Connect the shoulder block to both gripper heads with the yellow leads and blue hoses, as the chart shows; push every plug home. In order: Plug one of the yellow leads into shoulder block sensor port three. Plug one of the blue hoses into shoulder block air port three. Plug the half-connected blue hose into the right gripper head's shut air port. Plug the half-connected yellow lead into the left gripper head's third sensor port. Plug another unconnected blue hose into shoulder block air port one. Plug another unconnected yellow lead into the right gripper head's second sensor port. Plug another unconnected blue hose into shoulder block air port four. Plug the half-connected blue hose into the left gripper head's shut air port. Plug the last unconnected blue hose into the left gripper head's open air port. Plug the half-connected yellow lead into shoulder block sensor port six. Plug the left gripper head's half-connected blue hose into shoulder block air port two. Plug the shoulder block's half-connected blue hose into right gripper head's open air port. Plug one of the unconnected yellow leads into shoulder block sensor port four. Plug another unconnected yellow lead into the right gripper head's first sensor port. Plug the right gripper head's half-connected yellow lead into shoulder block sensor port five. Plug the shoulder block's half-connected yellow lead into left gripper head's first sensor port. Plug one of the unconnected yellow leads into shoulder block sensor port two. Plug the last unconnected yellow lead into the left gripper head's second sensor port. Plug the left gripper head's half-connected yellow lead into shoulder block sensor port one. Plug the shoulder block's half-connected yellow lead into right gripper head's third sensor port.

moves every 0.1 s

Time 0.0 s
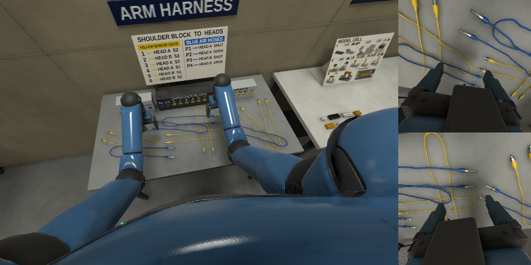C560 R518676388500600500597500526094e534635311 L424676360500600500597500526094e433635283 E486560

hold
R500497500 L500497500
R500490500e500491500 L500490500e500491500
R500484500e500483500 L500484500e500483500
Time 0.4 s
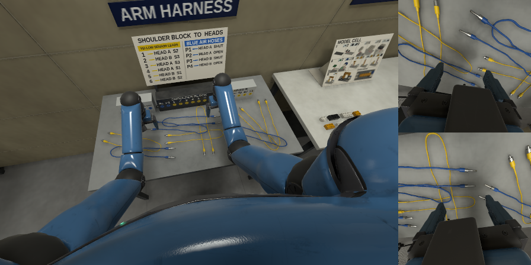C560 R518675388500600500597500526094e534636311 L424675360500600500597500526094e433637283 E486560

R500483500e500482499 L500484499e500482499
R500489499e500488499 L500489499e500488499
hold
L500499500
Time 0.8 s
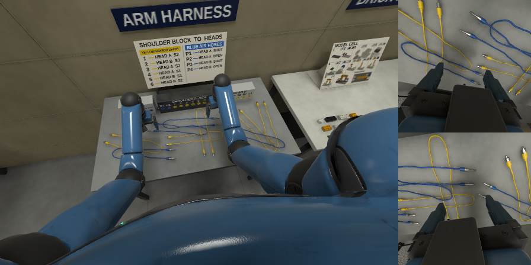C560 R518676388500600500597500526094e533635312 L424676360500600500597500526094e433635283 E486560

hold
hold
hold
R504498489502500500500 L497499488502500500500
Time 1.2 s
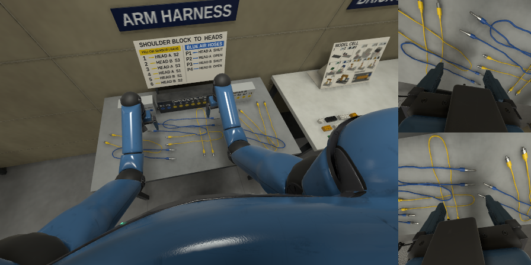C560 R518676387500600500597500526094e534635311 L424676359500600500597500526094e433635282 E486560

R509498477504500501500 L492499474503501501500
R514499465506500502500 L488499460504501501500
R518498458507500502500 L485499451506500501500
R519498455506500502500 L484499447506500502500
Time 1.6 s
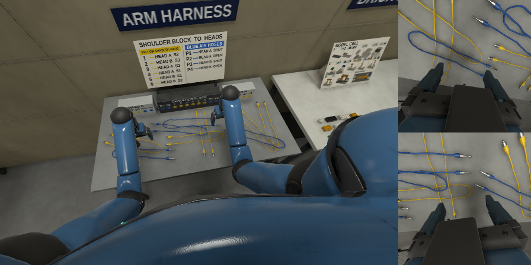C560 R525675372497599510597500526094e538643295 L418676341498600508597499525094e434643266 E486560

R519499455506499501500 L484499447505501502500
R519500456505499501500 L484500449504501501500
R518500456504500501500 L483500450504500501500
R518500456504500501500 L483500449503500501500
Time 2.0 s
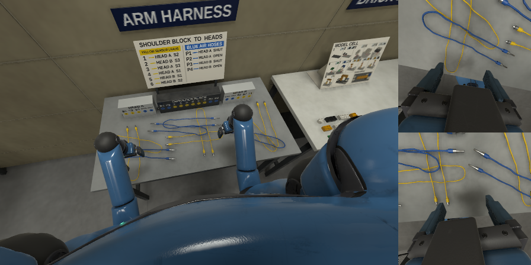C560 R533675352495598518596500527094e542648272 L411675318497599515597499524094e437648243 E486560

R518500457503500501500 L484500448502500501500
R517501463502501500500 L487500456502499501500
R514501472502501500500 L490500467
R509501482 L493500478500499501500
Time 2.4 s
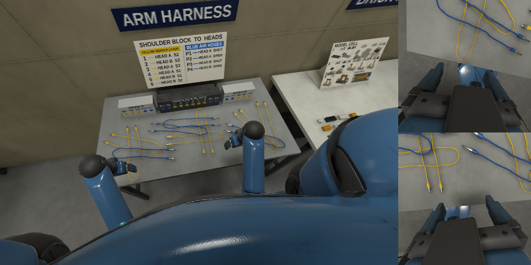C560 R540675338494597522597500526094e543648253 L406675301496598518597499525094e444648228 E486560

R505501490 L496501487500499501500
R502500496500500500500 L498501495
hold
hold
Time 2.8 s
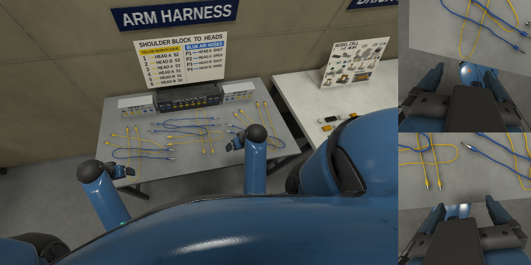C560 R541675336494597522596500526094e543647248 L406675298495598518597500526094e447647224 E486560

hold
R500500499
B504498499
B511494497
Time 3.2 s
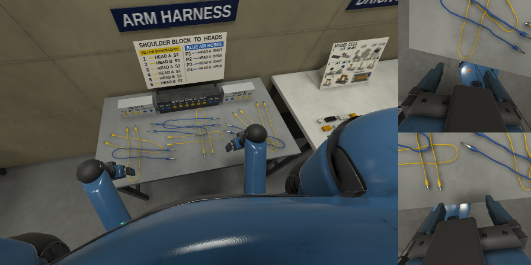C560 R541675336494597522596500526094e543647249 L406675299495598519597500526094e447647225 E486560

B519490496
B525487495
B531484493
B535481492
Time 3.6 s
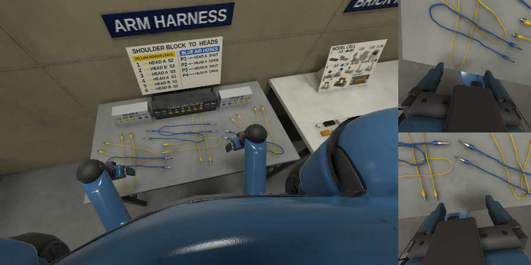C560 R541675336494597522596500526094e543647247 L406675299495598518597500526094e446647222 E486560

B537480491
B537480491
B536481492
B533482493
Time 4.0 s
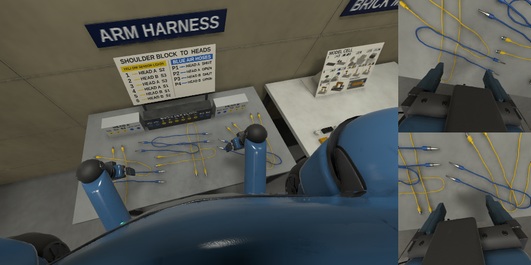C560 R541675336494597522596500526094e542647246 L406675298495598518597500526094e446647222 E486560

B529484493
B523487494
B517491496
B510495498
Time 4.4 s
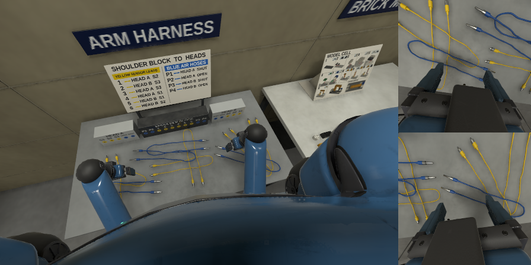C560 R540675335494598521596500526094e542647247 L405675298495598518597500526094e446647222 E486560

hold
hold
hold
hold
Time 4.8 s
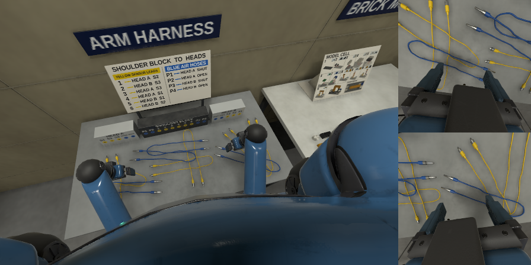C560 R541675336494597522596500526094e543647249 L406675299495598518597500526094e447647225 E486560

hold
hold
E506499
E525496
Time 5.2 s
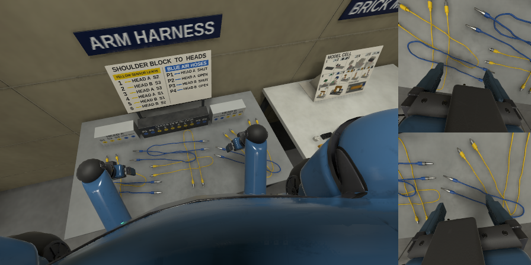C560 R542675335494597522597500525094e543647247 L406675300495598518597500525094e446647224 E486560

E548492
E559490
E547492
hold
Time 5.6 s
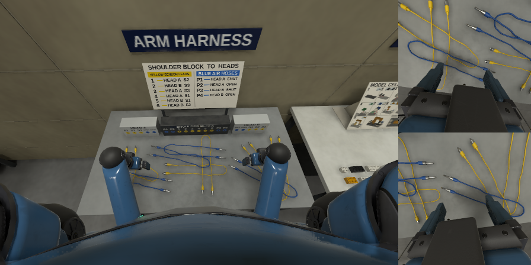C558 R562675322499597523600500504094e544647237 L422676317499598519600500503094e445648235 E499558

hold
hold
hold
hold
hold
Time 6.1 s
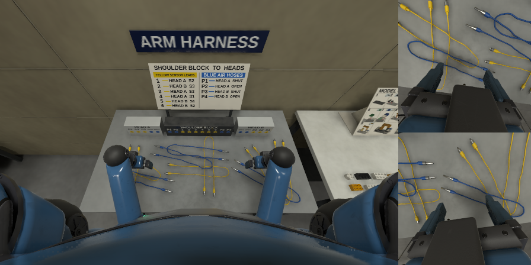C557 R563675320500597523600500501094e544647235 L423676318500598519600500501094e444648236 E500558

R493504505499510500460 L506503503499492500460
R485508511497522500460 L513507507497482500460
R477511516496531501460 L519511510496474499460
R471514519495538502500 L522515512496468498500
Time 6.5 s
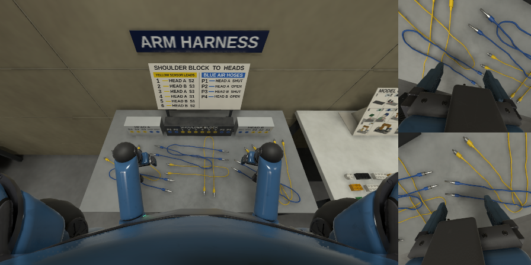C557 R557679325506598518596500472080e547648239 L428678321496599515597500525093e442648238 E500558

R468515520495541503460 L524516514496465498500
R467515520496543504464 L525515514496464497460
R467515519497544505500 L524515513497464496465
R467514517497544506500 L524514511497464496500
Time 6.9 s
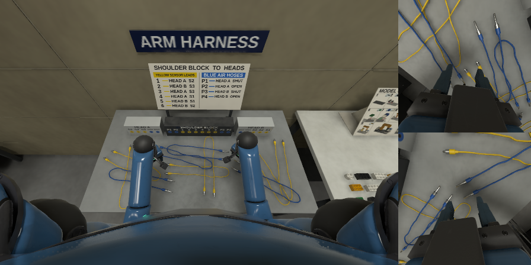C558 R543686333509599506560500420052e548649252 L439686326494600506570500572054e440649246 E500558

R467513517498544506500 L525514511497464496500
R468512517499543506500 L525514512498464495500
R472512516500537506500 L522514511499469496500
R478512513500528505500 L517513509500477497500
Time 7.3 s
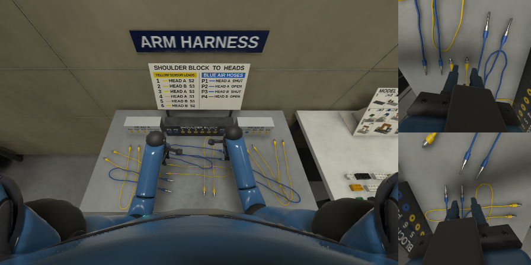C558 R529691340503600500502500400030e545648263 L449692332498600500525501597029e441649254 E500558

R487511508500517503500 L510510505500487497500
R496508503 L504507501
R500505500 L500504499
R501501499
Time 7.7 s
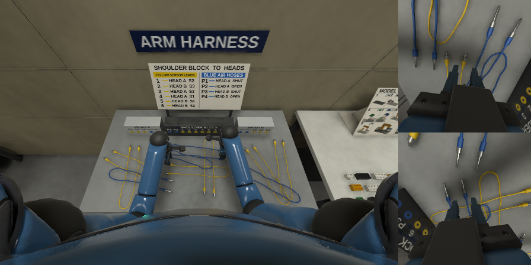C558 R526695342500600499486500401030e545648265 L452696333500600500513500599029e441649255 E500558

hold
hold
R498511500500499500500 L503511500
R496522500500498500500 L506522499500501500500
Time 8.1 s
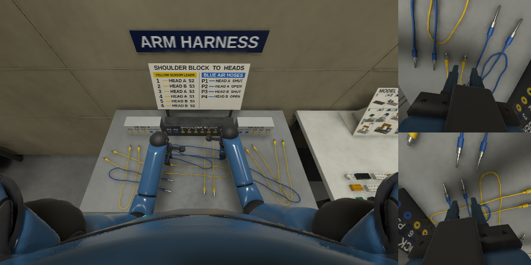C557 R525697342500600500487500401030e545648265 L452698333500600500514500599029e441649255 E500558

R497528499500498500500 L505527498
R499527499 L502526498
R499521499 L500520499
R499514499 L500512499
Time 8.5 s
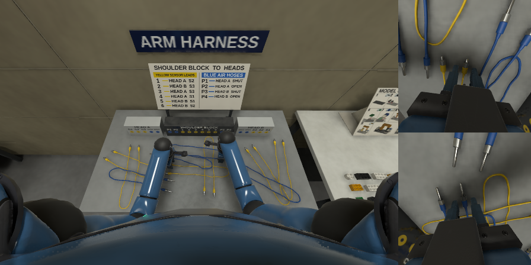C557 R525707342500600500489500401030e545648265 L454708332500600499514501599029e441649254 E500558

R500507500 L500505499
hold
L500500500
hold
R500500500500500500470 L499500500500500500471
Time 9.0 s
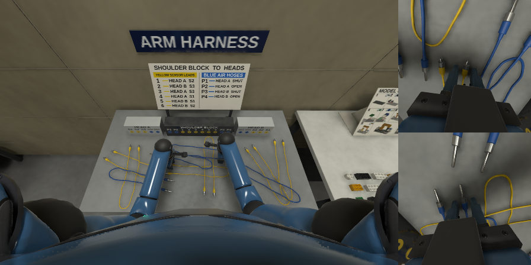C557 R525710342500600500489500401030e545648265 L454710332500600500514500599029e441649254 E500558

hold
hold
hold
hold
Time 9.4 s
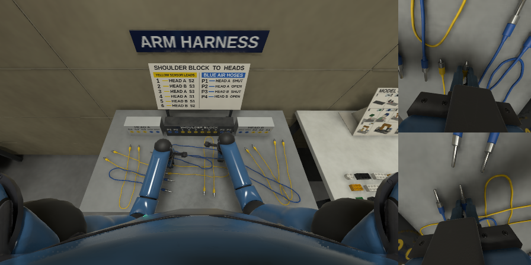C557 R525710342500600500489500401012e545648265 L453710332500600500514500599012e441649254 E500558

hold
hold
hold
hold
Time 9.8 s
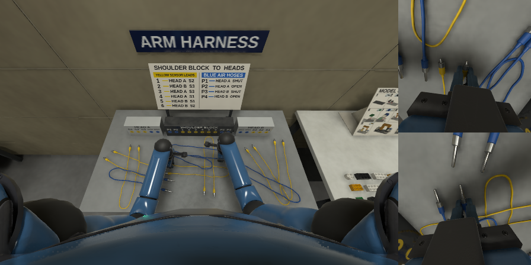C557 R525710342500600500489500401012e545648265 L453710332500600500514500599012e441649253 E500558

hold
hold
hold
hold
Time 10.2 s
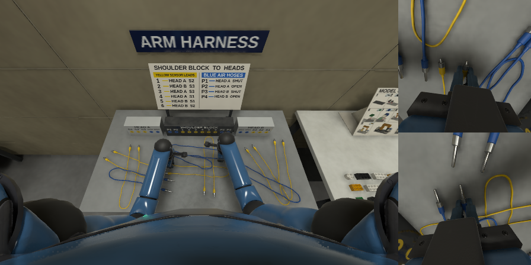C557 R525710342500600500489500401012e545648265 L453710332500600500514500599012e441649253 E500558

hold
R500489500 L500490500
R500477501500499500500 L500479500
R500467502500496500500 L501470501500501500500
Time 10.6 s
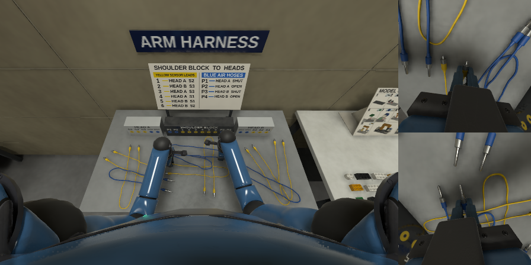C558 R525704342500600500490500400012e545648265 L454704332500600500515500599012e441649253 E500558

R501463504500490500500 L503466504500505500500
R503473511500475500500 L515473516500518501500
R503487519499460500500 L528484528500532501500
R504495523499453500500 L535494536499541500500
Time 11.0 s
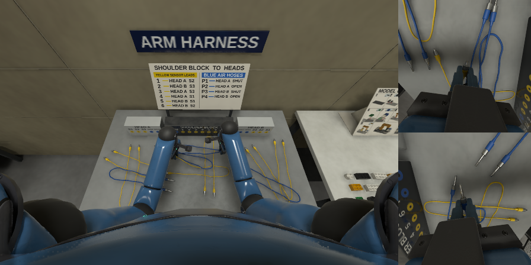C557 R526694349500600500535500406012e544647271 L462694341499600500548500588012e443648263 E500558

R504499524500452500500 L537499540499544499500
R504500523501451500500 L539499541500545499500
R504499522501451500500 L539498540501545500500
R504499521500451500500 L539498539501544500500
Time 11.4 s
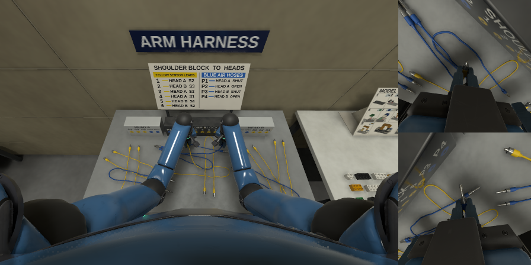C558 R527694358500600500589500454012e543644279 L479694359499600499593501538012e451642281 E500558

R503500521500453500500 L537500538501542499500
R503507520500465500500 L525506531500529499500
R502513518501478500500 L513513522500515499500
R500512513501489500500 L504513514501506499500
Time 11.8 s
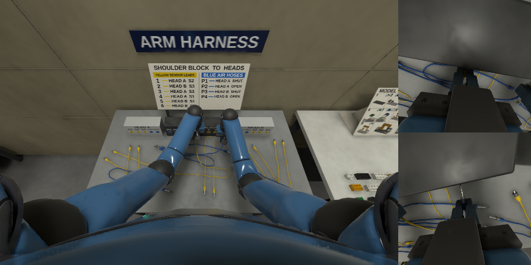C558 R528698366500600500600500499012e542641287 L488698371500600499600500501012e459633296 E500558

R499508507 L500509507501502500500
R500504502 L499504502
hold
hold
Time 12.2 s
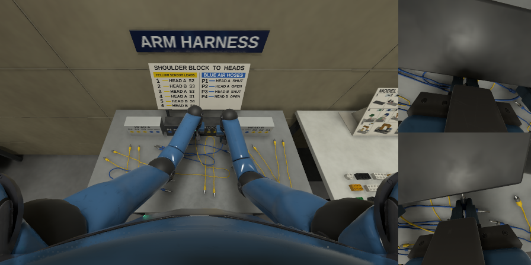C557 R528699368500600500600500500012e542640289 L488699373500600500600500500012e460632299 E500558

hold
hold
hold
hold
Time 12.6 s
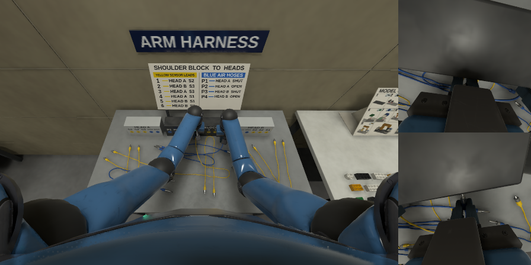C558 R528699368500600500600500500012e542640289 L488699373500600500600500500012e459632298 E500558

hold
hold
R500499500
hold
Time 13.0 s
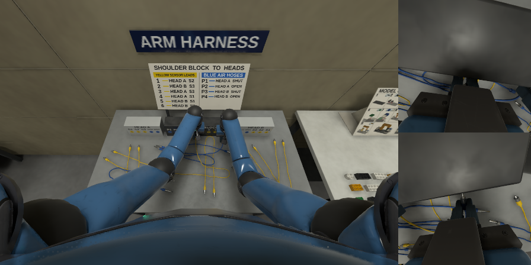C557 R528699368500600500600500500012e542640289 L488699373500600500600500500012e459632299 E500558

R499499504 L500500502
R499499508 L501499506
R500499511 L501499509
R500499514 L500499510
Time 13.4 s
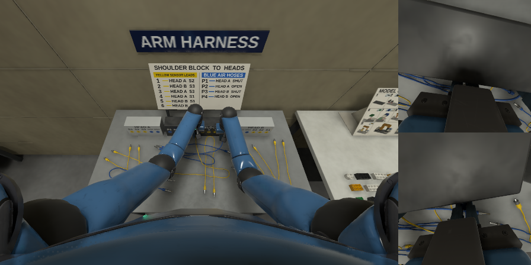C557 R528699371500600500600500500012e541639292 L488699375499600499600501500012e460630301 E500558

R500498518 L501499511
R501498519 L501499512
R501499521 L502500511
R500499522
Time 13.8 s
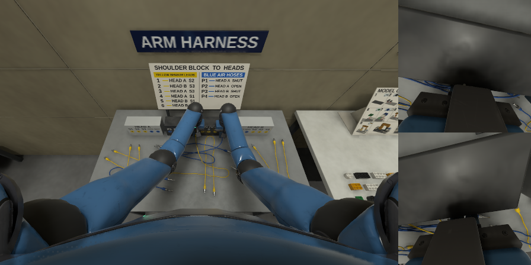C557 R528699378500600498600500500012e541635301 L488699378499600499600501500012e461627306 E500558

R500498519 L501500505
L501500500
R500498506 L501500499
R501498501
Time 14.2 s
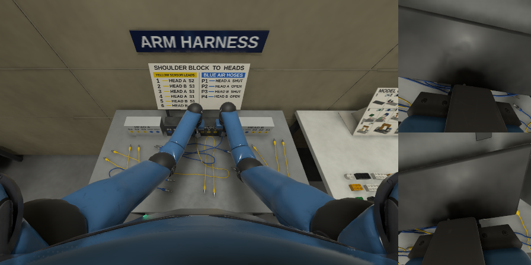C557 R528699377500600498600500500012e540634300 L488699376500600500600500500012e460629303 E500558

R501498501
R500498501 L501500500
hold
hold
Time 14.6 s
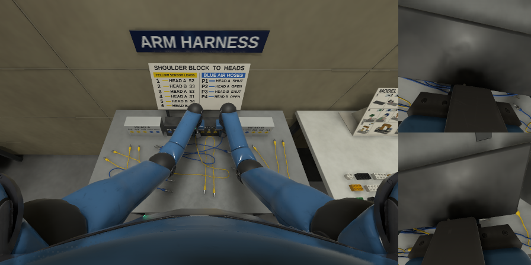C557 R528699377500600499600500500012e541635299 L488699376500600500600500500012e460629302 E500558

hold
hold
hold
hold
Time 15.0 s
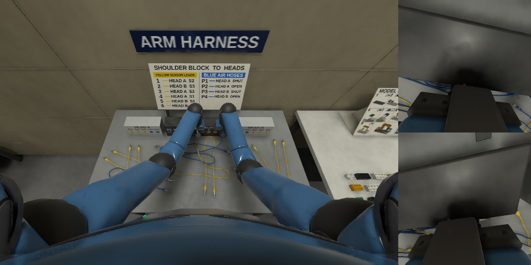C557 R528699377500600499600500500012e541635299 L488699376499600500600501500012e460629302 E500558

R500498500501500500518 L501500500500500500518
hold
hold
hold
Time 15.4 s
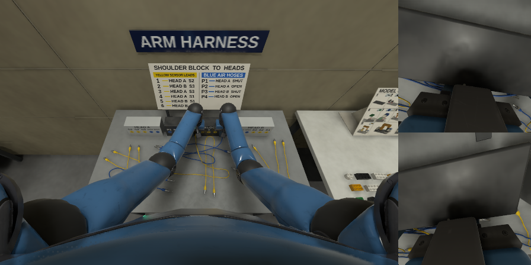C558 R528699377500600500600500500014e540635298 L488699376499600500600501500030e460629302 E500558

hold
hold
hold
R500500500
hold
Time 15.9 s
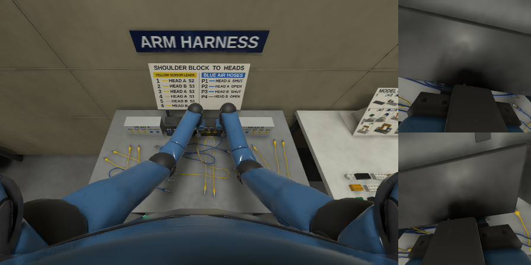C557 R528699377500600500600500500030e541635298 L488699376499600500600501500030e460629302 E500558

hold
hold
R500492496 L499490496
R501484492500503500500 L497481490500497500500
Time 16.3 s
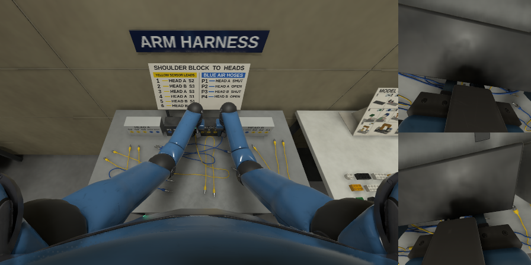C558 R528697376500600500600500499030e541635297 L488697375500600500600500501030e460630301 E500558

R504484487500518500500 L487483477500486500500
R507489482500533500500 L475491464500474500500
R508494481500539500500 L468497457500467500500
R508498482499541500500 L466499455500465500500
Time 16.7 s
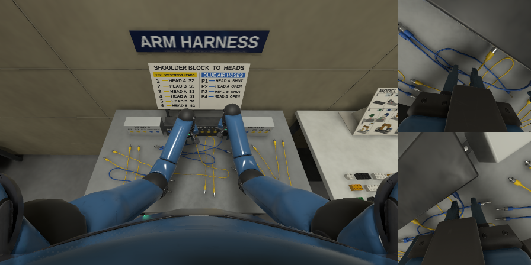C557 R531693369500600501588500453030e542639291 L477693360500600500592500540030e453640287 E500558

R509501482499542500500 L467500456500465500500
R509501482500541500500 L468500456499464500500
R509500483500541500500 L467501456499464500500
R508500483500541500500 L466501455499463500500
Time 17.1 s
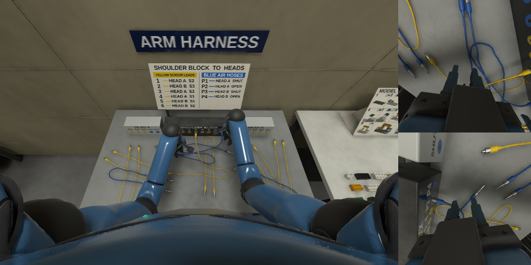C558 R535693361500600500543500410030e544643283 L463693340500600500558500581030e445647266 E500558

R508500482500541500500 L467501455500462500500
R508500482500540500500 L469500458500463501500
R507501485499534500500 L473501464499469501500
R505503490499527500500 L479502472499477500500
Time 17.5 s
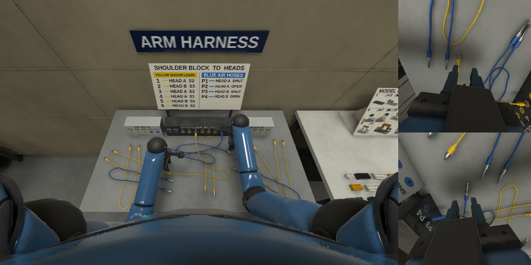C557 R538693355500600500489500401030e546645277 L451693323500600500511500599030e440649247 E500558

R503506495500516500500 L488505484500487500500
R502507498 L496507495500495501500
R501505500500501500500 L499505499
hold
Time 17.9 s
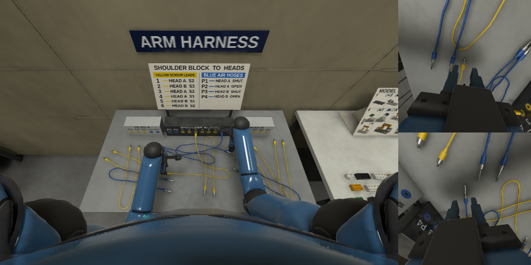C558 R539696354500600500479500402030e546646274 L448695320500600500503500600030e439648242 E500558

hold
hold
hold
hold
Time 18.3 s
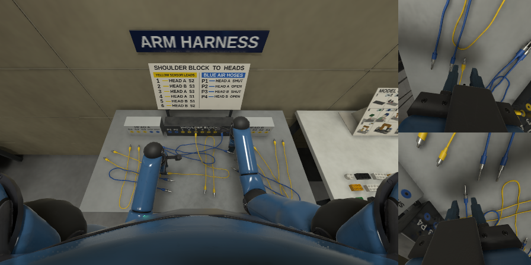C557 R539695354500600500479500402030e546646275 L448695320500600500503500600030e439649242 E500558

R492511502500506500500 L507512500500500500496
R485522503500511500500 L513523499
R487527502500509500500 L510527499
R493526501500504500500 L505526500500499499506
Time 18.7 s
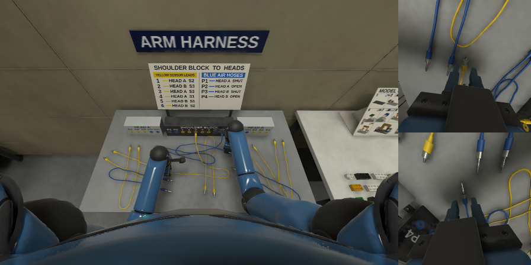C557 R534705355500600500468500405030e545645275 L452705320500600500503500600026e439648241 E500558

R497521500500502500500 L502520500
R499514500 L501513500500500500500
L500506499
R500501500
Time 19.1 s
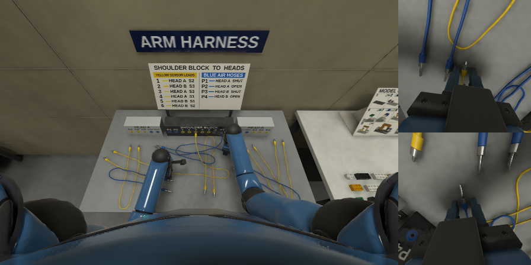C557 R534710355500600500466500406030e545645276 L453710320500600499503501600026e439648242 E500558

R500500500
L500500500
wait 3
R500500500500500500470 L500500500500500500474
hold
hold
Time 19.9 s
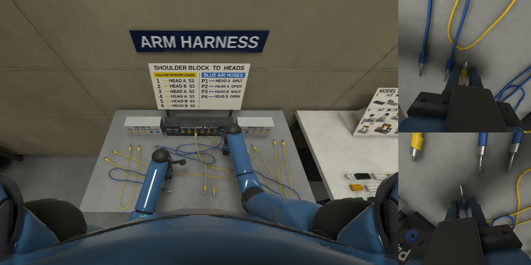C557 R534710355500600500467500406030e545645276 L453710320500600500503500600026e439648242 E500558

hold
hold
hold
hold
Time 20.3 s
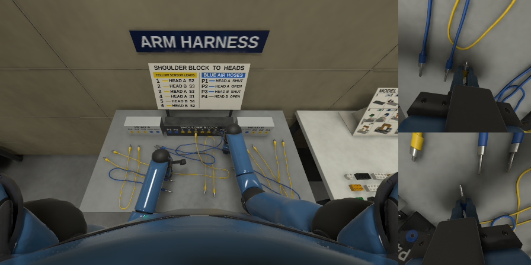C557 R534710355500600500467500406012e545645276 L453710320500600500503500600012e439648242 E500558

hold
hold
hold
hold
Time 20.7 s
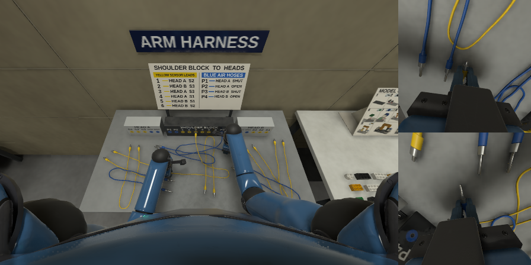C557 R534710355500600500467500406012e545645276 L453710320500600500503500600012e439648242 E500558

R500490500 L500490499
R500478499500499500500 L500479499
R500468499500497500500 L499468500500501500500
R502464500500492500500 L496463504500504500500
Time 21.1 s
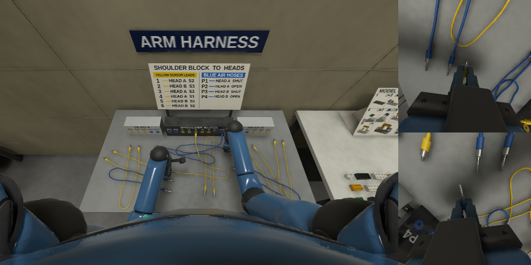C558 R534702355500600500469500405012e545645275 L452702320500600500503500600012e439648241 E500558

R509472504500477500500 L485473517500515500500
R516484508499463500500 L473486532500527500500
R519493509499457500500 L465495541499533500500
R520499509500455500500 L462499544500536501500
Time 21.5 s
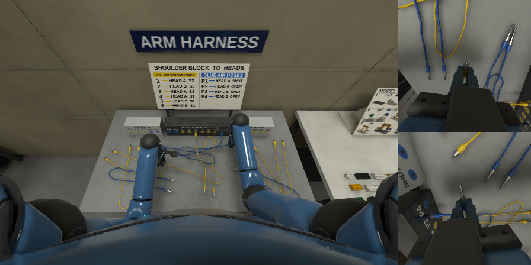C557 R539693357500600500517500401012e546645279 L442694332501600499538500593012e440649254 E500558

R520500508500454499500 L461500544501538501500
R519500507500454499500 L462500543501539501500
R519500507500454500500 L463499543500540501500
R520500508500454500500 L463499544500540501500
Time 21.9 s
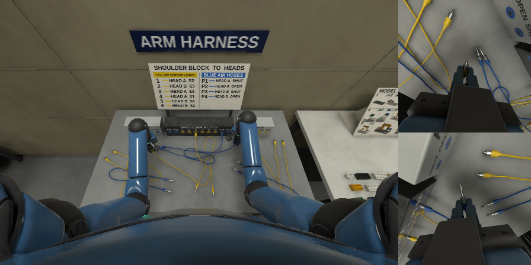C557 R548694361500600500576500435012e548643282 L425694351500600499583500556012e437646273 E500558

R520500509500454500500 L462498545501541500500
R519501509500456500500 L463499544501539500500
R514507511500467500500 L475506535501527501500
R508513512500479499500 L487513523501515501500
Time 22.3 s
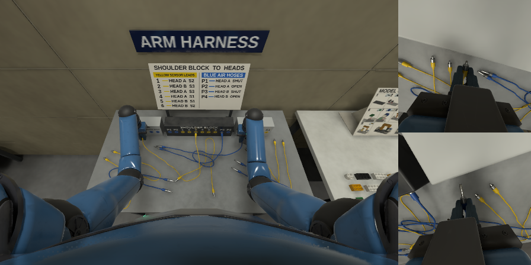C558 R556695365500600499600500492012e551642286 L410695368500600499600500506012e430638291 E500558

R504512509501490499500 L496514513
R502508505 L500510506500502500500
R501504501 L501504502
hold
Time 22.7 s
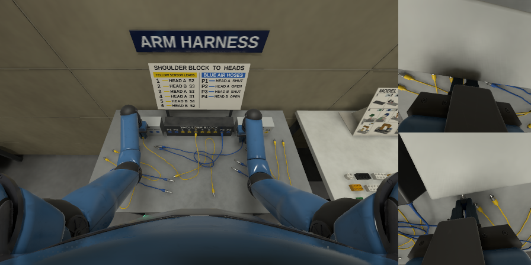C557 R557699368500600500600500501012e551641288 L409699372500600499600500500012e429635295 E500558

hold
hold
hold
hold
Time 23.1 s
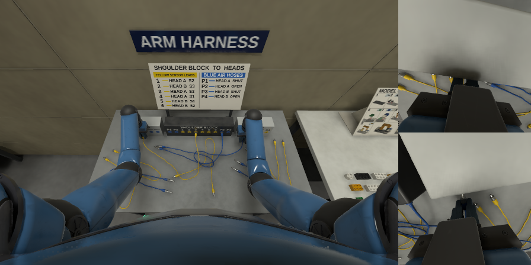C557 R557699368500600500600500500012e551641288 L409699372500600500600500500012e429636295 E500558

hold
hold
hold
hold
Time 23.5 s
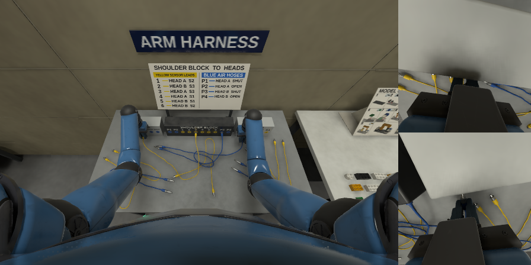C557 R557699368500600500600500500012e551641288 L409699372500600500600500500012e429636295 E500558

R499500504 L501500503
R498500508 L501500506
R499500511 L501499509
R500500514 L501499511
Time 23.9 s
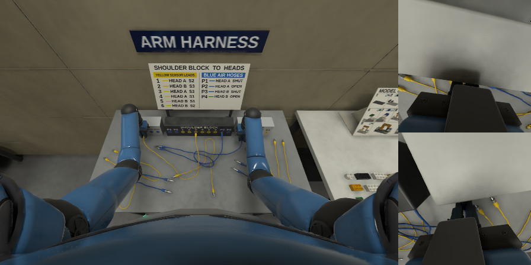C557 R557699371501600500600499500012e551639291 L409699375500600499600500500012e428634298 E500558

R500500516 L501499512501500500500
R500500518 L500499513
R500500519 L500500512
R500500519
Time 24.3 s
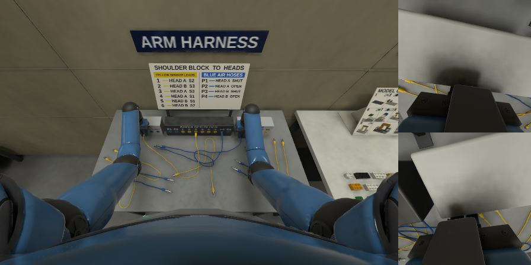C557 R557699377501600499600499500012e551636299 L409699378500600499600500501012e428632303 E500558

R500500516 L501500504
R500499510 L501500500
R500499504
R501499500 L502500500
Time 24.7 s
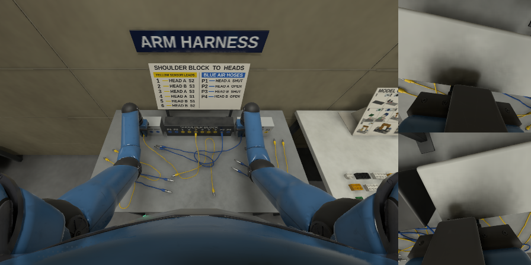C557 R557699378501600499600499500012e552635299 L409699376500600500600500501012e429633299 E500558

R500499500
R500499500
hold
hold
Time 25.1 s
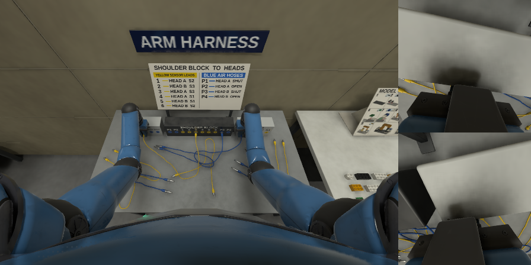C557 R557700377500600500600500500012e551636298 L409699376500600500600500501012e428633299 E500558

hold
hold
hold
R500499500500500501518 L501500500500500500518
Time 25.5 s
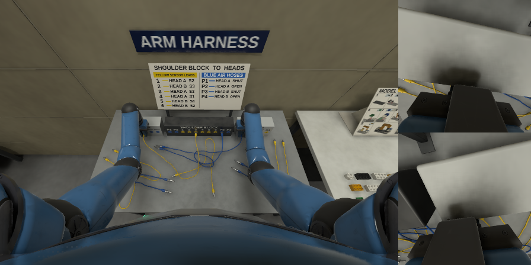C557 R557700377500600500600500500012e551636297 L409699376500600500600500501012e428633299 E500558

hold
hold
hold
hold
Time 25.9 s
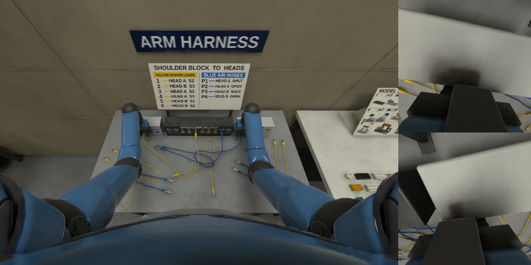C557 R557699377500600500600500500030e551636298 L409699376500600500600500501030e428633299 E500558

hold
hold
hold
hold
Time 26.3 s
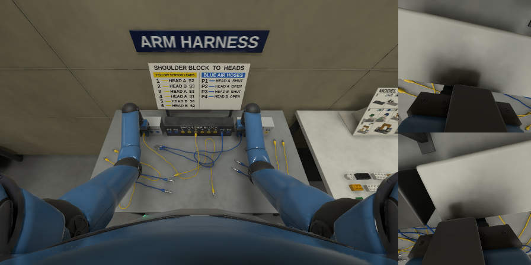C557 R557699377500600500600500500030e551636298 L410700376500600500600500501030e428633299 E500558

L500499500
hold
hold
hold
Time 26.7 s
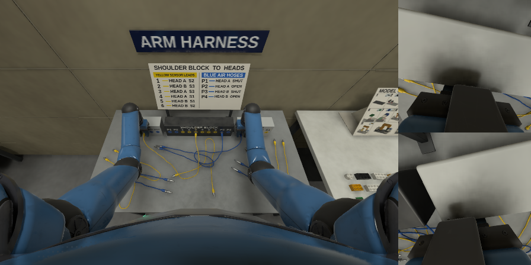C557 R557699377500600500600500500030e551636298 L409699376500600500600500501030e428633299 E500558

R500494498 L501490496500499500500
R501487495500499500500 L504481491500494500500
R508484490501495500500 L515483487500478500500
R516485485500490500500 L527491484500461500500
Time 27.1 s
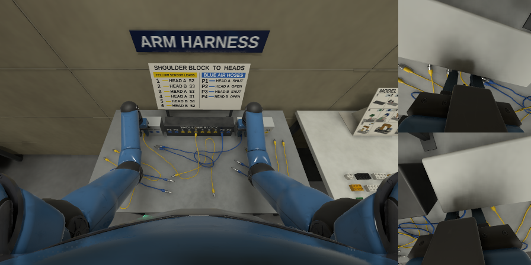C558 R558695375500600500600500504030e552637295 L413694373500600500599500516030e430636295 E500558

R523491481500484500500 L533496483500453500500
R528497480500481500500 L534499483500452500500
R531500479500480500500 L535500484500451499500
R531500480500480499500 L535500486500452499500
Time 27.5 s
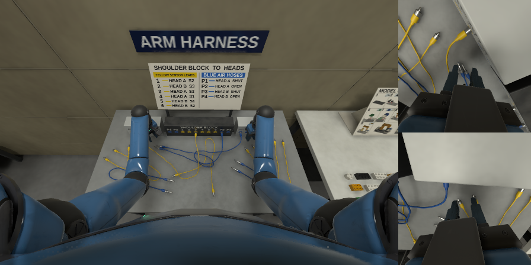C557 R570693366499600501595501530030e555641288 L427693366500600500563500578030e436641287 E500558

R524502484499483499500 L529501487499460500500
R517505488499488500500 L521503489499469500500
R509506494500494500500 L512506493500481499500
R502505498 L505508497500492499500
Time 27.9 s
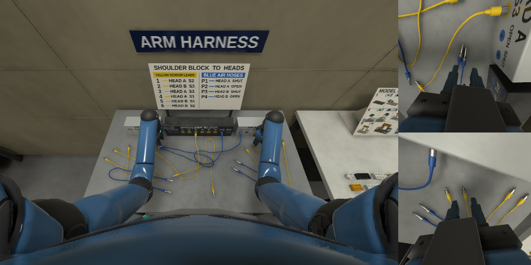C557 R578694361499600500588500548030e557642284 L437694362500600500521500598030e439643282 E500558

R499503500 L501506499
hold
R500500500
L500499500
hold
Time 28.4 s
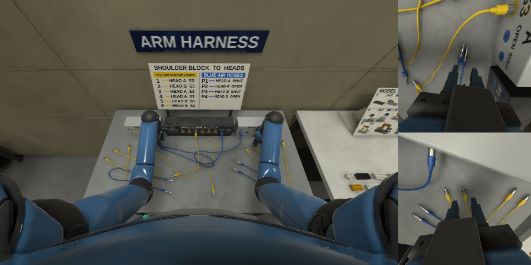C557 R578695361500600500588500548030e557642284 L437696361500600499519500598030e439643282 E500558

hold
L490500502
L478500505
L467499507
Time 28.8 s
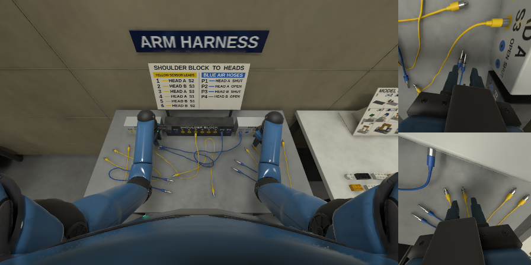C557 R578695361500600500588500548030e557642284 L431696363500600499519501598030e438642283 E500558

L461499509
L464500508
L472499506
L481499503
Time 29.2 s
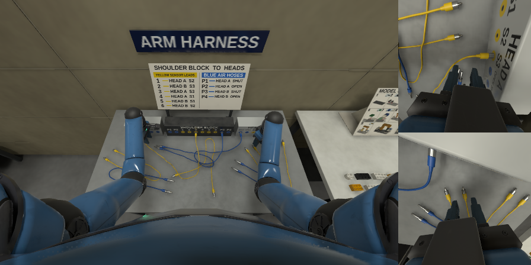C558 R578695361500600500588500547030e557642284 L418696365501600499519501598030e433640287 E500558

L488499502
L494500500
hold
hold
hold
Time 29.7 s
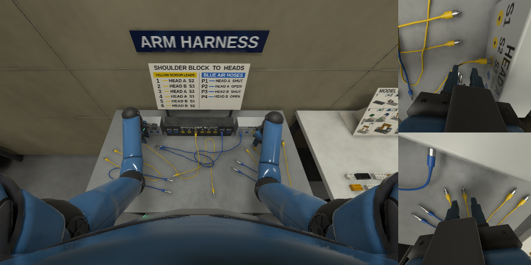C557 R578695361500600500588500547030e557642284 L414695366500600499519500598030e432640288 E500558

L510502498500500500488
L518506495
L515513496
L506519499
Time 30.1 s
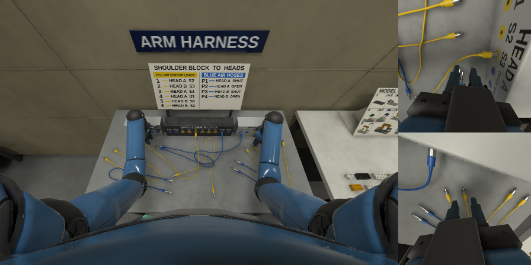C557 R578695361500600500588500547030e557642284 L420699365500600499519501598018e434641286 E500558

L501523499
L499523499
L499519499
L500513500
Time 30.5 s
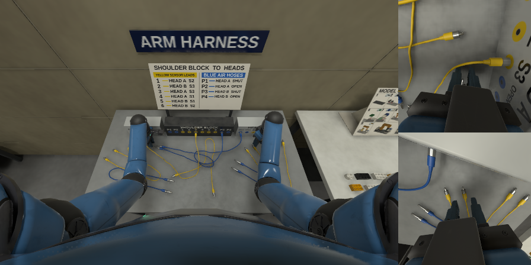C558 R578695361500600500588500547030e557642284 L420708364500600499519501598018e434641286 E500558

L500506500
hold
hold
hold
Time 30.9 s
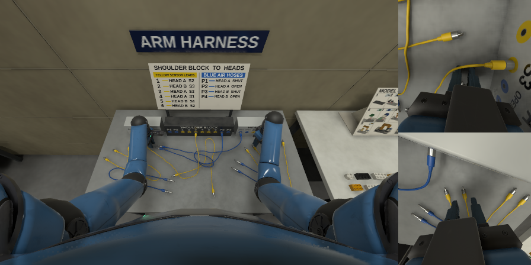C557 R578695361500600500588500547030e557642284 L420710365500600499519501598018e434641287 E500558

hold
R501511497 L510499499
R502522495 L520499498
R502527496 L523499496
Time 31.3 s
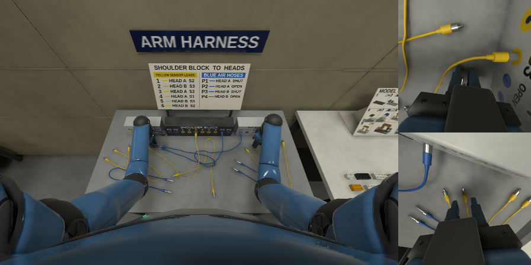C558 R578700360500600500588500548030e557642283 L424710364500600499519500598018e435641286 E500558

R501526498 L522499495
R501521500 L522499496
R500514500 L522499496
R500506500 L521501495
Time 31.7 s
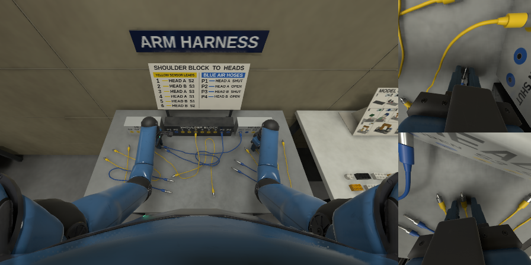C557 R578710360500600500588500547030e557642283 L434709362500600500519500598018e438642283 E500558

R500502500 L520501495
L513500497
hold
hold
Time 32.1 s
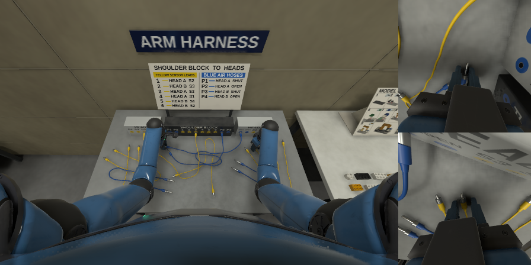C557 R579710360500600500588500547030e557642283 L439710361500600500519500598018e440643282 E500558

hold
hold
hold
hold
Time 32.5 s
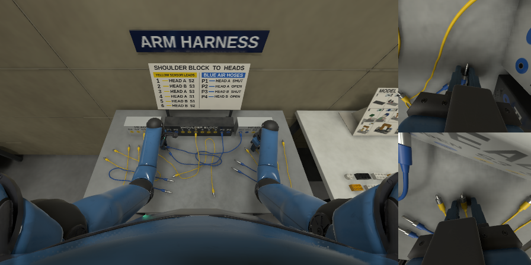C557 R579710360500600500588500547030e557642283 L439710361500600499519501598018e440643282 E500558

hold
hold
hold
hold
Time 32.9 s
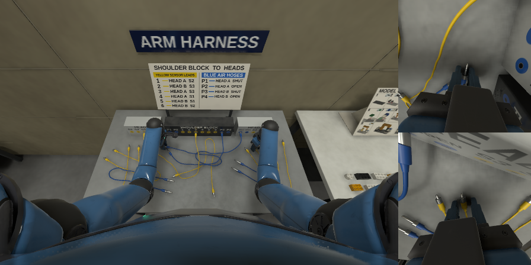C557 R579710360500600500588500547030e557642283 L439710361500600499519501598018e440643282 E500558

hold
hold
hold
L512500498
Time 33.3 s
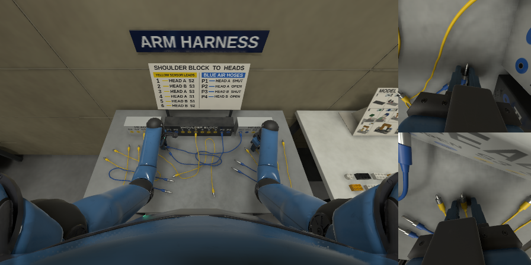C557 R579710360500600500588500547030e557642283 L439710361500600499519500598018e440643282 E500558

L522500497
L517500498
hold
hold
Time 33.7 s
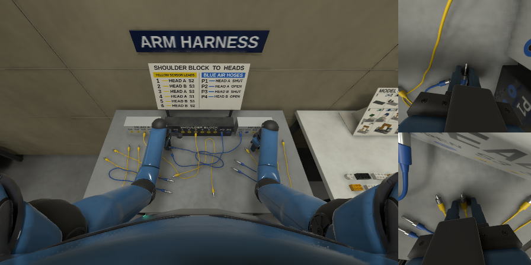C557 R578710360500600500588500547030e557642283 L445710361500600499519501598018e442643282 E500558

hold
hold
hold
hold
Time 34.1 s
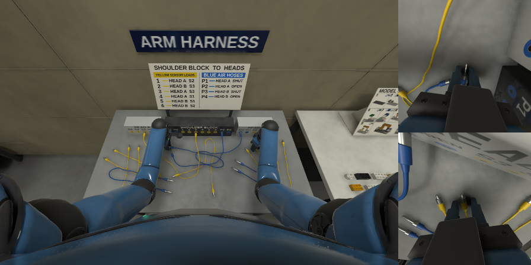C557 R579710360500600500588500547030e557642283 L446710361500600499519500598018e442643281 E500558

R500500499500500500470 L501499499500501500482
hold
L500500500
hold
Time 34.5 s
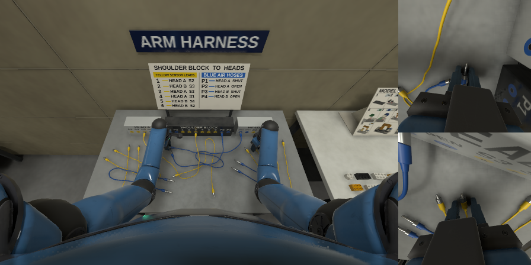C557 R579710360500600500588500547022e557642283 L446710361500600499520501598016e442643281 E500558

hold
hold
hold
hold
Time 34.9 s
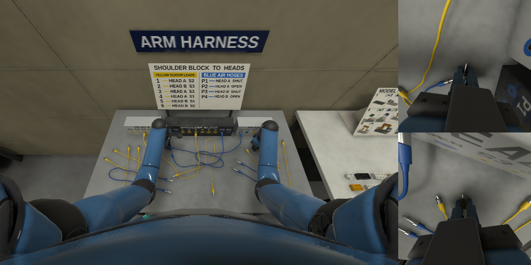C557 R579710360500600500588500547012e557642283 L446710361500600499520501598011e442643281 E500558

hold
hold
hold
hold
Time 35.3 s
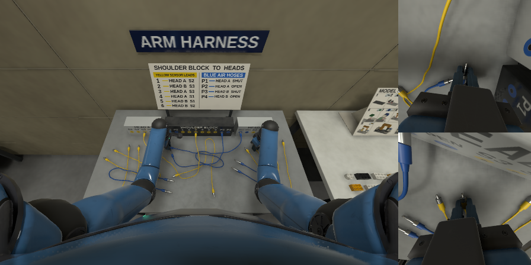C557 R579710360500600500588500547012e557642283 L446710361500600499520501598011e442643281 E500558

hold
L500493499
L501485499
R500499500 L501480499
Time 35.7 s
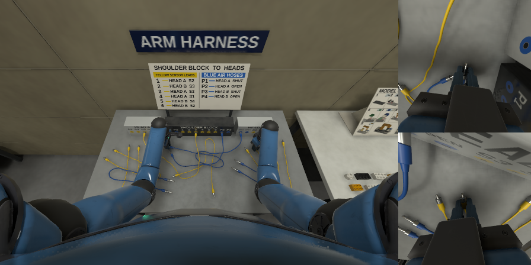C558 R579710360500600500588500547012e557642283 L446707360500600500520500598011e442643281 E500558

L501479499
L501487499
L500496500
hold
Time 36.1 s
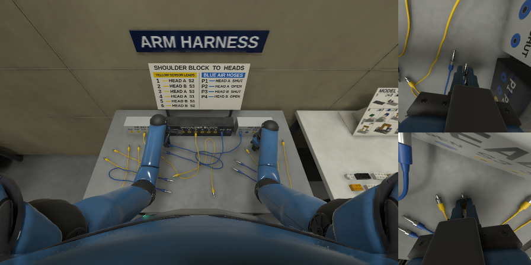C557 R579710360500600500588500547012e557642283 L446701360500600499520500598011e442643281 E500558

hold
hold
hold
hold
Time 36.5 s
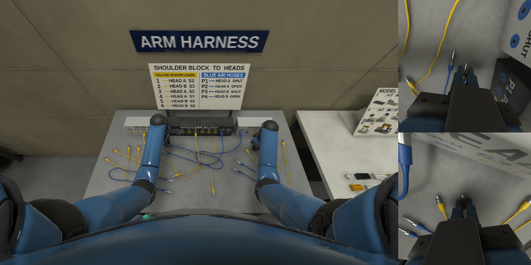C557 R579710360500600500588500547012e557642283 L446701360500600499520501598011e442643281 E500558

hold
hold
hold
hold
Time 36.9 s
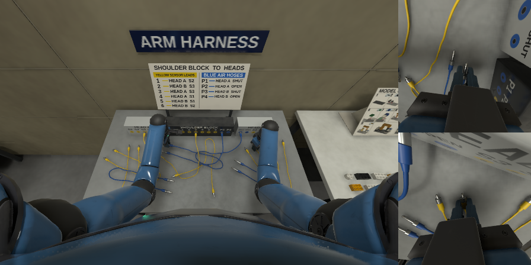C557 R579710360500600500588500547012e557642283 L446701360500600499520501598011e442643281 E500558

hold
hold
L500510500
L500520500
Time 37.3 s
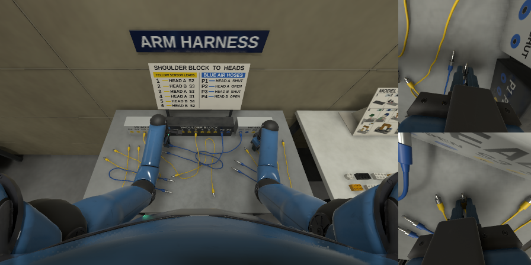C557 R579710360500600500588500547012e557642283 L446703361500600499520501598011e442643281 E500558

L501520500
L501514500
L500507499
L500502499
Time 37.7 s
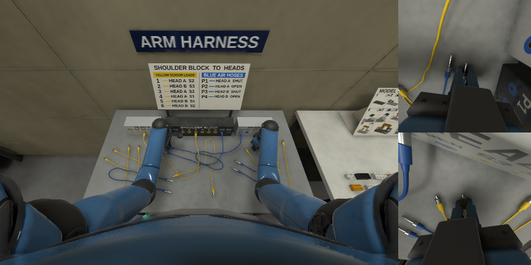C558 R579710360500600500588500547012e557642283 L446710360500600499520501598011e442643281 E500558

hold
hold
L500500500500500500515
L500500500500500500510
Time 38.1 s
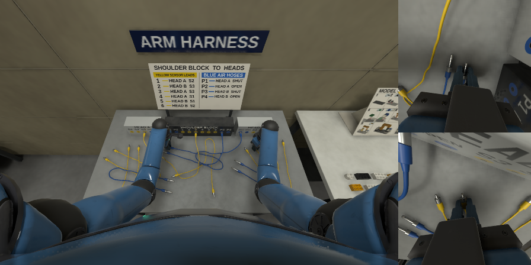C557 R579710360500600500588500547012e557642283 L446710360500600499520500598011e442643281 E500558

hold
hold
hold
hold
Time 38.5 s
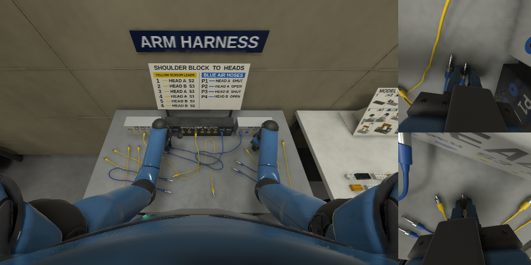C557 R579710360500600500588500547012e557642283 L446710360500600499520500598021e442643281 E500558

hold
hold
hold
hold
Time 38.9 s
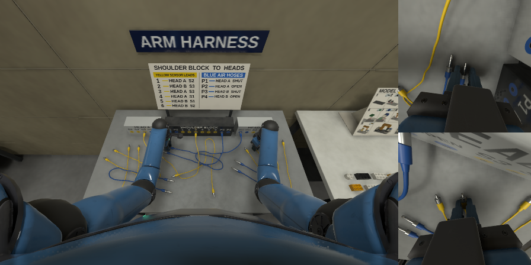C557 R579710360500600500588500547012e557642283 L446710360500600499520500598021e442643281 E500558

L511500497
L521500494500501500500
L516500495
L505500499500501500500
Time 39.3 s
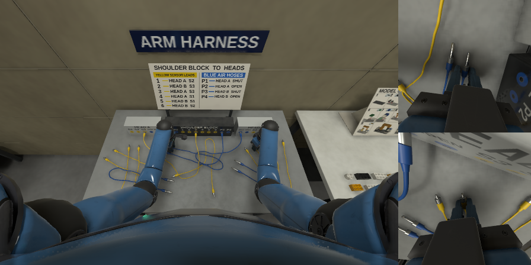C557 R579710360500600500588500547012e557642283 L452710359500600499521501598021e444643280 E500558

hold
hold
hold
hold
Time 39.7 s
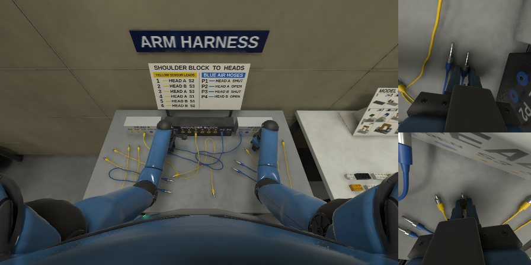C557 R579710360500600500588500547012e557642283 L452710359500600499521501598021e444643280 E500558

L501499499501500500478
hold
L500500500500500500500
hold
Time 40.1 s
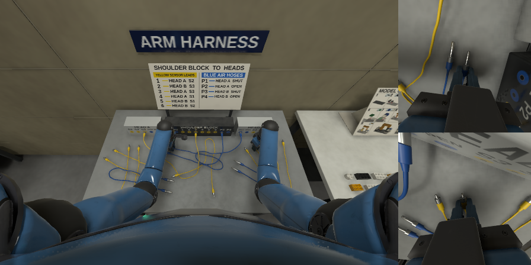C557 R578710360500600500588500547012e557642283 L452710359500600500521500598012e443644280 E500558

hold
hold
hold
hold
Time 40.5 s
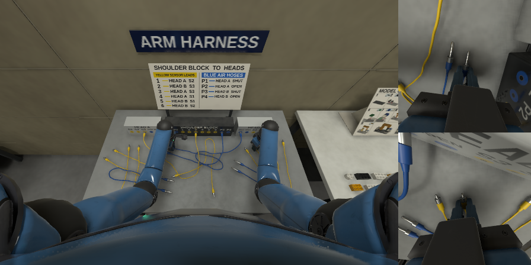C557 R579710360500600500588500547012e557642283 L452710359500600500521500598012e444644280 E500558

hold
L500493500
L500486500
L501481499
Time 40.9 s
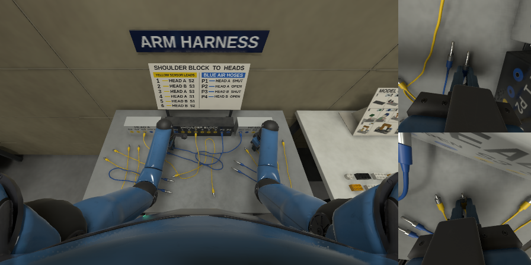C558 R579710360500600500588500547012e557642283 L452707359500600500521500598012e444644279 E500558

L501481499
L500487499
hold
hold
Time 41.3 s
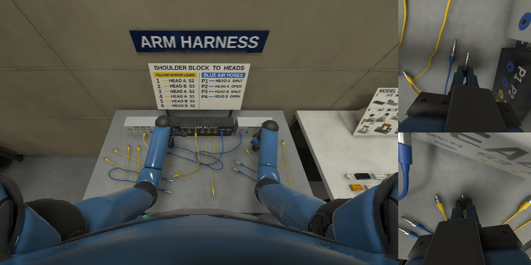C557 R579710360500600500588500547012e557642283 L452701359500600500521500598012e443644279 E500558

hold
hold
hold
hold
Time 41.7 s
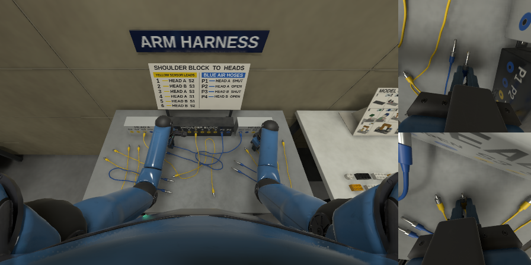C557 R579710360500600500588500547012e557642283 L452702359500600500521500598012e444644279 E500558

R500499500 L500498500
R500493500 L500490501
R500486500 L499483501500503500500
R500479499 L498481502500516502500
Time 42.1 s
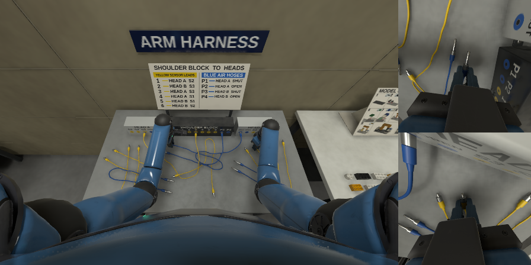C558 R579707360500600500588500547012e557642283 L452698359500600500523500597012e444644279 E500558

R500473500 L496484503501530503500
R501471502500502500500 L495491505502538503500
R503473504500506500500 L495497505502541503500
R509482511499515500500 L495500506502542503500
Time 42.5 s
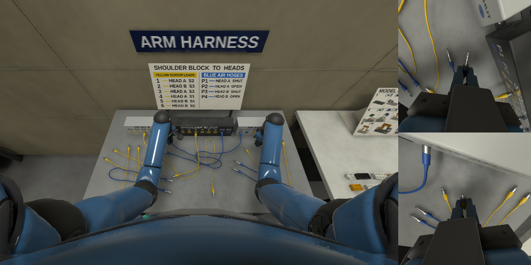C557 R579695361500600501590500544012e557642284 L450693361497600503569500572012e444643280 E500558

R515492518499525500500 L495500506503543502500
R518500523500529500500 L496501507504543502500
R518505522501526500500 L497502508504541502500
R511509517501516500500 L497508509503529501500
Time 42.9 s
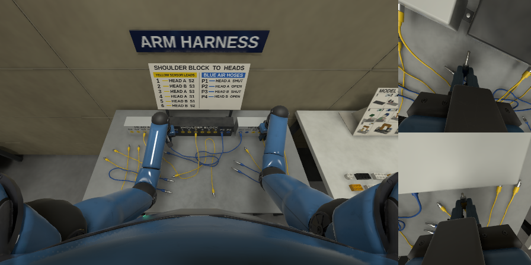C558 R586694370500600500600500506012e562637293 L448694364498599511599500516012e443644278 E500558

R503512511500506500500 L498514509501516500500
R500511506 L499513508501507500500
R500507503 L500509505
L500504502500501500500
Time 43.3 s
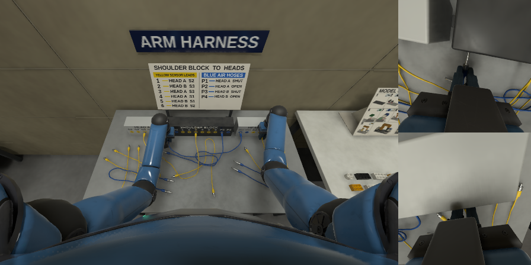C558 R587699373500600500600500501012e563635297 L448699367499599512600500501012e443643280 E500558

R500500500
hold
hold
hold
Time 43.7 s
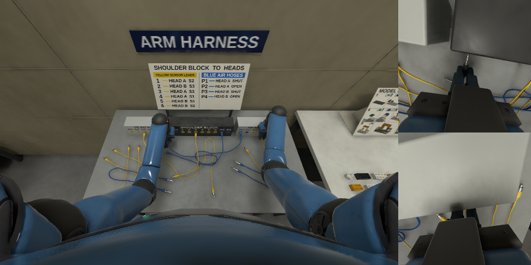C557 R587699373500600500600500501012e563635297 L448699368500599512600500500012e442643281 E500558

hold
hold
hold
hold
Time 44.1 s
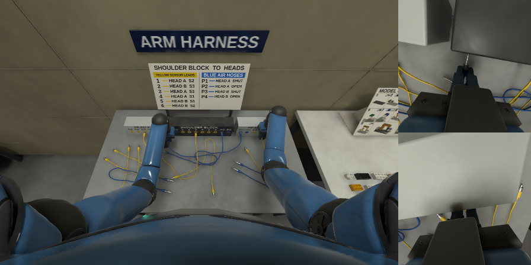C557 R587699373500600500600500501012e563635297 L448699368500599512600500500012e443643281 E500558

R498500500 L500500504
R497500501 L501501510
R498500503 L501501513
R499500506 L500500516
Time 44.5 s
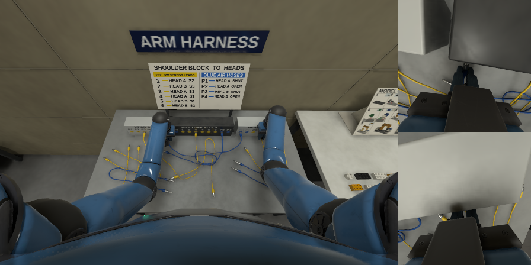C557 R586699374500600500600500501012e563634298 L448700370499599511600500501012e443642285 E500558

R500500510 L501498518
R500500512 L501498522
R499499514501500500500 L501499526
R499499516 L501499527
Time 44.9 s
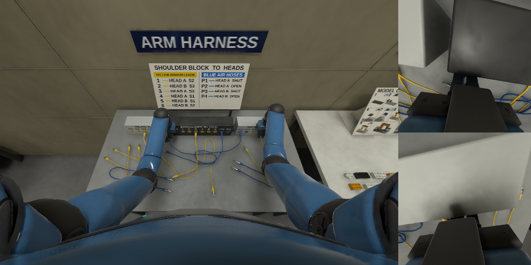C557 R586699378500600499600500500012e563632304 L448700377499600509600501501012e443639294 E500558

R499499515 L501500522
R499499512 L501501515
R499499505 L502501506
R499499502 L502501502
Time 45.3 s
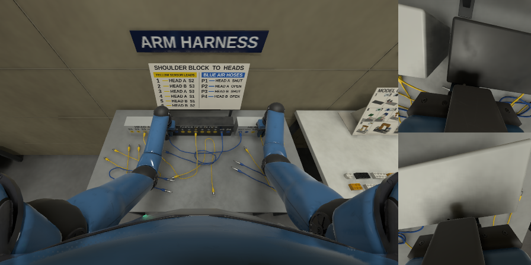C557 R586699378500600499600500500012e563631304 L448700378499599510600501501012e443638294 E500558

R499499501 L502500501
hold
hold
R499499502501500501518 L502500501501500499518
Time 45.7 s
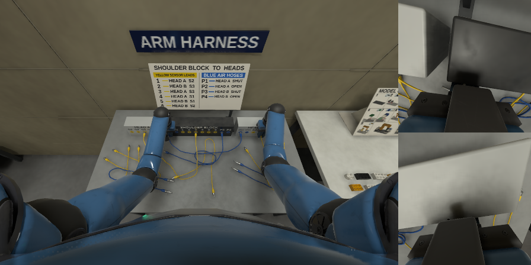C557 R587699377501600500600499500012e563632301 L448700377499599511600501501012e443639291 E500558

hold
hold
hold
hold
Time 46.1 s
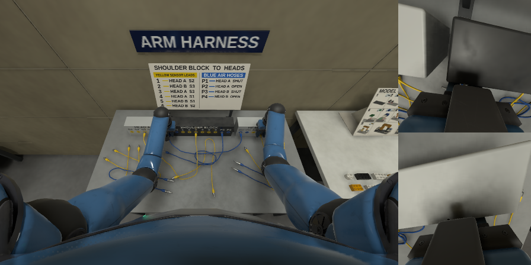C557 R586699377500600500600500500030e563632301 L448700377500599511600500501028e443639291 E500558

hold
L500500500
R500499500
hold
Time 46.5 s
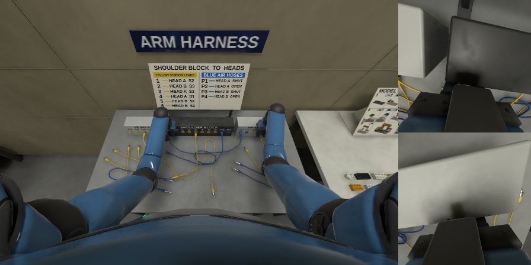C557 R586699377500600500600500500030e563632301 L448700377500599512600500501030e443639291 E500558

hold
hold
R500491497 L500492498
R498483492500498500500 L499484494500498500500
R488484480500489500500 L497483486499487500500
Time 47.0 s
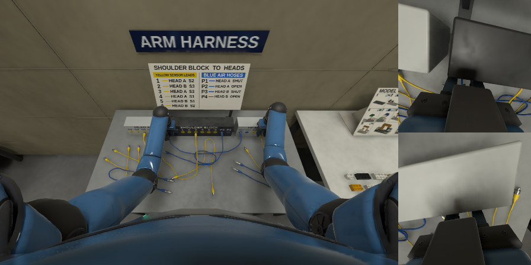C558 R586696376500600501600500501030e563634299 L448697377500599512600500501030e443639289 E500558

R477490468500479500500 L495487478498474500500
R470495461499474500500 L494493475497467499500
R466498459499472500500 L493498476496464499500
R466500459500471500500 L493500478496463498500
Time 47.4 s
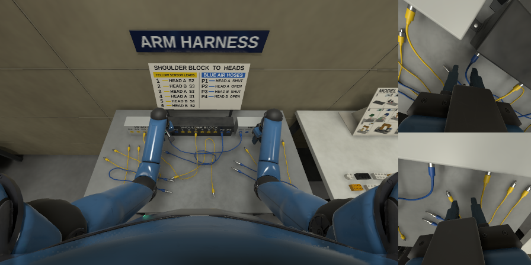C557 R574692361500600500593500537030e556643283 L446693367496600507588500547030e443642284 E500558

R467501460500470500500 L494501478497463498500
R467501459499469500500 L494501478497463498500
R469501460499470500500 L494501478498464497500
R473502466499474500500 L495501481499469497500
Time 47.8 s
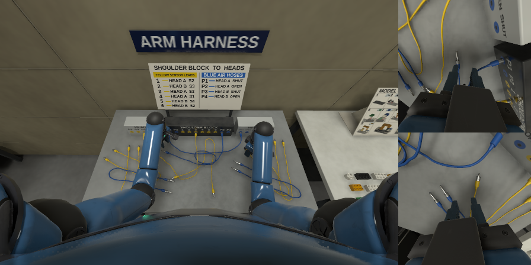C558 R560692342500600500567500574030e550648264 L443693357498600501550500587030e441645277 E500558

R479503475500481501500 L496503485499477498500
R488506486500489501500 L498505492499487499500
R496508495 L500506499499495500500
hold
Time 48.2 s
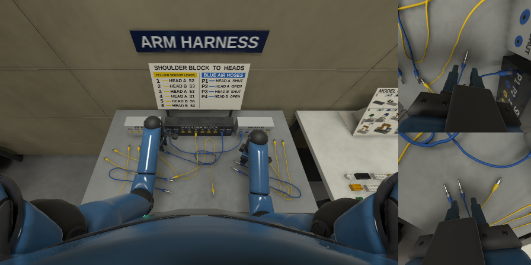C557 R555695336500600501552500586030e549649257 L442695353500600500528500596030e441646274 E500558

R500502500
L500500500
hold
hold
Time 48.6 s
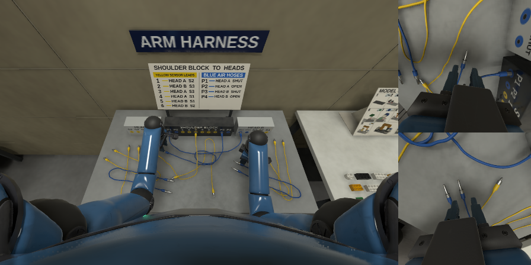C558 R554695335500600500552500585030e549649256 L442696353500600500529501596030e441645274 E500558

hold
hold
L500500499
hold
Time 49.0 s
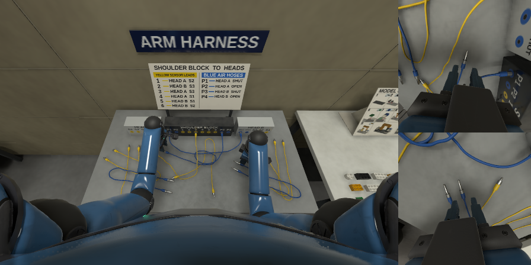C558 R554695335500600500552500585030e549649256 L442696353500600500529500596030e441646274 E500558

hold
hold
R500511497500497500500 L505510497500504500500
R501523494500494500500 L510521495500507500500
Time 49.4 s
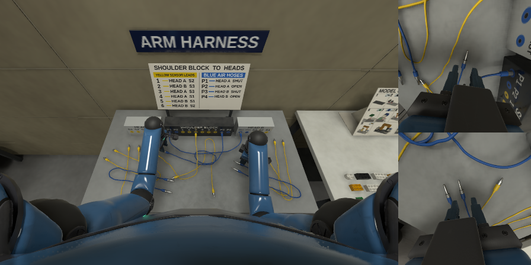C557 R554697335500600500550500586030e549649256 L443697352500600500531500595030e441646273 E500558

R502527495 L509527495500505500500
R501525497500498500500 L505526498
R500520498 L501520500
R499514499 L500512501
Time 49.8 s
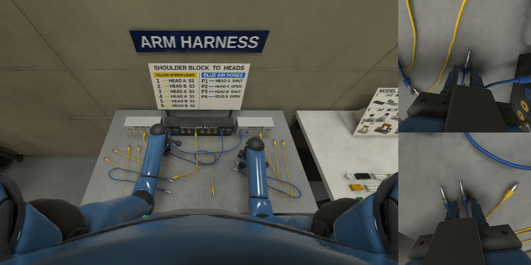C557 R555708333500600500547500589030e548649254 L445708351500600499535501594030e441646272 E500558

R499507500 L500506501
L500502500501501500500
hold
hold
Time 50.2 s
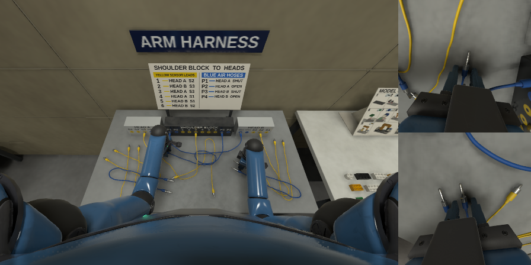C557 R555710333500600500547500588030e548649254 L446710351500600500536500593030e442646271 E500558

L500499500
hold
hold
L500499501
hold
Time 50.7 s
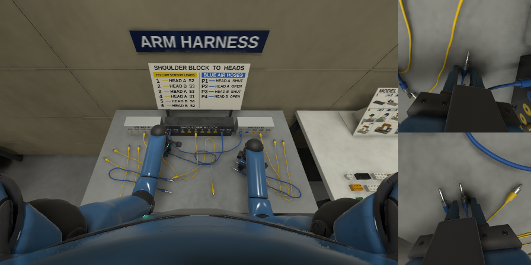C557 R555710333500600500547500588030e548649254 L446710352500600500536500593030e442646272 E500558

hold
hold
R500500500500500500470 L500500500500500500470
hold
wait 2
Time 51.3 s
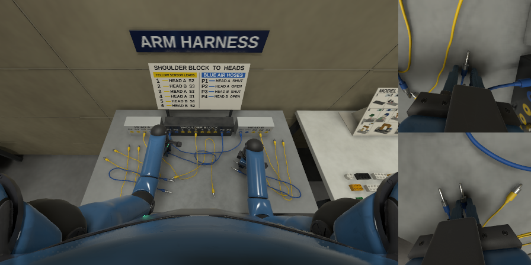C557 R555710333500600500547500588012e548649254 L446710352500600500536500593022e442646272 E500558

hold
hold
hold
hold
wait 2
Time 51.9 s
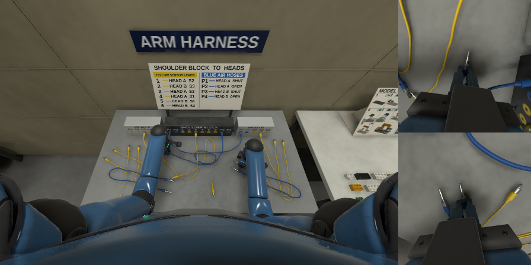C557 R555710333500600500547500588012e548649254 L446710352500600500536500593012e442646272 E500558

R500490500 L500490500
R500479500 L500478500
R500469501500501500500 L499468501500502500500
R498465505500504500500 L498464502499507500500
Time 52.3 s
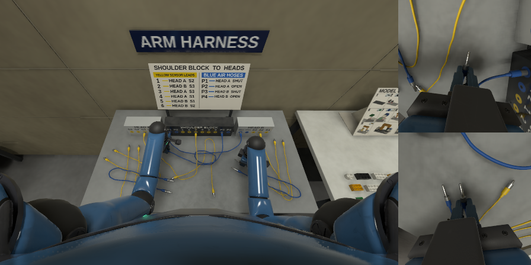C557 R555702334500600500547500588012e548649254 L445701352500600501537500593012e441646272 E500558

R491472518500517500500 L491473508499521500500
R484484531499531500500 L483486514499536500500
R478493540499540500500 L478495517499543500500
R475497544500544500500 L477499517500545500500
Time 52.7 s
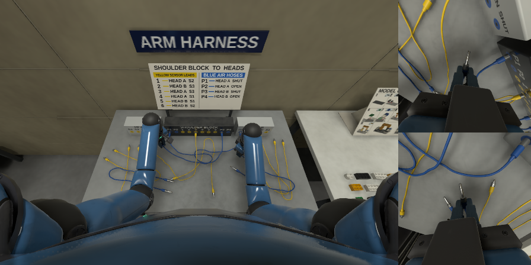C557 R548693346500600500579500562012e548647267 L439693357500600499575500566012e440644278 E500558

R475499544501545500500 L478499517500546500500
R476500541501543500500 L480500515500544500500
R484507533501531501500 L485505514501534500500
R492513524501517501500 L491511514501521500500
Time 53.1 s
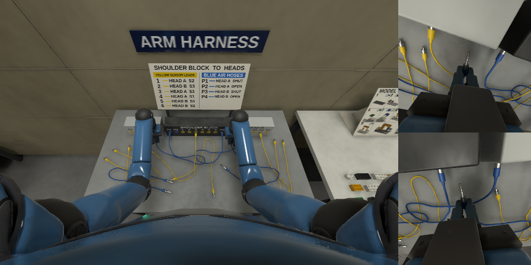C558 R538695363500600500600500507012e545643284 L431694364500600500600500509012e437642284 E500558

R498513515 L496512510500510501500
R500509508500502500500 L499509506
R501505502 L500505503
hold
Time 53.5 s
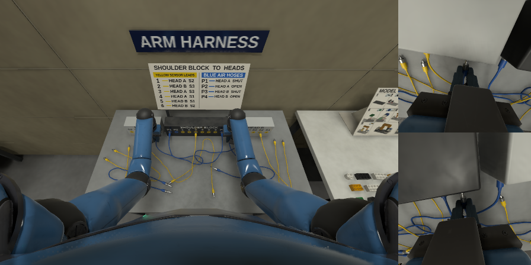C558 R538699367500600500600500500012e545641288 L429699367499600499600501501012e437640287 E500558

R500499499
hold
hold
hold
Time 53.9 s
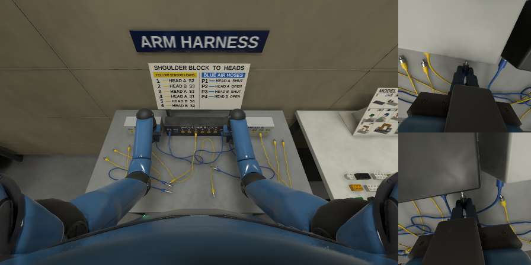C557 R538699368500600500600500500012e545641288 L429699367499600500600501501012e437640288 E500558

R501500504 L501500504
R501500508 L501501509
R500500512 L500501512
R500500515 L500501514
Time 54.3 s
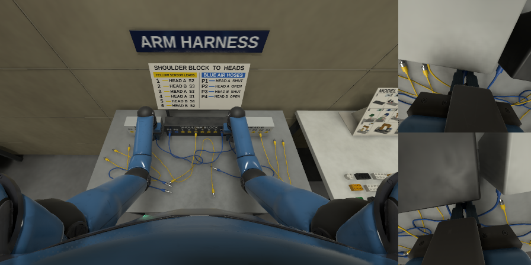C557 R538699371500600500600500500012e545639292 L429699370499600500600501501012e437639291 E500558

R501500517 L500501517
R501500518 L500500518
R501500518 L500500518
R501500519 L500500519
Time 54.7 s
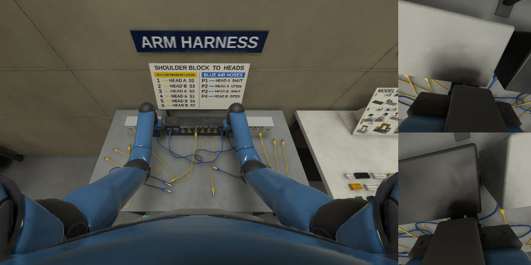C557 R538699378500600498600500501012e544636300 L429699378499600498600501501012e436635300 E500558

R501500516502500500500 L500500516
L500500511
R501501505 L500500506
R501501501 L499500502
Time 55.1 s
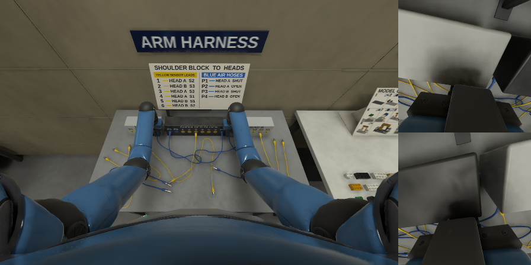C557 R538699378500600499600500501012e545635300 L429699377500600498600500501012e436634300 E500558

L500500501
R502500501 L500500501
hold
hold
R502500502501500499518 L500500502501500500518
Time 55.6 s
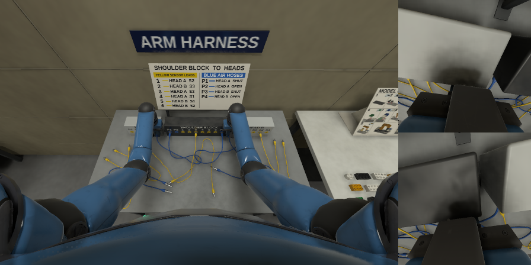C557 R538699377500600500600500501012e545636298 L429699376500600499600500501012e436635298 E500558

hold
R501500501
R501500501500501500500
hold
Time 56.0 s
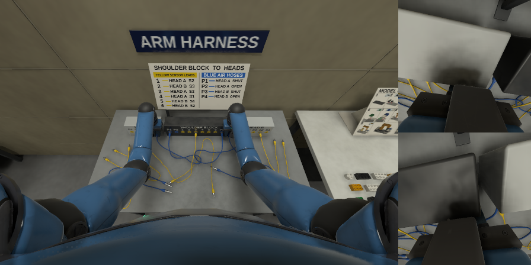C557 R538699377500600500600500501030e545636298 L429699376500600499600500501015e436635298 E500558

hold
hold
hold
hold
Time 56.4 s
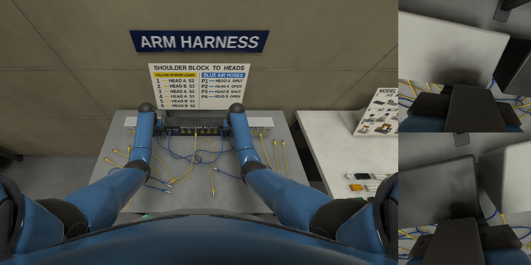C557 R538699377500600500600500500030e545636297 L429699377500600500600500501030e436635297 E500558

hold
hold
R500491496 L500491497
R503482491500498500500 L501482491500503500500
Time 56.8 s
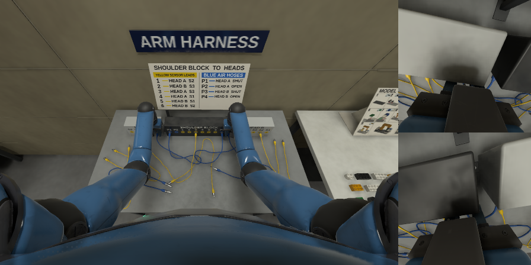C558 R538696375500600500600500501030e545636296 L429696375500600500600500500030e436636296 E500558

R518484482500493500500 L506483474500514500500
R534490473500488500500 L511490457500525500500
R543496469500485500500 L513496448500532500500
R545499470500484500500 L513499446500534500500
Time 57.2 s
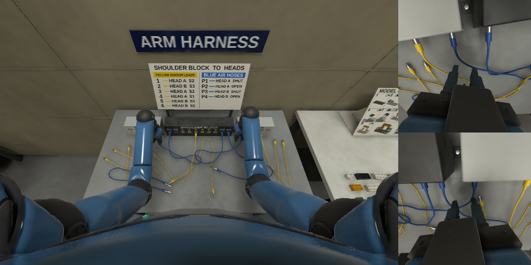C558 R551693367500600500599500516030e549641287 L433692360500600501595501468030e439643281 E500558

R539502476500486500500 L512500445499534500500
R529503483499489500500 L512500445499535500500
R516505491499494499500 L511501445499536500500
R506507497 L511501445499536500500
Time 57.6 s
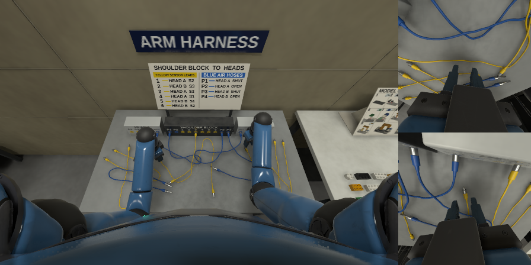C558 R564695359500600500595500533030e552644280 L439692333500600501560501420030e440648257 E500558

L511501445499536500500
L510502446499537500500
R500500500 L511501447499538500500
R500500500 L512500449500536500500
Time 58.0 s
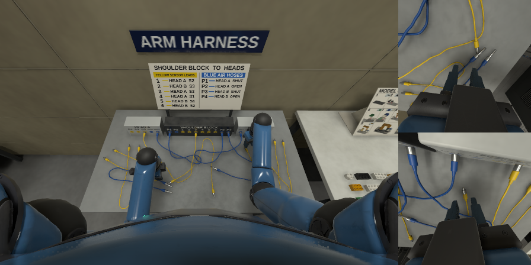C557 R564695359500600500595500532030e552644280 L444692310499600500508500400030e439648234 E500558

L511501458500531499500
L509503468499524499500
L506505482499513500500
L503507494500504500500
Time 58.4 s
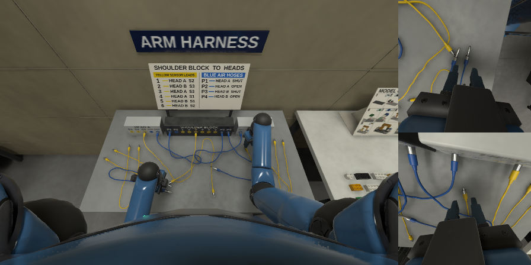C557 R564695359500600500595500532030e553644280 L448694299500600500478500402030e436644220 E500558

L501505500500501500500
L500501500
hold
hold
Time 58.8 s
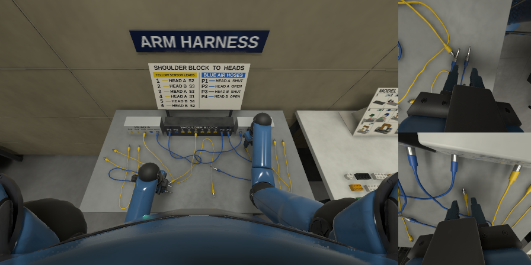C558 R564695359500600500595500532030e552644280 L448695298500600500478500403030e435644219 E500558

hold
hold
R501511497500499500500 L498513498500501500496
R502523495500498500500 L496525496500502499500
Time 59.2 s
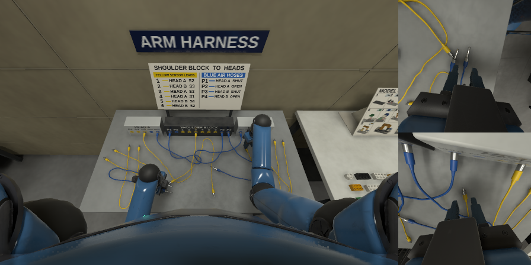C557 R565699358500600500594500533030e553644279 L447699298500600500477500403028e436643219 E500558

R502527496 L496529497
R502526497 L498527499500501500500
R501520498 L499521499
R500513500 L500514500
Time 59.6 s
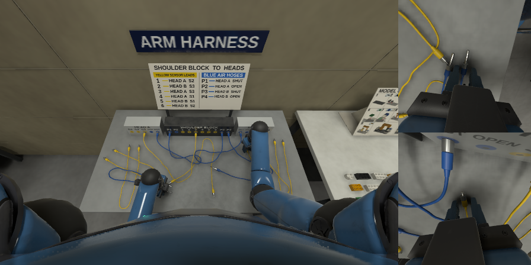C557 R565709357500600500594500534030e552645278 L446709297500600500475500403026e436643218 E500558

R500507501 L500507500
R500502500
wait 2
R500499500500500500470 L500500499500500500474
hold
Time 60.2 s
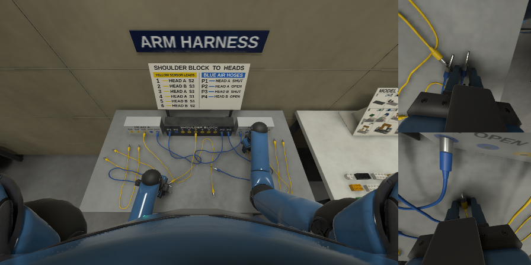C557 R565710357500600500594500534030e552644278 L446710297500600500476500403025e436643218 E500558

hold
hold
R500500500 L500500500
hold
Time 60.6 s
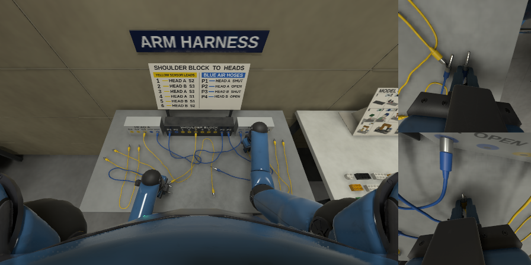C557 R565710357500600500594500534012e553644278 L447710297500600500475500403012e436643218 E500558

hold
hold
R499492500 L501489500
R499482500 L502478500
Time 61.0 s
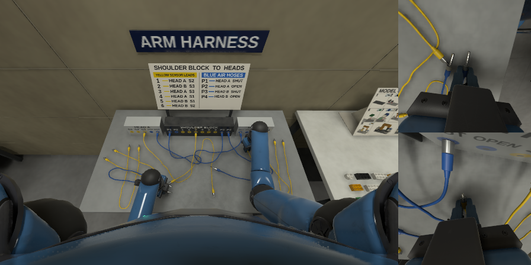C558 R565707357500600500594500534012e552645278 L447707297500600500476500403012e436643218 E500558

R499473500 L501467502500498500500
R497468500 L498462508500493500500
R488470503500502500500 L490473527500478500500
R479477507500505500500 L482489546499462500500
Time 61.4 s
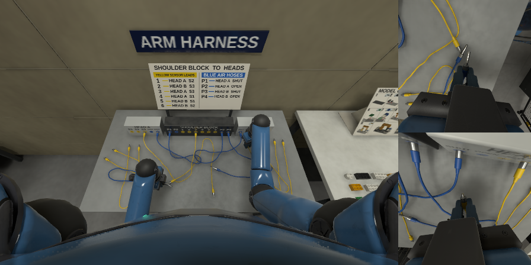C557 R561695358500600501595499532012e552645279 L444695306500600501499501400012e438645224 E500558

R468488511499507500500 L477497555499454500500
R458496513499508500500 L475498558500453500500
R455500512500509501500 L476498557500454501500
R455501511501509501500 L477499556500455501500
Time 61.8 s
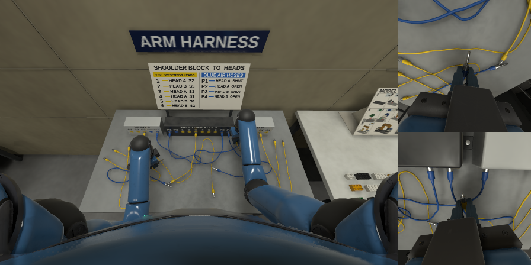C558 R544693362500600500598500519012e548643282 L433694330500600499565499424012e441649248 E500558

R455501510500509500500 L479499555501456501500
R456501511500510500500 L479498555501457500500
R456501513500510501500 L478499556501458500500
R457502514500509501500 L478502555501460500500
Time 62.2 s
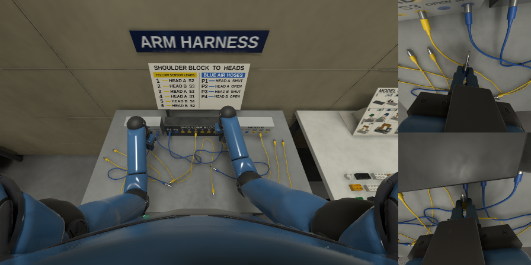C557 R524694368500600500600500505012e541640289 L423694355500600500598500479012e437646274 E500558

R471508514501506501500 L484509543501471501500
R487513512 L491515528501484501500
R496512508500501500500 L497514515501494500500
R500507504 L500508506
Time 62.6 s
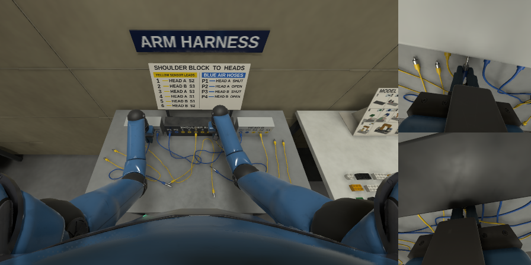C558 R518699372501600499600499500012e537637294 L420700366500600500600500501012e434641286 E500558

R501503501 L501504501
L501501500500500500500
hold
hold
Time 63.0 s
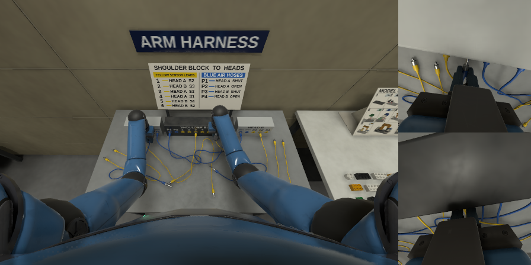C557 R518699373500600500600500500012e537636295 L420700366500600500600500501012e434640287 E500558

R500500504 L499499502
R500500508 L499498504
R501500510 L499498506
R501501511 L500498508
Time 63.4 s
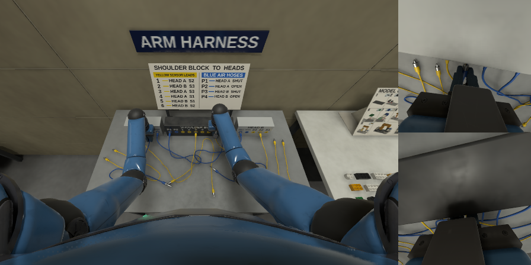C557 R518699375500600500600500500012e537635298 L419700368500600500600500501012e433639289 E500558

R501501513 L500499512
R501501514 L500500517
R500501512 L501500520
R501501510 L501500520
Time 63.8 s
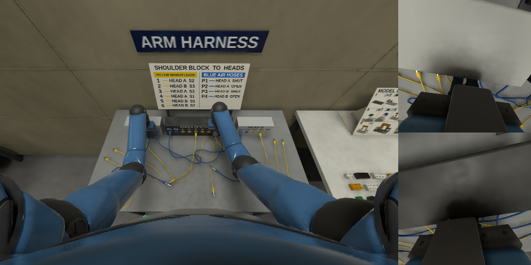C557 R518699378501600498600499500012e536632303 L419699375500600499600500501012e433636297 E500558

R501500506 L500500520
R501500502 L500500521
R500500501 L499500516
R500500501501500500500
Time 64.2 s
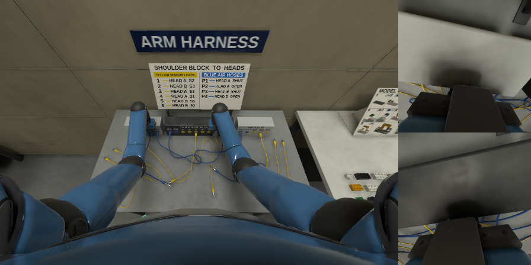C557 R518699377500600500600500500012e536634301 L419700377500600497600500501012e432633301 E500558

L499499506
L500498501
L500498501
hold
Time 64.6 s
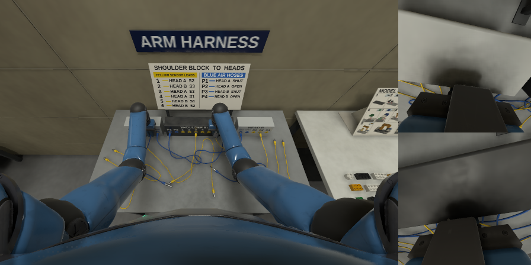C557 R518699377500600499600500501012e537634299 L420700376500600499600500501012e433634298 E500558

L501498501
hold
R501500502501500500518 L501498501501500500518
hold
hold
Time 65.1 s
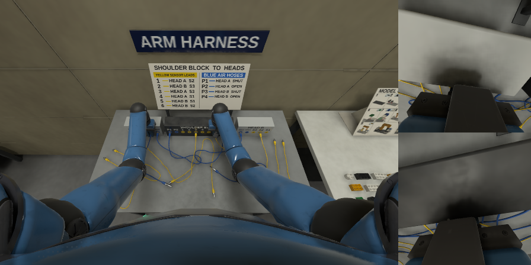C557 R518699377500600500600500501013e537634299 L419700376500600499600500501012e433634298 E500558

hold
hold
hold
hold
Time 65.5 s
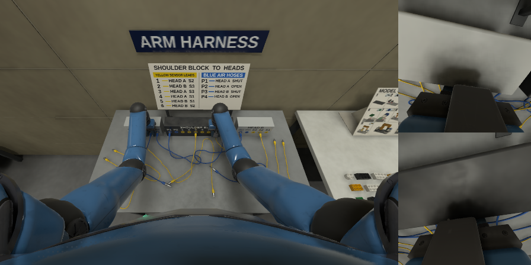C558 R518699377500600500600500501030e536634299 L419699377500600500600500501030e432634298 E500558

L499500499
hold
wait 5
L500500500
hold
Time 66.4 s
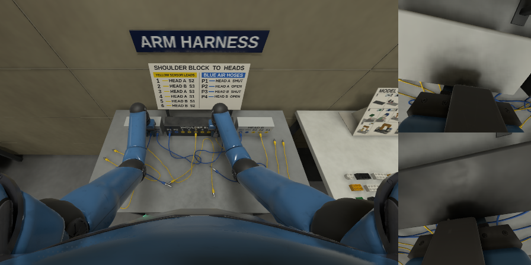C557 R518699377500600500600500501030e537634299 L419699377500600500600500501030e432634298 E500558

hold
R501492497 L501491495500501500500
R501485493500499500500 L503482488500505500500
R500484480500493500500 L510484470500520500500
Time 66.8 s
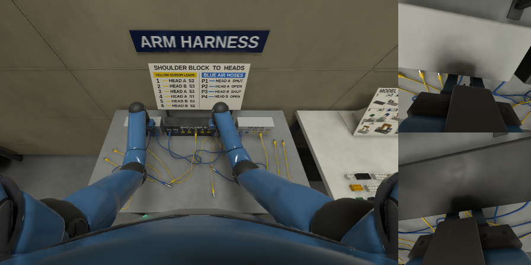C558 R518695374500600501600500503030e537635297 L420695373500600500600500494030e433636295 E500558

R499487467500486500500 L518492451500535500500
R499493460499481500500 L522496442500542500500
R498497457499478500500 L523498442500545500500
R498499456500477500500 L523500442500547500500
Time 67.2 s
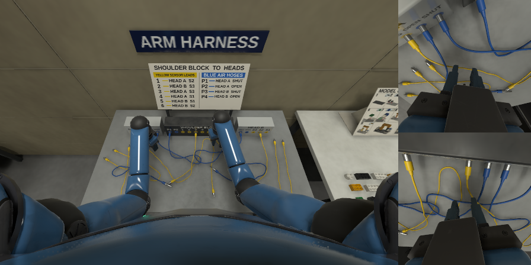C557 R518692360500600500596500528030e539642283 L429693352500600501582501442030e438646273 E500558

R499501456500477500500 L523501442499547500500
R500502456499477500500 L523501443499547500500
R499501457499477500500 L524501443499548500500
R500500457500477500500 L524501443499549500500
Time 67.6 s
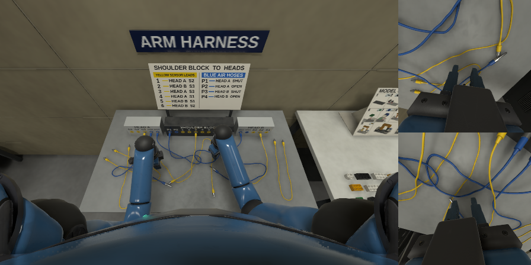C558 R518693338500600500578500563030e543647266 L441693324500600500514500401030e440649248 E500558

R500501458500477500500 L522501445500548500500
R500502465499481500500 L518502454500540500500
R499504474499486500500 L513503466499531500500
R499506487500492500500 L507506482499518499500
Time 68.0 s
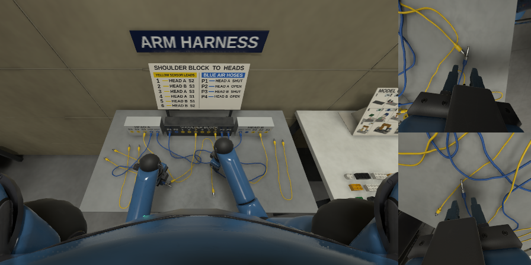C557 R518694325500600500559500581030e547649253 L448694306500600500460500408030e438646229 E500558

R500507498 L503508494499507499500
L501506500
R500501501
hold
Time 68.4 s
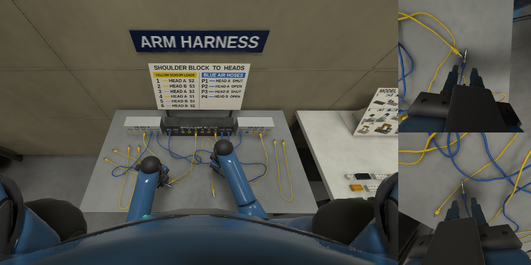C558 R518695324500600500558500581030e548649251 L448696305500600500457500410030e437646226 E500558

R500500499
hold
hold
R502511498500503500500 L496511502500499500500
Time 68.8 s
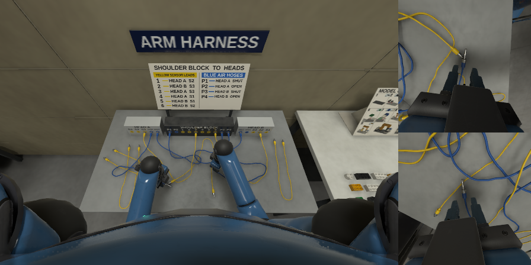C557 R518696324500600501559500581030e548649251 L448697306500600500457500410030e437646227 E500558

R503523495500505500500 L493522504500498500500
R502527496500504500500 L494526503500498500500
R501526499500502500500 L497524501
R501520500 L499519500501499501500
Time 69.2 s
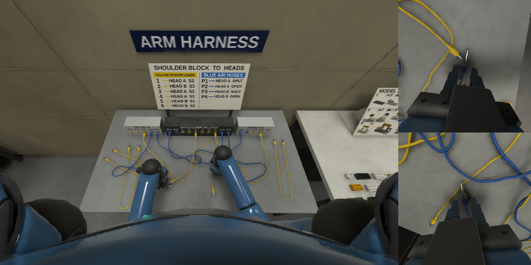C557 R519708323500600500563500578030e549649249 L446707306500600500459500409030e438646227 E500558

R500514500 L500513500
L500507500500500500500
hold
R500500500
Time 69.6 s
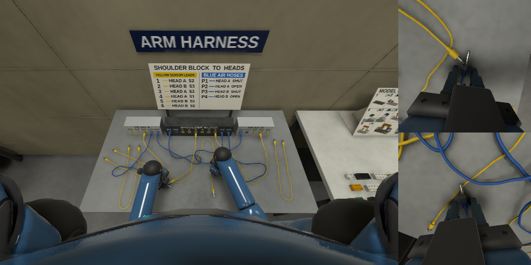C557 R519710323500600500563500578030e549649249 L446710307500600500460500409030e438646227 E500558

hold
R500500500500500500470 L500499499500500500470
hold
hold
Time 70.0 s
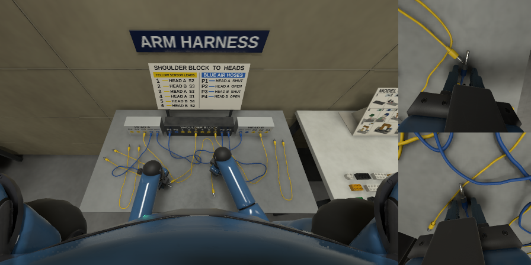C557 R519710323500600500563500578029e549649249 L446710306500600500460500409022e438646227 E500558

hold
hold
hold
hold
hold
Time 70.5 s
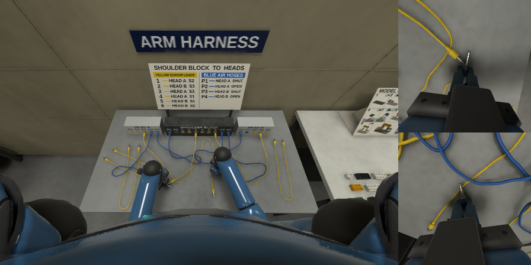C557 R519710323500600500563500578012e549649249 L446710306500600500460500409012e438646227 E500558

R500490500 L501490500
R500479500 L501478501
R500469500500501500500 L499467503500498500500
R503464503500503500500 L499463507500493500500
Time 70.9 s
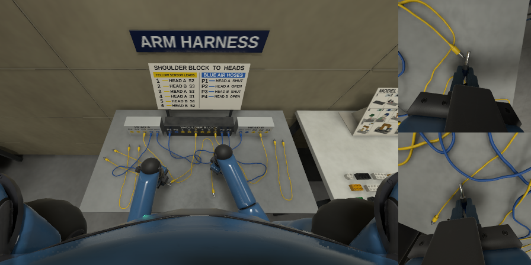C557 R519702323500600500563500578012e549649249 L446701307500600500461500408012e438646227 E500558

R516471514500510500500 L504473523500478500500
R530484526499517500500 L509487540499462500500
R538494534499522500500 L511496548499454500500
R542499537500524499500 L511499550500452500500
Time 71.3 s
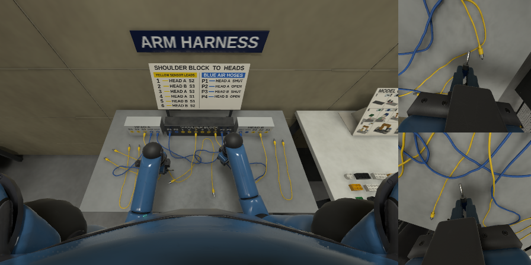C557 R530693333499600500579501561012e547649257 L449694322500600500510500400012e440649244 E500558

R544499537500524499500 L512500550500451500500
R544498536500523499500 L512500549501450500500
R543499536501522499500 L511499547501451500500
R543500536501521499500 L510499547501451500500
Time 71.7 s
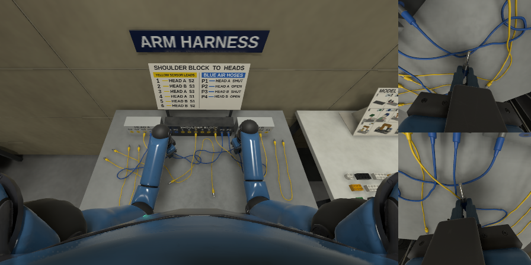C557 R549693349499600500595501530012e548647270 L453694343500600500575500434012e443647265 E500558

R543501537500521499500 L511499549500451500500
R541502537500519499500 L511500548500453500500
R529508530501513500500 L508507539501466500500
R516514522501507500500 L504513527501481500500
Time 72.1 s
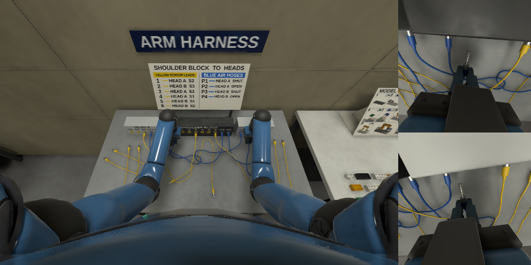C558 R565695364499600499600501503012e553642285 L457695363499600499600500493012e446641284 E500558

R506513512501503499500 L500512515501491500500
R501508505 L499508506
L499504501
R499500500500500500500
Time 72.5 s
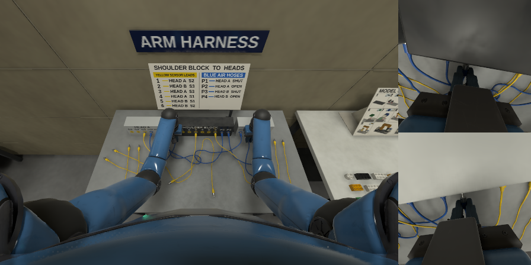C558 R567699368500600500600500501012e554640289 L458699368499600500600501501012e446639289 E500558

hold
hold
hold
hold
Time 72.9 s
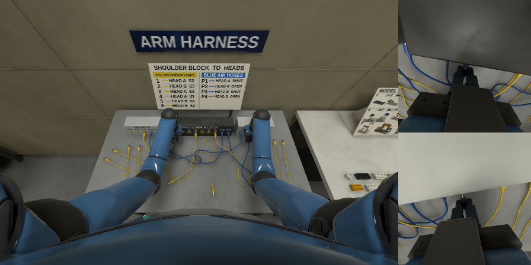C558 R566699368500600500600500501012e554640289 L458699368499600500600501501012e446640289 E500558

hold
hold
hold
R501500503 L501500504
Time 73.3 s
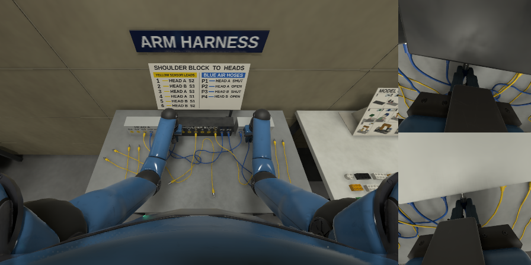C557 R566699368500600500600500501012e554640289 L458699368500600500600501501012e446640289 E500558

R502500507 L502500508
R501500512 L503500512
R500500515 L502499517
R501499518 L501500520
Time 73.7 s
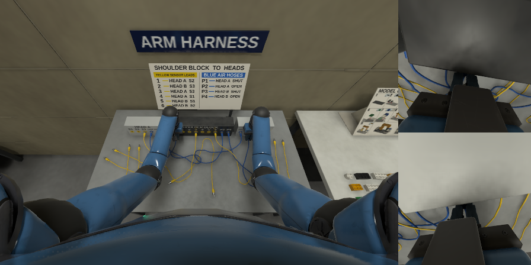C557 R567699373500600499600500501012e555638295 L458699373499600499600501501012e447637295 E500558

R501500518 L501500521
R501500518 L501500521
R501500519 L502500521
R501500516 L502501518
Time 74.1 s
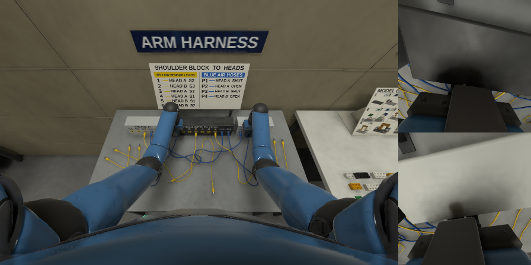C557 R567699379500600498600500501012e556634302 L458699379499600497600501501012e448633303 E500558

hold
R501500505 L502501508
R501500501 L502501504
R501500500 L502501503
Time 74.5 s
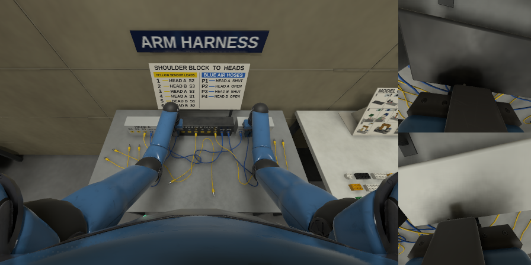C557 R567699377500600499600500501012e555635299 L458699377499600498600501501012e448634300 E500558

hold
hold
R501500501500500500518 L502501504502501499518
hold
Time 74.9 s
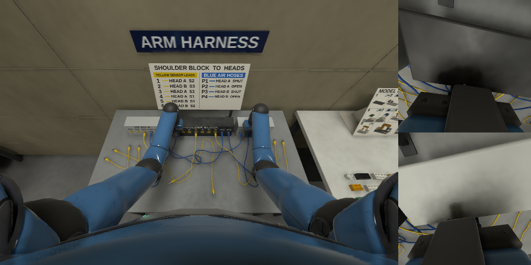C557 R567699377500600500600500501012e555635299 L458699377499600499600501501012e447634299 E500558

hold
hold
hold
hold
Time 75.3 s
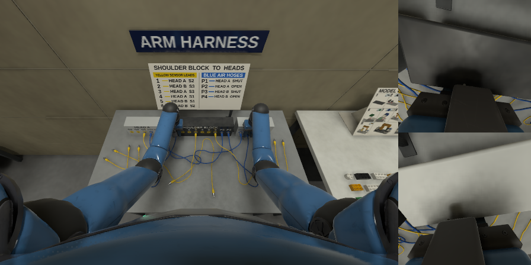C558 R567699377500600500600500501030e555635298 L458700377500600500600500500030e447634298 E500558

R500499499
hold
hold
hold
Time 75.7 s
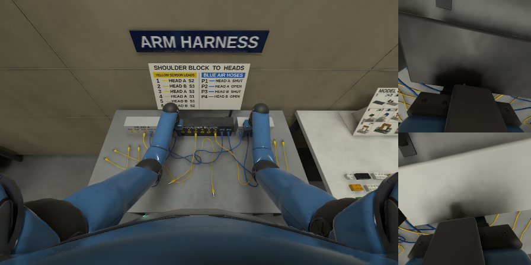C557 R567699377500600500600500501030e555635298 L459700377500600500600500500030e447634298 E500558

hold
R500494498 L499490497
R502488496 L494481493500499500500
R511485493501501500500 L474483489500498500500
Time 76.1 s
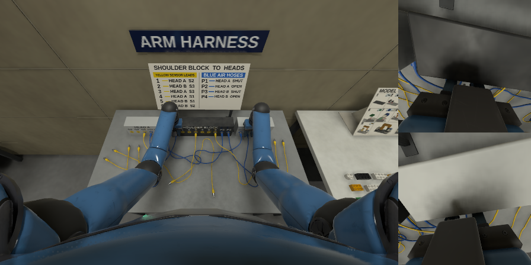C558 R567697376500600500600500501030e555636297 L457695376500600500600500501030e446636296 E500558

R521486491501502500500 L454491486500497500500
R530491493501503500500 L444497486500497500500
R535497495502503500500 L443500487499497500500
R537500496502503500500 L442501487499496500500
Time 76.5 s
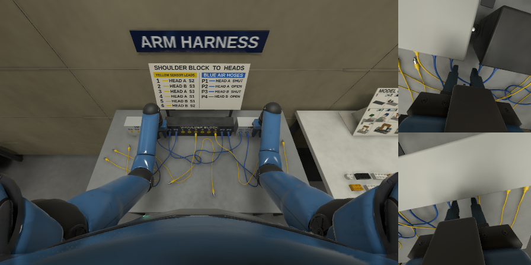C557 R580693373500600502600500497030e560637295 L435693370500600500600500505030e439639290 E500558

R537500495502503500500 L442502487500496501500
R538500495502503499500 L442502488500496501500
R538500495501503499500 L441501488500495501500
R539500496501503499500 L441499488500495501500
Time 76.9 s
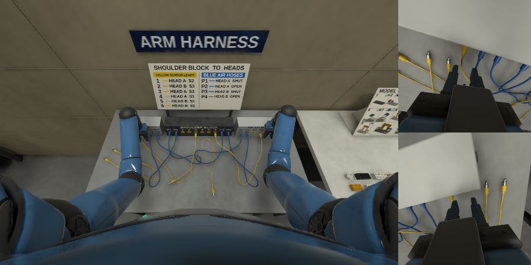C557 R596693371500600505600500492030e566636295 L409694364500600500599500512030e430640287 E500558

R538501496502503500500 L444499488500496500500
R531502496502502500500 L453500490500497500500
R522503497501502499500 L464501492500498501500
R512504498 L479504495
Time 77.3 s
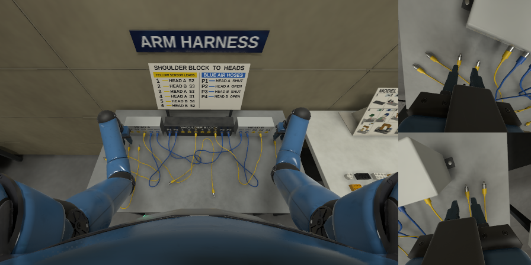C557 R609694370500600507599500489030e572633295 L390694360501600500599499517030e422639287 E500558

R504505499 L492506498
L498505500
hold
hold
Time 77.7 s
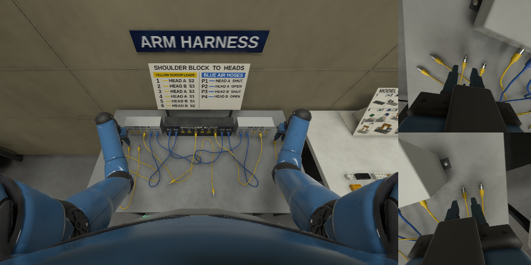C557 R611695370501600507599500488030e572633295 L386696359500600500599500517030e422638287 E500558

hold
R500511500 L501511496
R500523501 L501522493
R500527501 L500526495
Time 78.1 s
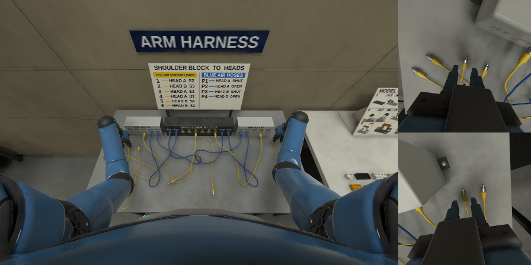C557 R611702370501600507599500488030e573633296 L386702357500600500599500517030e422639286 E500558

R500525500 L500524499500501500500
R499519500 L500519500
R499513500 L500513500500500500500
R499506500
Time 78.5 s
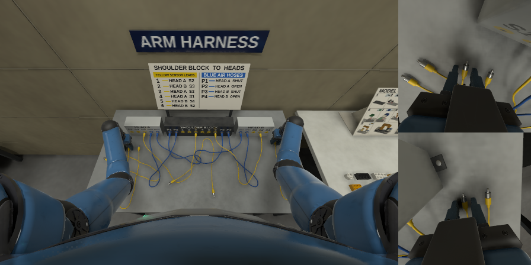C558 R611710370501600507599500488030e573632298 L386710357500600500599500516030e422639286 E500558

L500501500
L500500499
hold
R500500500500500500470 L500500500500500500470
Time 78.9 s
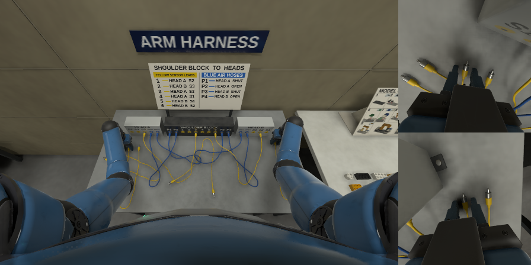C557 R611710370501600507599500488030e573632298 L386710357500600500599500516030e422639287 E500558

hold
L500499500
hold
hold
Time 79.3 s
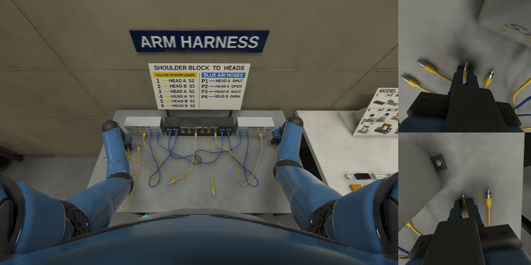C558 R611710370501600507599500488013e573632298 L386710357500600500599500516012e422639287 E500558

hold
hold
hold
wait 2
R500490500 L500490499
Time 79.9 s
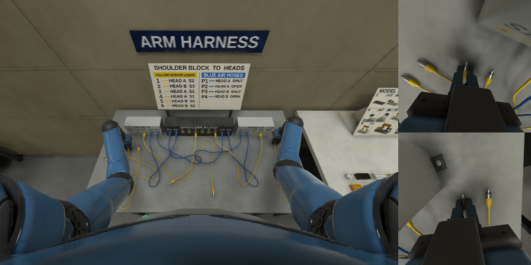C557 R611710370501600507599500488012e573632298 L386710357500600500599500516012e422639287 E500558

R500479500 L500478499
R500468499 L502467500
R496464498500499501500 L509462501
R479473499500494501500 L528472502500501500500
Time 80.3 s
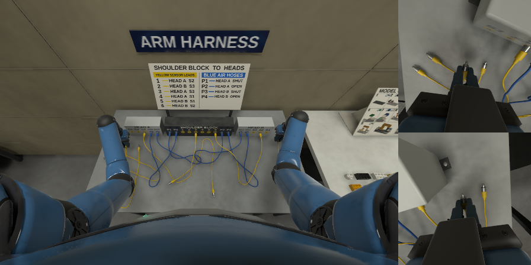C558 R611699370501600507599500488012e572634295 L387699357500600500599500516012e423640285 E500558

R462486502500490500500 L547488503499502500500
R466502505499492500500 L558498505499503500500
R479512508499495500500 L561501506500503499500
R491513508 L562501507500503499500
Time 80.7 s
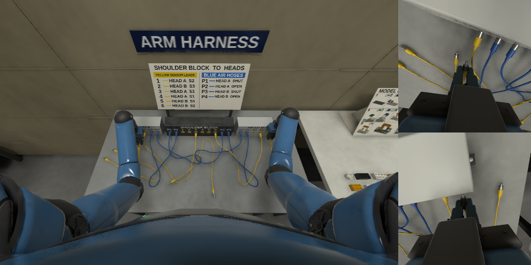C557 R597696372500600507600500500012e567636294 L411694360499600500599501513012e432642283 E500558

R498509506 L561500507500503499500
R501504503 L561500506500504499500
L561499505500504499500
L561499506500503500500
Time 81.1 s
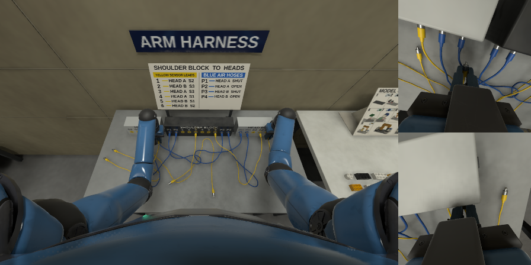C558 R596699374500600507600500501012e566635296 L438694363499600500600501507012e440642283 E500558

L561500507500503500500
R500500500 L562500508500503499500
L562499508500502499500
L560499506500502499500
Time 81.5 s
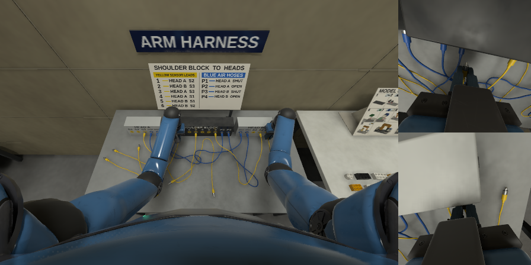C557 R596699374500600507600500501012e566635296 L465694366499600500600501503012e449640288 E500558

L559499504
L559499504
L558500506501501499500
L543505508
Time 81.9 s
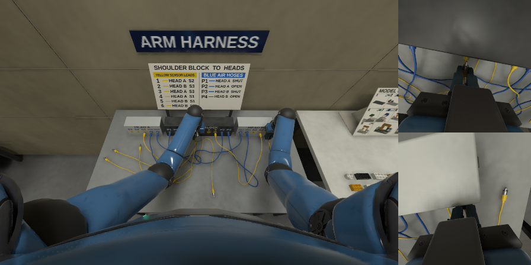C557 R596699374500600507600500501012e566635296 L491694369500600500600500502012e460634295 E500558

L526511510500501500500
L511512510
L502509508
hold
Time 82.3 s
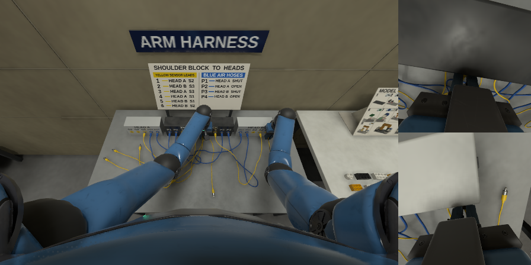C558 R596699373500600507600500501012e566635295 L498699373499600500600501501012e465628301 E500558

hold
L499499500
hold
L500500501
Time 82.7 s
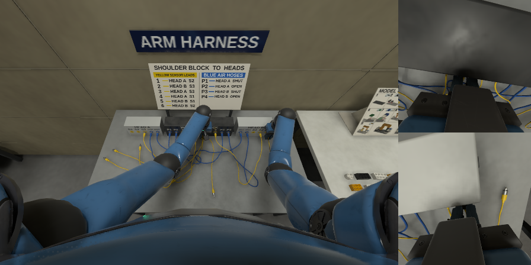C557 R596699374500600507600500501012e566635296 L498699373500600500600500501012e465628302 E500558

R501500504 L500501504
R501500508 L500501508
R500500510 L499500511
R500500511 L499499512
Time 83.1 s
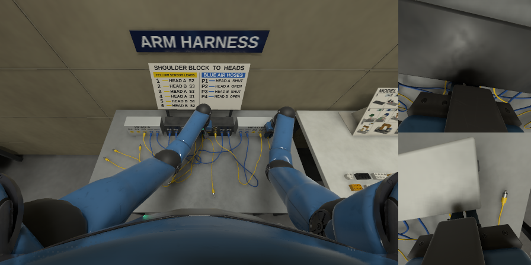C557 R597699376500600506600500501012e567633299 L498699376499600499600501500012e466626305 E500558

R501500513 L500500513
R502500514 L500500514
R502500513 L500500513
L500500510
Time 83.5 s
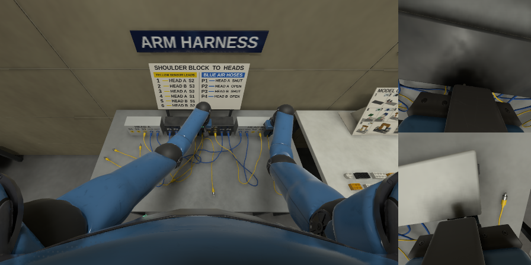C557 R597699379500600505600500501012e568630304 L498699379499600498600501500012e467622310 E500558

R502500505 L500500506
R501500501 L500500502
R501500501 L499500501
R501500501
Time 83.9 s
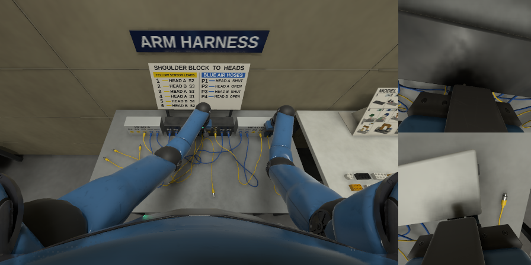C557 R597699378500600506600500501012e567632300 L498699377500600499600500500012e466624306 E500558

hold
hold
R501500502501500500518 L499499502501500500518
hold
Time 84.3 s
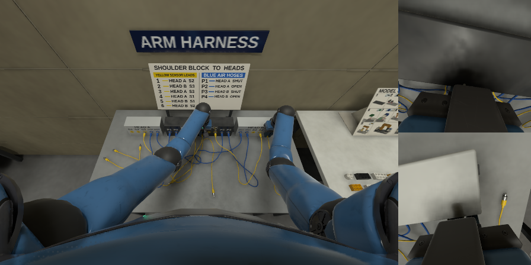C557 R597699378500600507600500501012e567632300 L498699377500600500600500500012e466625306 E500558

hold
hold
hold
hold
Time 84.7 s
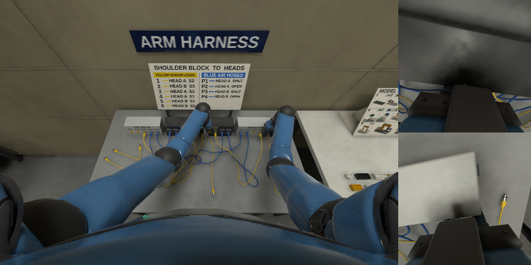C558 R597699378500600507600500501030e568632300 L498699377500600500600500500030e466625306 E500558

hold
L500500499
hold
hold
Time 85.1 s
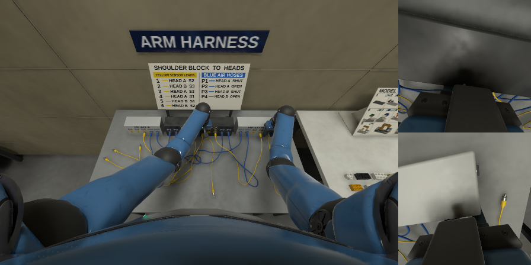C557 R597699378500600507600500501030e568632300 L498699377500600500600500500030e466625306 E500558

hold
R500491497 L499490497
R503483494499501500500 L495481493500499500500
R518484490498503500500 L476485490500498500500
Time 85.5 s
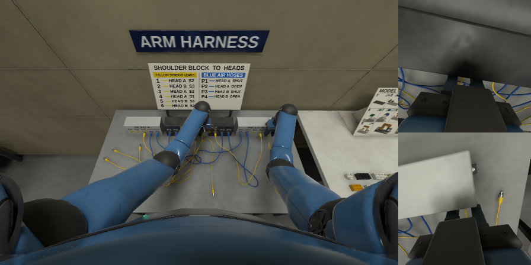C558 R598695376500600506600500500030e567633298 L496694375500600500600500501030e464627303 E500558

R535489487497505500500 L456492490500498500500
R545494487497506500500 L446497491499497500500
R548498489497506500500 L443500492499497500500
R541501491497505500500 L442501493500497500500
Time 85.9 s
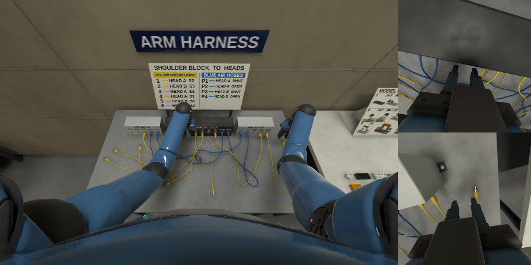C557 R618693371500600502600500491030e576628301 L472693371500600500600500505030e453636295 E500558

R531503493497504500500 L443501493500496501500
R517505496 L443501492500496501500
R505506498 L443501492500496500500
R500504499 L443500492499495500500
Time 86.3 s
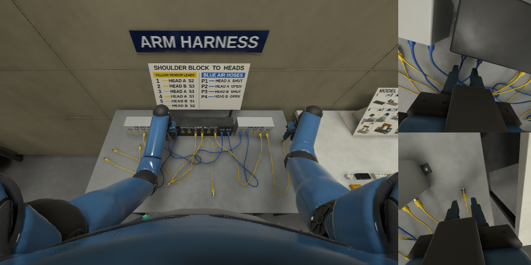C558 R624695370500600500599500488030e581624303 L450693368500600500599500511030e443640289 E500558

L443499492499495501500
L443499492500495501500
L443500492500495501500
L443500491500495501500
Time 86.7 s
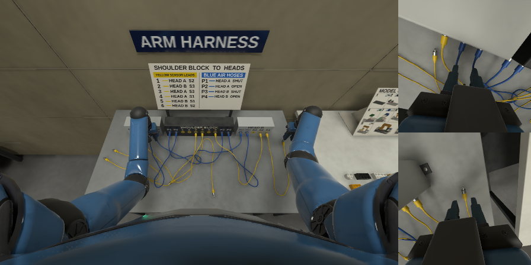C557 R624695370500600500599500488030e582624303 L422693364500600500598500519030e435641286 E500558

L445499491500495500500
L454500492500496500500
L465502495500497501500
L481505498
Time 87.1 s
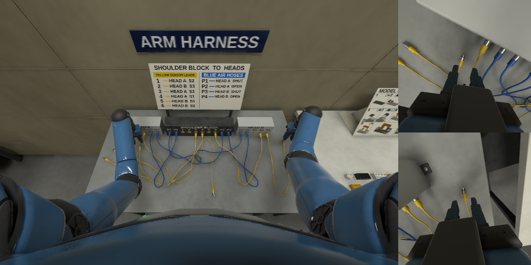C557 R624695370500600500599500488030e582624303 L404694361500600500597500525030e429641285 E500558

L493507500
L499504500
hold
hold
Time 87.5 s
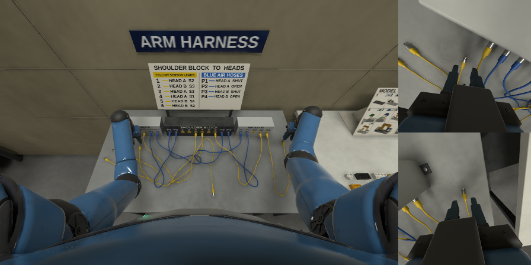C558 R624695370500600500599500488030e581624303 L403695361500600500597500525030e428641285 E500558

hold
hold
hold
R499511497 L500511496500505500500
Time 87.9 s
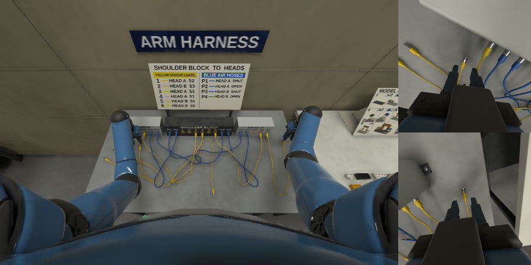C557 R624695370500600500599500488030e582624303 L403695361500600500597500525030e428641285 E500558

R499523495 L501521492500510500500
R500528495500501500500 L501526492500509500500
R501526498 L500525496
R500521499 L499521499500501500500
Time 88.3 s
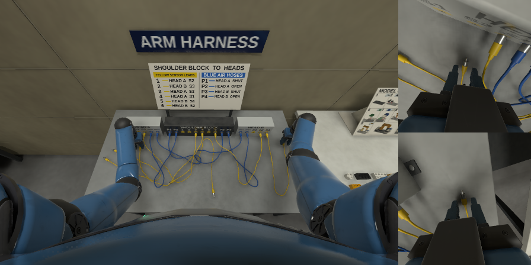C557 R624708368500600500599500488030e583623305 L403707358500600500599500514030e429642283 E500558

R500513500 L500514500
R500506500 L500506500
hold
hold
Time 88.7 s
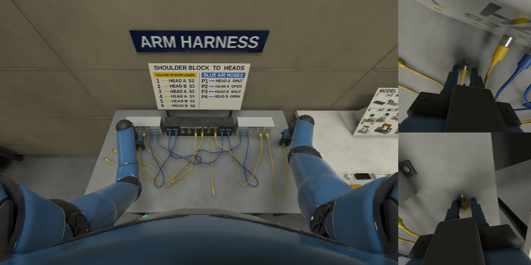C558 R624710368500600500599500488030e584621306 L403710358500600500599500514030e429641283 E500558

hold
L500500500
R500500500500500500470 L500500500500500500470
hold
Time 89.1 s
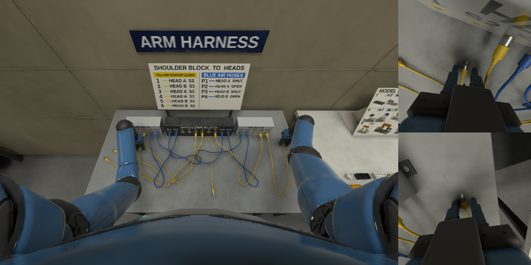C557 R624710368500600500599500488028e584621306 L403710358500600500599500514030e429641283 E500558

hold
R500499500
hold
hold
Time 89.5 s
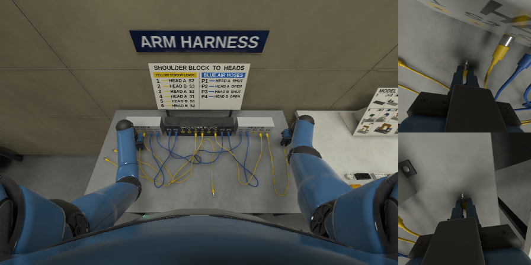C557 R624710368500600500599500488012e584621306 L403710358500600500599500514012e429642283 E500558

hold
hold
hold
hold
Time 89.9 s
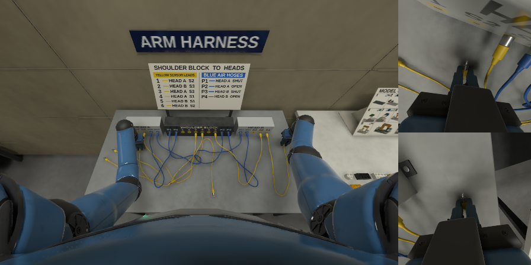C557 R624710368500600500599500488012e584621306 L403710358500600500599500514012e429642283 E500558

R499488500 L500490500
R499476499 L500478500
R496465499 L498467501500501500500
R490461499 L493462504500502500500
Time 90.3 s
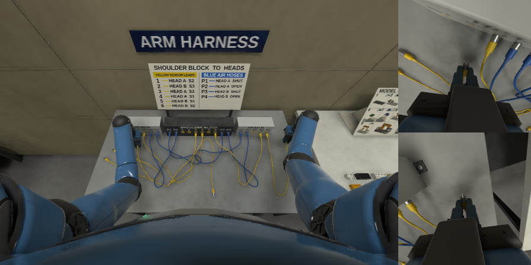C557 R623698368501600501599500487012e581626302 L402699359499600500599501513012e429642283 E500558

R469472500 L478473517500506500500
R448489501 L465489530499509500500
R437498501499499500500 L469504531499508500500
R435500502 L481512524500505500500
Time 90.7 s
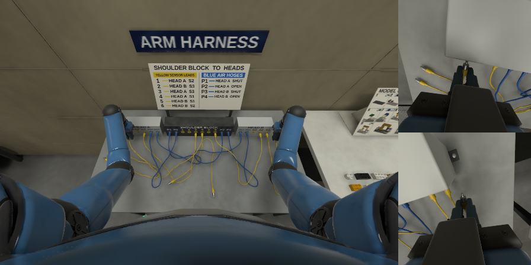C558 R601693368501600500599499488012e570634296 L391696370500600499600500502012e422634295 E500558

R436500500500498501500 L492512514501502500500
R438500498 L500507507
R439500498500498501500 L502503502
R438500501500498501500
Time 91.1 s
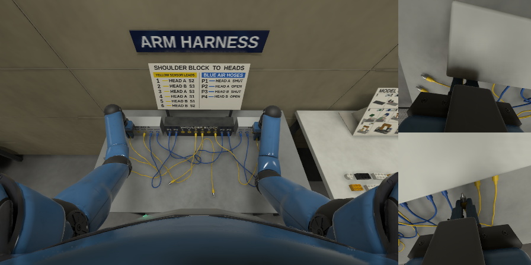C557 R573693368501600500600499491012e557639291 L389699373500600500600500501012e420631300 E500558

R437499502500497501500
R436499502500497500500
R435500502500497500500
R436501501500497501500
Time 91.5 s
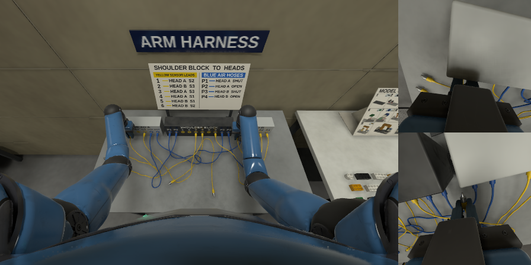C558 R545693368501600500600499495012e548641288 L390699373500600500600500501012e420631299 E500558

R438500501500497501500
R438499501500497501500
R438498502500497501500
R442500502
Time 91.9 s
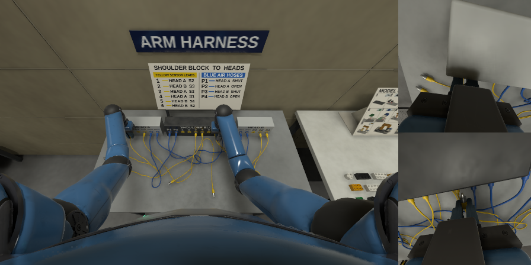C557 R518693369500600500600500500012e539639291 L389699373500600500600500501012e420631300 E500558

R457506505500499500500 L500500500
R474513507
R489513508500499501500
R498510507
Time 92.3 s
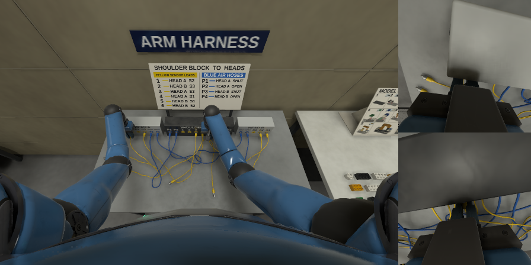C558 R508698372500600500600500501012e533635296 L390699373500600500600500501012e420631299 E500558

hold
R501501501
hold
hold
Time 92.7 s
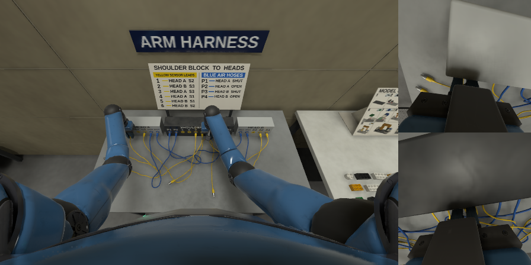C557 R508699372500600500600500501012e533635297 L390699373500600500600500501012e420631299 E500558

hold
hold
R500500504 L499499503
R500500508 L498499507
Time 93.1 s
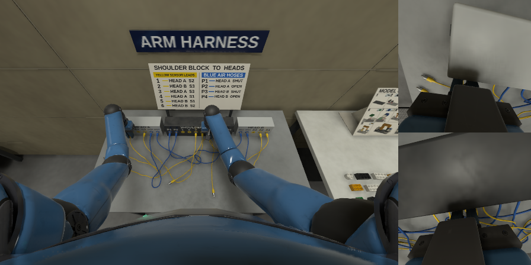C557 R508699374500600500600500501012e533635297 L389699374500600500600500501012e420631300 E500558

R500500510 L499500510
R500501511 L499499512
R500500513 L499500514
R499500514 L499500516
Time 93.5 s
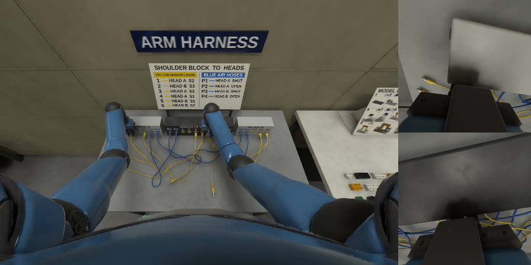C557 R508699377500600499600500501012e532632303 L389699377500600499600500501012e418627306 E500558

R500500514
R500500510
R499500505 L498500507
R499500502 L498500503
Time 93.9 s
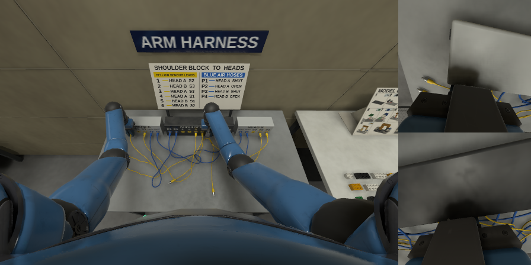C557 R508699377500600499600500501012e532631303 L389699377500600499600500501012e418627306 E500558

R499500501
L499499504
L499499504
R500500502
R500500502500500500518 L499499504501500500518
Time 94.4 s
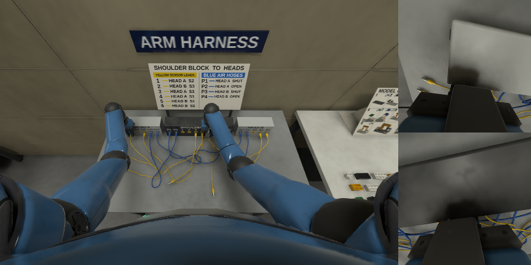C557 R508699377500600500600500501012e532632301 L389699376500600499600500501012e419628304 E500558

hold
hold
hold
hold
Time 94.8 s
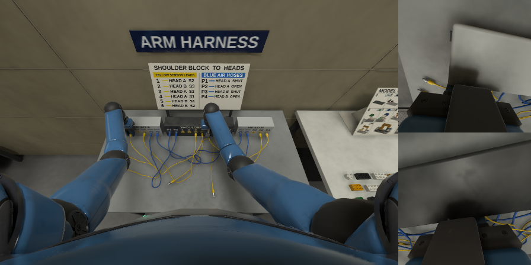C557 R508699377500600500600500501030e532632301 L389699377500600500600500501029e418628304 E500558

hold
hold
hold
hold
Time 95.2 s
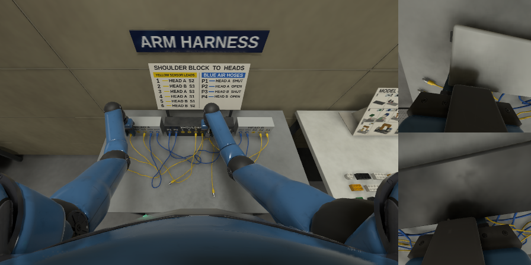C557 R508699377500600500600500501030e532632301 L389699377500600500600500501030e418628304 E500558

L500500500
R500500499
hold
hold
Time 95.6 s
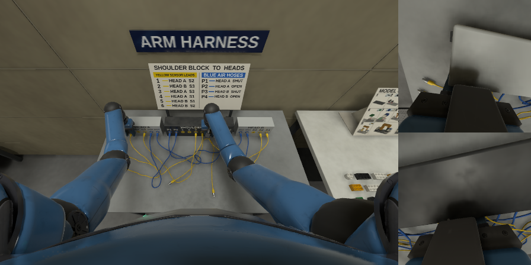C558 R508699376500600500600500501030e532632301 L389699377500600500600500501030e418628303 E500558

hold
R500490497 L500494498
R497482492500497500500 L499489496500499500500
R486484478501485500500 L495487491500494500500
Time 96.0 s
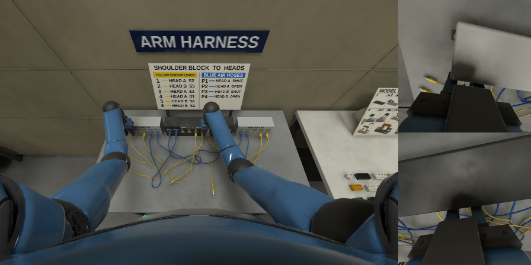C558 R507694374500600500600500506030e532633299 L388696375500600500600500503030e419629302 E500558

R475489464501472500500 L490487487500488500500
R469494457501465500500 L486491485500481500500
R467497455501462501500 L483496485500477500500
R466500454501461501500 L481500485500476500500
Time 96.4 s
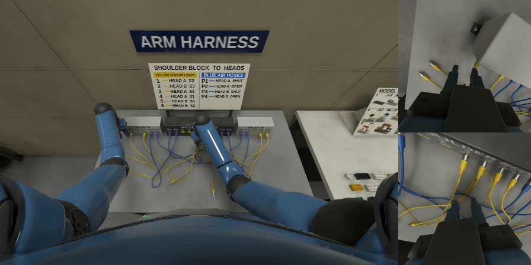C557 R493692355499600502583500556030e531640286 L382693369500600500595500532030e417631298 E500558

R465501454501461501500 L481500485500475500500
R465501455500460501500 L482500486500475500500
R466501456500460501500 L482500486500476500500
R467501456500460501500 L481500485500476500500
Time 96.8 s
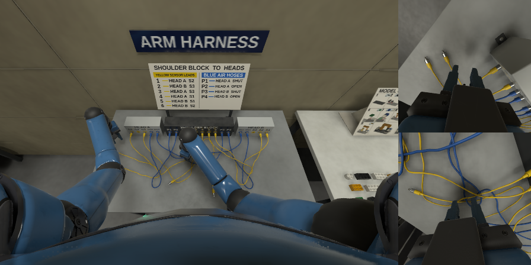C558 R478692335496600502536499593030e530644274 L374693363500600500576500565030e414633294 E500558

R467501456500460502500 L481499485500475500500
R465502454500459502500 L481499485499475500500
R466503454499460501500 L482500485499477500500
R472503462499467501500 L485503488500481501500
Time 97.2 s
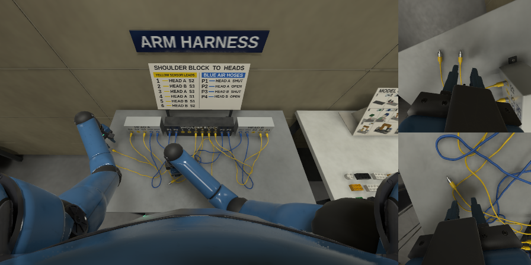C557 R464693315494600499476500597030e529645267 L366693356500600500548500588030e412633291 E500558

R478503473499475501500 L490506492500486501500
R487504485499486501500 L495506496500493500500
R495505495500495501500 L498504499
R500505499 L500502501
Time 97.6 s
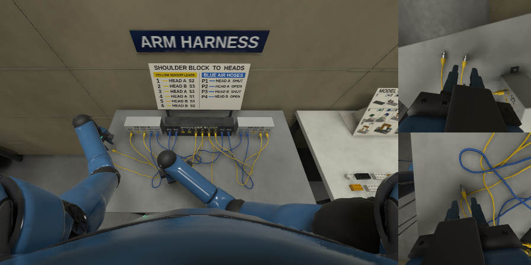C557 R459695310494600498459500591030e528645265 L364695354500600500540500592030e411634290 E500558

hold
hold
hold
R512501507500493500481
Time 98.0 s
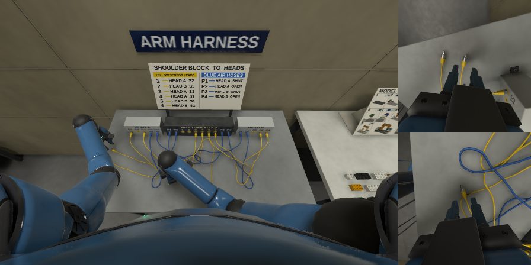C557 R460696310494600497458500591030e528645265 L364695355500600500540500592030e411634290 E500558

R522505514500488500500
R517512511499491500500
R507518504
R501521500500499500500
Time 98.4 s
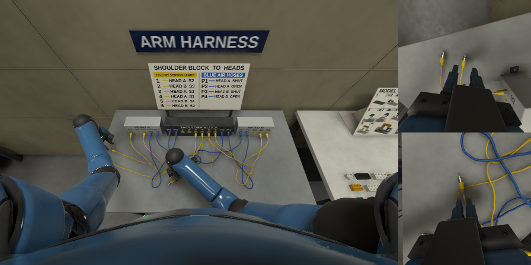C558 R465702314494600496448501585011e530646265 L363695355500600500540500592030e410634290 E500558

R500521499
R499517499
R499511500
R500505501
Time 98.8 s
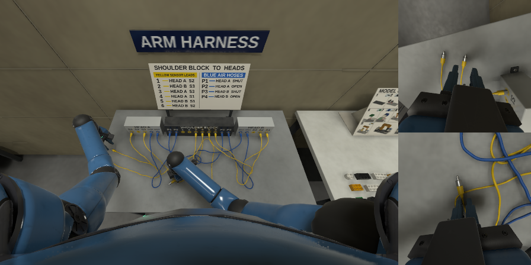C557 R465708314494600496448500585011e531646266 L364696355500600500540500592030e411634290 E500558

R501502500
hold
hold
R499499500501500500517 L502511499
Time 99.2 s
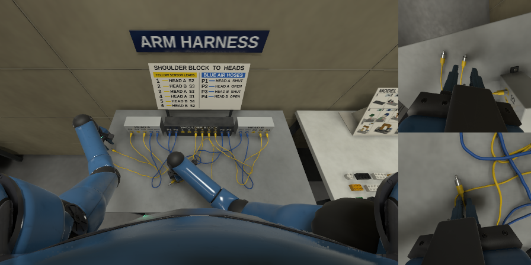C557 R465709314494600496448500585011e530646265 L364696355500600500540500592030e411634290 E500558

R499500500 L504522498
R500501499500500500500 L504527498
R499501498 L502526498
R493500495 L501521499
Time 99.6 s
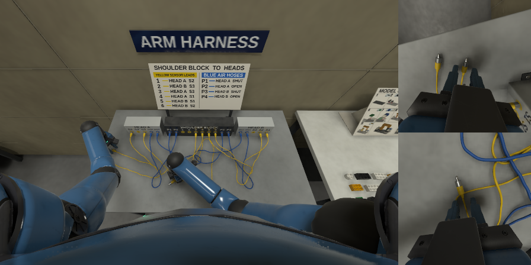C557 R465709313494600496448500585028e530646265 L365708354500600500540500592030e411634290 E500558

R486499491 L500513500
R483500489 L500506500
R484501489 L500501500
R490500494
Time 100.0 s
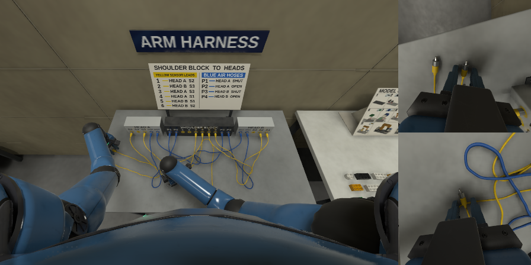C557 R458709309494600497448500585028e527645265 L365710354500600500540500592030e411633291 E500558

hold
hold
hold
hold
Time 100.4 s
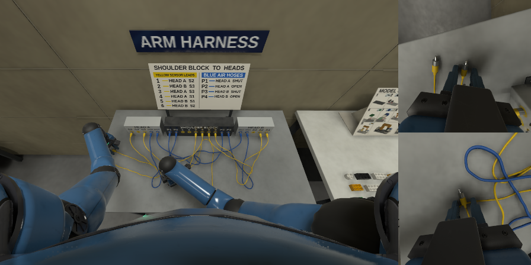C557 R458709309494600496448500585028e527645265 L365710354500600500540500592030e410633291 E500558

hold
R500500499
hold
hold
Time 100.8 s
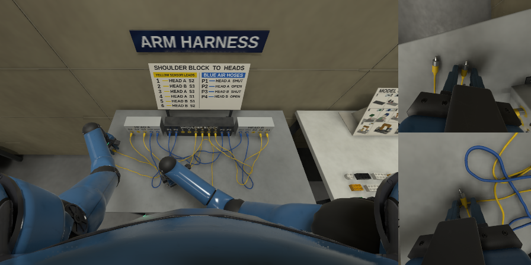C557 R458709309494600496448500585028e527645265 L365710354500600500540500592030e411633291 E500558

hold
hold
R496500497500492500500
R493499495500485500500
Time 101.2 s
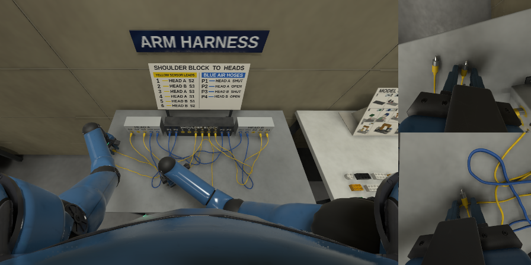C557 R457709308494600496441500581028e526645266 L365710354500600500540500592030e410633291 E500558

R494499497500490500500
R497499499500497500500
hold
R500500500
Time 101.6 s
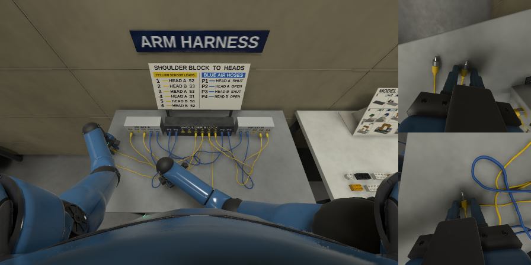C557 R456709307495600496436500577028e525645266 L365710354500600500540500592030e411633291 E500558

hold
R500500500500500500472 L500500500500501500470
hold
hold
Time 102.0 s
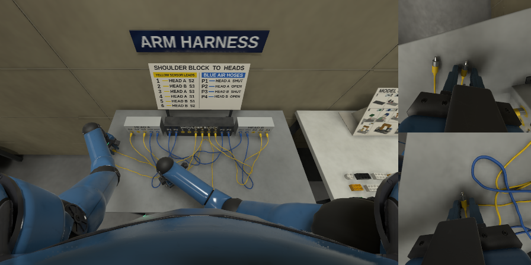C557 R455709307495600496436500577016e525645266 L365710354500600500541500591030e410633291 E500558

hold
hold
hold
hold
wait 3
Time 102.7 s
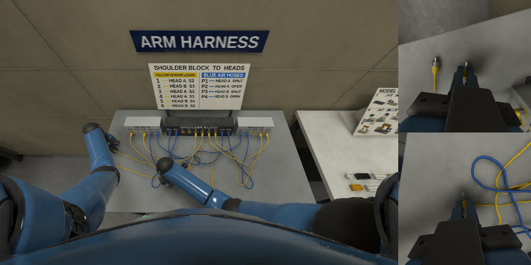C557 R455709307495600496436500577012e525645266 L365710354500600500541500591012e410633291 E500558

R500492500
R500485500
R500480500
R501480500
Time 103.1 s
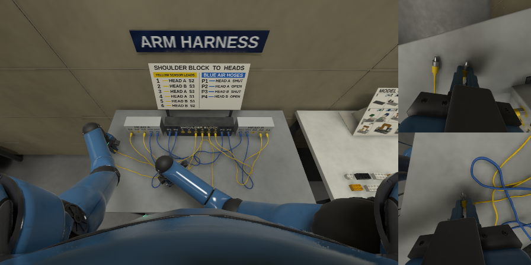C557 R455704307495600496436500577012e525645266 L365710354500600500541500591012e410633291 E500558

R500487500
R500496500
hold
hold
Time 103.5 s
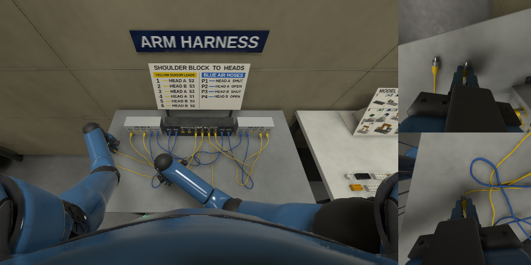C557 R456700307495600496436500577012e525645266 L365710354500600500541500591012e410633291 E500558

R500490502 L500492499
R501481506500504500500 L500484499
R507482517500519500500 L499477500
R513488529500535500500 L500472500
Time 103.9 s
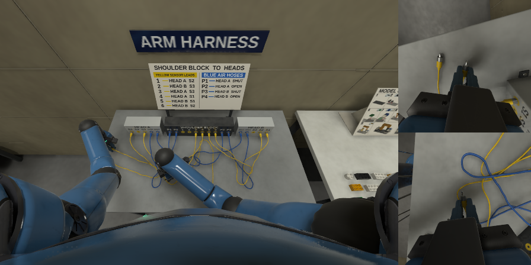C557 R458694313494600497453500588012e525644267 L365702354500600500541500591012e411634290 E500558

R516494538500543500500 L505470502500505500500
R517497542500546500500 L512473504499512500500
R517499543500547500500 L522484509499521500500
R516500542500547500500 L532495514500529500500
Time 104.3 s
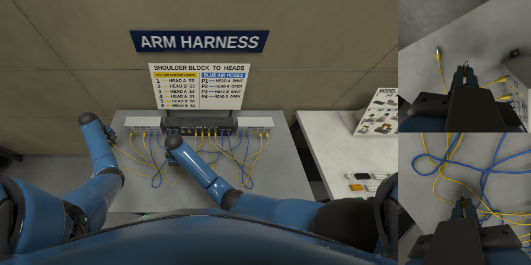C557 R464693331493600501521501598012e525643273 L372693357500600500561500579012e414635289 E500558

R516500543501547499500 L536500515500534500500
R517500544501547499500 L536501513500534500500
R517499544500546500500 L536500513500534499500
R518498544500546500500 L537501514500534499500
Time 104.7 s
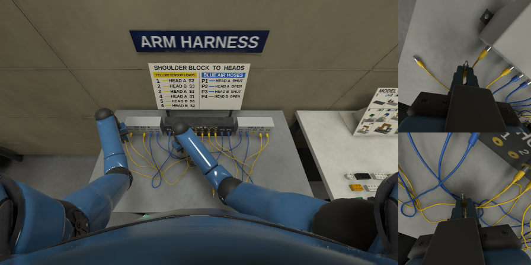C557 R472693351496600505580500560012e523639283 L388693363500600500593500537012e421637290 E500558

R518498544501547500500 L536503516500533500500
R517499543501545500500 L533505516500530500500
R513505535501534500500 L521509514500520500500
R507510527501521500500 L509513512500508500500
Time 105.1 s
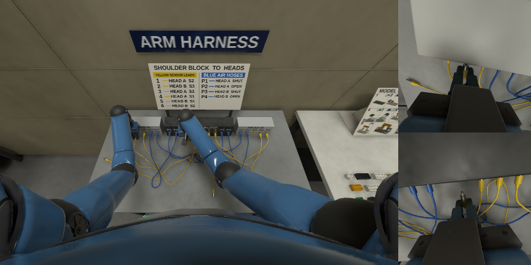C558 R478695368500600507600500505012e520632295 L399697370499600499600501501012e425636294 E500558

R502511517500509500500 L502511508
R500508509 L499507505
R500504503501500500500 L499503502501500500500
R500501500
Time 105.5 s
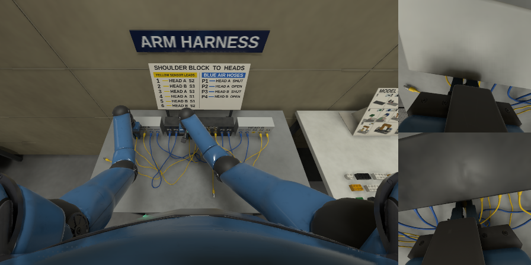C558 R478698372500600507600500501012e519629299 L400700372500600500600500501012e425634296 E500558

hold
hold
R500501503 L499499500
R500501508 L499498502
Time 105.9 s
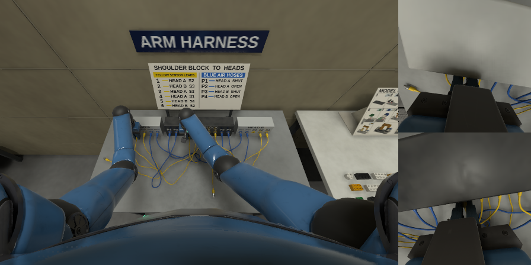C557 R478698372500600507600500501012e519629300 L399700372499600500600501501012e425634296 E500558

R499500511 L499498505
R499500512 L500499507
R500500512 L501499509
R500500513 L501498511
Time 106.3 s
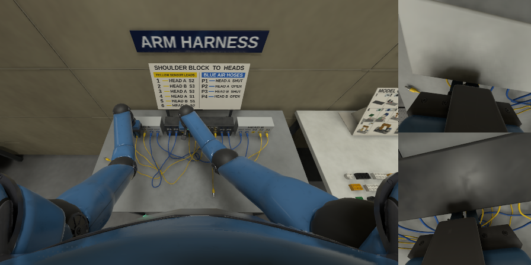C557 R478698377500600506600500501012e517624306 L399699375499600499600501501012e424632300 E500558

R500500511 L500498513
L500499514
R499500504 L500499513
R499500500 L499499510
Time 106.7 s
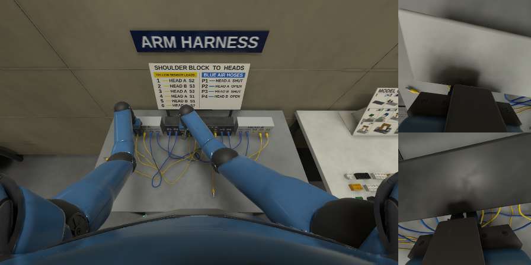C557 R478698377500600507600500501012e517624306 L399699377500600498600500501012e423630304 E500558

L499499504
R499499500 L499499501
L500499500
hold
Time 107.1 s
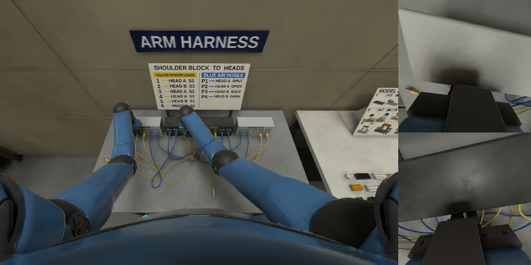C557 R478698376500600507600500501012e518625304 L399699376499600500600501501012e424631300 E500558

hold
R500499501500500500518 L500499501500500500518
hold
hold
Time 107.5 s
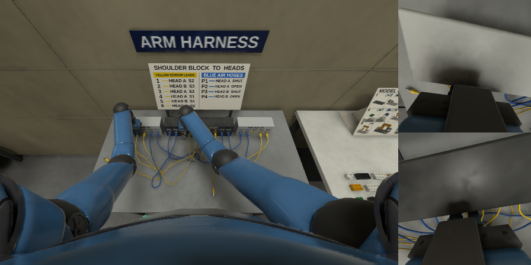C557 R478698376500600507600500501024e517625304 L399699376499600499600501501012e424631301 E500558

hold
hold
hold
hold
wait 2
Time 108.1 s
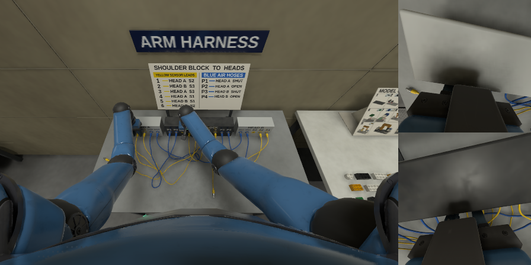C557 R478698376500600507600500501030e517625304 L399699376499600500600501501030e424631301 E500558

R501491495500498500500 L500490497
R502482488500494500500 L496482492500497500500
R508485475500477500500 L481485482500487500500
R514492464499460500500 L465492472500477500500
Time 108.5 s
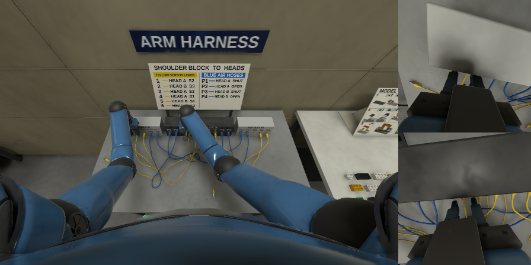C558 R479693370499600507599500517030e521631297 L395694372499600500600501510030e423633297 E500558

R517498458498453500500 L457497467500472499500
R517500457499451499500 L456499466500470500500
R517501457499450499500 L457499467500469500500
R518501456499450499500 L459498467500469500500
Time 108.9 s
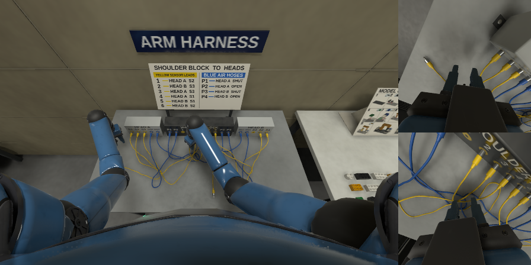C557 R487692353495600504562500578030e530641282 L377693358500600500585500552030e417637289 E500558

R518501456499451498500 L458498468500470500500
R519500456499451498500 L458500470499470501500
R519500457499450498500 L463502474499475501500
R518501458499451499500 L472503480500481500500
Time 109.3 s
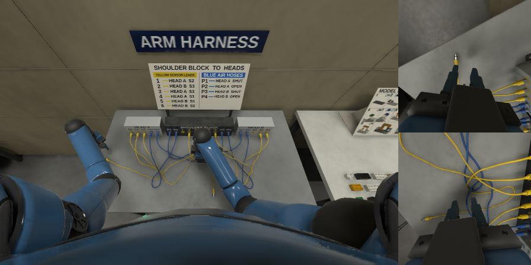C557 R495692334496600500492499600030e538647267 L359693344500600500555500583030e411637284 E500558

R518501459500451499500 L484505489500489500500
R519501460500451499500 L495507497
R519501460500451499500 L500504500
R519501459501451499500
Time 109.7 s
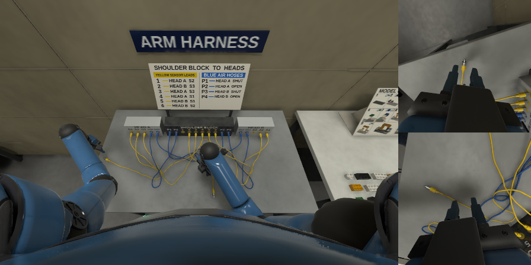C557 R503692316498600499426500568030e548649251 L355696341500600500547500588030e409636283 E500558

R518501460501451499500
R516501462500453499500 L500500499
R513501467500460499500
R511502475500469500500
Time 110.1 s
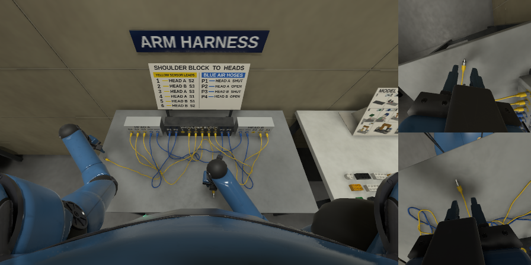C557 R511693300500600500400500505030e559647238 L355695341500600500547500588030e409636283 E500558

R507505486500481500500
R502508494500493500500
R500506499
R500502500500500500500
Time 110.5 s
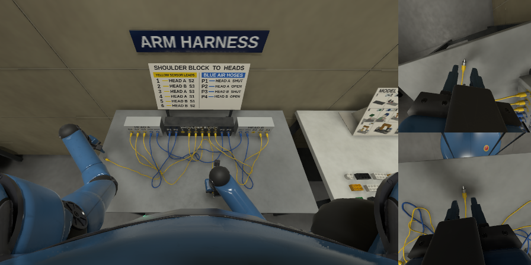C557 R512695296500600500401500488030e562646234 L355695341500600500547500588030e409636283 E500558

hold
hold
R501511501500503500500 L508511496500496500500
R501522502500506500500 L514522492500493500500
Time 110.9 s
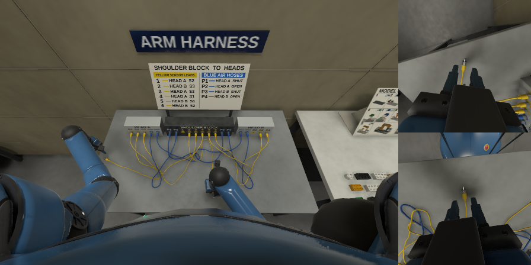C557 R513699296500600500400500491030e562646234 L357699340500600499544500590030e410637282 E500558

R501526502500505500500 L513527493500495500500
R500526501 L507525497
R500520500500501500500 L502521499
R500513500 L500514500
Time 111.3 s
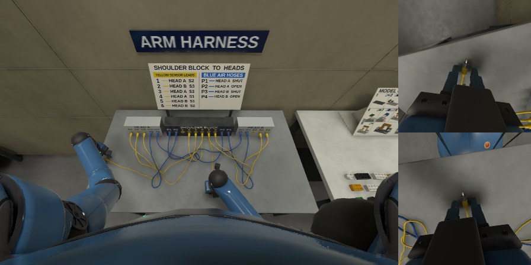C557 R513709296501600500400501494030e562646234 L360709339500600499541500591030e412639280 E500558

R500506500 L500506500
L500502500
R500500499
hold
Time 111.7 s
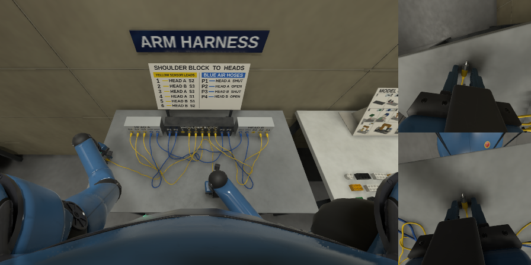C557 R513710296500600500400500494030e562646234 L360710339500600500541500591030e412639281 E500558

R500500500500500501470 L500499500500500500470
hold
R500500500500500500500
hold
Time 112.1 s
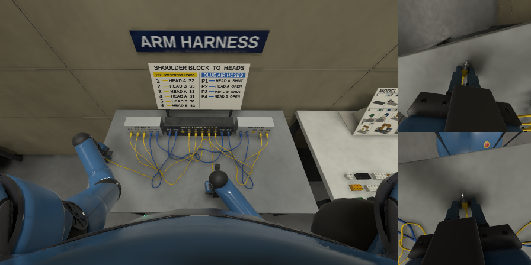C557 R513710296500600500400500494027e562646233 L360710339500600500541500591012e412639281 E500558

hold
hold
hold
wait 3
R500489500 L500489500
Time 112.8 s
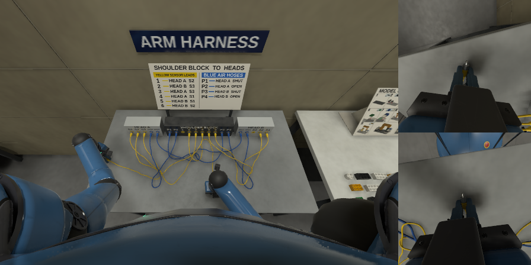C557 R513710296500600500400500494012e562646233 L360710339500600500541500591012e412639281 E500558

R500477501 L501477500
R501467502500502500500 L503467501
R504463505500507500500 L509462502500502500500
R515473516500523500500 L527472508500508500500
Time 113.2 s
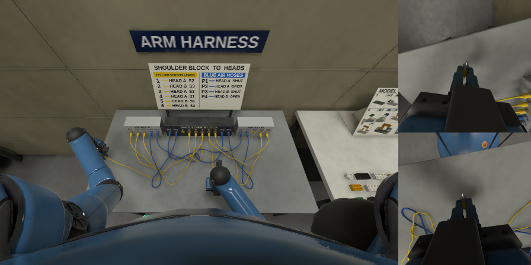C557 R513697298499600500400499499012e561646234 L361697340500600500542500591012e414640279 E500558

R526488528499540499500 L546487513500514500500
R531496534499548499500 L557496515499517500500
R532499536500549499500 L560499515499517499500
R532500536501550499500 L560500515500518499500
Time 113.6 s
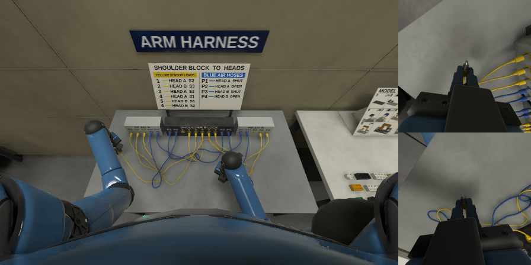C557 R525693311499600499421500561012e553648238 L384693346499600499562501579012e424643277 E500558

R532500537501551499500 L559501516500518499500
R532500538500550499500 L559501515500518499500
R533500540500550499500 L560500516500519499500
R535500541500550499500 L560499516500519500500
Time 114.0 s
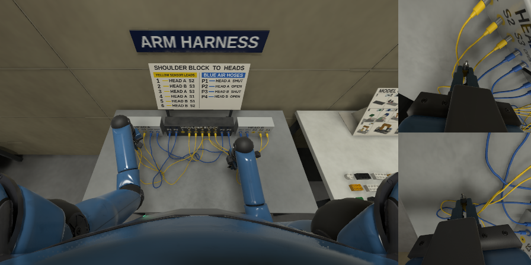C557 R539693328500600499485501599012e548649250 L410693353500600500581501558012e433644277 E500558

R537500541501550499500 L559498516500519500500
R538500542501550499500 L558498516500519499500
R538500543500550500500 L558499515500518499500
R539499544500550500500 L558500514501518499500
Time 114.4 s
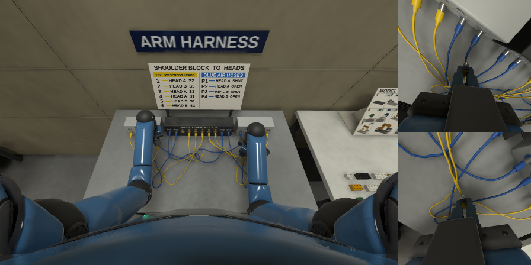C557 R556694347499600499558501581012e550647268 L436693360499600499595501533012e439643281 E500558

R541499544500550499500 L558501514500518499500
R541499543501550499500 L559501516500517499500
R538501541501547499500 L556501517500516499500
R527507533501535499500 L541507515500511500500
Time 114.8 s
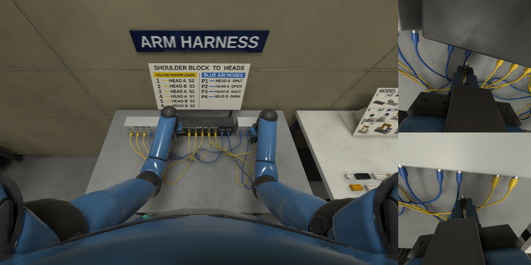C557 R573694366500600500598500520012e556641288 L461693367500600499600501507012e448639289 E500558

R514512524501521500500 L524513514501506500500
R505512515501509500500 L510513510501503499500
R500508507 L502509507
R498504502500500499500 L499505503
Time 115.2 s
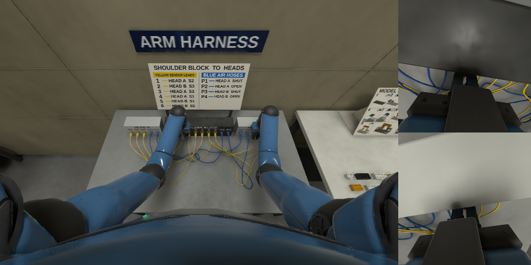C558 R577699373500600500600500501012e559637295 L468699372500600500600500501012e450636294 E500558

hold
hold
hold
R501500504 L500500504
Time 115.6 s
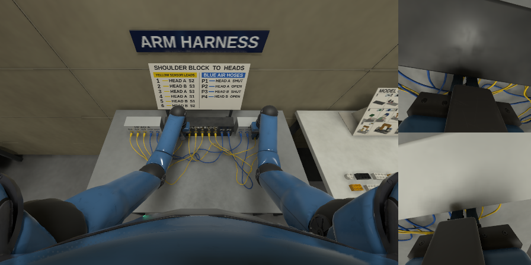C557 R577699373500600500600500501012e558636296 L468699372500600500600500501012e450636294 E500558

R501499508 L500500508
R500499510 L500500510
R501499510 L501500511
R501500512 L501500512
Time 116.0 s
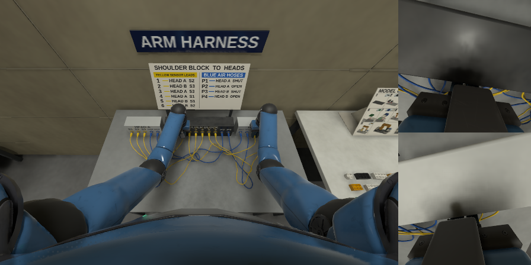C557 R577699377500600499600500501012e559634300 L468699376500600499600500501012e451634299 E500558

R500500513 L501500514
R500500513
R500500510
R500500504 L501500504
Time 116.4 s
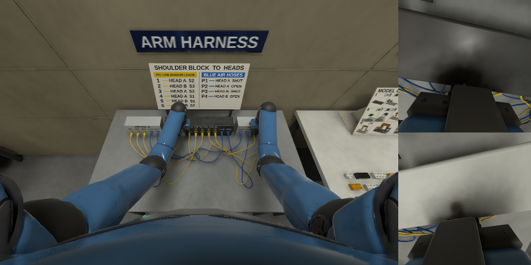C557 R577699379500600498600500500012e559633303 L468699378499600499600501501012e451632302 E500558

R500500500 L501500500
R500500499 L501500500
hold
hold
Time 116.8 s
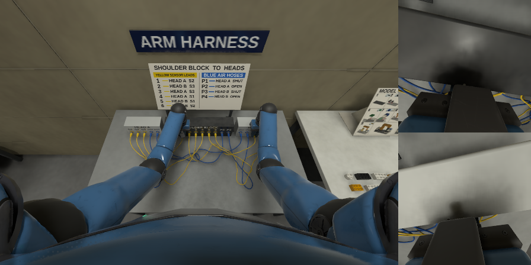C557 R577699377500600500600500500012e559634299 L468699376500600500600500501012e451634299 E500558

R500499500500500500518 L501500501500500500518
hold
hold
hold
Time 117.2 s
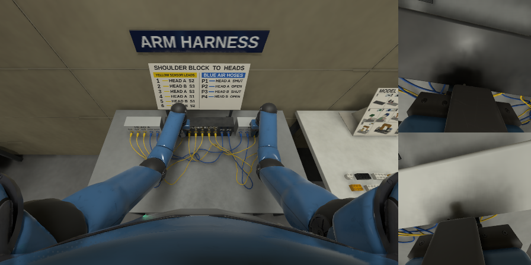C558 R577699377500600500600500500021e559634299 L468699376500600500600500501024e451633299 E500558

R500500500
hold
hold
hold
R500491497 L499490496
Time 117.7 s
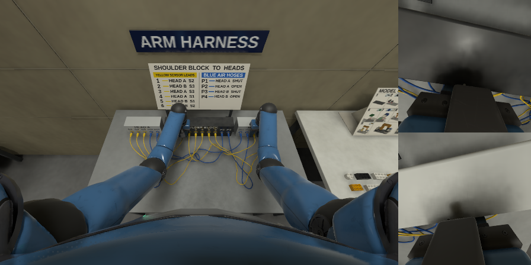C557 R577699377500600500600500500030e559634300 L468699376500600500600500501030e451633299 E500558

R499482492501500500500 L495480491501500500500
R490480482504500500500 L482478481504501500500
R479481473506500500500 L468480472506501500500
R472483467507500500500 L459483466507501500500
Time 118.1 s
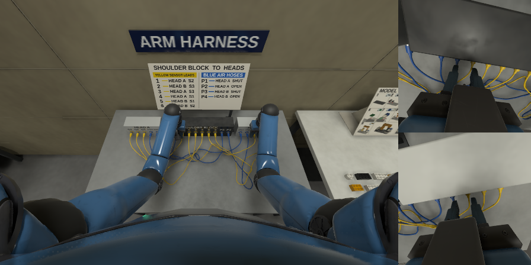C558 R573692371500600504600500500030e556640288 L463692370500600504600500500030e447640287 E500558

R470486466508501500500 L456486466508501500500
R470488466508501500500 L457488467508500500500
R471488467508500500500 L459489468508500500500
R476489472507499501500 L466491474507499500500
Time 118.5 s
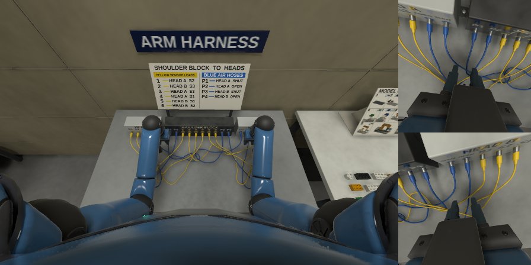C557 R560685356501598518600499500030e551647268 L443685355501598518600500499030e441647267 E500558

R482490478506499501500 L473492480505499501500
R487493485 L481494486503499501500
R492496490502500500500 L488497491502499500500
R496499495 L494499496
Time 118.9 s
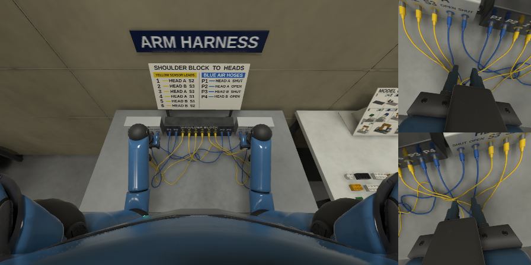C557 R554681348500597524600500500030e549649258 L434682348500597524600500500030e440648258 E500558

hold
hold
hold
L511502504499501501496
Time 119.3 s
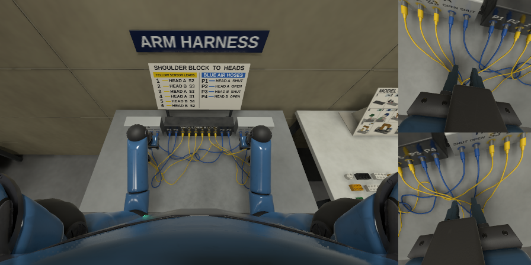C558 R553681348500597524600500500030e549649257 L433682347500597524600500501030e440648257 E500558

L523504510497502500500
L535506517496502500500
L544509522495502500500
L548509524494501500500
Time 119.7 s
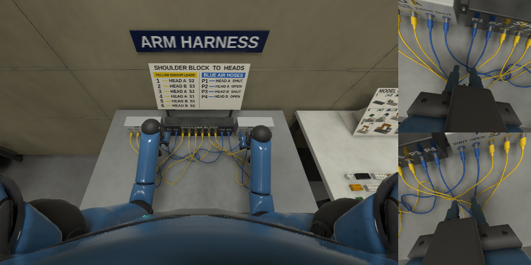C557 R553681348500597524600500500030e549649257 L445684353500598519600500498026e442647267 E500558

L547509524494501500500
L546509524494500500500
L546509524494500500500
L546509525495499499500
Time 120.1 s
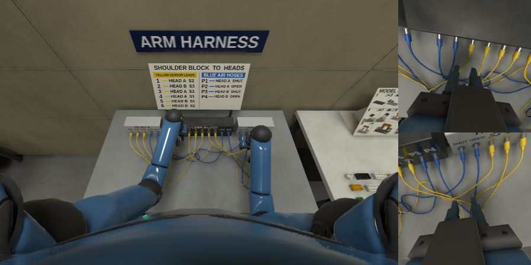C557 R553681348500597524600500500030e549649257 L468689365499600509600501497026e449642283 E500558

L545509524495498499500
L539509519495498499500
L531507514496499499500
L520504509498499500500
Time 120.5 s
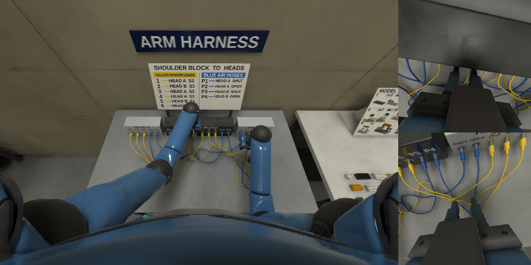C558 R553681347500597524600500500030e548649257 L485693374500600501600500500026e458633298 E500558

L512502506499499500500
L505501503
hold
hold
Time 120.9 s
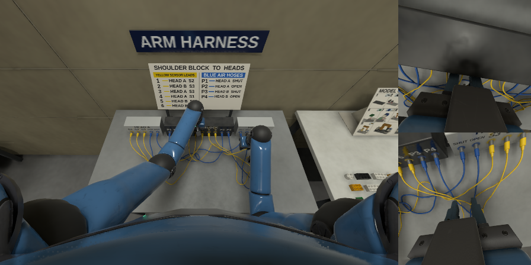C557 R553681348500597524600500500030e549649257 L488694376499600500600501500026e460630301 E500558

hold
L500510501
L499518501
L499513500
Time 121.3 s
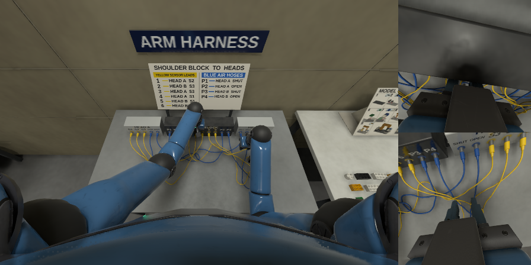C557 R553681348500597524600500500030e548649257 L488698376500600500600500500026e460629302 E500558

hold
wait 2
L500500500500500500474
hold
hold
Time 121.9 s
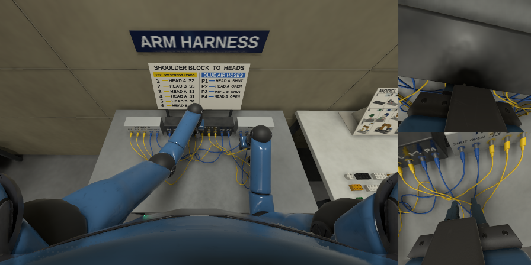C557 R553681348500597524600500500030e549649257 L488699376500600500600500500026e460629302 E500558

L500499500
hold
hold
hold
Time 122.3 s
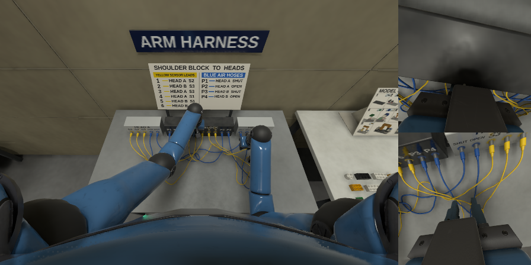C557 R553681348500597524600500500030e549649257 L488699376500600500600500500012e460629302 E500558

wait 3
L499500501
L499500503
L499500508
L499500511
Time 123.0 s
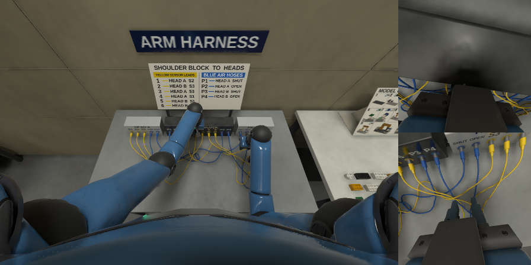C557 R553681348500597525600500500030e548649258 L488699377500600499600500500012e460628304 E500558

L499500511
L499500510
L499500505
L499500500
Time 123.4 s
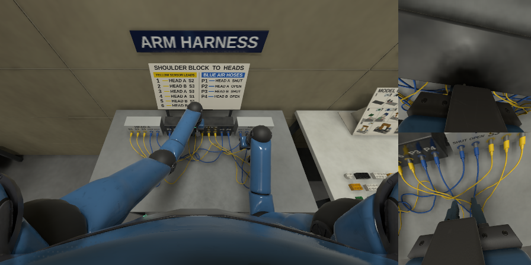C557 R553681348500597525600500500030e548649258 L488699377500600499600500500012e460628305 E500558

L499500499
hold
hold
L499499500501500500518
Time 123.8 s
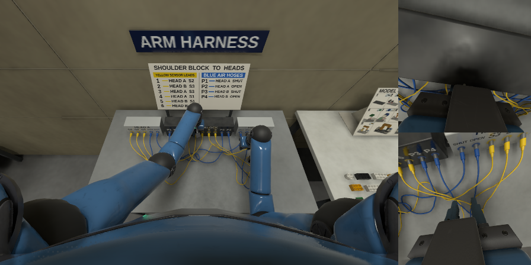C557 R553681348500597524600500500030e548649257 L488699376500600500600500500012e460629302 E500558

hold
hold
hold
hold
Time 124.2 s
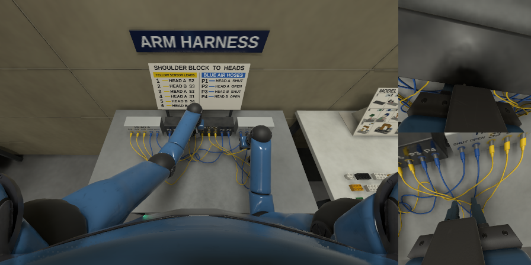C558 R553681348500597524600500500030e549649257 L488699376500600500600500500030e460630302 E500558

hold
hold
hold
L499490496
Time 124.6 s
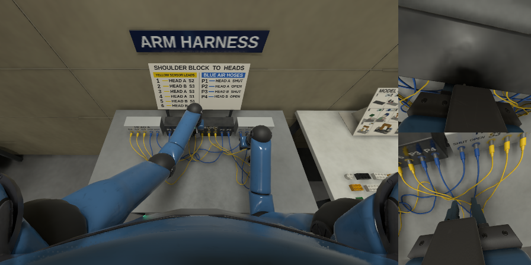C557 R553681348500597524600500500030e548649257 L487698376500600500600500500030e460630302 E500558

L495481491
L478480485503500500500
L460484479505501500500
L451488476506502500500
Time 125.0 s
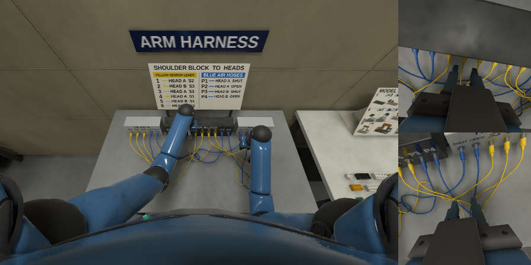C557 R553682348500597524600500500030e548649257 L476690369500600506600500499030e454637292 E500558

L448490475506502500500
L447490475506501500500
L447490475506500500500
L447490474507499501500
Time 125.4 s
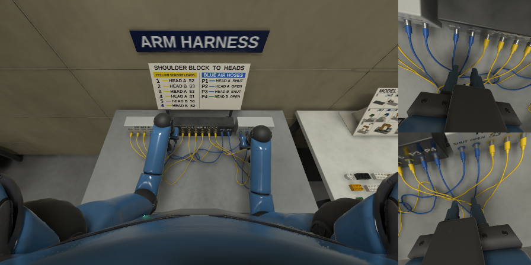C557 R553681348500597524600500500030e549649257 L453686358501599516600499498030e444645273 E500558

L448490474506499501500
L455491477505499500500
L464493482504498500500
L475495488503498501500
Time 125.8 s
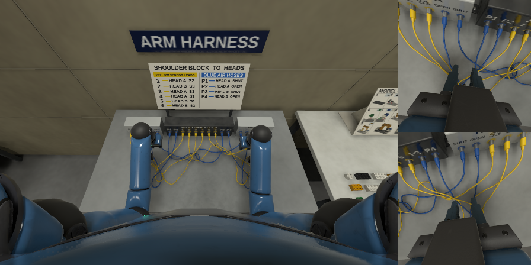C557 R553681348500597524600500500030e549649258 L436682348501597523600499500030e440648260 E500558

L485497493502499501500
hold
hold
L500500500
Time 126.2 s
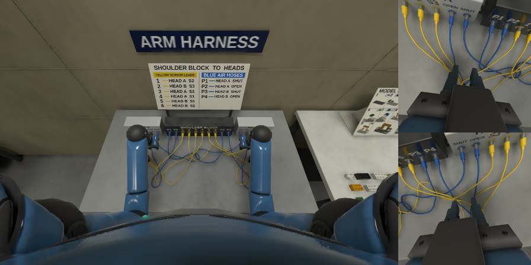C557 R553681348500597524600500500030e549649257 L433682347500597524600500500030e440649257 E500558

hold
hold
hold
hold
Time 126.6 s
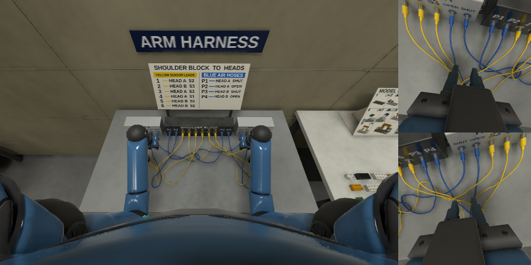C557 R553681348500597524600500500030e549649257 L433682347500597524600500500030e440649257 E500558

hold
hold
hold
hold
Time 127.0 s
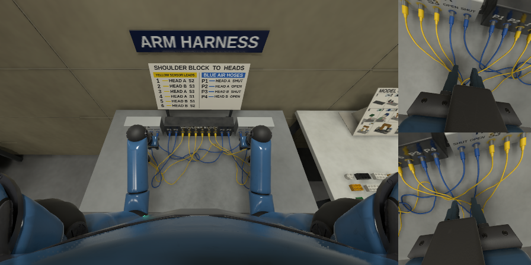C557 R553681348500597524600500500030e549649257 L433682347500597524600500500030e440649257 E500558

done
